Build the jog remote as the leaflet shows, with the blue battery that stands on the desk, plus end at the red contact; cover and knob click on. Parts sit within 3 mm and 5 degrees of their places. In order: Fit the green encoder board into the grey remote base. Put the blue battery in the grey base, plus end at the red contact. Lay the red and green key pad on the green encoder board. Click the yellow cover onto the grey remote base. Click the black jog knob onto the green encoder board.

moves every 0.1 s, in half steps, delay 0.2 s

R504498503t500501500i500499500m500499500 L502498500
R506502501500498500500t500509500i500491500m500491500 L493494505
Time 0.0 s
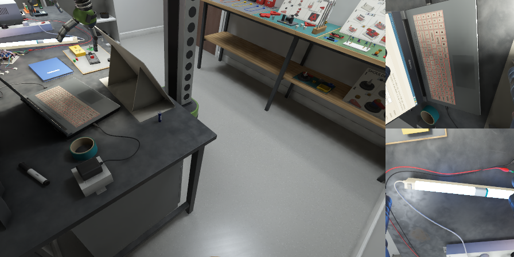C544 R299600578500600500422500437126t500425646i512574647m488574647e354514610 L381600479463588470568548555126t500575645i512426647m488426647e457540540

R508508502500494500500t500512500i500488500m500488500 L478484508
R512516502500490500500t500511499i500489499m500489499 L456470524
R518524504500486500500t500510499i500490499m500490499 L436454544
R525530505500478500500t500511500i500489500m500489500 L432444572500500502500
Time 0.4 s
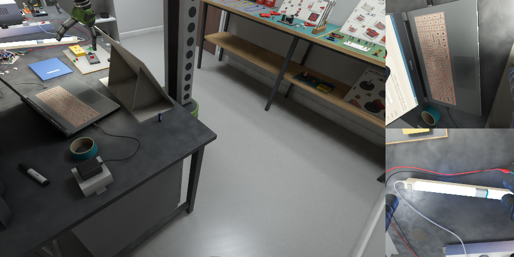C544 R299601578500600500423501436111t500435646i512563647m488563647e354514609 L379599479463588470568548555126t500575645i512426647m488426647e457540540

R532538505500472500500t500512500i500488500m500488500 L441438598497502504500
R542542505500462502500t500512500i500488500m500488500 L470438616494502509500
R556548505500452502500t500512500i500488500m500488500 L500442629489504512500
R566550506500442502500t500512500i500488500m500488500 L532452631487508516500
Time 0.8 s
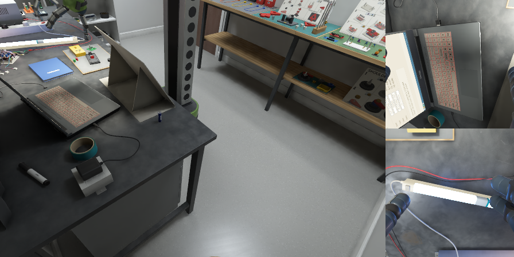C544 R302607578501600500432501427084t500449645i512550647m488550647e356516609 L368590491462587469568549555126t500575645i512426647m488426647e452539542

R573550505500434500500t500512500i500488500m500488500 L558460626485510515500
R577546504500430500500t500512500i500488500m500488500 L580468615485512511500
R579542502500428500500t500512500i500488500m500488500 L597476606486512507500
R583536503500428500500t500512500i500488500m500488500 L611482594487514503500
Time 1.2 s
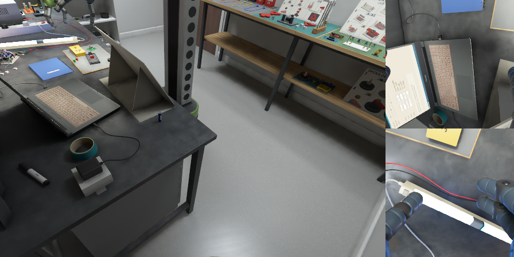C544 R312615578500600500459500409055t500463646i512536647m488536647e367525611 L373582512454581464566558548126t500575645i512426647m488426647e464544553

R585532505500428500500t500512500i500488500m500488500 L622486582485514501500
R586526508500430500500t500506500i500495500m500495500 L628490571486514497500
R586520508500434502500t500509497i500493498m500493498 L630496562489514496500
R581512504500442502500t500504500i500496500m500496500 L634502554489514496500
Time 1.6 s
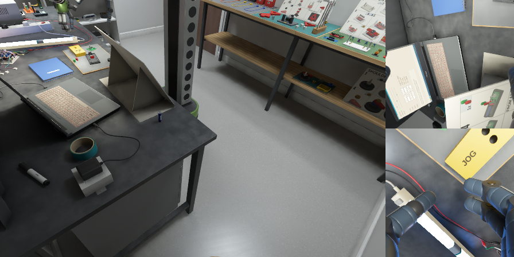C544 R325621579501600500498500400027t500478646i512522647m488522647e382535617 L390579527450577461568563538126t500575645i512426647m488426647e485546561

R571502502500452500500t500507498i500494499m500494499 L637508547489514496500
R559496502500462500500t500516494i500487496m500487496 L642512535488512498500
R548492504500472500500t500502500i500498500m500498500 L646516526488512498500
R536490503500480500500t500509497i500492498m500492498 L636516514488510498500
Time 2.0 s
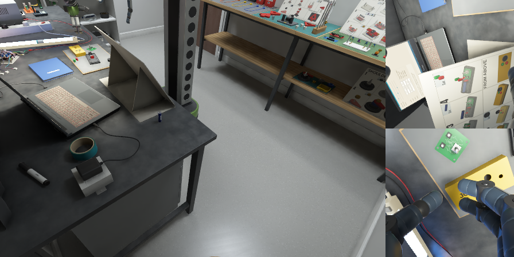C544 R338623579500600500530500405014t500485644i512516646m488516646e395541625 L412580535448576460572564528126t500575645i512426647m488426647e509542565

R528490502500484500500t500491504i500505503m500505503 L622516505488508498500
R518492502 L594514499490504498500
L568512498492502498500
L541508498
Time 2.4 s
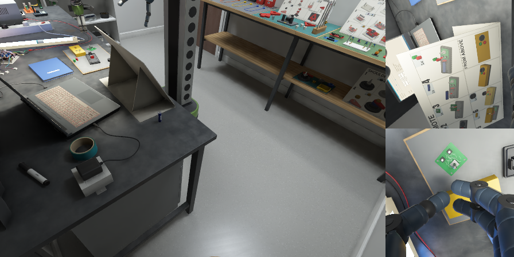C544 R344622580500600501541501409005t500489643i512512645m488512645e401543629 L434582537447574458574565520126t500575645i512426647m488426647e533531567

Ri500501500m500501500
hold
hold
hold
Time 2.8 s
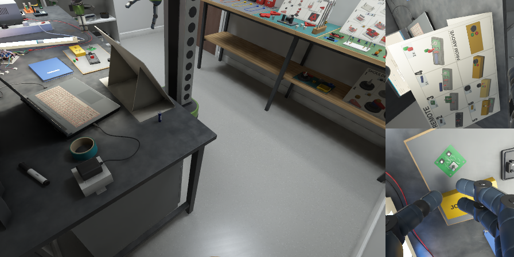C544 R344621580500600501542501409015t500483645i512515647m488515647e402544630 L440584537447573457574565518126t500575645i512426647m488426647e542525568

hold
R502498502
L504500503
R502498502
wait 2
R502500502 L500500502
R502510502e502512502 L500510502e498514498
R502528502e502530502 L500528502e498530498
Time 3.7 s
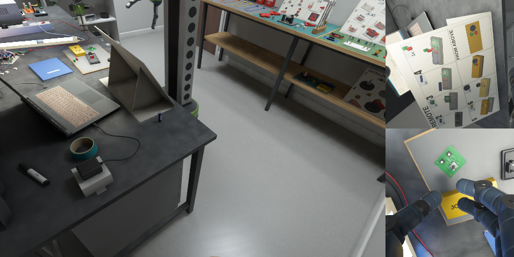C544 R345621580500600501542501409015t500483645i512516647m488516647e402544630 L441584537447573456574565518126t500575645i512426647m488426647e542525568

R502546502e502546502 L502546502e498546498
R500560500e500554500 L502558502e498554498
R500564500e500556500 L502564502e498558500
R500558500e500558500 L502560502e498558500
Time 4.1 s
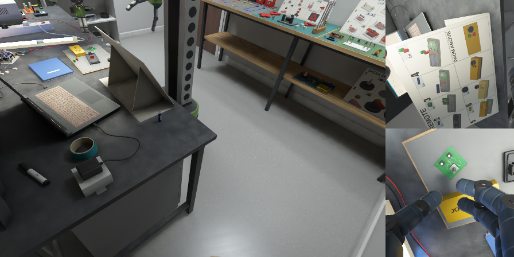C544 R345625580500600501542500409015t500483645i512516647m488516647e402547630 L441588537447573456574565518126t500575645i512426647m488426647e542528568

R500544502e504554503 L502546502e500554500
R502526502
hold
hold
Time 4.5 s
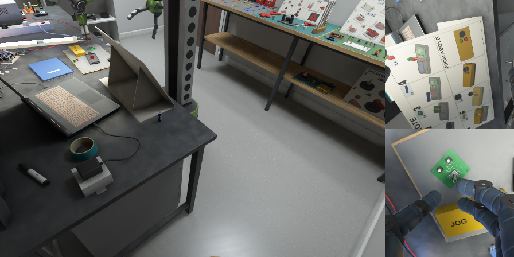C544 R345635580500600501542500409015t500483645i512516647m488516647e402557630 L441598537447573456574564518126t500575645i512426647m488426647e542538568

hold
hold
R500500500
R499508494498498500500
R500518490
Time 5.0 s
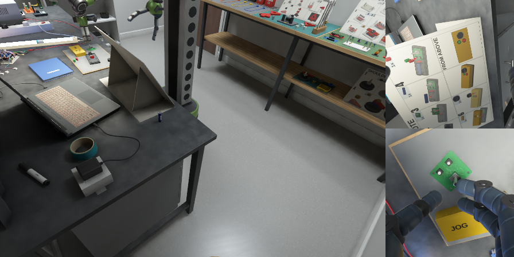C544 R345636580500600501542501409015t500483645i512516647m488516647e402559631 L441599537447573456574565518126t500575645i512426647m488426647e542540568

R500530490
R502536492500498502500
R503534496
R502528500t500504500i500495500m500495500
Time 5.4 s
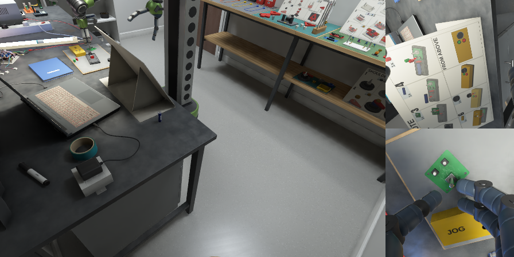C544 R345639578500600500543500410015t500483645i512516647m488516647e401558629 L441599537447573456574565518126t500575645i512426647m488426647e542540568

R500520502t500505500
R500512502i500495500m500495500
R500506502t500505500i500494500m500494500
Rt500505500i500495500m500495500
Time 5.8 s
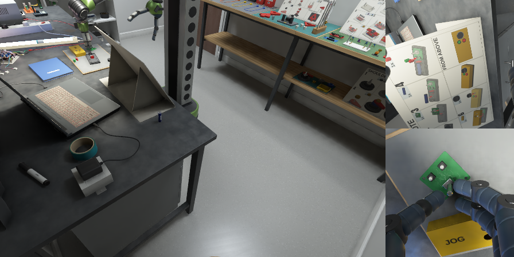C544 R345644578499600500544500410007t500487645i512512647m488512647e400558628 L441599537447573456574565518126t500575645i512426647m488426647e542540568

Rt500505500i500494500m500494500
Rt500503500i500499500
Rt500502498i500497498m500498498
Rt500505497i500495497m500498498
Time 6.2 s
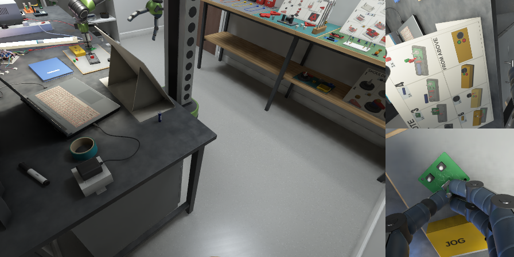C544 R345644578499600500544500410000t500491646i512508648m488506647e400558627 L441599537447573456574565518126t500575645i512426647m488426647e542540568

hold
Ri500494498m500498500
Rt500504499
hold
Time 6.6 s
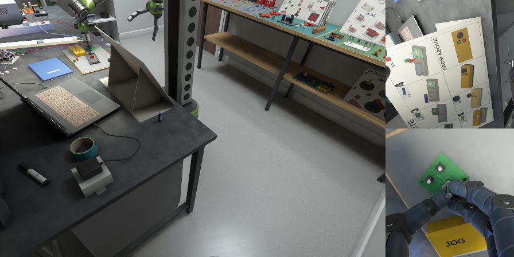C544 R345644578499600500544500410000t500492645i512508647m488504645e400558627 L441599537447573456574565518126t500575645i512426647m488426647e542540568

R502492502
R502480500500498500500
R508464489500490500500
R516446471500478498500
R530442443498462498500
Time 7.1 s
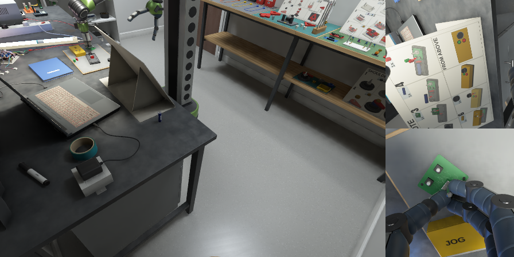C544 R345643578499600500544500410000t500492645i512507647m488503646e400558628 L441599537447573456574565518126t500575645i512426647m488426647e542540568

R545446411498444498500
R558458389498430498500
R564468376498420498500 L500500500
R567480373498418498500
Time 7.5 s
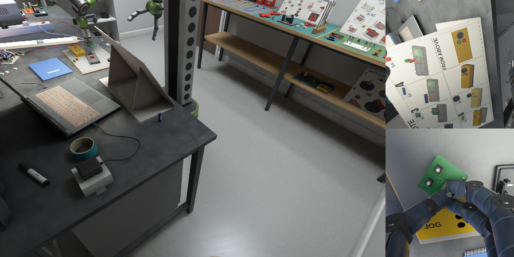C544 R349635570500600500559499419000t500492645i512507647m488503646e402558627 L441599537447573456574565518126t500575645i512426647m488426647e542540568

R569490373498418498500
R565500383498426500500
R554510399498440500500
R540518425498458500500
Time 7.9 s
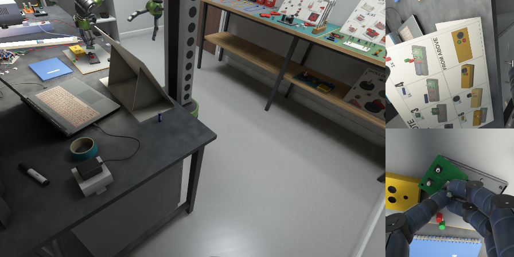C544 R359631550502600500588498453000t500492645i512507647m488503646e404556620 L441599537447573456574565518126t500575645i512426647m488426647e542540568

R524524454498474498500
R513522478
R506518491
R502510498498498500500
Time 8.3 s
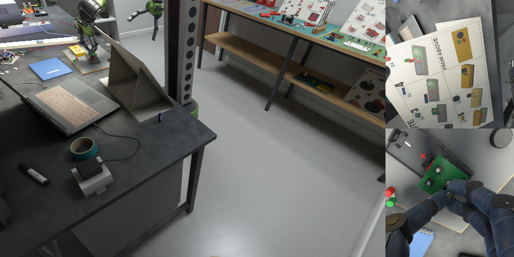C544 R366634535502600501598498480000t500492645i512507647m488503646e404553611 L441599537447573456574565518126t500575645i512426647m488426647e542540568

hold
R500500502
hold
hold
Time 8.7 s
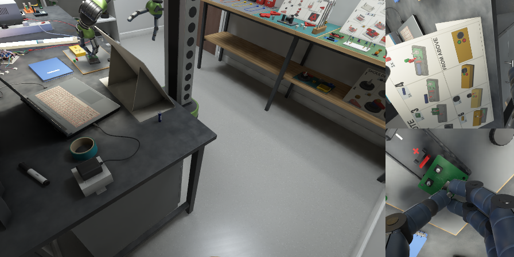C544 R367636534503600500598498482000t500492645i512507647m488503646e404553610 L441599537447573456574565518126t500575645i512426647m488426647e542540568

R498506500502510498500
R496512497507518495500
R496514497507520495500
R498512500507516495500
R500508502i500493497
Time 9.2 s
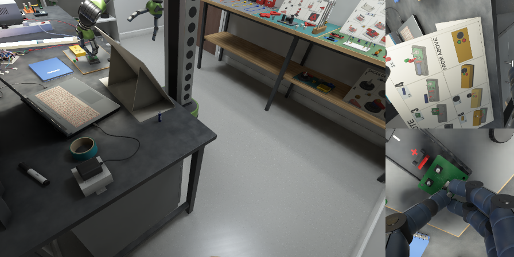C544 R367638534504600502597497477000t500492645i512507647m488503646e403552607 L441599537447573456574565518126t500575645i512426647m488426647e542540568

R502506502
hold
hold
hold
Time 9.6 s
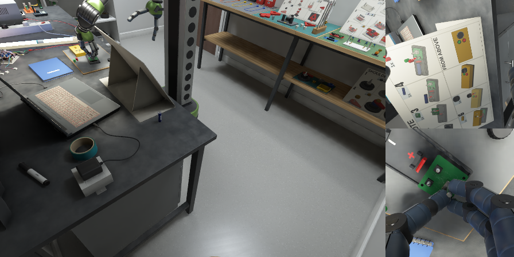C544 R366639533506600504596496471000t500492645i512507647m488503646e402549603 L441599537447573457574565518126t500575645i512426647m488426647e542540568

hold
R500502502
R500506502502502500500
R500508502
R500508500
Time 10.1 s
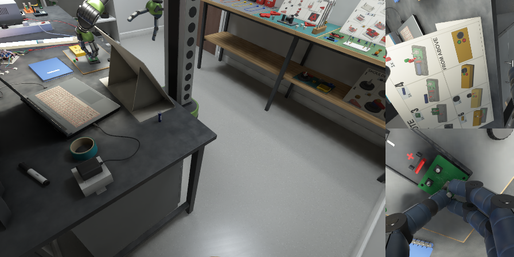C544 R367640533506600504596496471000t500492645i512507647m488503646e402549602 L441599537447573457574565518126t500575645i512426647m488426647e542540568

R500506500
R502504500
R502502502
Rt500503499i500494498
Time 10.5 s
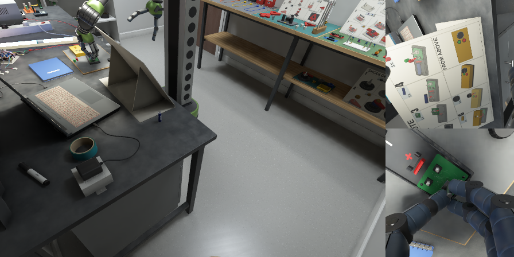C544 R366641533506600505595496470000t500492645i512507647m488503646e401548600 L441599537447573457574565518126t500575645i512426647m488426647e542540568

Rt500502499i500495498m500500499
hold
hold
Rt500501500i500497499 L504500503500498498500
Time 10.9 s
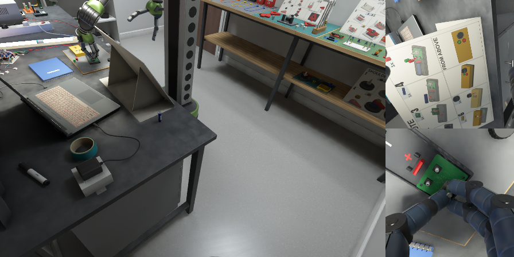C544 R367641533506600505595496470000t500492645i512507647m488503645e401547600 L441599537447573457574565518126t500575645i512426647m488426647e542540568

Rt500501500i500500501m500500501 L507502504502494498500
R500488502t500499500i500502500m500501501 L516508503507488497500
R499474504i500501500 L522514502509482496500
R501450513502496502500t500498500i500502499m500502500 L530520504511476494500
R505430526505490505500t500497500i500503500m500504500 L537524508513472495500
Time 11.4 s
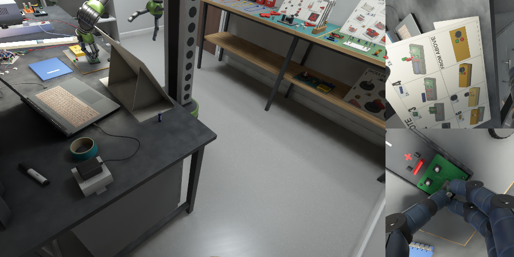C544 R367641533506600505595496470000t500491645i512509648m488504646e401548600 L442599537449574456574564521126t500575645i512426647m488426647e542540568

R511418555512482511500t500488500i500511499m500514500 L545528511518466493500
R517418585519474516500t500488500i500511499m500515500 L551530512520462492500
R522430613525468519500i500509500m500512501 L552530515522460492500
R523444625529464520500 L554530517522458492500
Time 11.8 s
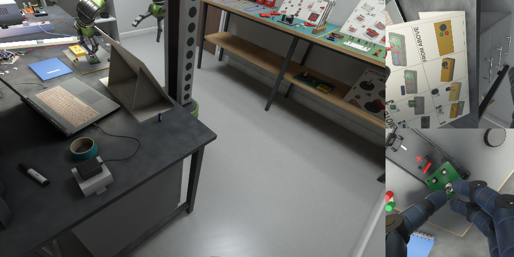C544 R367632536503600508597499475006t500487645i512513647m488509646e404552608 L447603537458579455572559537126t500575645i512426647m488426647e542539572

R523460634532462521500 L553530521522456492500
R523470637536460522500 L550528525522456490500
R522476639541460521500m500501500 L545526528522458490500
R522482641543460519500 L543522531522460492500
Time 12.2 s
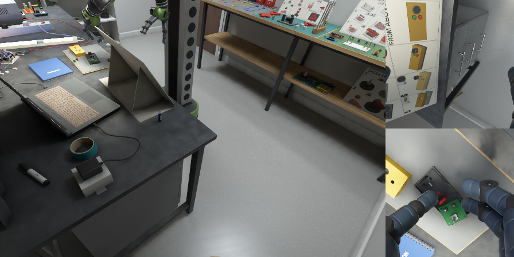C544 R371621558487597523599514497025t500478645i512521647m488520647e411560631 L458609540474587457561549562126t500575645i512426647m488426647e540538584

R522484641543460517500 L540520533520462492500
R522486639544462515500 L536516532520464494500
R520490639542466513500 L531512529517470495500
R521496635541470510500 L523510525515474495500
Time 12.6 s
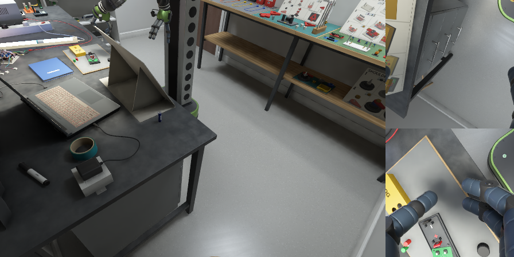C544 R374618581470587539595522524026t500478645i512521647m488521647e414561650 L465613545487592464547538580126t500575645i512426647m488426647e538537590

R518502622533478509500 L516508520511480496500
R514504601525484505500 L511506515507486497500
R507506573518490504500 L507504507504492499500
R505508546512494502500
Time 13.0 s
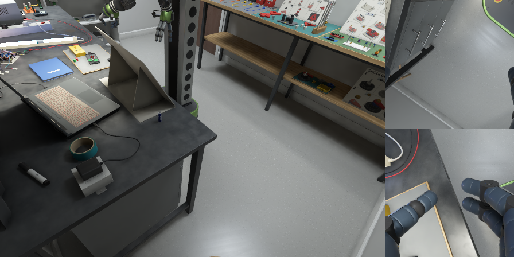C544 R377617600459577549589521542026t500478645i512521647m488521647e414560663 L469615549494595469537531588126t500575645i512426647m488426647e536537595

R503510525
R501508515504498501500
R501506506
hold
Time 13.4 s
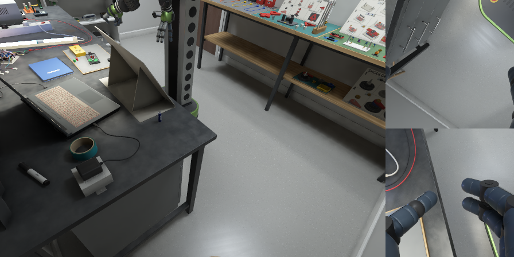C544 R378618609455572553586519547026t500478645i512521647m488521647e412558671 L469615550495596471534529590126t500575645i512426647m488426647e536537596

hold
hold
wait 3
R498500498 L498498500
hold
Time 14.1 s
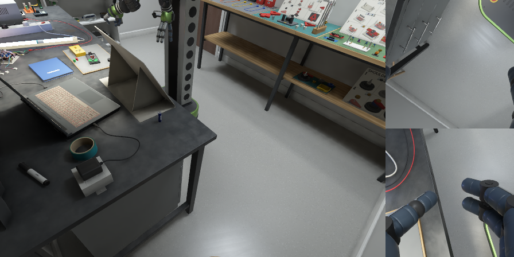C544 R378619610455571554586518548026t500478645i512521647m488521647e412558671 L469615550495596471534529590126t500575645i512426647m488426647e536537596

hold
R500500500
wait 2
R498500489498500500500t500505500i500495500m500495500
R495498473496500497500
R489496445491502494500
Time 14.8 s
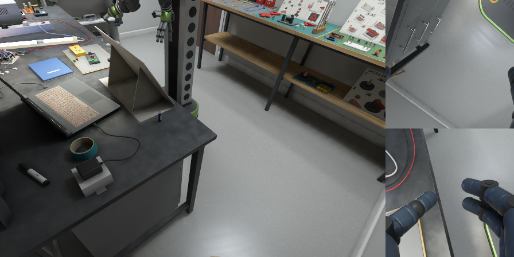C544 R378619610455571554586518548026t500478645i512521647m488521647e412558671 L469615549495596471534529590126t500575645i512426647m488426647e536537596

R484496419486504491500t500503499i500496499m500497499
R478496391476506487500t500499500i500499500m500499500
R475494372471506482500t500500501
R473494362466508479500
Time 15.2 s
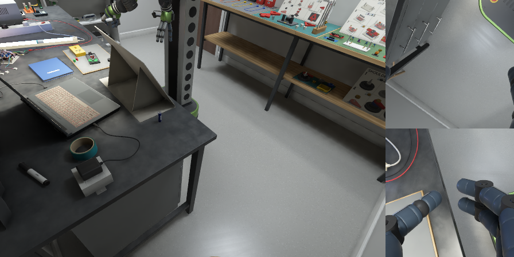C544 R376618601458576550587518546015t500483645i512516647m488516646e413559666 L469615550495596471534529590126t500575645i512426647m488426647e536537596

R472494357462508476500t500501500 L500500500
R473496355458510475500
R471500355459510473500 L500500500
R473506355459512473500
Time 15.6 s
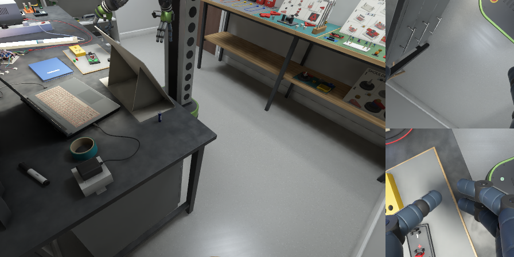C544 R372618578470588537591515538016t500483646i512516647m488516647e414561651 L469615549495596471534529590126t500575645i512426647m488426647e536537596

R473512355461512473500
R477520356463510474500
R477530363466510475500
R479542385471508480500
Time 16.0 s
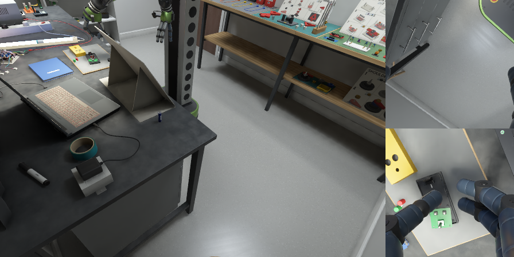C544 R368620554486597518595508530015t500483645i512516647m488516647e412560635 L469615549495596471534529590126t500575645i512426647m488426647e536537596

R483552413477506483500
R491550447484504489500
R497542473
R500528490495502497500
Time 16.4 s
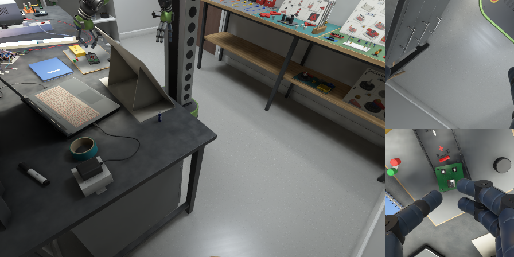C544 R365628534499600503597501524015t500483645i512516647m488516647e406556619 L469615549495596471534529590126t500575645i512426647m488426647e536537596

R502518498
hold
R502504500
hold
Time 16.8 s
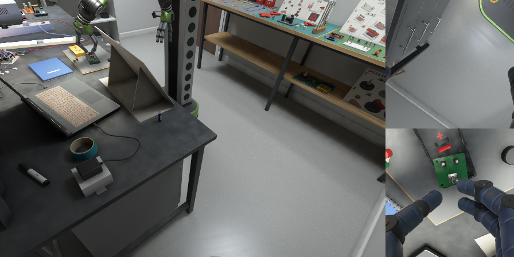C544 R365632533500600500597500524015t500483645i512516647m488516647e405556617 L469615549495596471534529590126t500575645i512426647m488426647e536537596

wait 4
R499498504
hold
hold
hold
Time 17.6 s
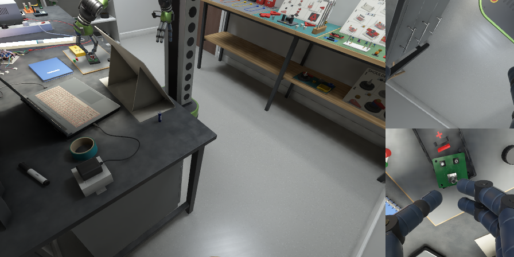C544 R365632533500600500597500524015t500483645i512516647m488516647e405556617 L469615549495596471534529590126t500575645i512426647m488426647e536537596

R505508507487492503500
R510518510478484508500
R512530511474482507500
R509536506478486506500
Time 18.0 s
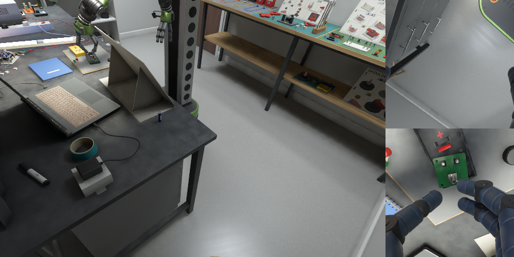C544 R365633533499600497597501525015t500483645i512516647m488516647e406556618 L469615549495596471534529590126t500575645i512426647m488426647e536537596

R506534501
R504528499t500504500i500495500m500496500
R500520498t500505500i500494500m500495500
R500512498i500494500m500495500
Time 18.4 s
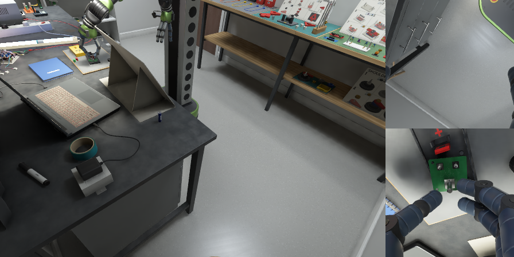C544 R367638534497599486594507532015t500483645i512516647m488516647e408558626 L469615549495596471534529590126t500575645i512426647m488426647e536537596

Rt500505500i500494500m500494500
R500502502t500505500i500494500m500495500
Rt500505500i500494500m500494500
Rt500501500i500498499m500498500
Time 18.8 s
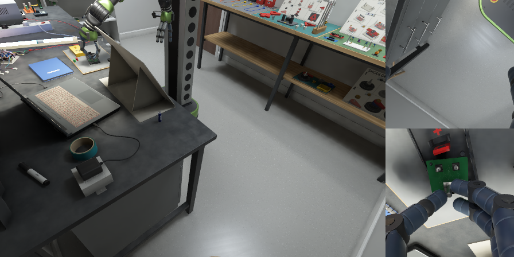C544 R367640533497599486594508532002t500489645i512509647m488509647e408558625 L469615549495596471534529590126t500575645i512426647m488426647e536537596

Rt500503499i500496498m500498499
Rt500505497i500495497m500497498
hold
Rt500505498i500493498m500497499
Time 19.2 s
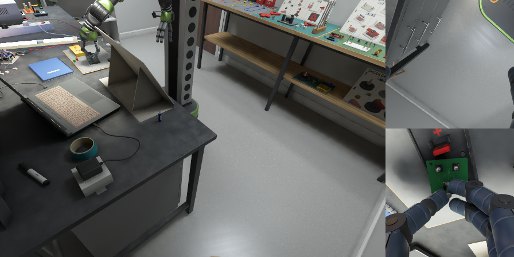C544 R367640533497599486594508532000t500491646i512507647m488505646e408558625 L469615549495596471534529590126t500575645i512426647m488426647e536537596

hold
hold
R500486500i500493497
R502472500500496500500
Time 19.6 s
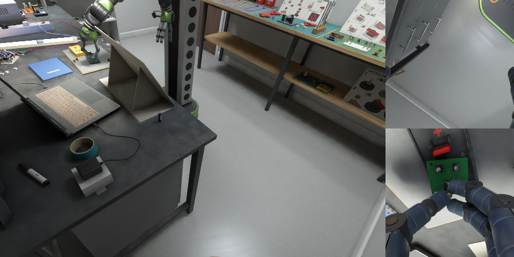C544 R367640533497599486594508532000t500492645i512507648m488503645e408558625 L469615549495596471534529590126t500575645i512426647m488426647e536537596

R504468501510484500500
R505472503520472500500
R505484503525466499500
R506496501523468497500
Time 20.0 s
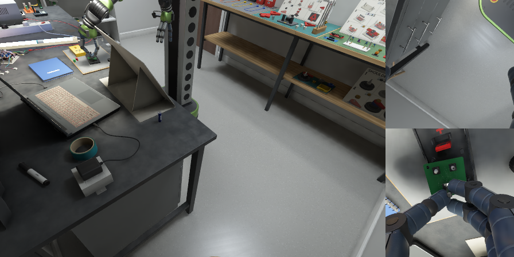C544 R367637533497599488593507536000t500492645i512507647m488503645e408558626 L469615549495596471534529590126t500575645i512426647m488426647e536537596

R504504503515476497500
R502508502
hold
hold
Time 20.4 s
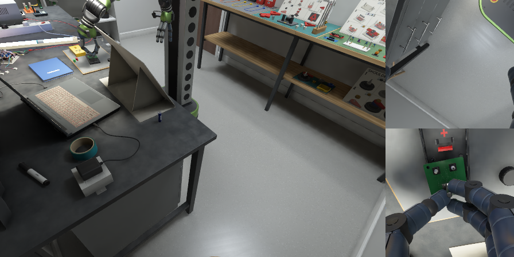C544 R368636534499600500586501552000t500492645i512507647m488503645e407557623 L469615549495596471534529590126t500575645i512426647m488426647e536537596

hold
R500502500509508498500
R498506498517516497500
R498510498517518497500
R500510498515514497500
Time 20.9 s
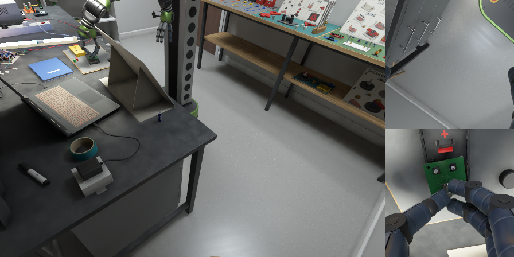C544 R368637534500600501585499552000t500492645i512507647m488503645e406557622 L469615549495596471534529590126t500575645i512426647m488426647e536537596

R500508500
R502506500504504499500
hold
hold
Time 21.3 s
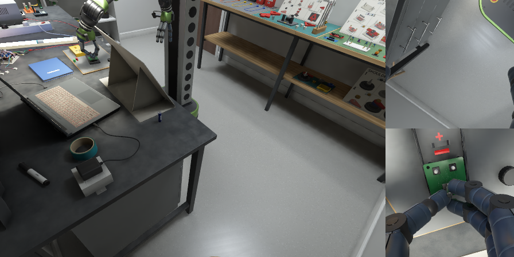C544 R368639533502599510589494545000t500492645i512507647m488503645e405555615 L469615549495596471534529590126t500575645i512426647m488426647e536537596

hold
R498504502
R498508502502502500500
R498510502
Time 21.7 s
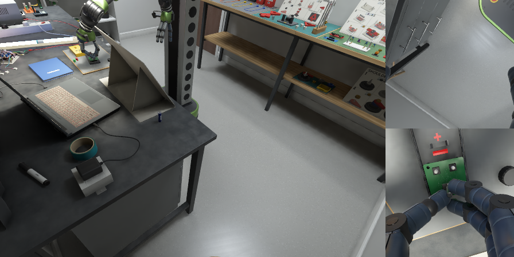C544 R368639533502599510590493544000t500492645i512507647m488503645e405554614 L469615549495596471534529590126t500575645i512426647m488426647e536537596

R500510502
R502508502
R502506502
hold
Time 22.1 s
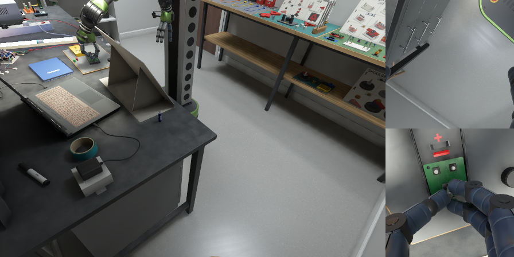C544 R368641533502599511590493543000t500492645i512507647m488503645e404554612 L469615549495596471534529590126t500575645i512426647m488426647e536537596

hold
R500500502
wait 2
Rt500502500i500496499
Rt500499500i500499500m500499500
Rt500498500i500501500m500502500
Rt500497500i500503500m500503500
Rt500496500i500504500m500505500
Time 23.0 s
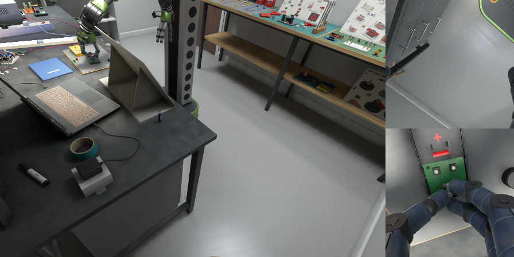C544 R368642533502599511590493543000t500492645i512507648m488503645e404554612 L469615549495596471534529590126t500575645i512426647m488426647e536537596

Rt500492500i500509499m500510501
Rt500494500i500507499m500509501
Rm500507501
hold
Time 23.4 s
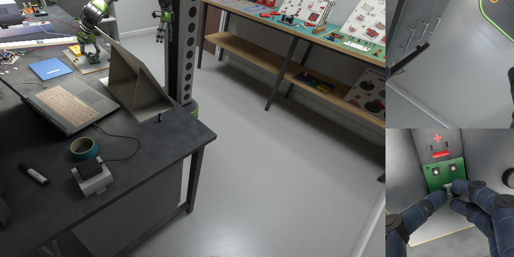C544 R368642534502599511590493543006t500487645i512512647m488508646e404554612 L469615549495596471534529590126t500575645i512426647m488426647e536537596

Rm500502500
R500492500i500499500
R500480500i500499500m500501500
R503460505502500502500t500495500i500505500m500506500
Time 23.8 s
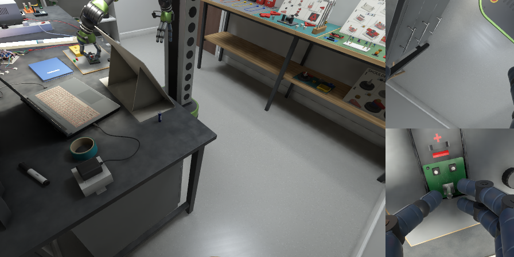C544 R368642534502599511590493543015t500483645i512517647m488515646e404554612 L469615549495596471534529590126t500575645i512426647m488426647e536537596

R503440515503500505500
R506426538509500508500
R510422569514500513500t500498500
R516428599519500518500
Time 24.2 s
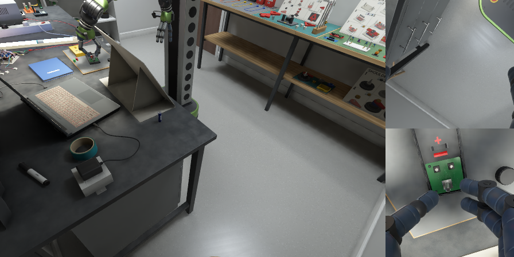C544 R368635534501599512590494543023t500479645i512520647m488520646e405555614 L469615549495596471534529590126t500575645i512426647m488426647e536537596

R520440619524500523500
R524452632525498526500
R523462637529498528500
R520472641528498530500
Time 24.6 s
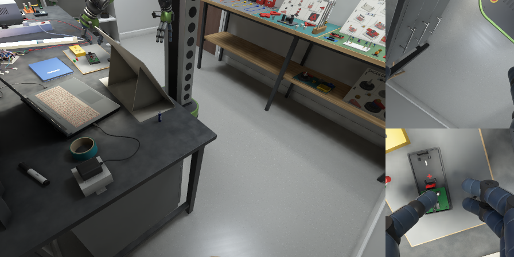C544 R370623552489597523590500543026t500478645i512521647m488521646e410559631 L469615549495596471534529590126t500575645i512426647m488426647e536537596

R518478639530500531500
R519484637530500531500
R520486639528500530500
R522488641527498528500
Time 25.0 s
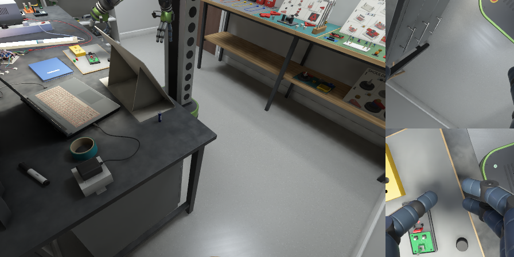C544 R373619572475590536589507544026t500478645i512521647m488521646e413561643 L469615549495596471534529590126t500575645i512426647m488426647e536537596

R522490641525498528500
R520494629522498523500
R516498611517500518500
R511502586514500513500
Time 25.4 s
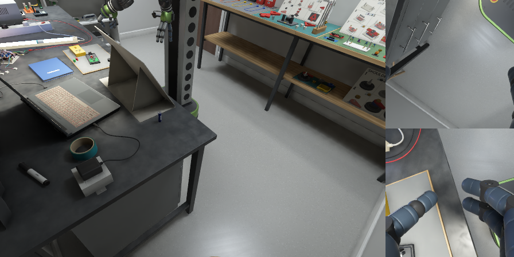C544 R377617595461579548587515547026t500478645i512521647m488521646e414560659 L469615549495596471534529590126t500575645i512426647m488426647e536537596

R506508560
R502510539505500505500
R501510523504500503500
R500508510
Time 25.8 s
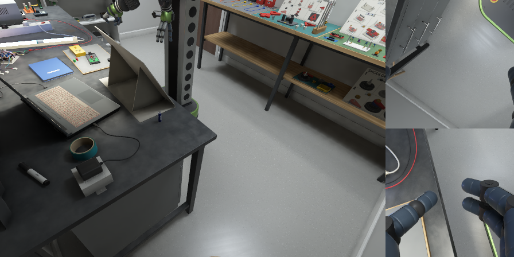C544 R378617609455572553586518548026t500478645i512521647m488521646e412558670 L469615549495596471534529590126t500575645i512426647m488426647e536537596

hold
hold
hold
hold
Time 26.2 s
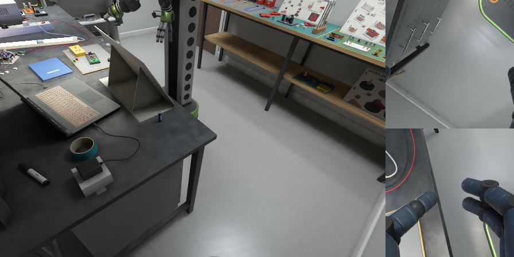C544 R378618611454571554586518548026t500478645i512521647m488521646e412558672 L469615549495596471534529590126t500575645i512426647m488426647e536537596

hold
hold
R500502498
hold
hold
R500500500
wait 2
B500501500
B500505501
B501510502
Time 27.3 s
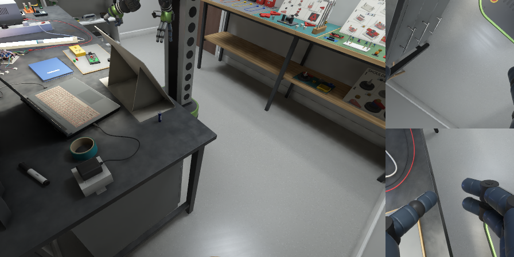C544 R378619610454571553586518548026t500478645i512521647m488521646e412558671 L469615549495596471534529590126t500575645i512426647m488426647e536537596

B501515503
B501521504
B502526504
B502531505
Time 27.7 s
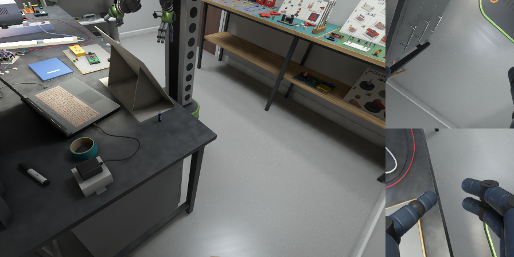C544 R380619607454571553585518549026t500478645i512521647m488521646e414558668 L471615547496595471533529590126t500575645i512426647m488426647e538537593

B502535506
B503540507
B503544508
B503548509
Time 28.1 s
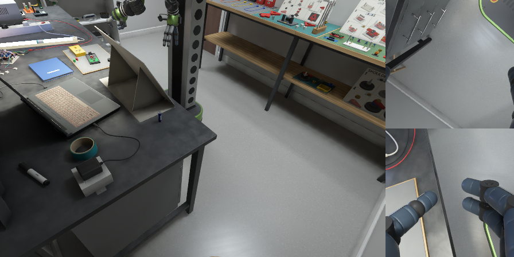C544 R388619595453571552585518550026t500478645i512521647m488521646e421558657 L480615536496596471532529590126t500575645i512426647m488426647e546537584

B503552510
B503556510
B503559510
B504562511
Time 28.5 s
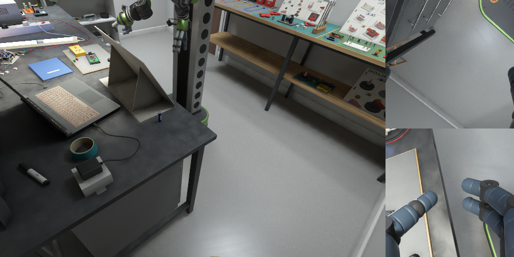C544 R401619576452571551583518552026t500478645i512521647m488521646e432558638 L494615519497596471529529591126t500575645i512426647m488426647e559537569

B504564512
B504566512
B504568512
B504570512
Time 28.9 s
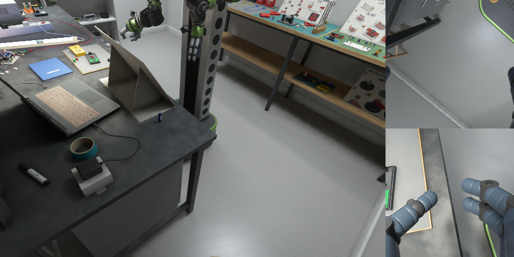C544 R418619552450571550581518555026t500478645i512521647m488521646e447558616 L514615499498596471526529592126t500575645i512426647m488426647e576537551

B504571513
B504571513
B504571513
B504571512
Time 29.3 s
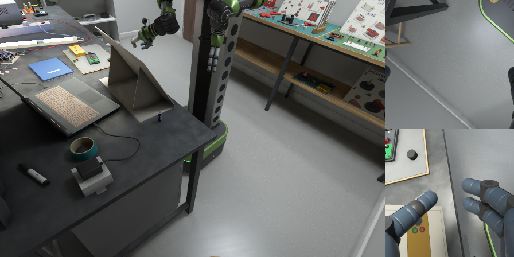C544 R438619526449571548579518558026t500478645i512521647m488521646e465558590 L536615476499596471523529593126t500575645i512426647m488426647e596537530

B504570512
B504569513
B504568513
B504566512
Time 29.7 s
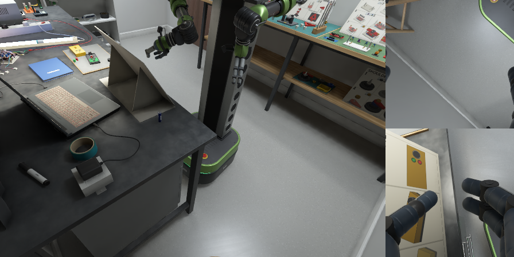C544 R460619500447571546577518561026t500478645i512521647m488521646e484558565 L559615454500596471519529594126t500575645i512426647m488426647e618537510

B504564511
B504561511
B504559510
B503555510
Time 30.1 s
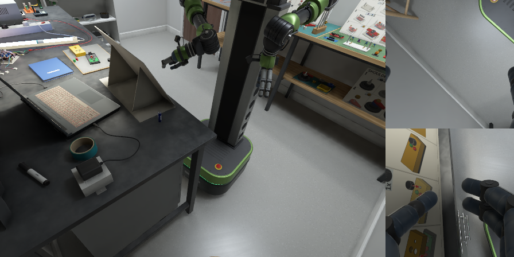C544 R481618476445571544575518564026t500478645i512521647m488521646e503558543 L582615434501596471516529594126t500575645i512426647m488426647e638537493

B503552509
B503548509
B503544508
B502539507
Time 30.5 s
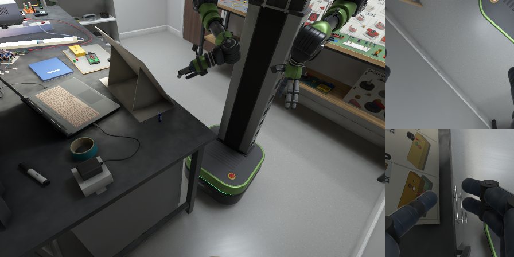C544 R500618457444571542573518566026t500478645i512521647m488521646e519558524 L602615417502596471513529595126t500575645i512426647m488426647e656537478

B502535506
B502530505
B502525505
B501520504
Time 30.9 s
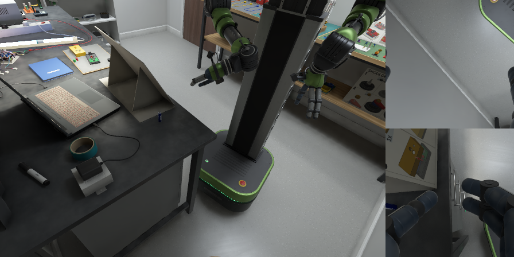C544 R514618443443571541571518568026t500478645i512521647m488521646e531558511 L617615406502596471511529595126t500575645i512426647m488426647e670537468

B501515503
B501510501
hold
hold
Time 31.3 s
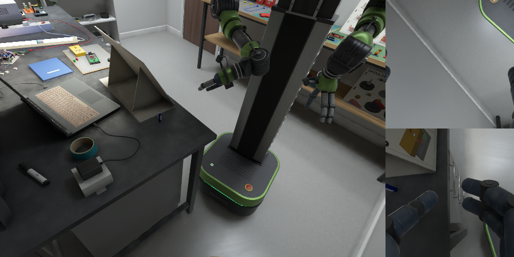C544 R521618436442571540570518569026t500478645i512521647m488521646e538558504 L625615400503596471510529595126t500575645i512426647m488426647e677537463

hold
hold
hold
hold
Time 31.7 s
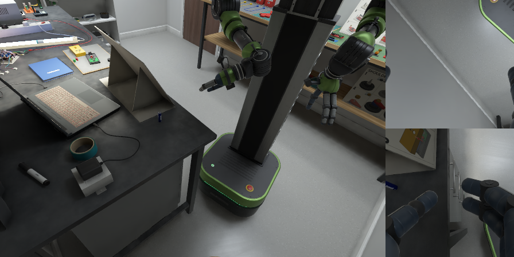C544 R522619436442571540570518569026t500478645i512521647m488521646e539558503 L625615400503596471510529595126t500575645i512426647m488426647e677537462

R491502492502496502500
R477504483504492503500
R455510470509482508500
R435516458514472513500
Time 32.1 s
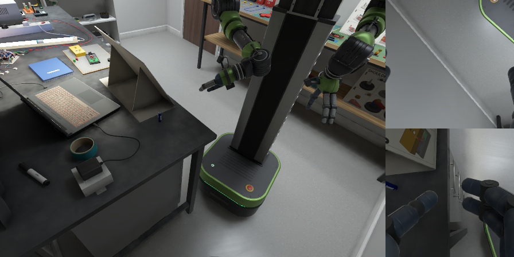C544 R521619436442571540570518569026t500478645i512521647m488521646e539558503 L625615400503596471510529595126t500575645i512426647m488426647e677537462

R416526442522458523500
R402534431531446529500
R397552426538440534500
R402566431540442535500
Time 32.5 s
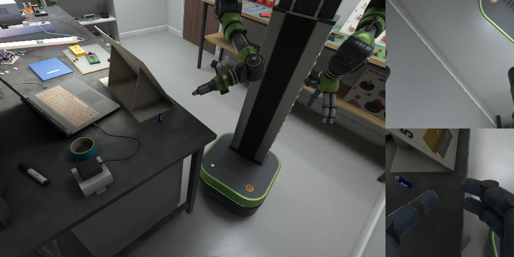C544 R512621430433564537559517579026t500478645i512521647m488521646e542558502 L625615400503596471510529595126t500575645i512426647m488426647e677537462

R421578447536450532500
R444580464530460525500
R468568479519474516500
R486550491511484508500
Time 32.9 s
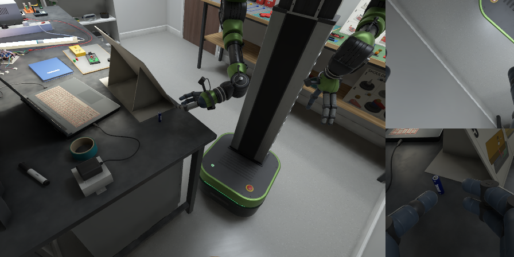C544 R496630418413543525531507595026t500478645i512521647m488521646e546560493 L625615400503596471510529595126t500575645i512426647m488426647e677537462

R495530497505492505500
R498516500
R500508500
hold
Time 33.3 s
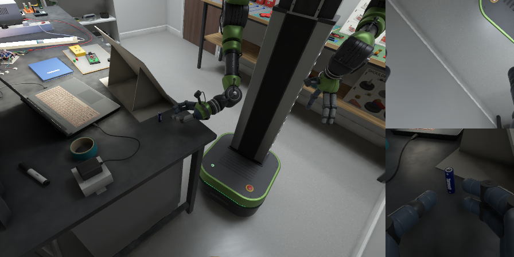C544 R491639415408534518519500598026t500478645i512521647m488521646e547561486 L625615400503596471510529595126t500575645i512426647m488426647e677537462

R500502500
hold
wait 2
R491506502
R481512504
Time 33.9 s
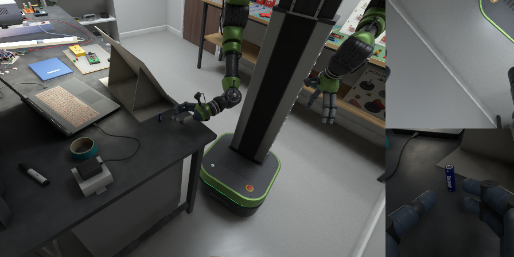C544 R491640415407534517518500598026t500478645i512521647m488521646e547561484 L625615400503596471510529595126t500575645i512426647m488426647e677537462

R463524509
R449530512498500498500
R442534513
R442530513
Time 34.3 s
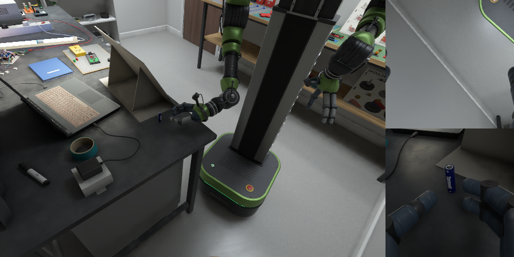C544 R489641416407534517518500598026t500478645i512521647m488521646e547561483 L625615400503596471510529595126t500575645i512426647m488426647e677537462

R453522509
R466516507t500504500i500495500m500496500
R478510506t500505500m500495500
R485504501t500505500i500495500
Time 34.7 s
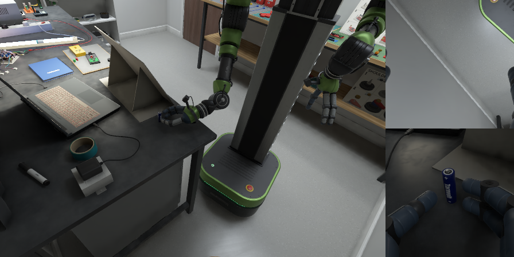C544 R480646417408535517518500598026t500478645i512521647m488521646e546561479 L625615400503596471510529595126t500575645i512426647m488426647e677537462

Rt500505500i500494500m500495500
Rt500505500i500495500m500495500
R500500502t500505500i500494500m500495500
Rt500505500i500494500m500495500
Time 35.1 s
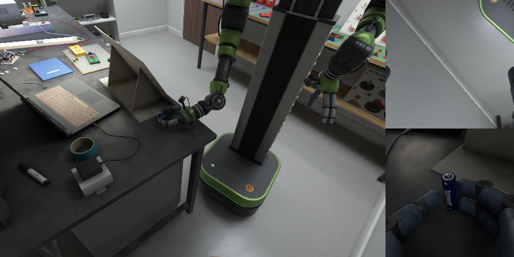C544 R477648418408535517518500598015t500483645i512516647m488516647e546561477 L625615400503596471510529595126t500575645i512426647m488426647e677537462

Rt500501499i500498499m500499499
Rt500505498i500496498m500497499
Rt500508496i500494496m500495497
Rt500509496i500493497m500494498
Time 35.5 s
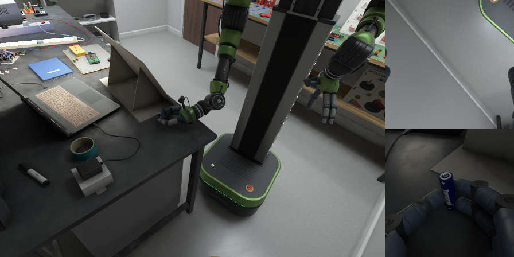C544 R477648418408535517518500598009t500486646i512513648m488513647e546561477 L625615400503596471510529595126t500575645i512426647m488426647e677537462

hold
R500500500i500492497
R500492500
R500480500496502501500
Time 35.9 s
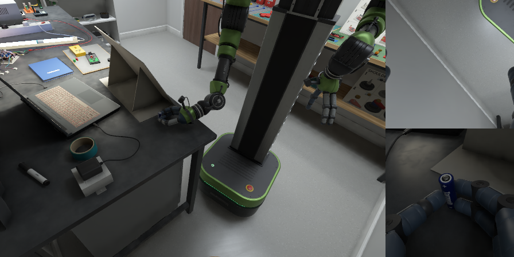C544 R477648418408535517518500598007t500487645i512513647m488511646e546561477 L625615400503596471510529595126t500575645i512426647m488426647e677537462

R507462506481510502500
R518442514459522502500
R533434527431536498500
R547436540407548495500
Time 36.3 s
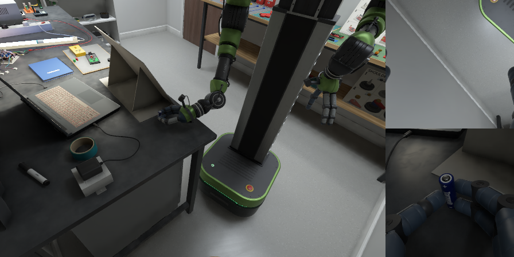C544 R477645418408535517520503598007t500487645i512513647m488511646e547561480 L625615400503596471510529595126t500575645i512426647m488426647e677537462

R553448548393556494500
R553462552385562495500
R550472553382566496500
R548476555382568496500
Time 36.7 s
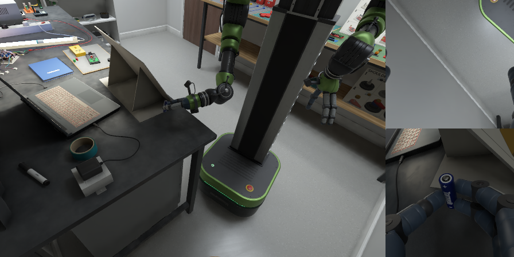C544 R483635424413546520542543580007t500487645i512513647m488511646e548560490 L625615400503596471510529595126t500575645i512426647m488426647e677537462

R544480556382572496500
R538482561384576497500
R536484565389582495500
R533486570391586494500
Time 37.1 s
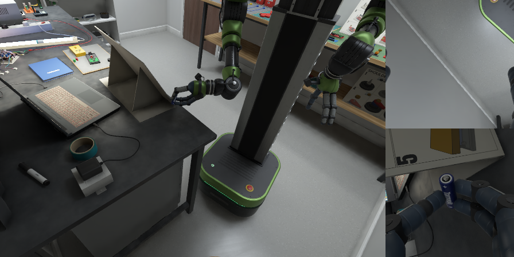C544 R491631432422561515563576518007t500487645i512513647m488511646e547560496 L625615400503596471510529595126t500575645i512426647m488426647e677537462

R528486571396590491500
R521488576400596490500
R517490577404600488500
R514490580410606490500
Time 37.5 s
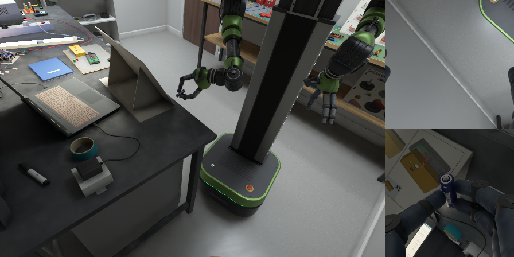C544 R497630443430571507557561445007t500487645i512513647m488511646e547558504 L625615400503596471510529595126t500575645i512426647m488426647e677537462

R511490584416610491500
R508492589422616494500
R502496590429612498500
R496498587438606502500
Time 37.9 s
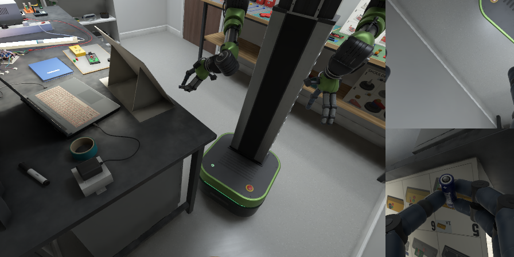C544 R500628456438578505513516402007t500488645i512513647m488511646e554555513 L625615400503596471510529595126t500575645i512426647m488426647e677537462

R493504572453588502500
R493508554465566503500
R493510533477544503500t500502500i500498500m500498500
R494510519485526503500t500496504i500502503m500501502
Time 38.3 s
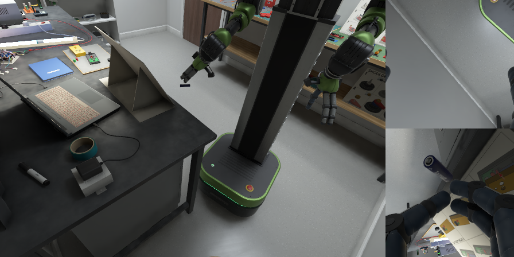C544 R500628471444582512451479416000t500494642i512506644m488507645e574551512 L625615400503596471510529595126t500575645i512426647m488426647e677537462

R496508509491514502500t500498504i500500503m500499502
Rt500500502i500498501m500498501
Rt500501500i500499500m500499500
Rt500504498i500496499m500497499
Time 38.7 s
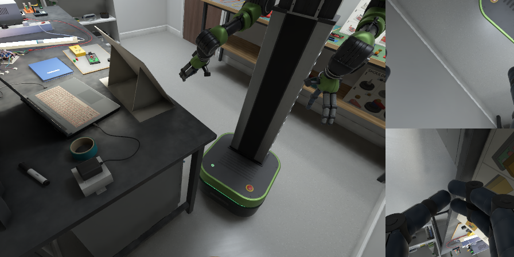C544 R499630474445582513439471426000t500492645i512507647m488507646e578551510 L625615400503596471510529595126t500575645i512426647m488426647e677537462

Rt500507497i500494498m500495498
Rt500508496i500494497m500494497
Rt500507497
Ri500495498m500495498
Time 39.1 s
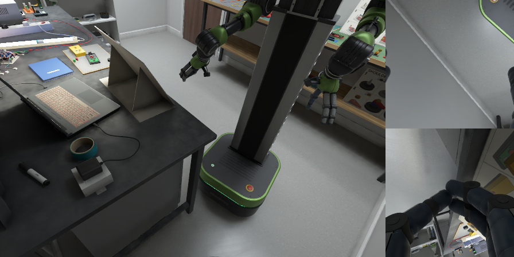C544 R499630475445582513438470427000t500495644i512504646m488505646e578551510 L625615400503596471510529595126t500575645i512426647m488426647e677537462

hold
hold
hold
hold
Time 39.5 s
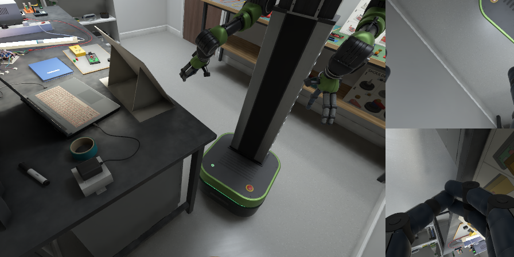C544 R499630475445582513438470427000t500496644i512503646m488504645e578551510 L625615400503596471510529595126t500575645i512426647m488426647e677537462

R505502485492502500500
R511502468482506500500t500495502i500505502m500505502
R519504439467514501500t500468508i500533507m500531507
R528502414453522499500t500438504i500563503m500557505
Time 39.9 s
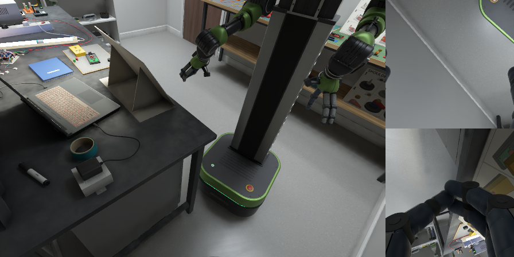C544 R499630474445582513438470427000t500496644i512503646m488504646e578551510 L625615400503596471510529595126t500575645i512426647m488426647e677537462

R542498396444528495500t500441499i500562497m500561498
R556492387437532489500t500459493i500541493m500543493
R568484387436536483500m500521494
R577478393440540475500
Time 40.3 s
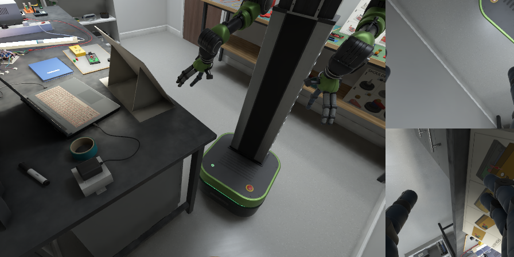C544 R503631462445584500432455442093t500443651i512556652m488553653e576550513 L625615400503596471510529595126t500575645i512426647m488426647e677537462

R583472403443542468500m500503499
R588468410448542463500t500499500
R592462419454540458500
R597458426459538453500
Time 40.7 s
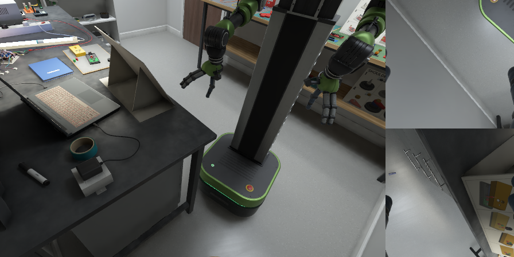C544 R515628444452586483418449475126t500426645i512573647m488573647e572549519 L625615400503596471510529595126t500575645i512426647m488426647e677537462

R593458437467534454500
R584462450474528458500
R565470464482520468500
R543478478489514475500
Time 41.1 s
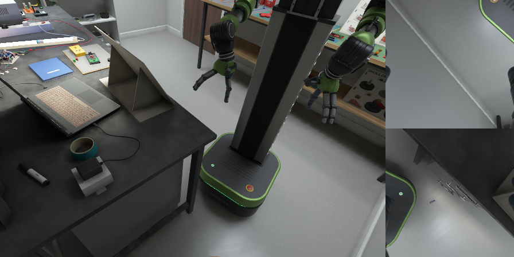C544 R530622431467590471406467505126t500425645i512573647m488573646e568547524 L625615400503596471510529595126t500575645i512426647m488426647e677537462

R525486489
hold
hold
R500500498498500498500
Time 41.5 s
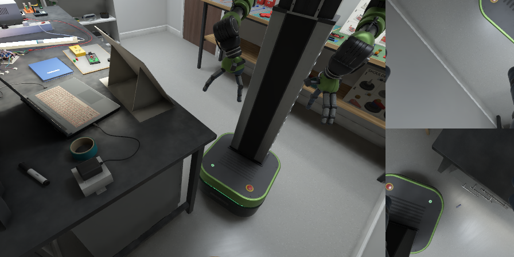C544 R539617427478592467403483517126t500425645i512573647m488574646e565547526 L625615400503596471510529595126t500575645i512426647m488426647e677537462

hold
hold
hold
R502518500505500495500t500509500i500491500m500491500 L500498498498502500500
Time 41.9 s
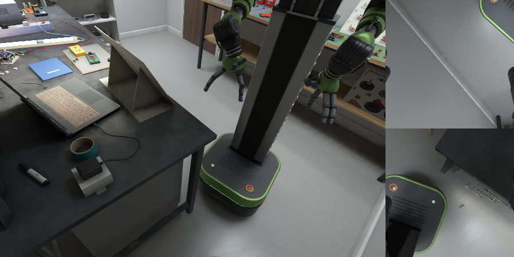C544 R539617426479592466403485517126t500425645i512573647m488574646e566547526 L625615400503596471510529595126t500575645i512426647m488426647e677537462

R501540504513500488500t500512500i500488500m500488500 L501494494
R496574511525498477500t500512500i500489500m500488500 L504490489495506497500
R487604522536498466500t500511500i500489500m500489500 L510484484493508496500
R473620539543498462500t500511500i500489500m500489500 L513480478489510496500
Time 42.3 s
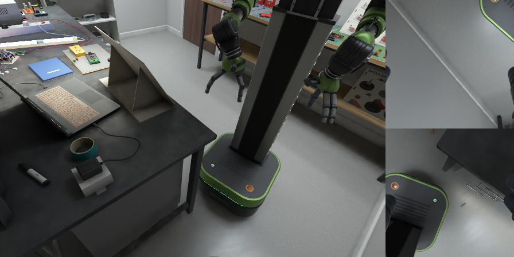C544 R540619427482593468402487517115t500433646i512565647m488565647e566548525 L625615400503595470510530595126t500575645i512426647m488426647e678537462

R462622557547500461500t500511500i500489500m500489500 L516474473487512495500
R452612576547504463500t500511500i500489500m500489500 L518470471485514493500
R449602589546508465500t500511500i500489500m500489500 L520466471484514490500
R450590604542512466500t500511500i500488500m500488500 L520464471484516490500
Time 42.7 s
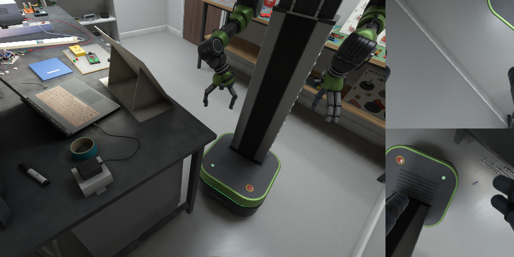C544 R537638433500599488401502515088t500446646i512552647m488552647e567555508 L627612397503594465516534593126t500575645i512426647m488426647e677536464

R454580615539518469500t500511500i500488500m500488500 L523462470484516489500
R460570626532526472500t500512500i500488500m500488500 L523462470486514489500
R467562632528534475500t500512500i500488500m500488500 L522464474486514489500
R472560627520546482500t500512500i500488500m500488500 L521468478488512491500
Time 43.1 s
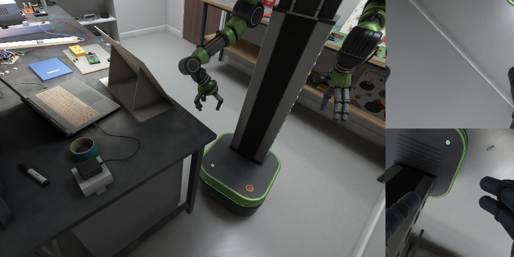C544 R529653449520597511404518523061t500460646i512539647m488538647e561559491 L630606392504590457526541587126t500575645i512426647m488426647e677534466

R474560615514556493500t500503499i500497499m500497499 L518472481489510492500
R463560599507568507500t500507498i500495499m500495499 L513478484491508494500
R448560585503578523500t500502500i500499500m500499500 L510484490493506494500
R422554580502590539500t500505500i500496500m500496500 L506490493
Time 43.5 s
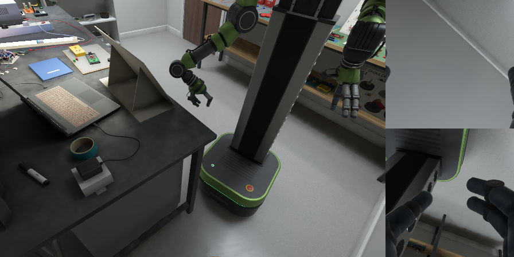C544 R524664469536592515415525547036t500473646i512526647m488526647e554561482 L634601388505587450534545582126t500575645i512426647m488426647e676532469

R406548579504594548500t500501501
R403534574506590550500t500502500i500498500m500498500
R411520567509576545500t500505498i500496499m500496499
R430508553509558535500t500499500i500500501m500500501
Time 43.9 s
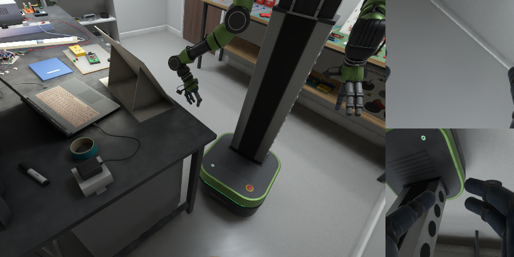C544 R513673482524597500443514581029t500476645i512523646m488523646e549561480 L635599386506585448537547580126t500575645i512426647m488426647e677532469

R451502539509540526500t500499500m500501500
R473500523i500501500
Rt500499501
hold
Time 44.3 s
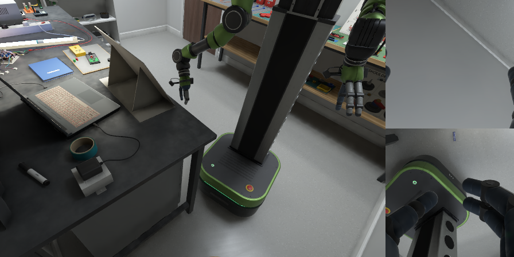C544 R500675491503600498475503597027t500477645i512522647m488522647e549561479 L635598386506585447537547580126t500575645i512426647m488426647e677532469

hold
hold
R500500500 L500502500
R500504500 L500506500
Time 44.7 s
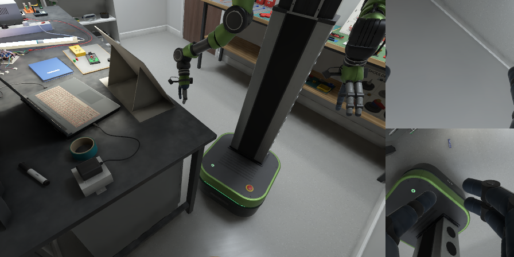C544 R499675492500600500479500598029t500476646i512522646m488523646e550561479 L635599386506585447537547580126t500575645i512426647m488426647e677532469

R500512500e500514500 L500514500e498514502
R500522500e500524500 L500522500e498524502
R500530500e502534498 L500530500e498534502
R500538498e502540498 L500536500e498540502
R500546500e500548500 L500546500e498548500
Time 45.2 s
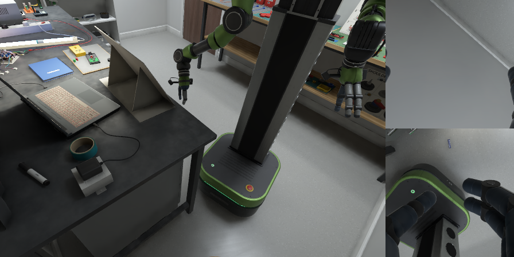C544 R499677492500600500479500598029t500476646i512522646m488523646e550562479 L635601386506585447537547580126t500575645i512426647m488426647e677534469

R500554500e498552502 L500554500e498554500
R500562500e493556503 L500562498e498556500
R500566500e491556504 L500566498e498558500
R500564498e493556505 L500564500e498558500
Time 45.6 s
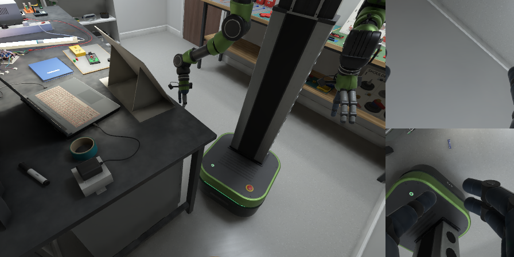C544 R499684492500600500479500598029t500476646i512522646m488523646e550570479 L635608386506585448537547580126t500575645i512426647m488426647e677541469

R500558500e498556502 L502560500e500556500
R500558498e498556502 L502558500e500556500
R500556500e498556500 L502558500e500556500
R500554500e502556498 L500554500e500556500
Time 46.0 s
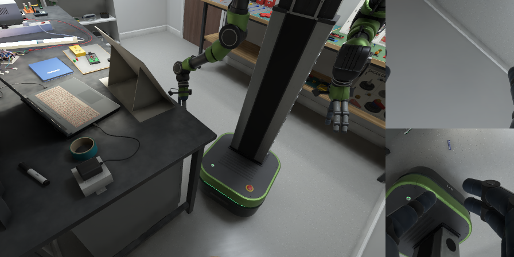C544 R499695492500600500479500598029t500476646i512522646m488523646e548579479 L635618386506585447537547580126t500575645i512426647m488426647e676550469

R500552500e502556498 L500554500e500558500
R502554500e500556500 L500556500e500558500
R502554498e500556500 L500554500e500556500
R500556498e498554502 L500556500e498556500
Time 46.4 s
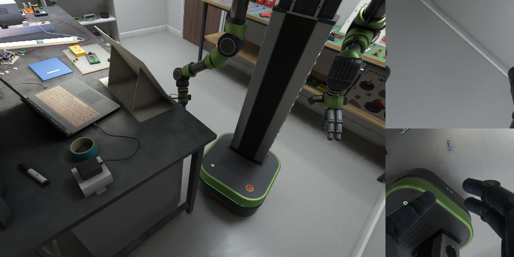C544 R499704492500600500479500598029t500476646i512522646m488523646e549588479 L635627386506585447537547580126t500575645i512426647m488426647e676559469

R500556500e498554502 L500554500e498556500
R500554500e500554500 L500554500e498556500
R500552500e502556500 L500554500e500556500
R500556500e500556500 L500556500e500556500
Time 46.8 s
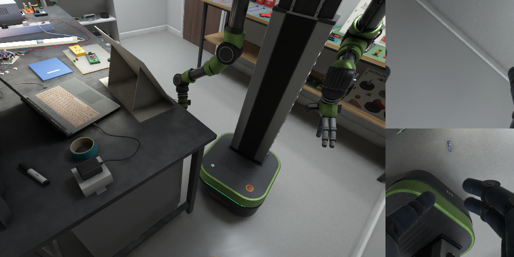C544 R499713492500600500479500598029t500476646i512522646m488523646e548597479 L635636386506585448537547580126t500575645i512426647m488426647e676568469

R500556500e500556500 L500556500e500558500
R500556500e500556500 L500556500e498558500
R500556500e500556500 L500558500e498558500
R500556498e500556500 L500556500e498558500
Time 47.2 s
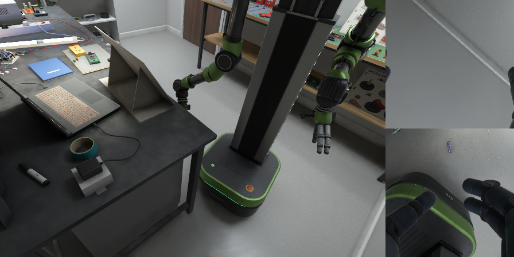C544 R499722492500600500479500598029t500476646i512522646m488523646e548606479 L635645386506585447537547580126t500575645i512426647m488426647e677577469

R500554498e500556500 L500556500e498558500
R500552500e502556498 L500554500e500556500
R500556500e500556500 L500556500e498556500
R500556500e500556500 L500554500e500556500
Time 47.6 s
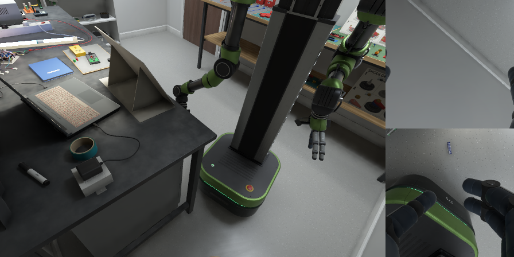C544 R499731492500600500479500598029t500476646i512522646m488523646e548615479 L635654386506585448537547580126t500575645i512426647m488426647e676586469

R500556500e498556502 L500556500e498558500
R500554500e500556500 L500554500e498556500
R500554500e500556500 L500556500e498556500
R500556500e500556500 L500556500e498556500
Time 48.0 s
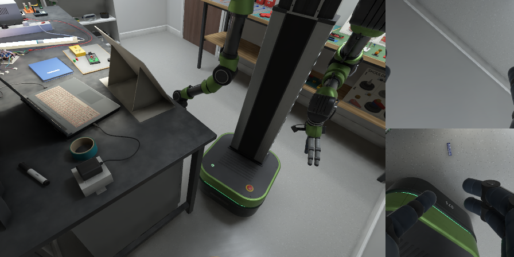C544 R499740492500600500479500598029t500476646i512522646m488523646e549624479 L635663386506585448537547580126t500575645i512426647m488426647e677595469

R500556500e500556500 L500556500e498556500
R500556500e500556500 L500556500e498556500
R500556500e500556500 L500556500e498556500
R500556500e500556500 L500556500e498556500
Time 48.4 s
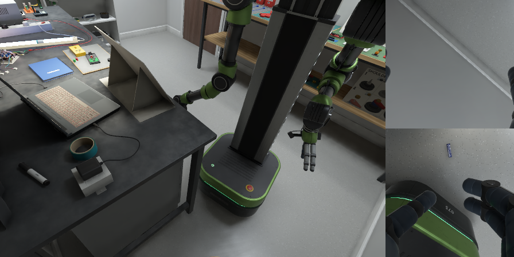C544 R499749492500600500479500598029t500476646i512522646m488523646e548633479 L635672386506585448537547580126t500575645i512426647m488426647e676604469

R500556500e500556500 L500556500e498556500
R500554500e500556500 L500554500e498556500
R500554500e502556498 L500554500e498556500
R500556500e500556500 L500556500e498558500
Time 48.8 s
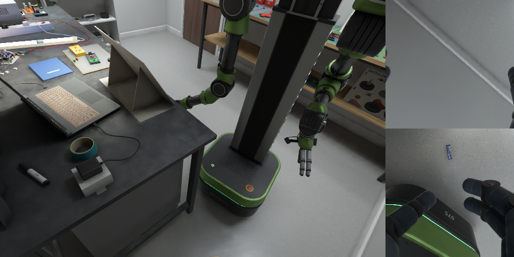C544 R499758492500600500479500598029t500476646i512522646m488523646e548642479 L635681386506585448537547580126t500575645i512426647m488426647e676613469

R502556498e500556500 L500556500e500558500
R500552498e502556498 L500554500e500556500
R500546500e507556495 L500546500e500556500
R500538500e509550494 L500538500e500550502
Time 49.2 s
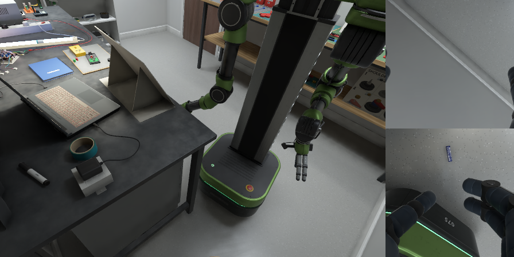C544 R499767492500600500479500598029t500476646i512522646m488523646e548651479 L635690386506585448537547580126t500575645i512426647m488426647e676622469

R500528500e507538495 L500530500e500538502
R500520500e502524498 L500520498e498524500
hold
L500506500
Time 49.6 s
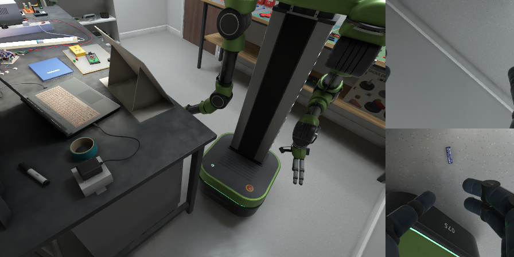C544 R499774492500600500479500598029t500476646i512522646m488523646e550659479 L635697386506585448537547580126t500575645i512426647m488426647e677630469

hold
hold
hold
hold
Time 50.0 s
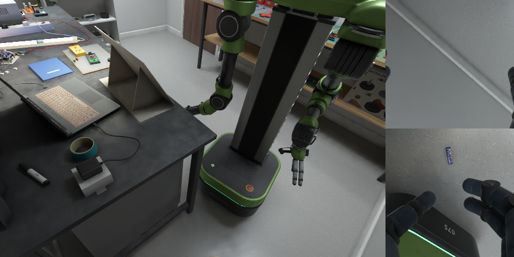C544 R499775492500600500479500598029t500476646i512522646m488523646e550661479 L635698386506585447537547580126t500575645i512426647m488426647e677632469

R500506500 L500506500
R500514500e500516500 L500514500e496516501
R500526500e500528500 L500528498e496530501
R502540500e502544498 L500540498e496544501
R502552500e498550502 L500552500e498552500
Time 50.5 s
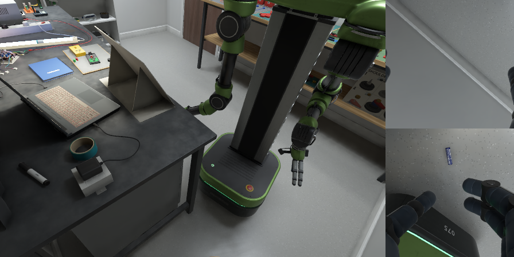C544 R499777492500600500479500598029t500476646i512522646m488523646e549661479 L635700386506585447537547580126t500575645i512426647m488426647e677632469

R500564500e491554504 L500564500e498556500
R500566500e491556506 L500566500e498558498
R500562498e493556503 L500562500e498558500
R500558498e498556502 L500558500e500556500
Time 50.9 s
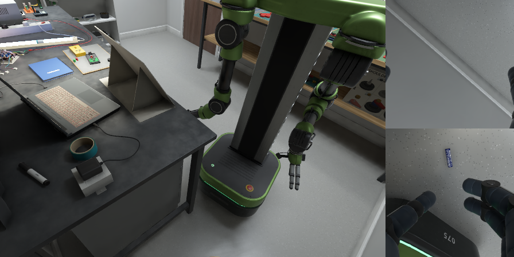C544 R499785492500600500479500598029t500476646i512522646m488523646e549669479 L635708386506585447537547580126t500575645i512426647m488426647e676640469

R500556498e500556500 L500556500e500556500
R500556500e498556502 L500558500e500556500
R500554500e500556500 L500554500e500556500
R500554500e500556500 L500556500e500556500
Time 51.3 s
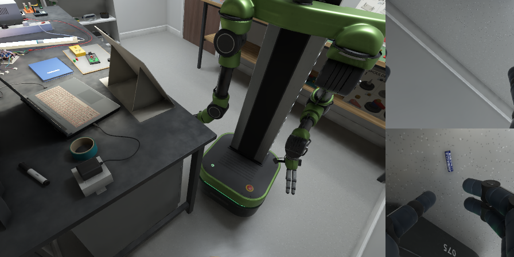C544 R499795492500600500479500598029t500476646i512522646m488523646e548678479 L635718386506585447537547580126t500575645i512426647m488426647e676649469

R500552500e502556498 L500552500e500556500
R500554500e500556500 L500554500e500556500
R500556500e500556500 L500556500e498556500
R500556500e500556500 L500556500e498556500
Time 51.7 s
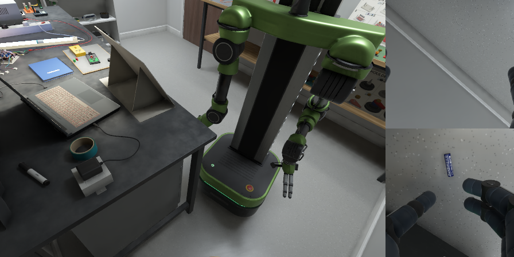C544 R499804492500600500479500598029t500476646i512522646m488523646e549687479 L635727386506585447537547580126t500575645i512426647m488426647e676658469

R500554500e500556500 L500556500e498556500
R500556500e500556500 L500556500e498556500
R500556500e500556500 L500556500e500556500
R500556500e500556500 L500556500e500556500
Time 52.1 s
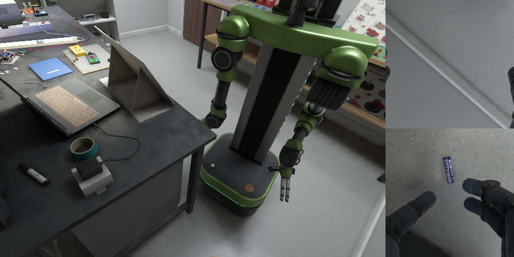C544 R499813492500600500479500598029t500476646i512522646m488523646e549696479 L635736386506585447537547580126t500575645i512426647m488426647e676667469

R500554500e500556500 L500556500e500556500
R500552500e502556498 L502554500e500556500
R500546500e507556495 L502548500e500556502
R500536500e509550494 L500536500e500548502
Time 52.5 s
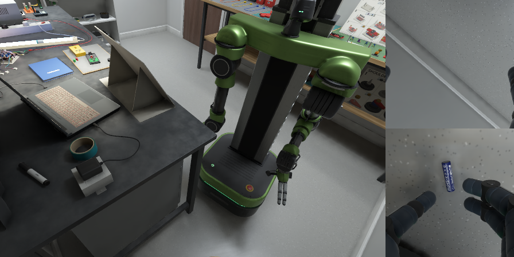C544 R499822492500600500479500598029t500476646i512522646m488523646e548705479 L635745386506585447537547580126t500575645i512426647m488426647e676676469

R500524500e507532495 L500522500e500532500
hold
R500504500
hold
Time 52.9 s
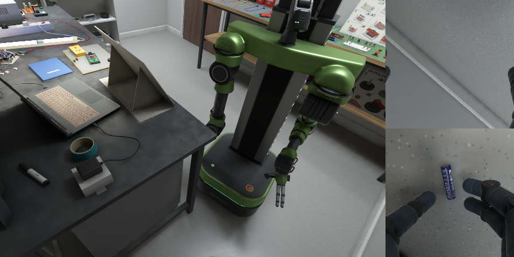C544 R499827492500600500479500598029t500476646i512522646m488523646e550713479 L635751386506585448537547580126t500575645i512426647m488426647e677684469

hold
R500502500t500501499
R500512498500496500500t500503499i500499500m500499500
R500524498500490500500t500506498i500496499m500496499
R500538498500488500500t500501500i500499500m500499500
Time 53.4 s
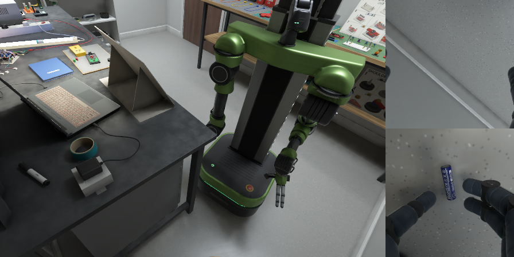C544 R499828492500600500478500598028t500477645i512522646m488523646e550713478 L635751386506585447537547580126t500575645i512426647m488426647e677684469

R500546498500488500500t500504499i500497499m500497499
R500542500t500497501i500501501m500501501
R502532498t500502501i500498501m500498501
R502522498t500502501i500497501m500497501
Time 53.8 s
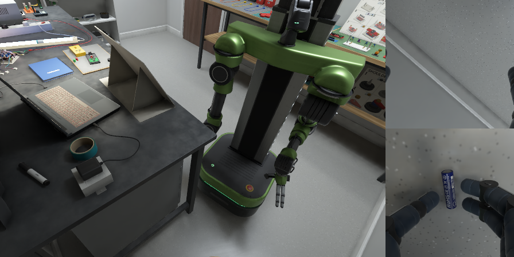C544 R499834492500600500473500596022t500481644i512520646m488520646e545713481 L635751386506585447537547580126t500575645i512426647m488426647e677684469

R500514500t500504500i500495500m500495500
Rt500505500i500495500m500495500
R500504500t500505500i500495500m500495500
Ri500495500m500495500
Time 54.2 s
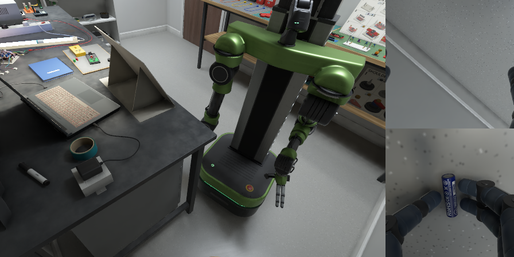C544 R499837492500600500472500596018t500482645i512517647m488518647e540713484 L635751386506585447537547580126t500575645i512426647m488426647e677684469

Rt500506500i500495500m500494500
Rt500506500i500495500m500493500
Rt500501499i500500499m500493499
Ri500500499m500492499
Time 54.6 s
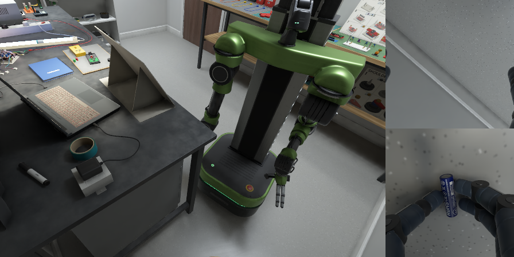C544 R499837492500600500472500596012t500485646i512512647m488517648e540713484 L635751386506585447537547580126t500575645i512426647m488426647e677684469

Rt500505498i500496498m500496498
Rt500510497i500493498m500495498
Rt500514495i500490497m500492497
R502502500t500514495i500490497m500491497 L500496500
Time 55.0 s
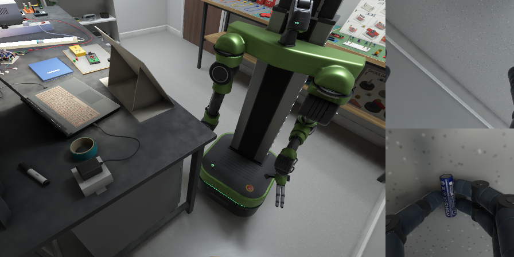C544 R499837492500600500471500596010t500485646i512512646m488513647e540713484 L635751386506585447537547580126t500575645i512426647m488426647e677684469

R502492500e493488503 L500488500e498490500
R500478500e493472503 L500474500e498474500
R500460500t500511496i500489496e495456503 L500458500e498458500
R500442500e505448497 L500444500e500448500
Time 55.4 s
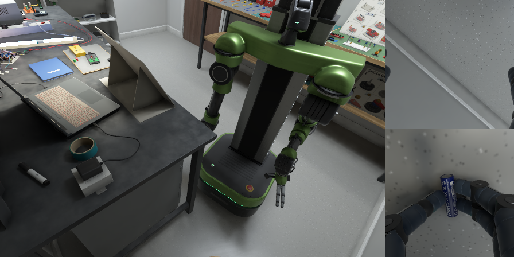C544 R499837492500600500471500596008t500487645i512512647m488513647e540713484 L635750386506585447537547580126t500575645i512426647m488426647e677684469

R500430500e516444491 L500432500e500444500
R500432500e511444494 L500434500e500444500
R500438500e505444497 L500438500e500444500
R500442500e500444500 L500444500e500444500
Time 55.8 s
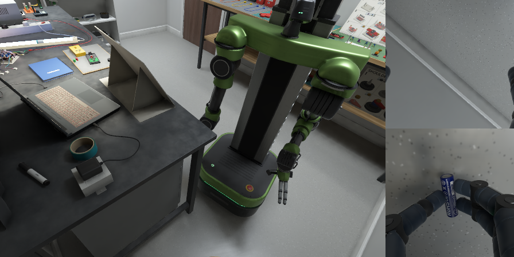C544 R499828492500600500472500596008t500487645i512512647m488513647e541705484 L635741386506585447537547580126t500575645i512426647m488426647e677676469

R500444500e498444502 L500444500e500444500
R500444500e498444502 L500446500e498444500
R500442500e500444500 L500444500e498444500
R500444500e498444502 L500446500e498444500
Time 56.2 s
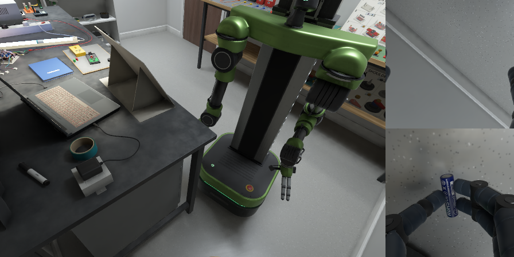C544 R499818492500600500472500596008t500487645i512512647m488513647e541696483 L635731386506585447537547580126t500575645i512426647m488426647e677667469

R500444500e498444502 L500446500e500444500
R500446500e498444502 L500446500e500444500
R500444500e500444500 L500444500e500446500
R500448500e493444503 L500448500e498446500
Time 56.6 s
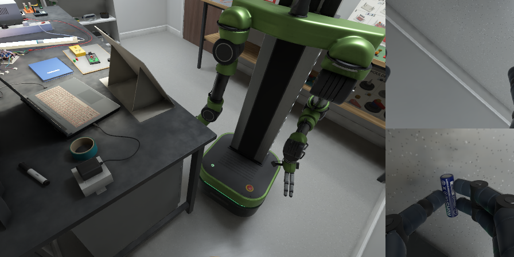C544 R499809492500600500472500596008t500487645i512512647m488513647e541687483 L635722386506585448537547580126t500575645i512426647m488426647e677658469

R502458500e482444509 L500458500e498448500
R500474500e482460509 L500474500
hold
hold
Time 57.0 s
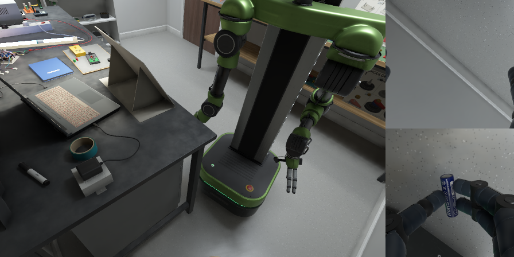C544 R499801492500600500472500596008t500487645i512512647m488513647e541678484 L635714386506585448537547580126t500575645i512426647m488426647e677649469

hold
hold
R500496500
R500492500e500494500 L500492500e495494503
R500484500e500486500 L500484500e495486503
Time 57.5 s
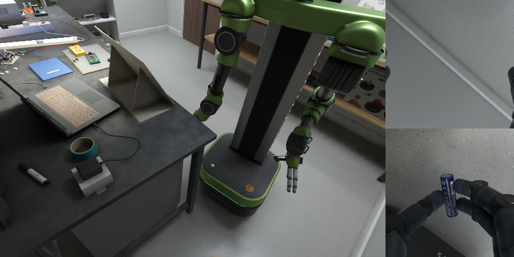C544 R499800492500600500472500596008t500487645i512512647m488513647e539675485 L635713386506585447537547580126t500575645i512426647m488426647e677647469

R500476500e498476502 L502476500e496476501
R500466500e498466502 L502468500e498468500
R500458500e498458502 L500460500e498460500
R500450500e498450500 L500452498e498452500
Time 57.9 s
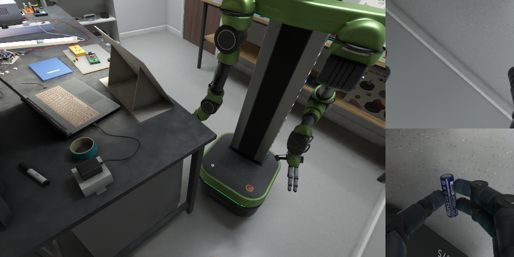C544 R499798492500600500472500596008t500487645i512512647m488513647e539674484 L635711386506585448537547580126t500575645i512426647m488426647e677645469

R500444500e502446498 L500444498e498448500
R500436500e509446494 L500436500e500444500
R500432500e516446491 L500432500e500444500
R502436500e509446494 L500436500e500444500
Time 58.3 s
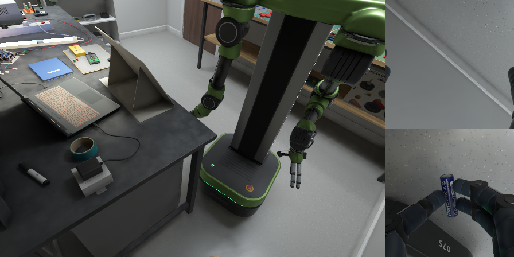C544 R499790492500600500472500596008t500487645i512512647m488513647e539666484 L635703386506585447537547580126t500575645i512426647m488426647e676637469

R502438500e505444497 L500440500e500444500
R502440498e502444498 L500440500e500444500
R500444500i500488495m500490496e498444502 L500444500e500444500
R500444500e498444502 L500444500e500444500
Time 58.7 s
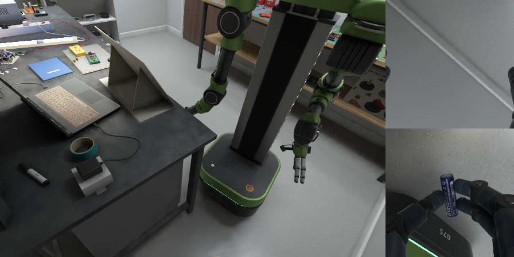C544 R499779492500600500472500596008t500487645i512512647m488513647e541657483 L635692386506585448537547580126t500575645i512426647m488426647e677628469

R500444500e498444502 L502444500e500444500
R500440500e502444500 L502442500e500444500
R500442498e500444500 L500444500e498444500
R500442500e500444500 L500444500e498444500
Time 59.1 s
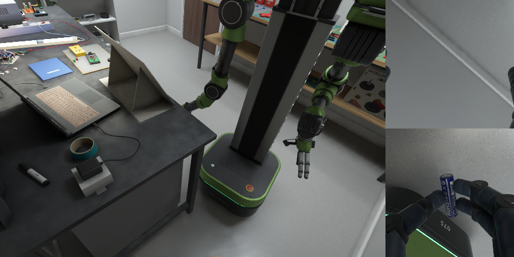C544 R499770492500600500472500596008t500487646i512512647m488513647e541648483 L635683386506585447537547580126t500575645i512426647m488426647e677619469

R500444500e498444502 L500446500e498446500
R500446500e496444501 L500446500e498446500
R500442500e500444500 L500444500e500446500
R500444500e500444500 L500444500e500444500
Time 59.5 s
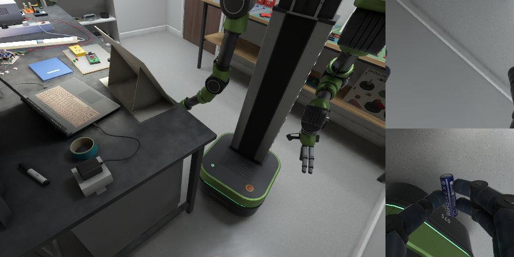C544 R499760492500600500472500596008t500487646i512512647m488513647e541637483 L635673386506585448537547580126t500575645i512426647m488426647e677608469

R500444500e500444500 L500444500e500446500
R500446500e498444502 L500446500e498446500
R500442500e500444500 L500442500e498446500
R500442500e500444500 L500444500e498444500
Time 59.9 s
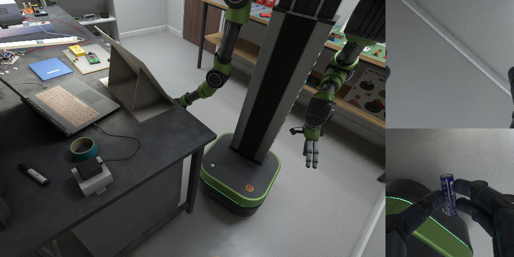C544 R499752492500600500472500596008t500487646i512512647m488513647e541630483 L635665386506585448537547580126t500575645i512426647m488426647e677601469

R500444498e498444502 L500444498e498444500
R500442498e500444500 L500444498e500444500
R500444500e498444502 L500444500e500444500
R500442500e500444500 L500442500e500444500
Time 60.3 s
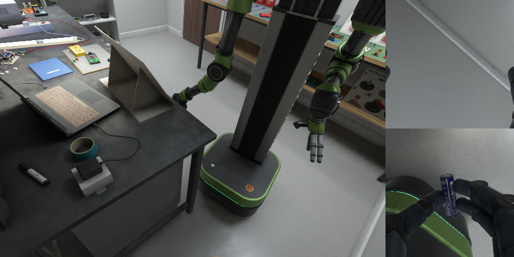C544 R499743492500600500472500596008t500487646i512512647m488513647e541621483 L635656386506585448537547580126t500575645i512426647m488426647e677592469

R500444500e498444502 L502444500e500444500
R500442500e500444500 L500444500e500444500
R500442500e500444500 L500444500e500444500
R500442500e500444500 L500444500e500444500
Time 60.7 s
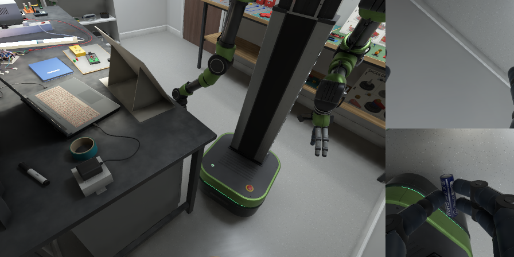C544 R499733492500600500472500596008t500487646i512512647m488513647e541612483 L635647386506585447537547580126t500575645i512426647m488426647e677583469

R500444500e498444502 L500444500e498444500
R500446500e498444502 L500444500e498444500
R500444500e500444500 L500444500e498446500
R500444500e500444500 L500444500e498446500
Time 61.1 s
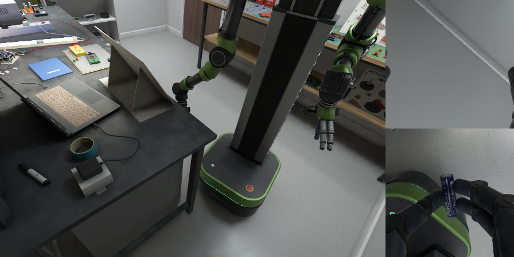C544 R499724492500600500472500596008t500487646i512512647m488513647e541602483 L635637386506585448537547580126t500575645i512426647m488426647e677573469

R502444498e500444500 L500444498e498446500
R502444498e498444502 L500444498e498444500
R500442500e498442502 L502444500e500444500
R500442500e500442500 L502444500e500442500
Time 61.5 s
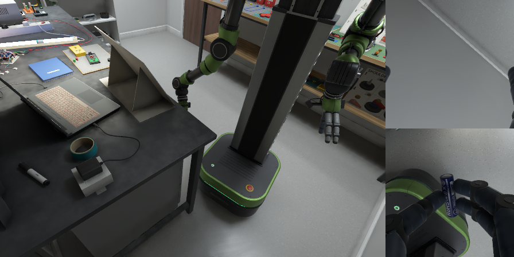C544 R499714492500600500472500596008t500487646i512512647m488513647e541591483 L635627386506585448537547580126t500575645i512426647m488426647e677562469

R500444500e498444502 L502446500e500444500
R500450500e491444504 L500450500e498446500
R500456500e484444509 L500458500e498448498
R500466500e486454507 L500466500e498458498
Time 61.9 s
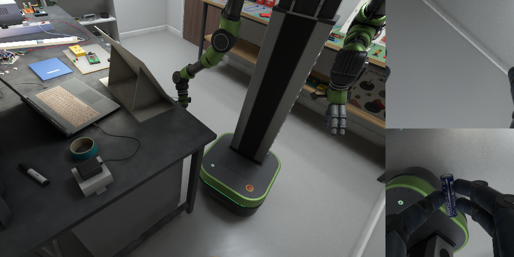C544 R499706492500600500472500596008t500487646i512512647m488513647e541584483 L635619386506585447537547580126t500575645i512426647m488426647e677555469

R500474500e491468504 L500474500e500470498
R500484500e498482502 Le500484500
L500490498
hold
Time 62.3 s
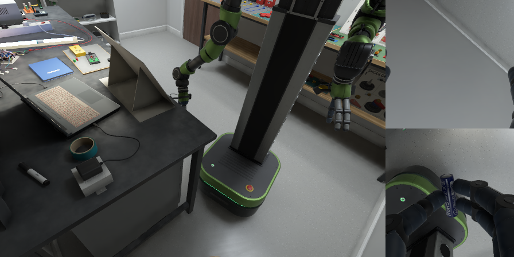C544 R499701492500600500472500596008t500487646i512512647m488513647e539576485 L635614386506585448537547580126t500575645i512426647m488426647e677548469

hold
hold
hold
B500499500
B499494500
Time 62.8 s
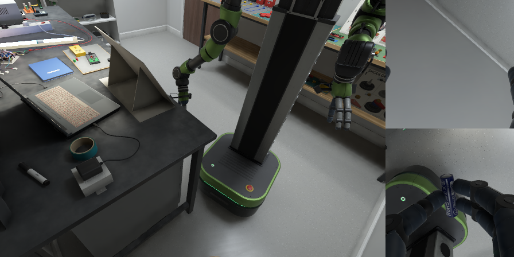C544 R499700492500600500472500596008t500487646i512512647m488513647e539575484 L635613386506585447537547580126t500575645i512426647m488426647e676547469

B497487500
B496479499
B494472499
B493465499
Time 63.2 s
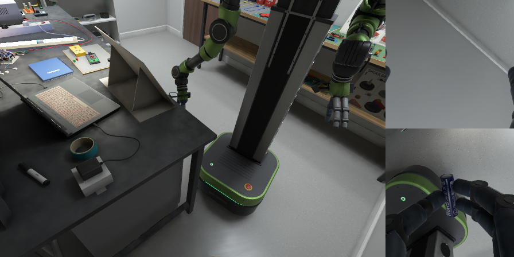C544 R497700494500600500472500596008t500487646i512512647m488513647e537575486 L633614388506585448537547580126t500575645i512426647m488426647e675547471

R498500502 B491459499
B490453499
B490448499
B489444499
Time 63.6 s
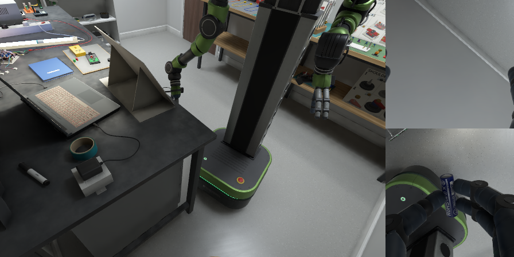C544 R486700507500600500472500596008t500487646i512512647m488513647e528575498 L621613401506585448538547580126t500575645i512426647m488426647e665547482

B488440498
Rt500510496i500487494 B487436498
B487434499
B486432499
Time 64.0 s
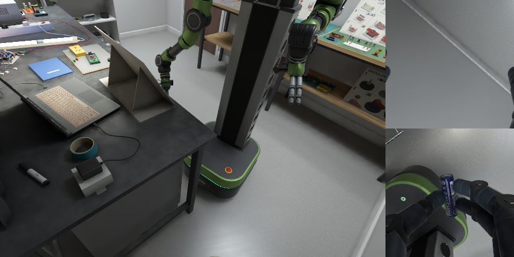C544 R469700527500600500472500596008t500487646i512512647m488513647e511575516 L604613420505585447538547580126t500575645i512426647m488426647e648547500

B486432498
B486432498
B486433498
B486434498
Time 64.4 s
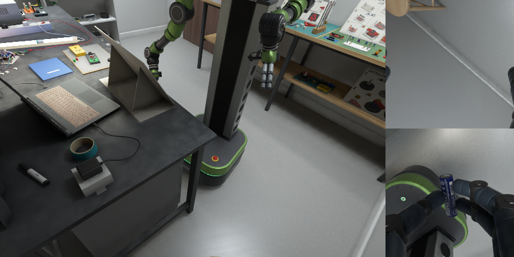C544 R449700550500600500473500596008t500486646i512511646m488513647e492575539 L583613442505585447538547579126t500575645i512426647m488426647e628547522

B487437498
B488440499
B489444499
B489448499
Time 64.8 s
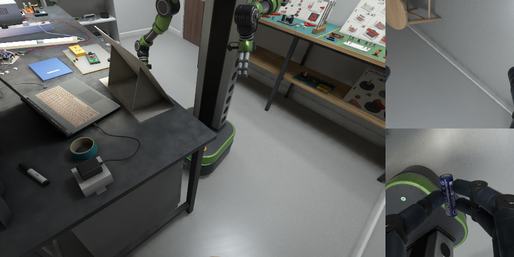C544 R430700572500600500473500596008t500486646i512511646m488513647e472575561 L564613464505585447539547579126t500575645i512426647m488426647e609547544

B490454499
B492460499
B494466499
L503502496 B495473499
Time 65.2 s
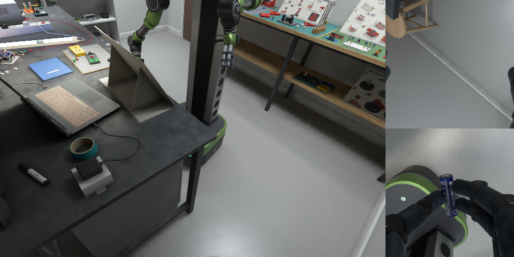C544 R415700589500600500474500596008t500486646i512511646m488513647e457575579 L549613481505585447539547579126t500575645i512426647m488426647e594547561

B496480499
B497487500
hold
hold
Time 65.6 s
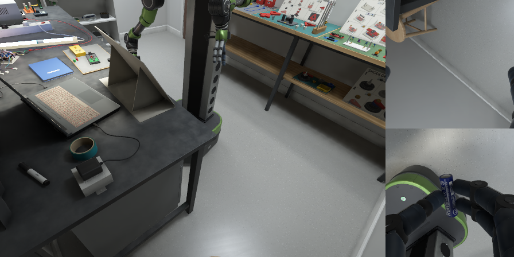C544 R408700598500600500474500597008t500486646i512511646m488513647e449575589 L541613489505585447539547579126t500575645i512426647m488426647e585547571

hold
hold
hold
hold
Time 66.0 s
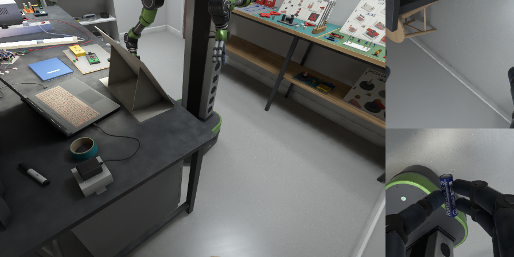C544 R408700598500600500474500597008t500486646i512511646m488513647e448575590 L542614489505585447539547579126t500575645i512426647m488426647e585547572

R502486500497510493500
R502468500495520487500
R504444503491536476500
R501422504490546467500
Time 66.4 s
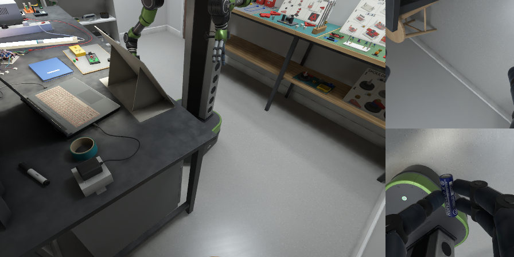C544 R408699598502600499476501597008t500486646i512511646m488513647e448575590 L541613489505585447539547579126t500575645i512426647m488426647e585547571

R497400505492550460500
R488382508495548456500
R480374506501542457500
R474370505508538459500
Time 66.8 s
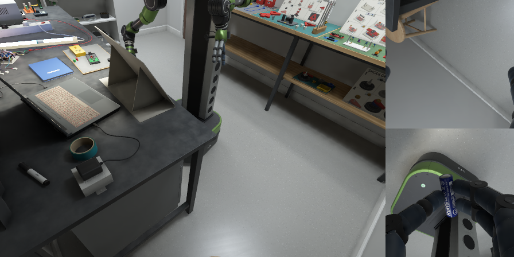C544 R408686599518598492501508600008t500486646i512511646m488513647e452576587 L541613489505585447539547579126t500575645i512426647m488426647e585547571

R466370497516534462500
R457372489521530468500
R448380477526528473500
R440388465531528480500i500489495
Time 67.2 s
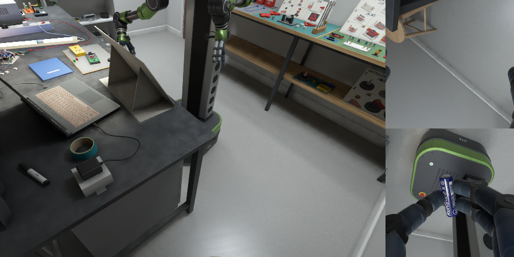C544 R404666600537592491524500597008t500486646i512511646m488513647e455576586 L541613489505585447539547579126t500575645i512426647m488426647e585547571

R430398451533528488500
R427408436536530495500
R424422423532532505500
R423434410531532510500
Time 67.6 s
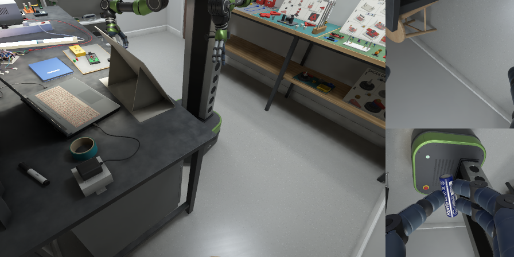C544 R394648594546589500537480591008t500486646i512511646m488513647e455576585 L541613489505585447539547579126t500575645i512426647m488426647e585547571

R422448402525534517500
R421460398520534522500
R424472394514536530500
R427480391510536533500
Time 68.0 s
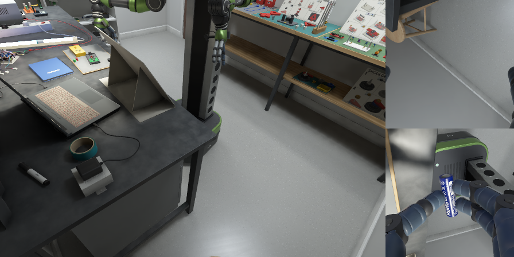C544 R381637580542590508554468578008t500486646i512511646m488512647e454576586 L541613489505585447539547579126t500575645i512426647m488426647e585547571

R431490390504536538500
R432496392502534541500
R439502402498530540500
R446504413494526538500
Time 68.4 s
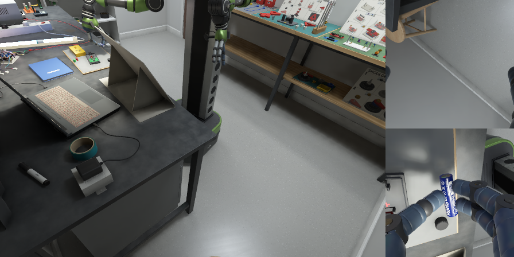C544 R369635563527596507573475563008t500486646i512511646m488512647e452576585 L541613489505585447539547579126t500575645i512426647m488426647e585547571

R458508436494520531500
R470508457493514523500
R483508476495508515500
R491504486498506510500
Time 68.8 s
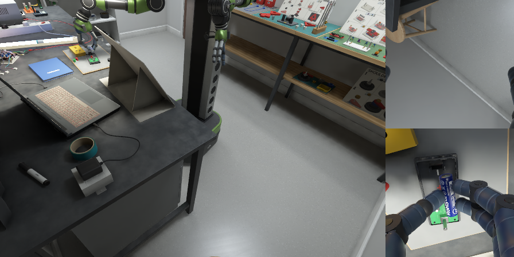C544 R359635549507600502585493551008t500486646i512511646m488512647e452576584 L541613489505585447539547579126t500575645i512426647m488426647e585547571

R495502493
hold
hold
hold
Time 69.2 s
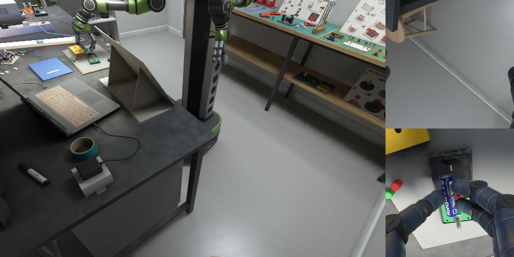C544 R358636547503600501587497549008t500486646i512511646m488512647e452576584 L541613489505585447539547579126t500575645i512426647m488426647e585547571

R502502509498500500500
R503508515498502500500
R505512517
R503516513498502500500
R503516507
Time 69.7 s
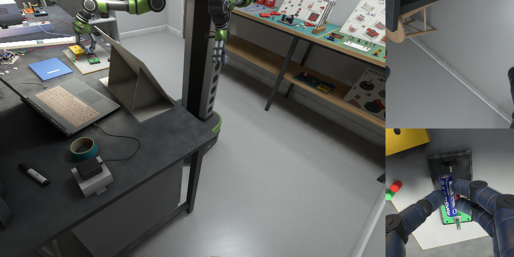C544 R358637548503600500587497549008t500486646i512511646m488512647e453576585 L541613489505585447539547579126t500575645i512426647m488426647e585547571

R500512502
R500508500
hold
hold
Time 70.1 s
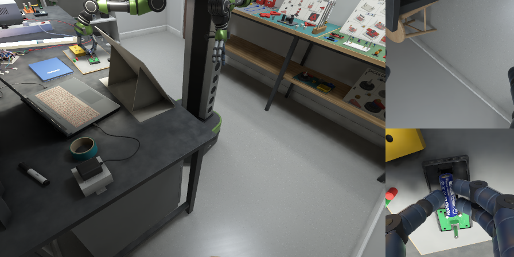C544 R358639549503600499588497548008t500486646i512511646m488512647e453576585 L541613489505585447539547579126t500575645i512426647m488426647e585547571

hold
R502504500500502498500
R504510501501502496500
R502516498
R502518498
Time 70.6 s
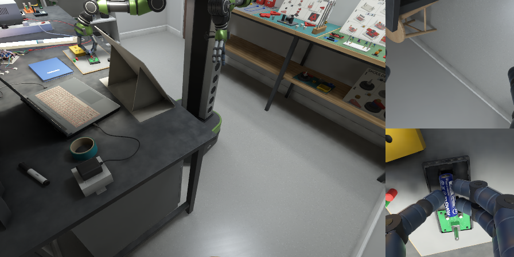C544 R358640549504600499588497548008t500486646i512511646m488512647e453576585 L541613489505585447539547579126t500575645i512426647m488426647e585547571

R500516498
R502514500
R502512500
R502510498
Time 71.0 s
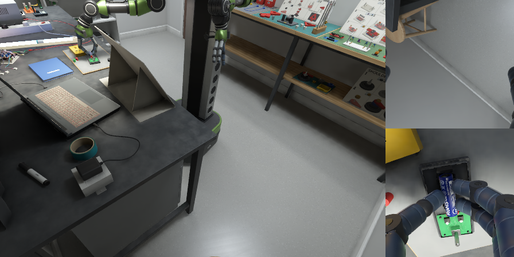C544 R358642549505600500588496547008t500486646i512511646m488512647e452576585 L541613489505585447539547579126t500575645i512426647m488426647e585547571

Rt500511496i500491497
R502508498
hold
hold
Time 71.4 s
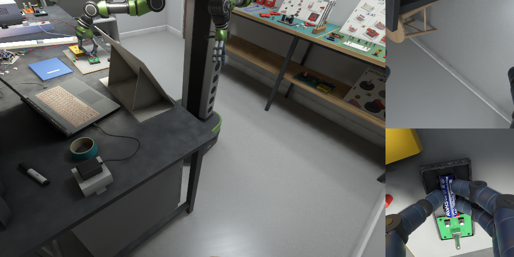C544 R358643549505600500588496547007t500487646i512510646m488512646e452576584 L541613489505585447539547579126t500575645i512426647m488426647e585547571

R504498499
R504490499
R502482500
R502478500
R500480500
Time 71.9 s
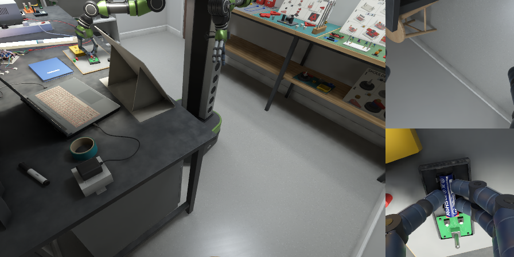C544 R358643549505600500588496547007t500486646i512510646m488512646e452576584 L541613489505585447539547579126t500575645i512426647m488426647e585547571

R502486500t500508497i500495498
R500492500t500505498i500497499
Rt500498503i500502503m500502503
Rt500499503i500501503m500501503
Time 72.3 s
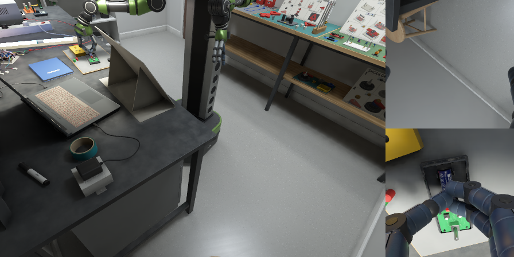C544 R358640549505600500588496548000t500495643i512504644m488505644e453576585 L541613489505585447539547579126t500575645i512426647m488426647e585547571

Rt500500502i500500502m500499502
Rt500501500i500499500m500499500
Rt500506497i500495498m500495498
R500492500500496500500t500504497i500496498m500497498
R498482500500488500500t500497499i500504499m500504499
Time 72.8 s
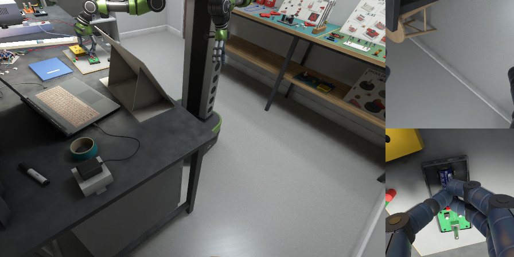C544 R358640549505600500588496547000t500494645i512505647m488506647e453576585 L541613489505585447539547579126t500575645i512426647m488426647e585547571

R493474494498466502500t500488501i500511500m500511500
R482472486498434502500t500486501i500513501m500513501
R473476480496404501500
R466480475495384503500
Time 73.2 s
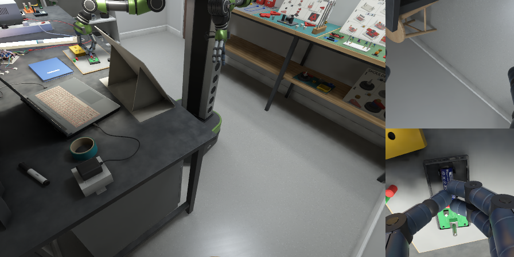C544 R358637549505600500585496553000t500491644i512508646m488508645e452576584 L541613489505585447539547579126t500575645i512426647m488426647e585547571

R463486472493374503500
R463490474493370503500i500501500
R463492474493370503500
R464494474493370503500
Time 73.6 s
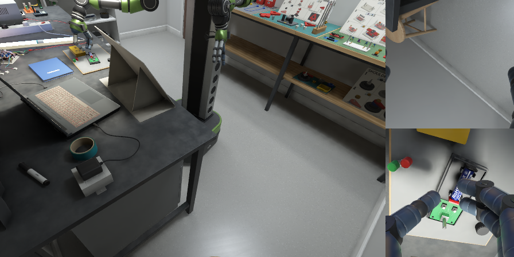C544 R353634546504600501542497591019t500481645i512517647m488518647e442575582 L541613489505585447539547579126t500575645i512426647m488426647e585547571

R466496475495370503500
R465498472496368501500
R465502470496372501500
R465506470498378502500
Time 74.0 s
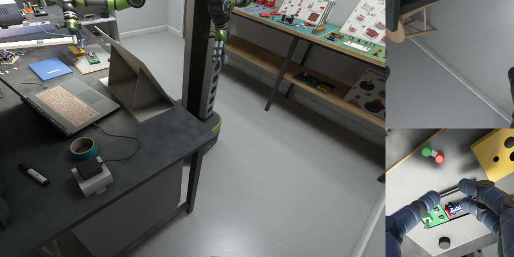C544 R347634541501600501461500592020t500481645i512518647m488518647e420569577 L541613489505585447539547579126t500575645i512426647m488426647e585547571

R473510474498396500500
R482514480500422500500
R492514488500450500500
R497510495
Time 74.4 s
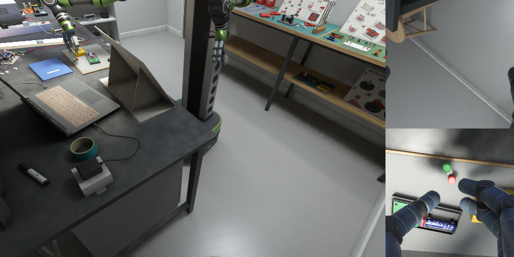C544 R342635537500600500416500555020t500481645i512518647m488518647e408562571 L541613489505585447539547579126t500575645i512426647m488426647e585547571

R500506500
hold
hold
hold
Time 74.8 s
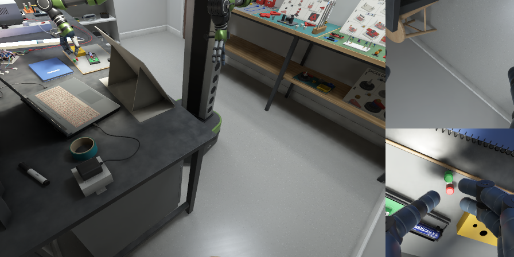C544 R340637536500600500407500536020t500481645i512518647m488518647e402557568 L541613489505585447539547579126t500575645i512426647m488426647e585547571

hold
hold
hold
R504496501
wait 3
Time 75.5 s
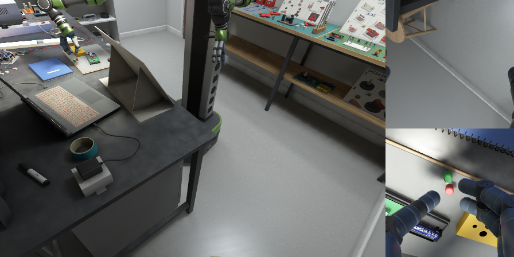C544 R340638536500600500406500535020t500481645i512518647m488518647e402557568 L541613489505585447539547579126t500575645i512426647m488426647e585547571

R502508502
R502520502
R500532502
R500540502
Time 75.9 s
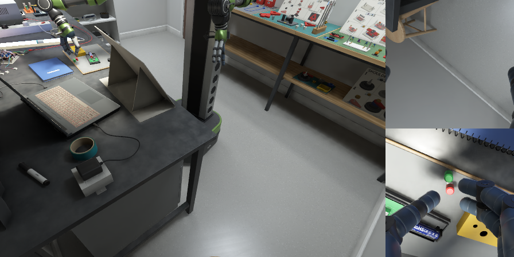C544 R340638536500600500406500535020t500481645i512518647m488518647e402558568 L541613489505585447539547579126t500575645i512426647m488426647e585547571

R500536500
R502528500t500503500i500495500m500496500
R502516500t500504500m500495500
R500508500i500494500m500495500
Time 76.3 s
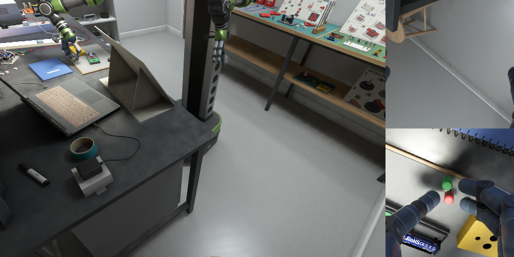C544 R340644536501600500407500535019t500481645i512517647m488518647e399555567 L541613489505585447539547579126t500575645i512426647m488426647e585547571

R502504500t500504501i500494500m500495500
Rt500504501i500494500m500495500
Rt500505500i500494500m500495500
Ri500499500m500495500
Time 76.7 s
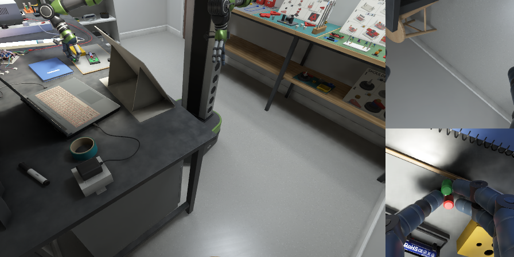C544 R340646536500600500406500535008t500486646i512511647m488512647e398554567 L541613489505585447539547579126t500575645i512426647m488426647e585547571

Ri500497499m500499500
Rt500506497i500495497m500497498
Rt500508497i500493497m500495498
Rm500495497
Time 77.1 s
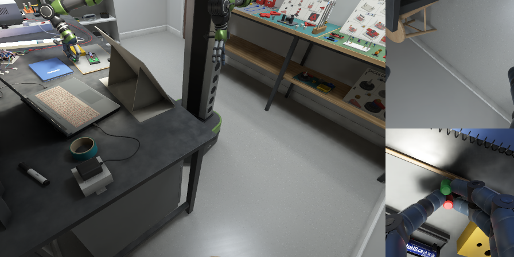C544 R340646536500600500406500535005t500487646i512509648m488510647e398554567 L541613489505585447539547579126t500575645i512426647m488426647e585547571

hold
Ri500493497m500495498
R502492500498498502500
R502480500497494504500
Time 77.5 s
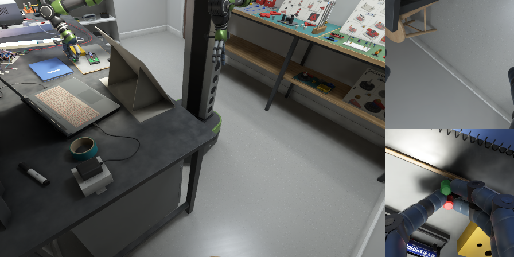C544 R340646536500600500406500535004t500488646i512509647m488510646e398554567 L541613489505585447539547579126t500575645i512426647m488426647e585547571

R508470502498480512500
R516460503497458524500
R525458505497432536500
R535460507499410545500
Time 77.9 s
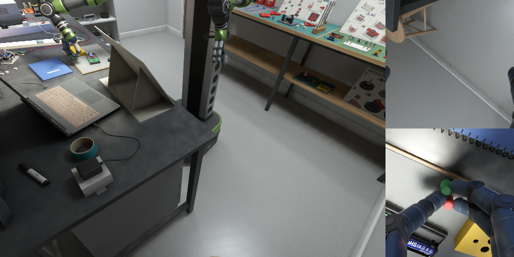C544 R340644536497600499405497530004t500488646i512509647m488510646e401556567 L541613489505585447539547579126t500575645i512426647m488426647e585547571

R542464507501394545500
R543470507508380540500
R543476507515372528500
R542480507522370513500
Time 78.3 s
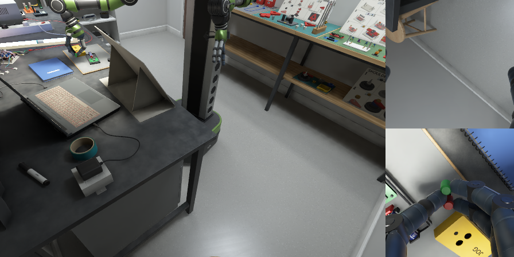C544 R345638537476596490405474481004t500488646i512509647m488510646e418567571 L541613489505585447539547579126t500575645i512426647m488426647e585547571

R542482507529370500500
R542484505533372490500
R546488505536372485500
R548488504534372485500
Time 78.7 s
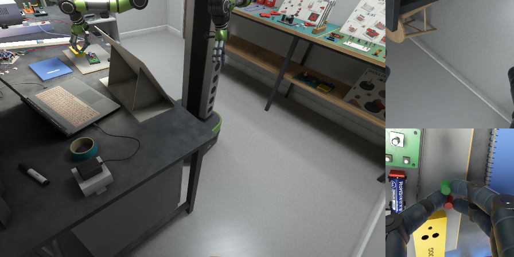C544 R351634538478596483445474421004t500488646i512509647m488510646e430571573 L541613489505585447539547579126t500575645i512426647m488426647e585547571

R552490505531374486500
R556492507526382491500
R549498508519402496500
R540506506513430499500
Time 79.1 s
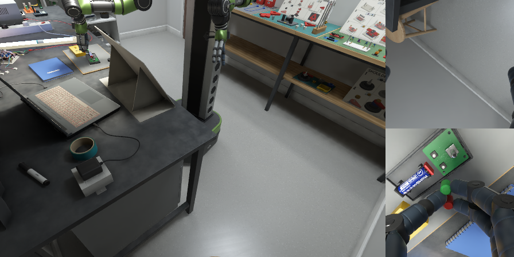C544 R359633538495600492510492401004t500488646i512509647m488510646e434572572 L541613489505585447539547579126t500575645i512426647m488426647e585547571

R525510505506458499500
R514514503
R504510501500492500500
hold
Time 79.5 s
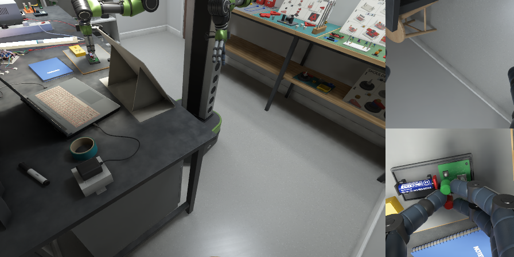C544 R365633539499600498547499412004t500488646i512509647m488510646e443574576 L541613489505585447539547579126t500575645i512426647m488426647e585547571

hold
hold
hold
R500508502500498498500
R496516501501498494500
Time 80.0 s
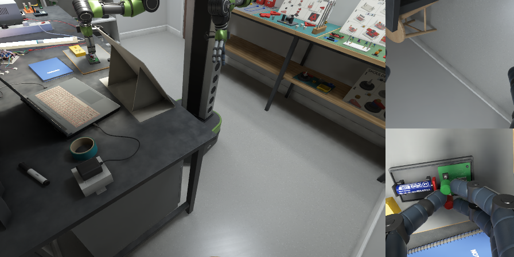C544 R365635539499600497549498413004t500488646i512509647m488510646e443575577 L541613489505585447539547579126t500575645i512426647m488426647e585547571

R496522501
R496522499
R498518500
R500512500
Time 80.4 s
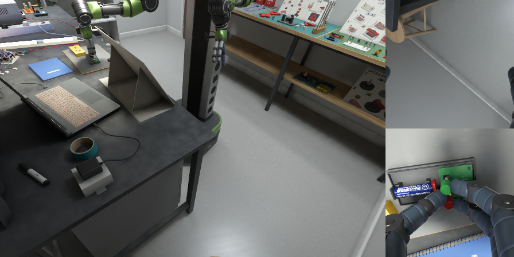C544 R365637539501600498549498413004t500488646i512509647m488510646e442574576 L541613489505585447539547579126t500575645i512426647m488426647e585547571

R500506500
hold
hold
hold
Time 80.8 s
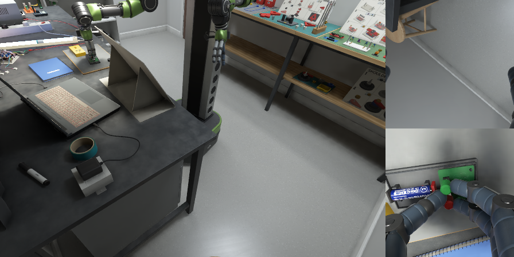C544 R364639539501600498549498413004t500488646i512509647m488510646e442574575 L541613489505585447539547579126t500575645i512426647m488426647e585547571

hold
R502504500502500500500
R502508498504502501500
R502510498
R502510500504502501500
R502508502
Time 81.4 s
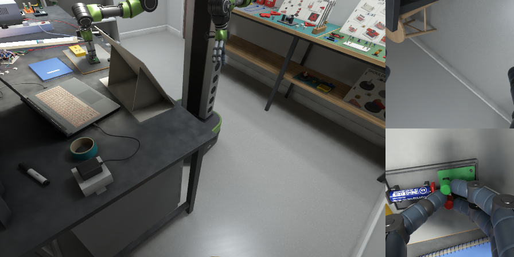C544 R365640539501600499549499413004t500488646i512509647m488510646e441574575 L541613489505585447539547579126t500575645i512426647m488426647e585547571

R500506502
hold
hold
hold
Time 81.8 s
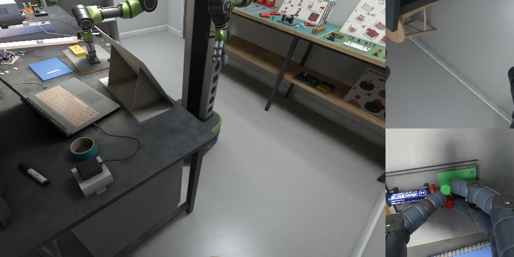C544 R364642539501600501548500413003t500488646i512509647m488510646e441574574 L541613489505585447539547579126t500575645i512426647m488426647e585547571

Rt500503499i500497499m500497499
Rt500499500i500499500m500499500
Rt500498500i500501500m500502500
Rt500497500i500503500m500503500
Rt500496500i500504500m500504500
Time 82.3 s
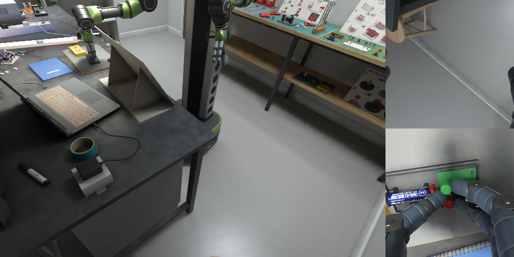C544 R364642539501600501548500413005t500488646i512509647m488510647e441574574 L541613489505585447539547579126t500575645i512426647m488426647e585547571

hold
Rt500496501m500501500
Rt500496501
R502500500t500492501i500507500m500502500
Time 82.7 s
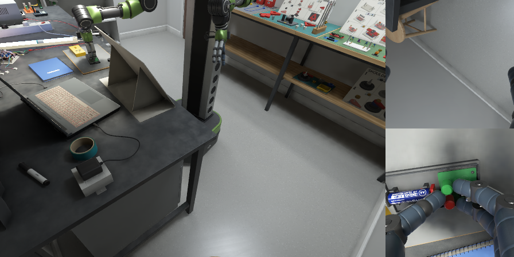C544 R364642539501600501548500413009t500487645i512512647m488514647e441574574 L541613489505585447539547579126t500575645i512426647m488426647e585547571

hold
R502498500t500491502i500508500
R502496500t500492502
R502490500t500492502
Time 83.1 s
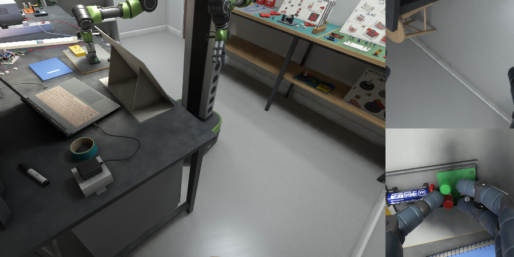C544 R365641539501600501548500413014t500484644i512517647m488516647e441574574 L541613489505585447539547579126t500575645i512426647m488426647e585547571

R502480502i500498500
R494468507500498500500t500483501i500506500m500510500
R485454513t500484500i500515500m500518500
R463450529500494500500t500481499i500523500m500525500
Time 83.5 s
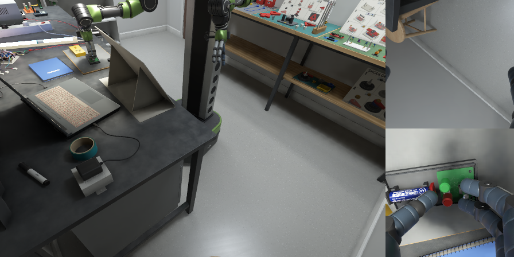C544 R365640539501600501548500412024t500477646i512519647m488516647e441574575 L541613489505585447539547579126t500575645i512426647m488426647e585547571

R437458550500488500500t500479499i500526500m500527500
R415472566500484500500t500476499i500527499m500528499
R402486578500482502500t500477500i500525500m500528499
R398496581500480502500t500478500i500525499m500522500
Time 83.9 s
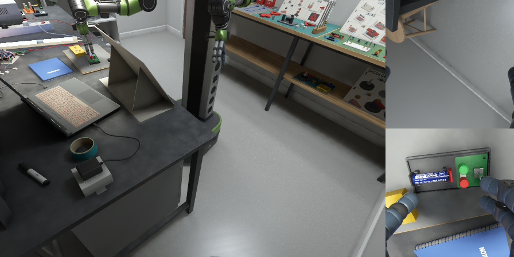C544 R358633544501600500552500415075t500452646i512545647m488544648e440574575 L541613489505585447539547579126t500575645i512426647m488426647e585547571

R397504583500480502500
R407512575501484504500t500491499m500508499
R426522562501488504500
R448528542502492502500t500499500
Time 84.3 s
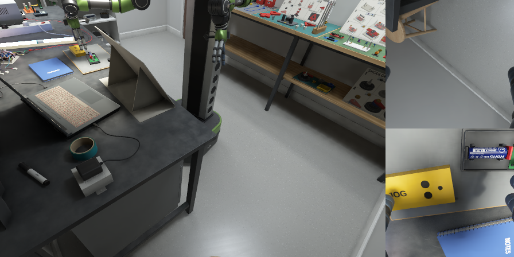C544 R341632557501600500561499421126t500427646i512573646m488571647e432572576 L541613489505585447539547579126t500575645i512426647m488426647e585547571

R468528524500494502500
R485522511m500501500
R495516505
R498508502
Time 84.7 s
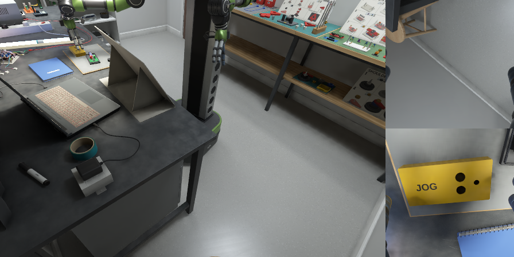C544 R333637564500600500565500424126t500425645i512574646m488573646e426571576 L541613489505585447539547579126t500575645i512426647m488426647e585547571

R500504500
hold
hold
hold
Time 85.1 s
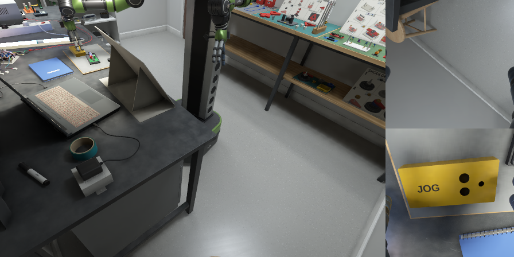C544 R332638564500600500565500424126t500425646i512574646m488574646e425570576 L541613489505585447539547579126t500575645i512426647m488426647e585547571

R498508498
R497518495
R495532495
R499538496
R500536498
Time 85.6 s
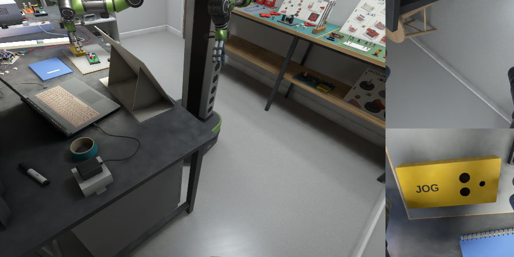C544 R332640564500600500565500424126t500425646i512574646m488574646e425570576 L541613489505585447539547579126t500575645i512426647m488426647e585547571

R500526500t500504500i500495500m500495500
R500518500t500505500i500494500
R500510502t500505500i500494500m500495500
Rt500504500i500495500m500495500
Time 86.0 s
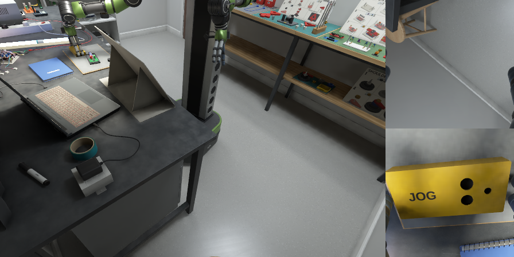C544 R331646563500600500565500424126t500427646i512571646m488571647e423569575 L541613489505585447539547579126t500575645i512426647m488426647e585547571

R502502500t500505500i500494500m500495500
Rt500501500i500499500m500499500
R502500500t500505502i500495502m500497501
Rt500511503i500491502m500493502
Rt500516504i500488503m500489503
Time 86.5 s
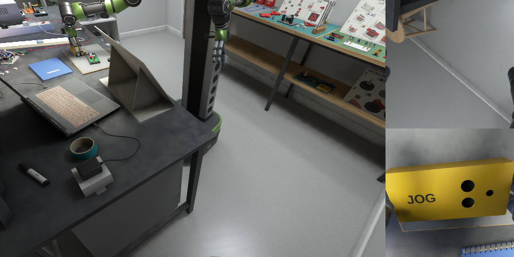C544 R331647563500600500565500424118t500431646i512566646m488567647e422569575 L541613489505585447539547579126t500575645i512426647m488426647e585547571

hold
Rt500515503i500487503m500489503
R502494500m500489502
R502482500500502500500i500487502
R507464493
R518444481502506500500
R541436461502508500500
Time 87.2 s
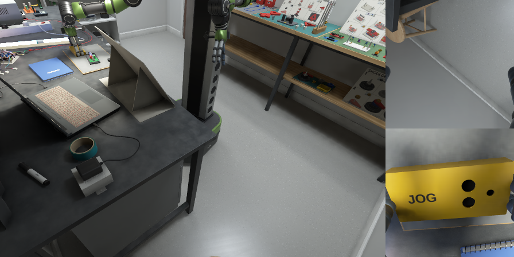C544 R331646563500600500565500424115t500433646i512566647m488566647e422569575 L541613489505585447539547579126t500575645i512426647m488426647e585547571

R566440436500512500500
R584450417500516500500
R593462407500516500500
R588476410500516500500
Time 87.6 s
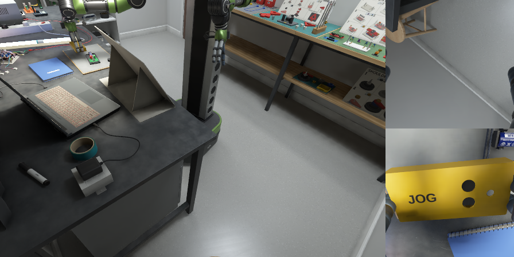C544 R338636556499600500561501421115t500433646i512566646m488566647e427571575 L541613489505585447539547579126t500575645i512426647m488426647e585547571

R577490422500512500500
R557500442498510500500
R536510463
R520514482
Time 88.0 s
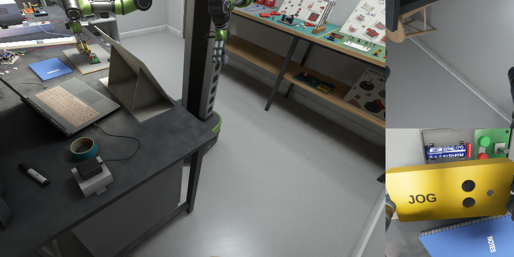C544 R351633542498600501554501416115t500433646i512566646m488566647e434573573 L541613489505585447539547579126t500575645i512426647m488426647e585547571

R509514494
R504510499
hold
hold
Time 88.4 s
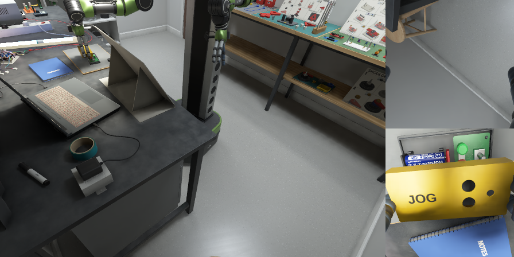C544 R355635539499600500553501415115t500433646i512566646m488566647e436573572 L541613489505585447539547579126t500575645i512426647m488426647e585547571

hold
R509500506
R516500511
R529504520
R534506525
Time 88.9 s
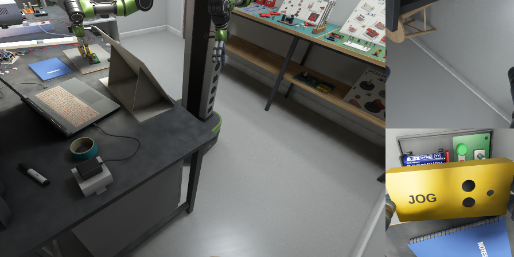C544 R355635539499600500553500415115t500433646i512566646m488566647e436573572 L541613489505585447539547579126t500575645i512426647m488426647e585547571

R528514522
R518520514502500498500
R509520506
R504516501
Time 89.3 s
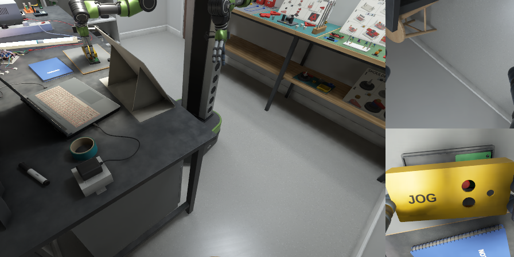C544 R359636542499600500553500415115t500433646i512566646m488566647e440574576 L541613489505585447539547579126t500575645i512426647m488426647e585547571

R502510500500500500500
R500504500
hold
hold
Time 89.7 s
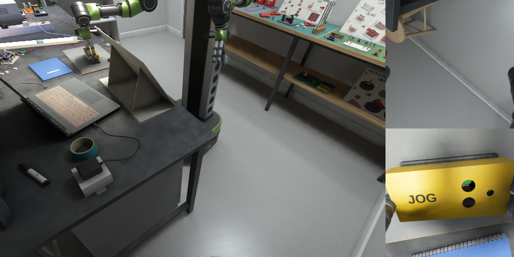C544 R360639543500600501553501415115t500433646i512566646m488566647e441574576 L541613489505585447539547579126t500575645i512426647m488426647e585547571

hold
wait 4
R502506500
R502512500500500502500
R502520500
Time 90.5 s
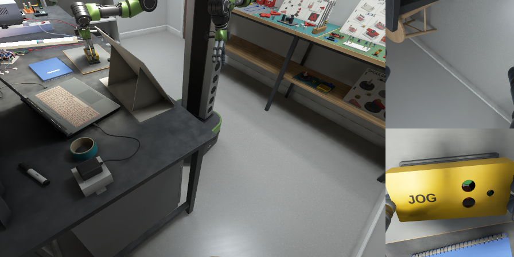C544 R360640543500600501553501415115t500433646i512566646m488566647e441574576 L541613489505585447539547579126t500575645i512426647m488426647e585547571

R502522500
R502522500
R500518500
R500514500
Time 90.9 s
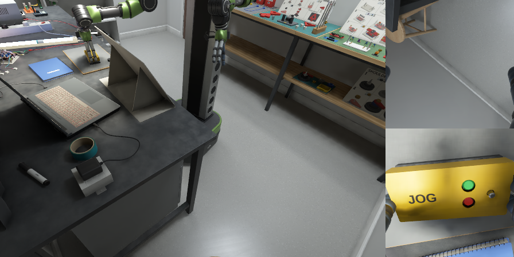C544 R361643543499600501553501415115t500433646i512566646m488566647e441574576 L541613489505585447539547579126t500575645i512426647m488426647e585547571

R500510500
hold
hold
hold
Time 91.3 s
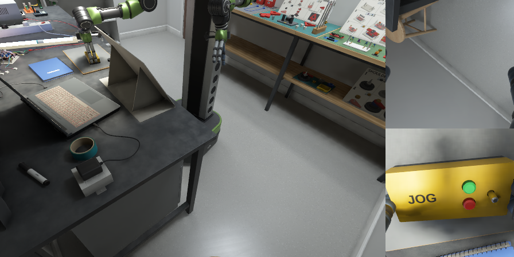C544 R361644543499600500553501415115t500433646i512566646m488566647e440574575 L541613489505585447539547579126t500575645i512426647m488426647e585547571

R500500500
R500494500
R500490500
R500488500
R500488500
hold
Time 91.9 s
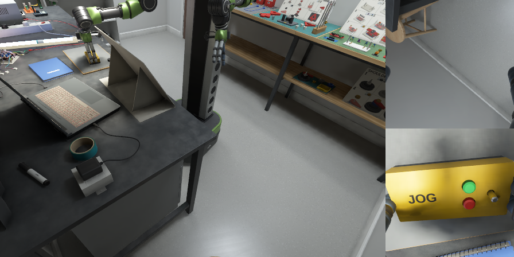C544 R360644543499600500553501415115t500433646i512566646m488566647e441574576 L541613489505585447539547579126t500575645i512426647m488426647e585547571

hold
hold
hold
R502500500
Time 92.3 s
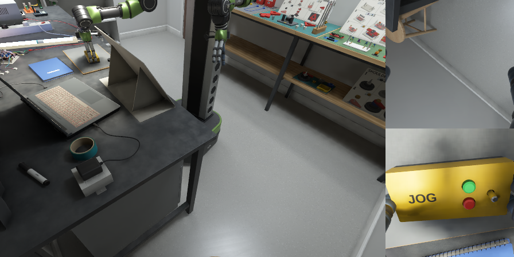C544 R360643543499600500553501415115t500433646i512566646m488566647e441574576 L541613489505585447539547579126t500575645i512426647m488426647e585547571

R502504500
R502506500
R500506500t500510502i500489502m500491502
Rt500503501i500496501m500497501
Rt500499500i500501500m500501500
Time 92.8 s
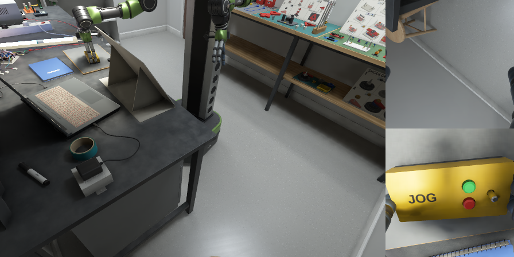C544 R360644543499600500553501415115t500433646i512566646m488566647e441574576 L541613489505585447539547579126t500575645i512426647m488426647e585547571

Rt500498500i500502500m500502500
Rt500497500i500503500m500503500
Rt500496500i500504500m500504500
Rt500495500i500506500m500505500
Ri500504501
hold
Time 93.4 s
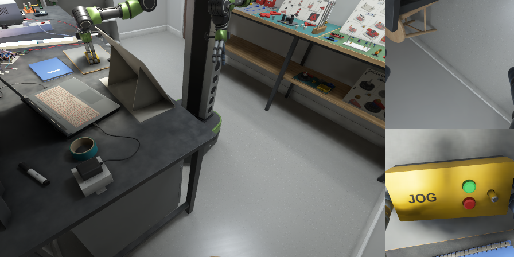C544 R360644543499600500553501415126t500428646i512571646m488571646e440574575 L541613489505585447539547579126t500575645i512426647m488426647e585547571

hold
R502498500
R502486500
R502474500t500504500i500495500m500495500
R502456502t500512500i500488500m500488500
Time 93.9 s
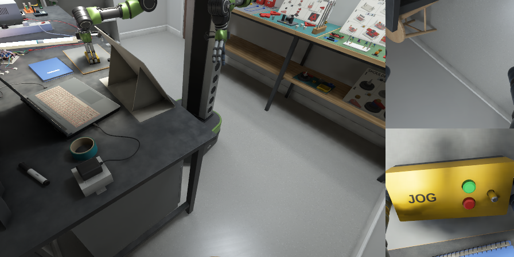C544 R360644543499600500553501415126t500425646i512575647m488574646e440574575 L541613489505585447539547579126t500575645i512426647m488426647e585547571

R509444504500498500500i500489500m500488500
R536446505500488500500t500511499i500490499m500489499
R568458508500476498500t500511500i500490500m500489500
R598478510500466498500t500511500i500489500m500488500
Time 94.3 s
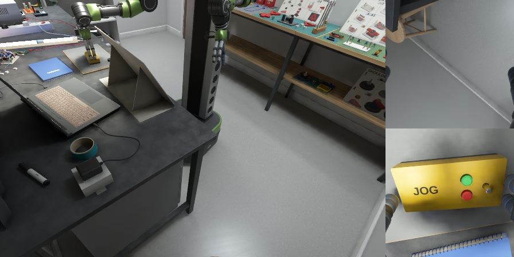C544 R361639543499600500553501415111t500435646i512564647m488563647e441574576 L541613489505585447539547579126t500575645i512426647m488426647e585547571

R612492511500460498500t500512500i500488500m500487500
R604506509500462500500t500511500i500489500m500488500
R586514508500470500500t500511500i500489500m500488500
R556520505498482500500t500512500i500489500m500488500
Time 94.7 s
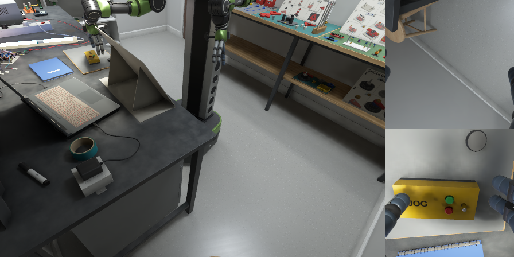C544 R374634544499600501566501424084t500448646i512551647m488549647e453576584 L541613489505585447539547579126t500575645i512426647m488426647e585547571

R532522503498490498500t500512500i500488500m500488500
R516518501t500512500i500488500m500488500
R508514500t500511500i500488500m500494500
R504508499t500505500i500494500m500495500
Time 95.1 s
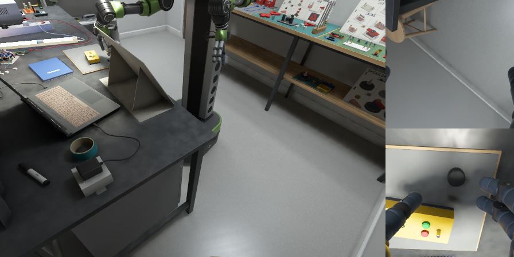C544 R385636545499600500575501434056t500463646i512538647m488535647e462575591 L541613489505585447539547579126t500575645i512426647m488426647e585547571

Rt500504500i500494500m500496500
Rt500504499i500497499
Rt500502500i500498500
Ri500499500
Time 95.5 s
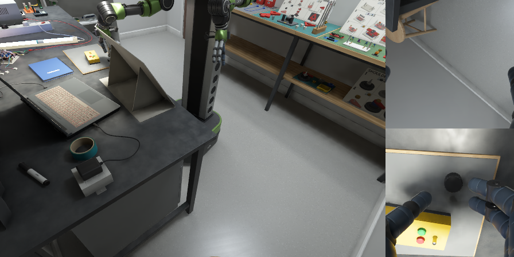C544 R386638545500600500576500435038t500472646i512528647m488527647e462575592 L541613489505585447539547579126t500575645i512426647m488426647e585547571

hold
R500506500
R500516498500498500500
R498530498
R498540498
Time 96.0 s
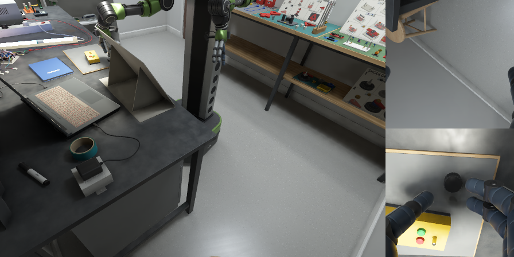C544 R386639545500600500576500435034t500474646i512525647m488525647e462575592 L541613489505585447539547579126t500575645i512426647m488426647e585547571

R500542498
R502536500
R502526500t500506500i500495500m500495500
R502518500
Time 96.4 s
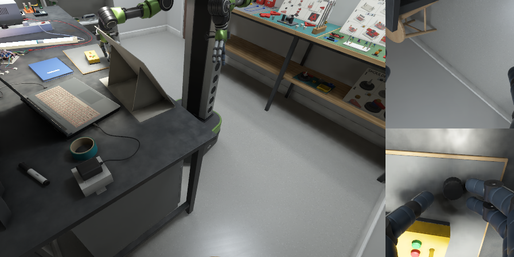C544 R386645545500600500576500435034t500474646i512525647m488525647e461575591 L541613489505585447539547579126t500575645i512426647m488426647e585547571

Rt500506500i500495500m500495500
Rt500506500i500495500m500495500
Rt500506500i500495500m500495500
R502504500500500500500t500506500i500495500m500495500
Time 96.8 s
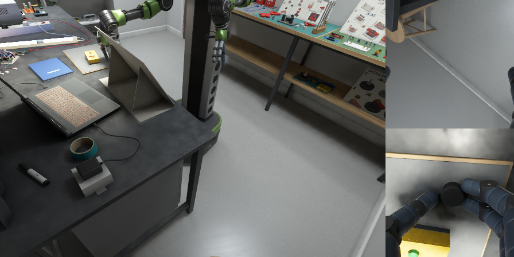C544 R386647545500600500576500435024t500479646i512520647m488520647e461575591 L541613489505585447539547579126t500575645i512426647m488426647e585547571

Rt500507499i500494500m500495500
Rt500504498i500499499m500499499
Rt500509496i500496498m500496498
Rt500514495i500492497m500493497
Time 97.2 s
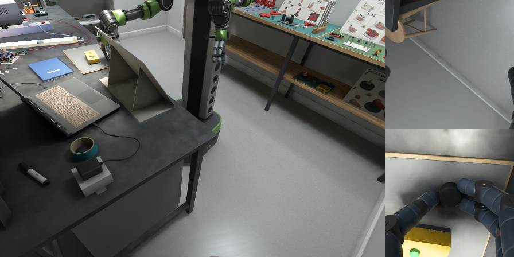C544 R386647545499600500576501435019t500480647i512516647m488516647e461575591 L541613489505585447539547579126t500575645i512426647m488426647e585547571

Rt500516494i500490496m500490496
Rt500514495
R502502500i500489496
R502490500500498500500m500491497
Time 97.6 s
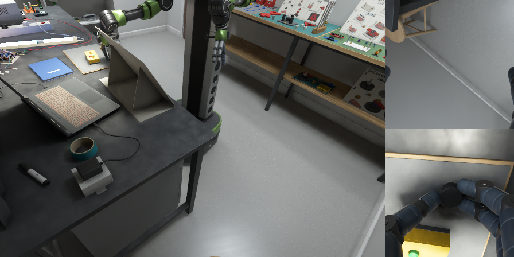C544 R386647545499600500576501435016t500482645i512516646m488516646e461575591 L541613489505585447539547579126t500575645i512426647m488426647e585547571

R500478498500494500500
R487456493500478500500
R470442486500458500500
R443438470498430500500
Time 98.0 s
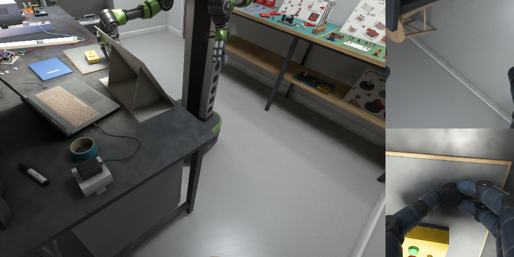C544 R385644544499600500579501438016t500483645i512516646m488516646e462575591 L541613489505585447539547579126t500575645i512426647m488426647e585547571

R419442457498412500500
R411456455498416500500
R419472459500432502500
R443492472500456502500
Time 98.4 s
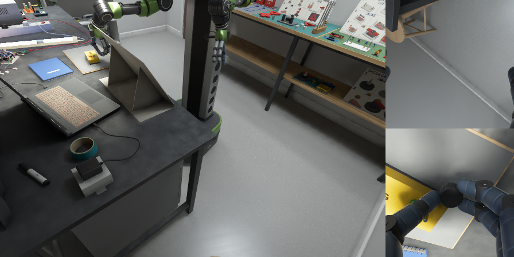C544 R377636539501600499595499470016t500483645i512516646m488516646e460576590 L541613489505585447539547579126t500575645i512426647m488426647e585547571

R465504483500474502500
R483508492
R495508497
R498504500500498502500
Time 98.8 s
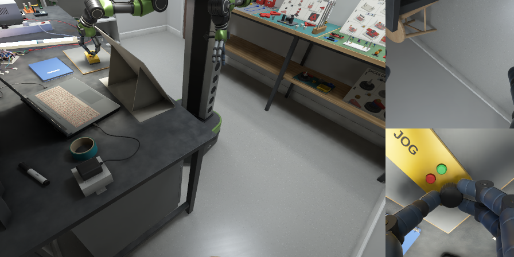C544 R367635535501600499600499495016t500483645i512516646m488516646e455576585 L541613489505585447539547579126t500575645i512426647m488426647e585547571

R500502500
hold
hold
hold
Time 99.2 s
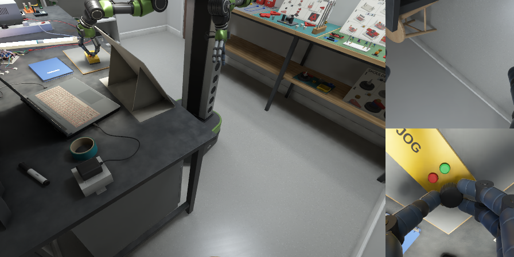C544 R367636535500600499600500496016t500483645i512516646m488516646e454576585 L541613489505585447539547579126t500575645i512426647m488426647e585547571

R502500502502500498500
R500502502507502495500
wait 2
R500500500502500498500
hold
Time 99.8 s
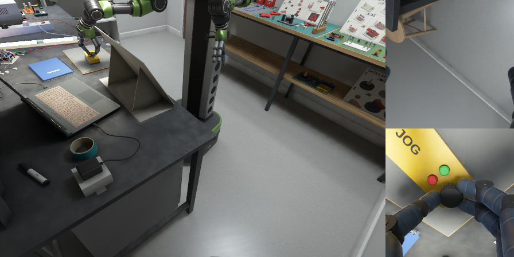C544 R367636535501600502600499496016t500483645i512516646m488516646e453576584 L541613489505585447539547579126t500575645i512426647m488426647e585547571

hold
R502504502500500502500
R502510502
R502514502500498502500
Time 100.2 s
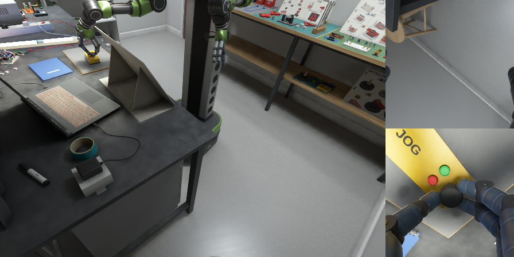C544 R367636535502600503600498496016t500483645i512516646m488516646e452576583 L541613489505585447539547579126t500575645i512426647m488426647e585547571

R500516500
R500516500
R500514498
R500510500
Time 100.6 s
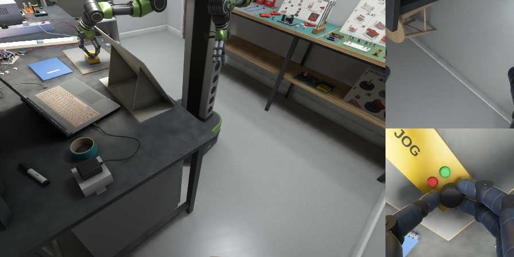C544 R367638535501600503600499496016t500483645i512516646m488516646e453576584 L541613489505585447539547579126t500575645i512426647m488426647e585547571

R500508500
hold
hold
hold
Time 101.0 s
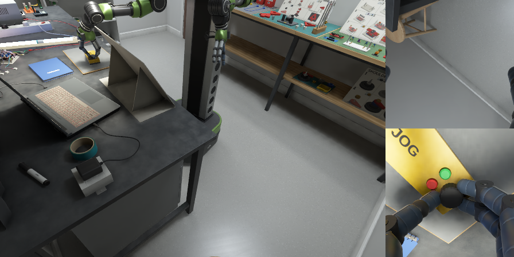C544 R366639535501600503600499497016t500483645i512516646m488515646e453576584 L541613489505585447539547579126t500575645i512426647m488426647e585547571

R500502500
R500498500
R500494500
R500492502
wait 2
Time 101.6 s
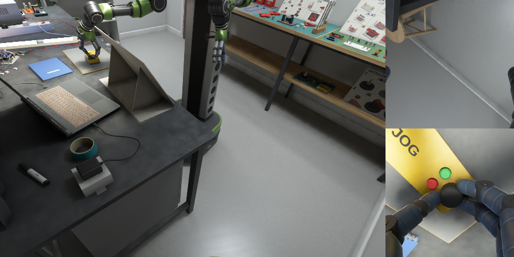C544 R366639535501600503600499497016t500483645i512516646m488516646e453576583 L541613489505585447539547579126t500575645i512426647m488426647e585547571

hold
hold
hold
R502502500
R502506500t500512496i500488496
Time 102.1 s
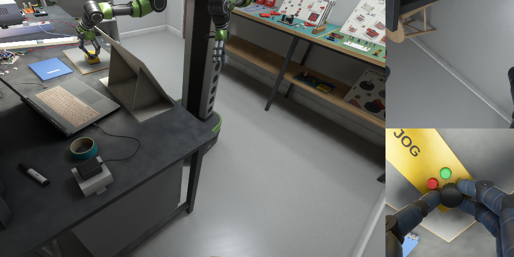C544 R366639535501600503600499497016t500483645i512516646m488516646e453576584 L541613489505585447539547579126t500575645i512426647m488426647e585547571

R502508500
Rt500509497i500491497m500493498
R500504500t500503499i500497499m500498499
Rt500499500i500501500m500501500
Rt500498500i500502500m500502500
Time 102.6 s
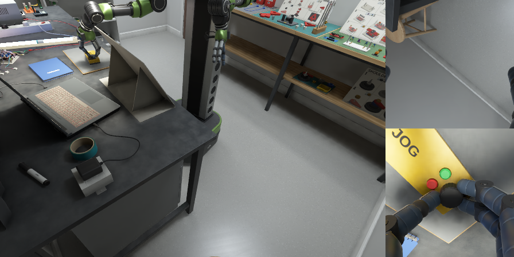C544 R366639535501600503600499497016t500482645i512516646m488515646e453576584 L541613489505585447539547579126t500575645i512426647m488426647e585547571

Rt500497500i500503500m500503500
Rt500496500i500504500m500504500
Rt500492500i500508500m500508500
Rt500491500i500506500
Rt500491500
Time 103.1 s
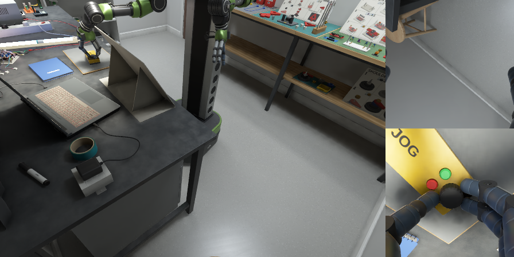C544 R366640535501600503600499497023t500479645i512521647m488520646e453576584 L541613489505585447539547579126t500575645i512426647m488426647e585547571

Rt500493500
R500498500t500495501
R502486500
R502470502t500492501i500507500m500507501
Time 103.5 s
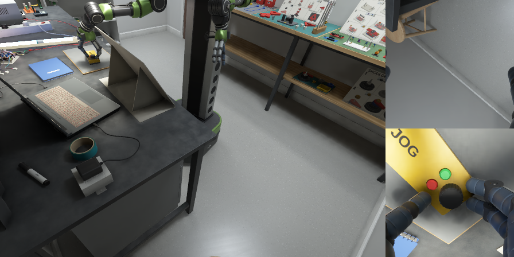C544 R366640535501600503600499497038t500470645i512526647m488525646e453576584 L541613489505585447539547579126t500575645i512426647m488426647e585547571

R505444503t500491500i500512500m500512501
R511422506t500494500m500511500
R524414511
R533418517
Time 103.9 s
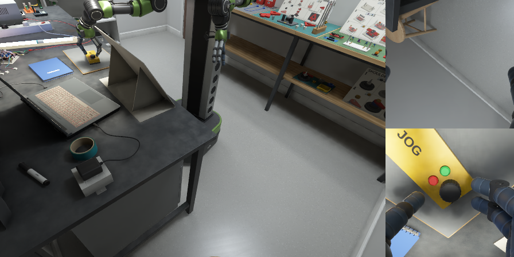C544 R367634535501600503600499496054t500462646i512533647m488533647e453576584 L541613489505585447539547579126t500575645i512426647m488426647e585547571

R533438517m500501500
R525458515
R516476510
R511486506
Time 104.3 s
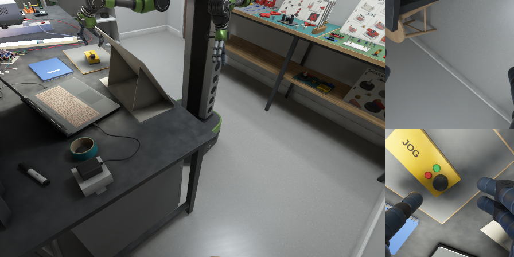C544 R371622537501600502600500496059t500461646i512537647m488538646e457576587 L541613489505585447539547579126t500575645i512426647m488426647e585547571

hold
hold
hold
hold
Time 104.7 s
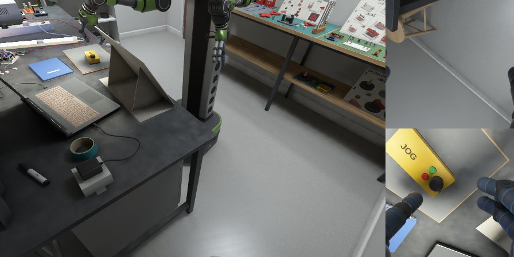C544 R373620539501600503600499497059t500461646i512537647m488538647e458576588 L541613489505585447539547579126t500575645i512426647m488426647e585547571

hold
hold
hold
hold
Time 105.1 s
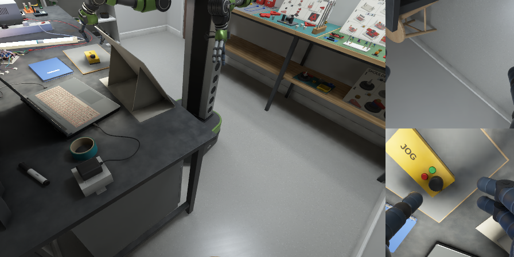C544 R373620539501600503600499497059t500461646i512537647m488538647e458576588 L541613489505585447539547579126t500575645i512426647m488426647e585547571

hold
hold
hold
hold
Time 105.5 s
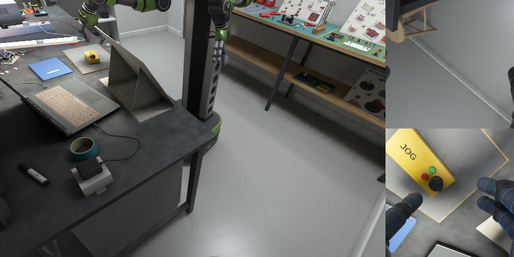C544 R373620539501600503600499497059t500461646i512537647m488538647e458576588 L541613489505585447539547579126t500575645i512426647m488426647e585547571

done
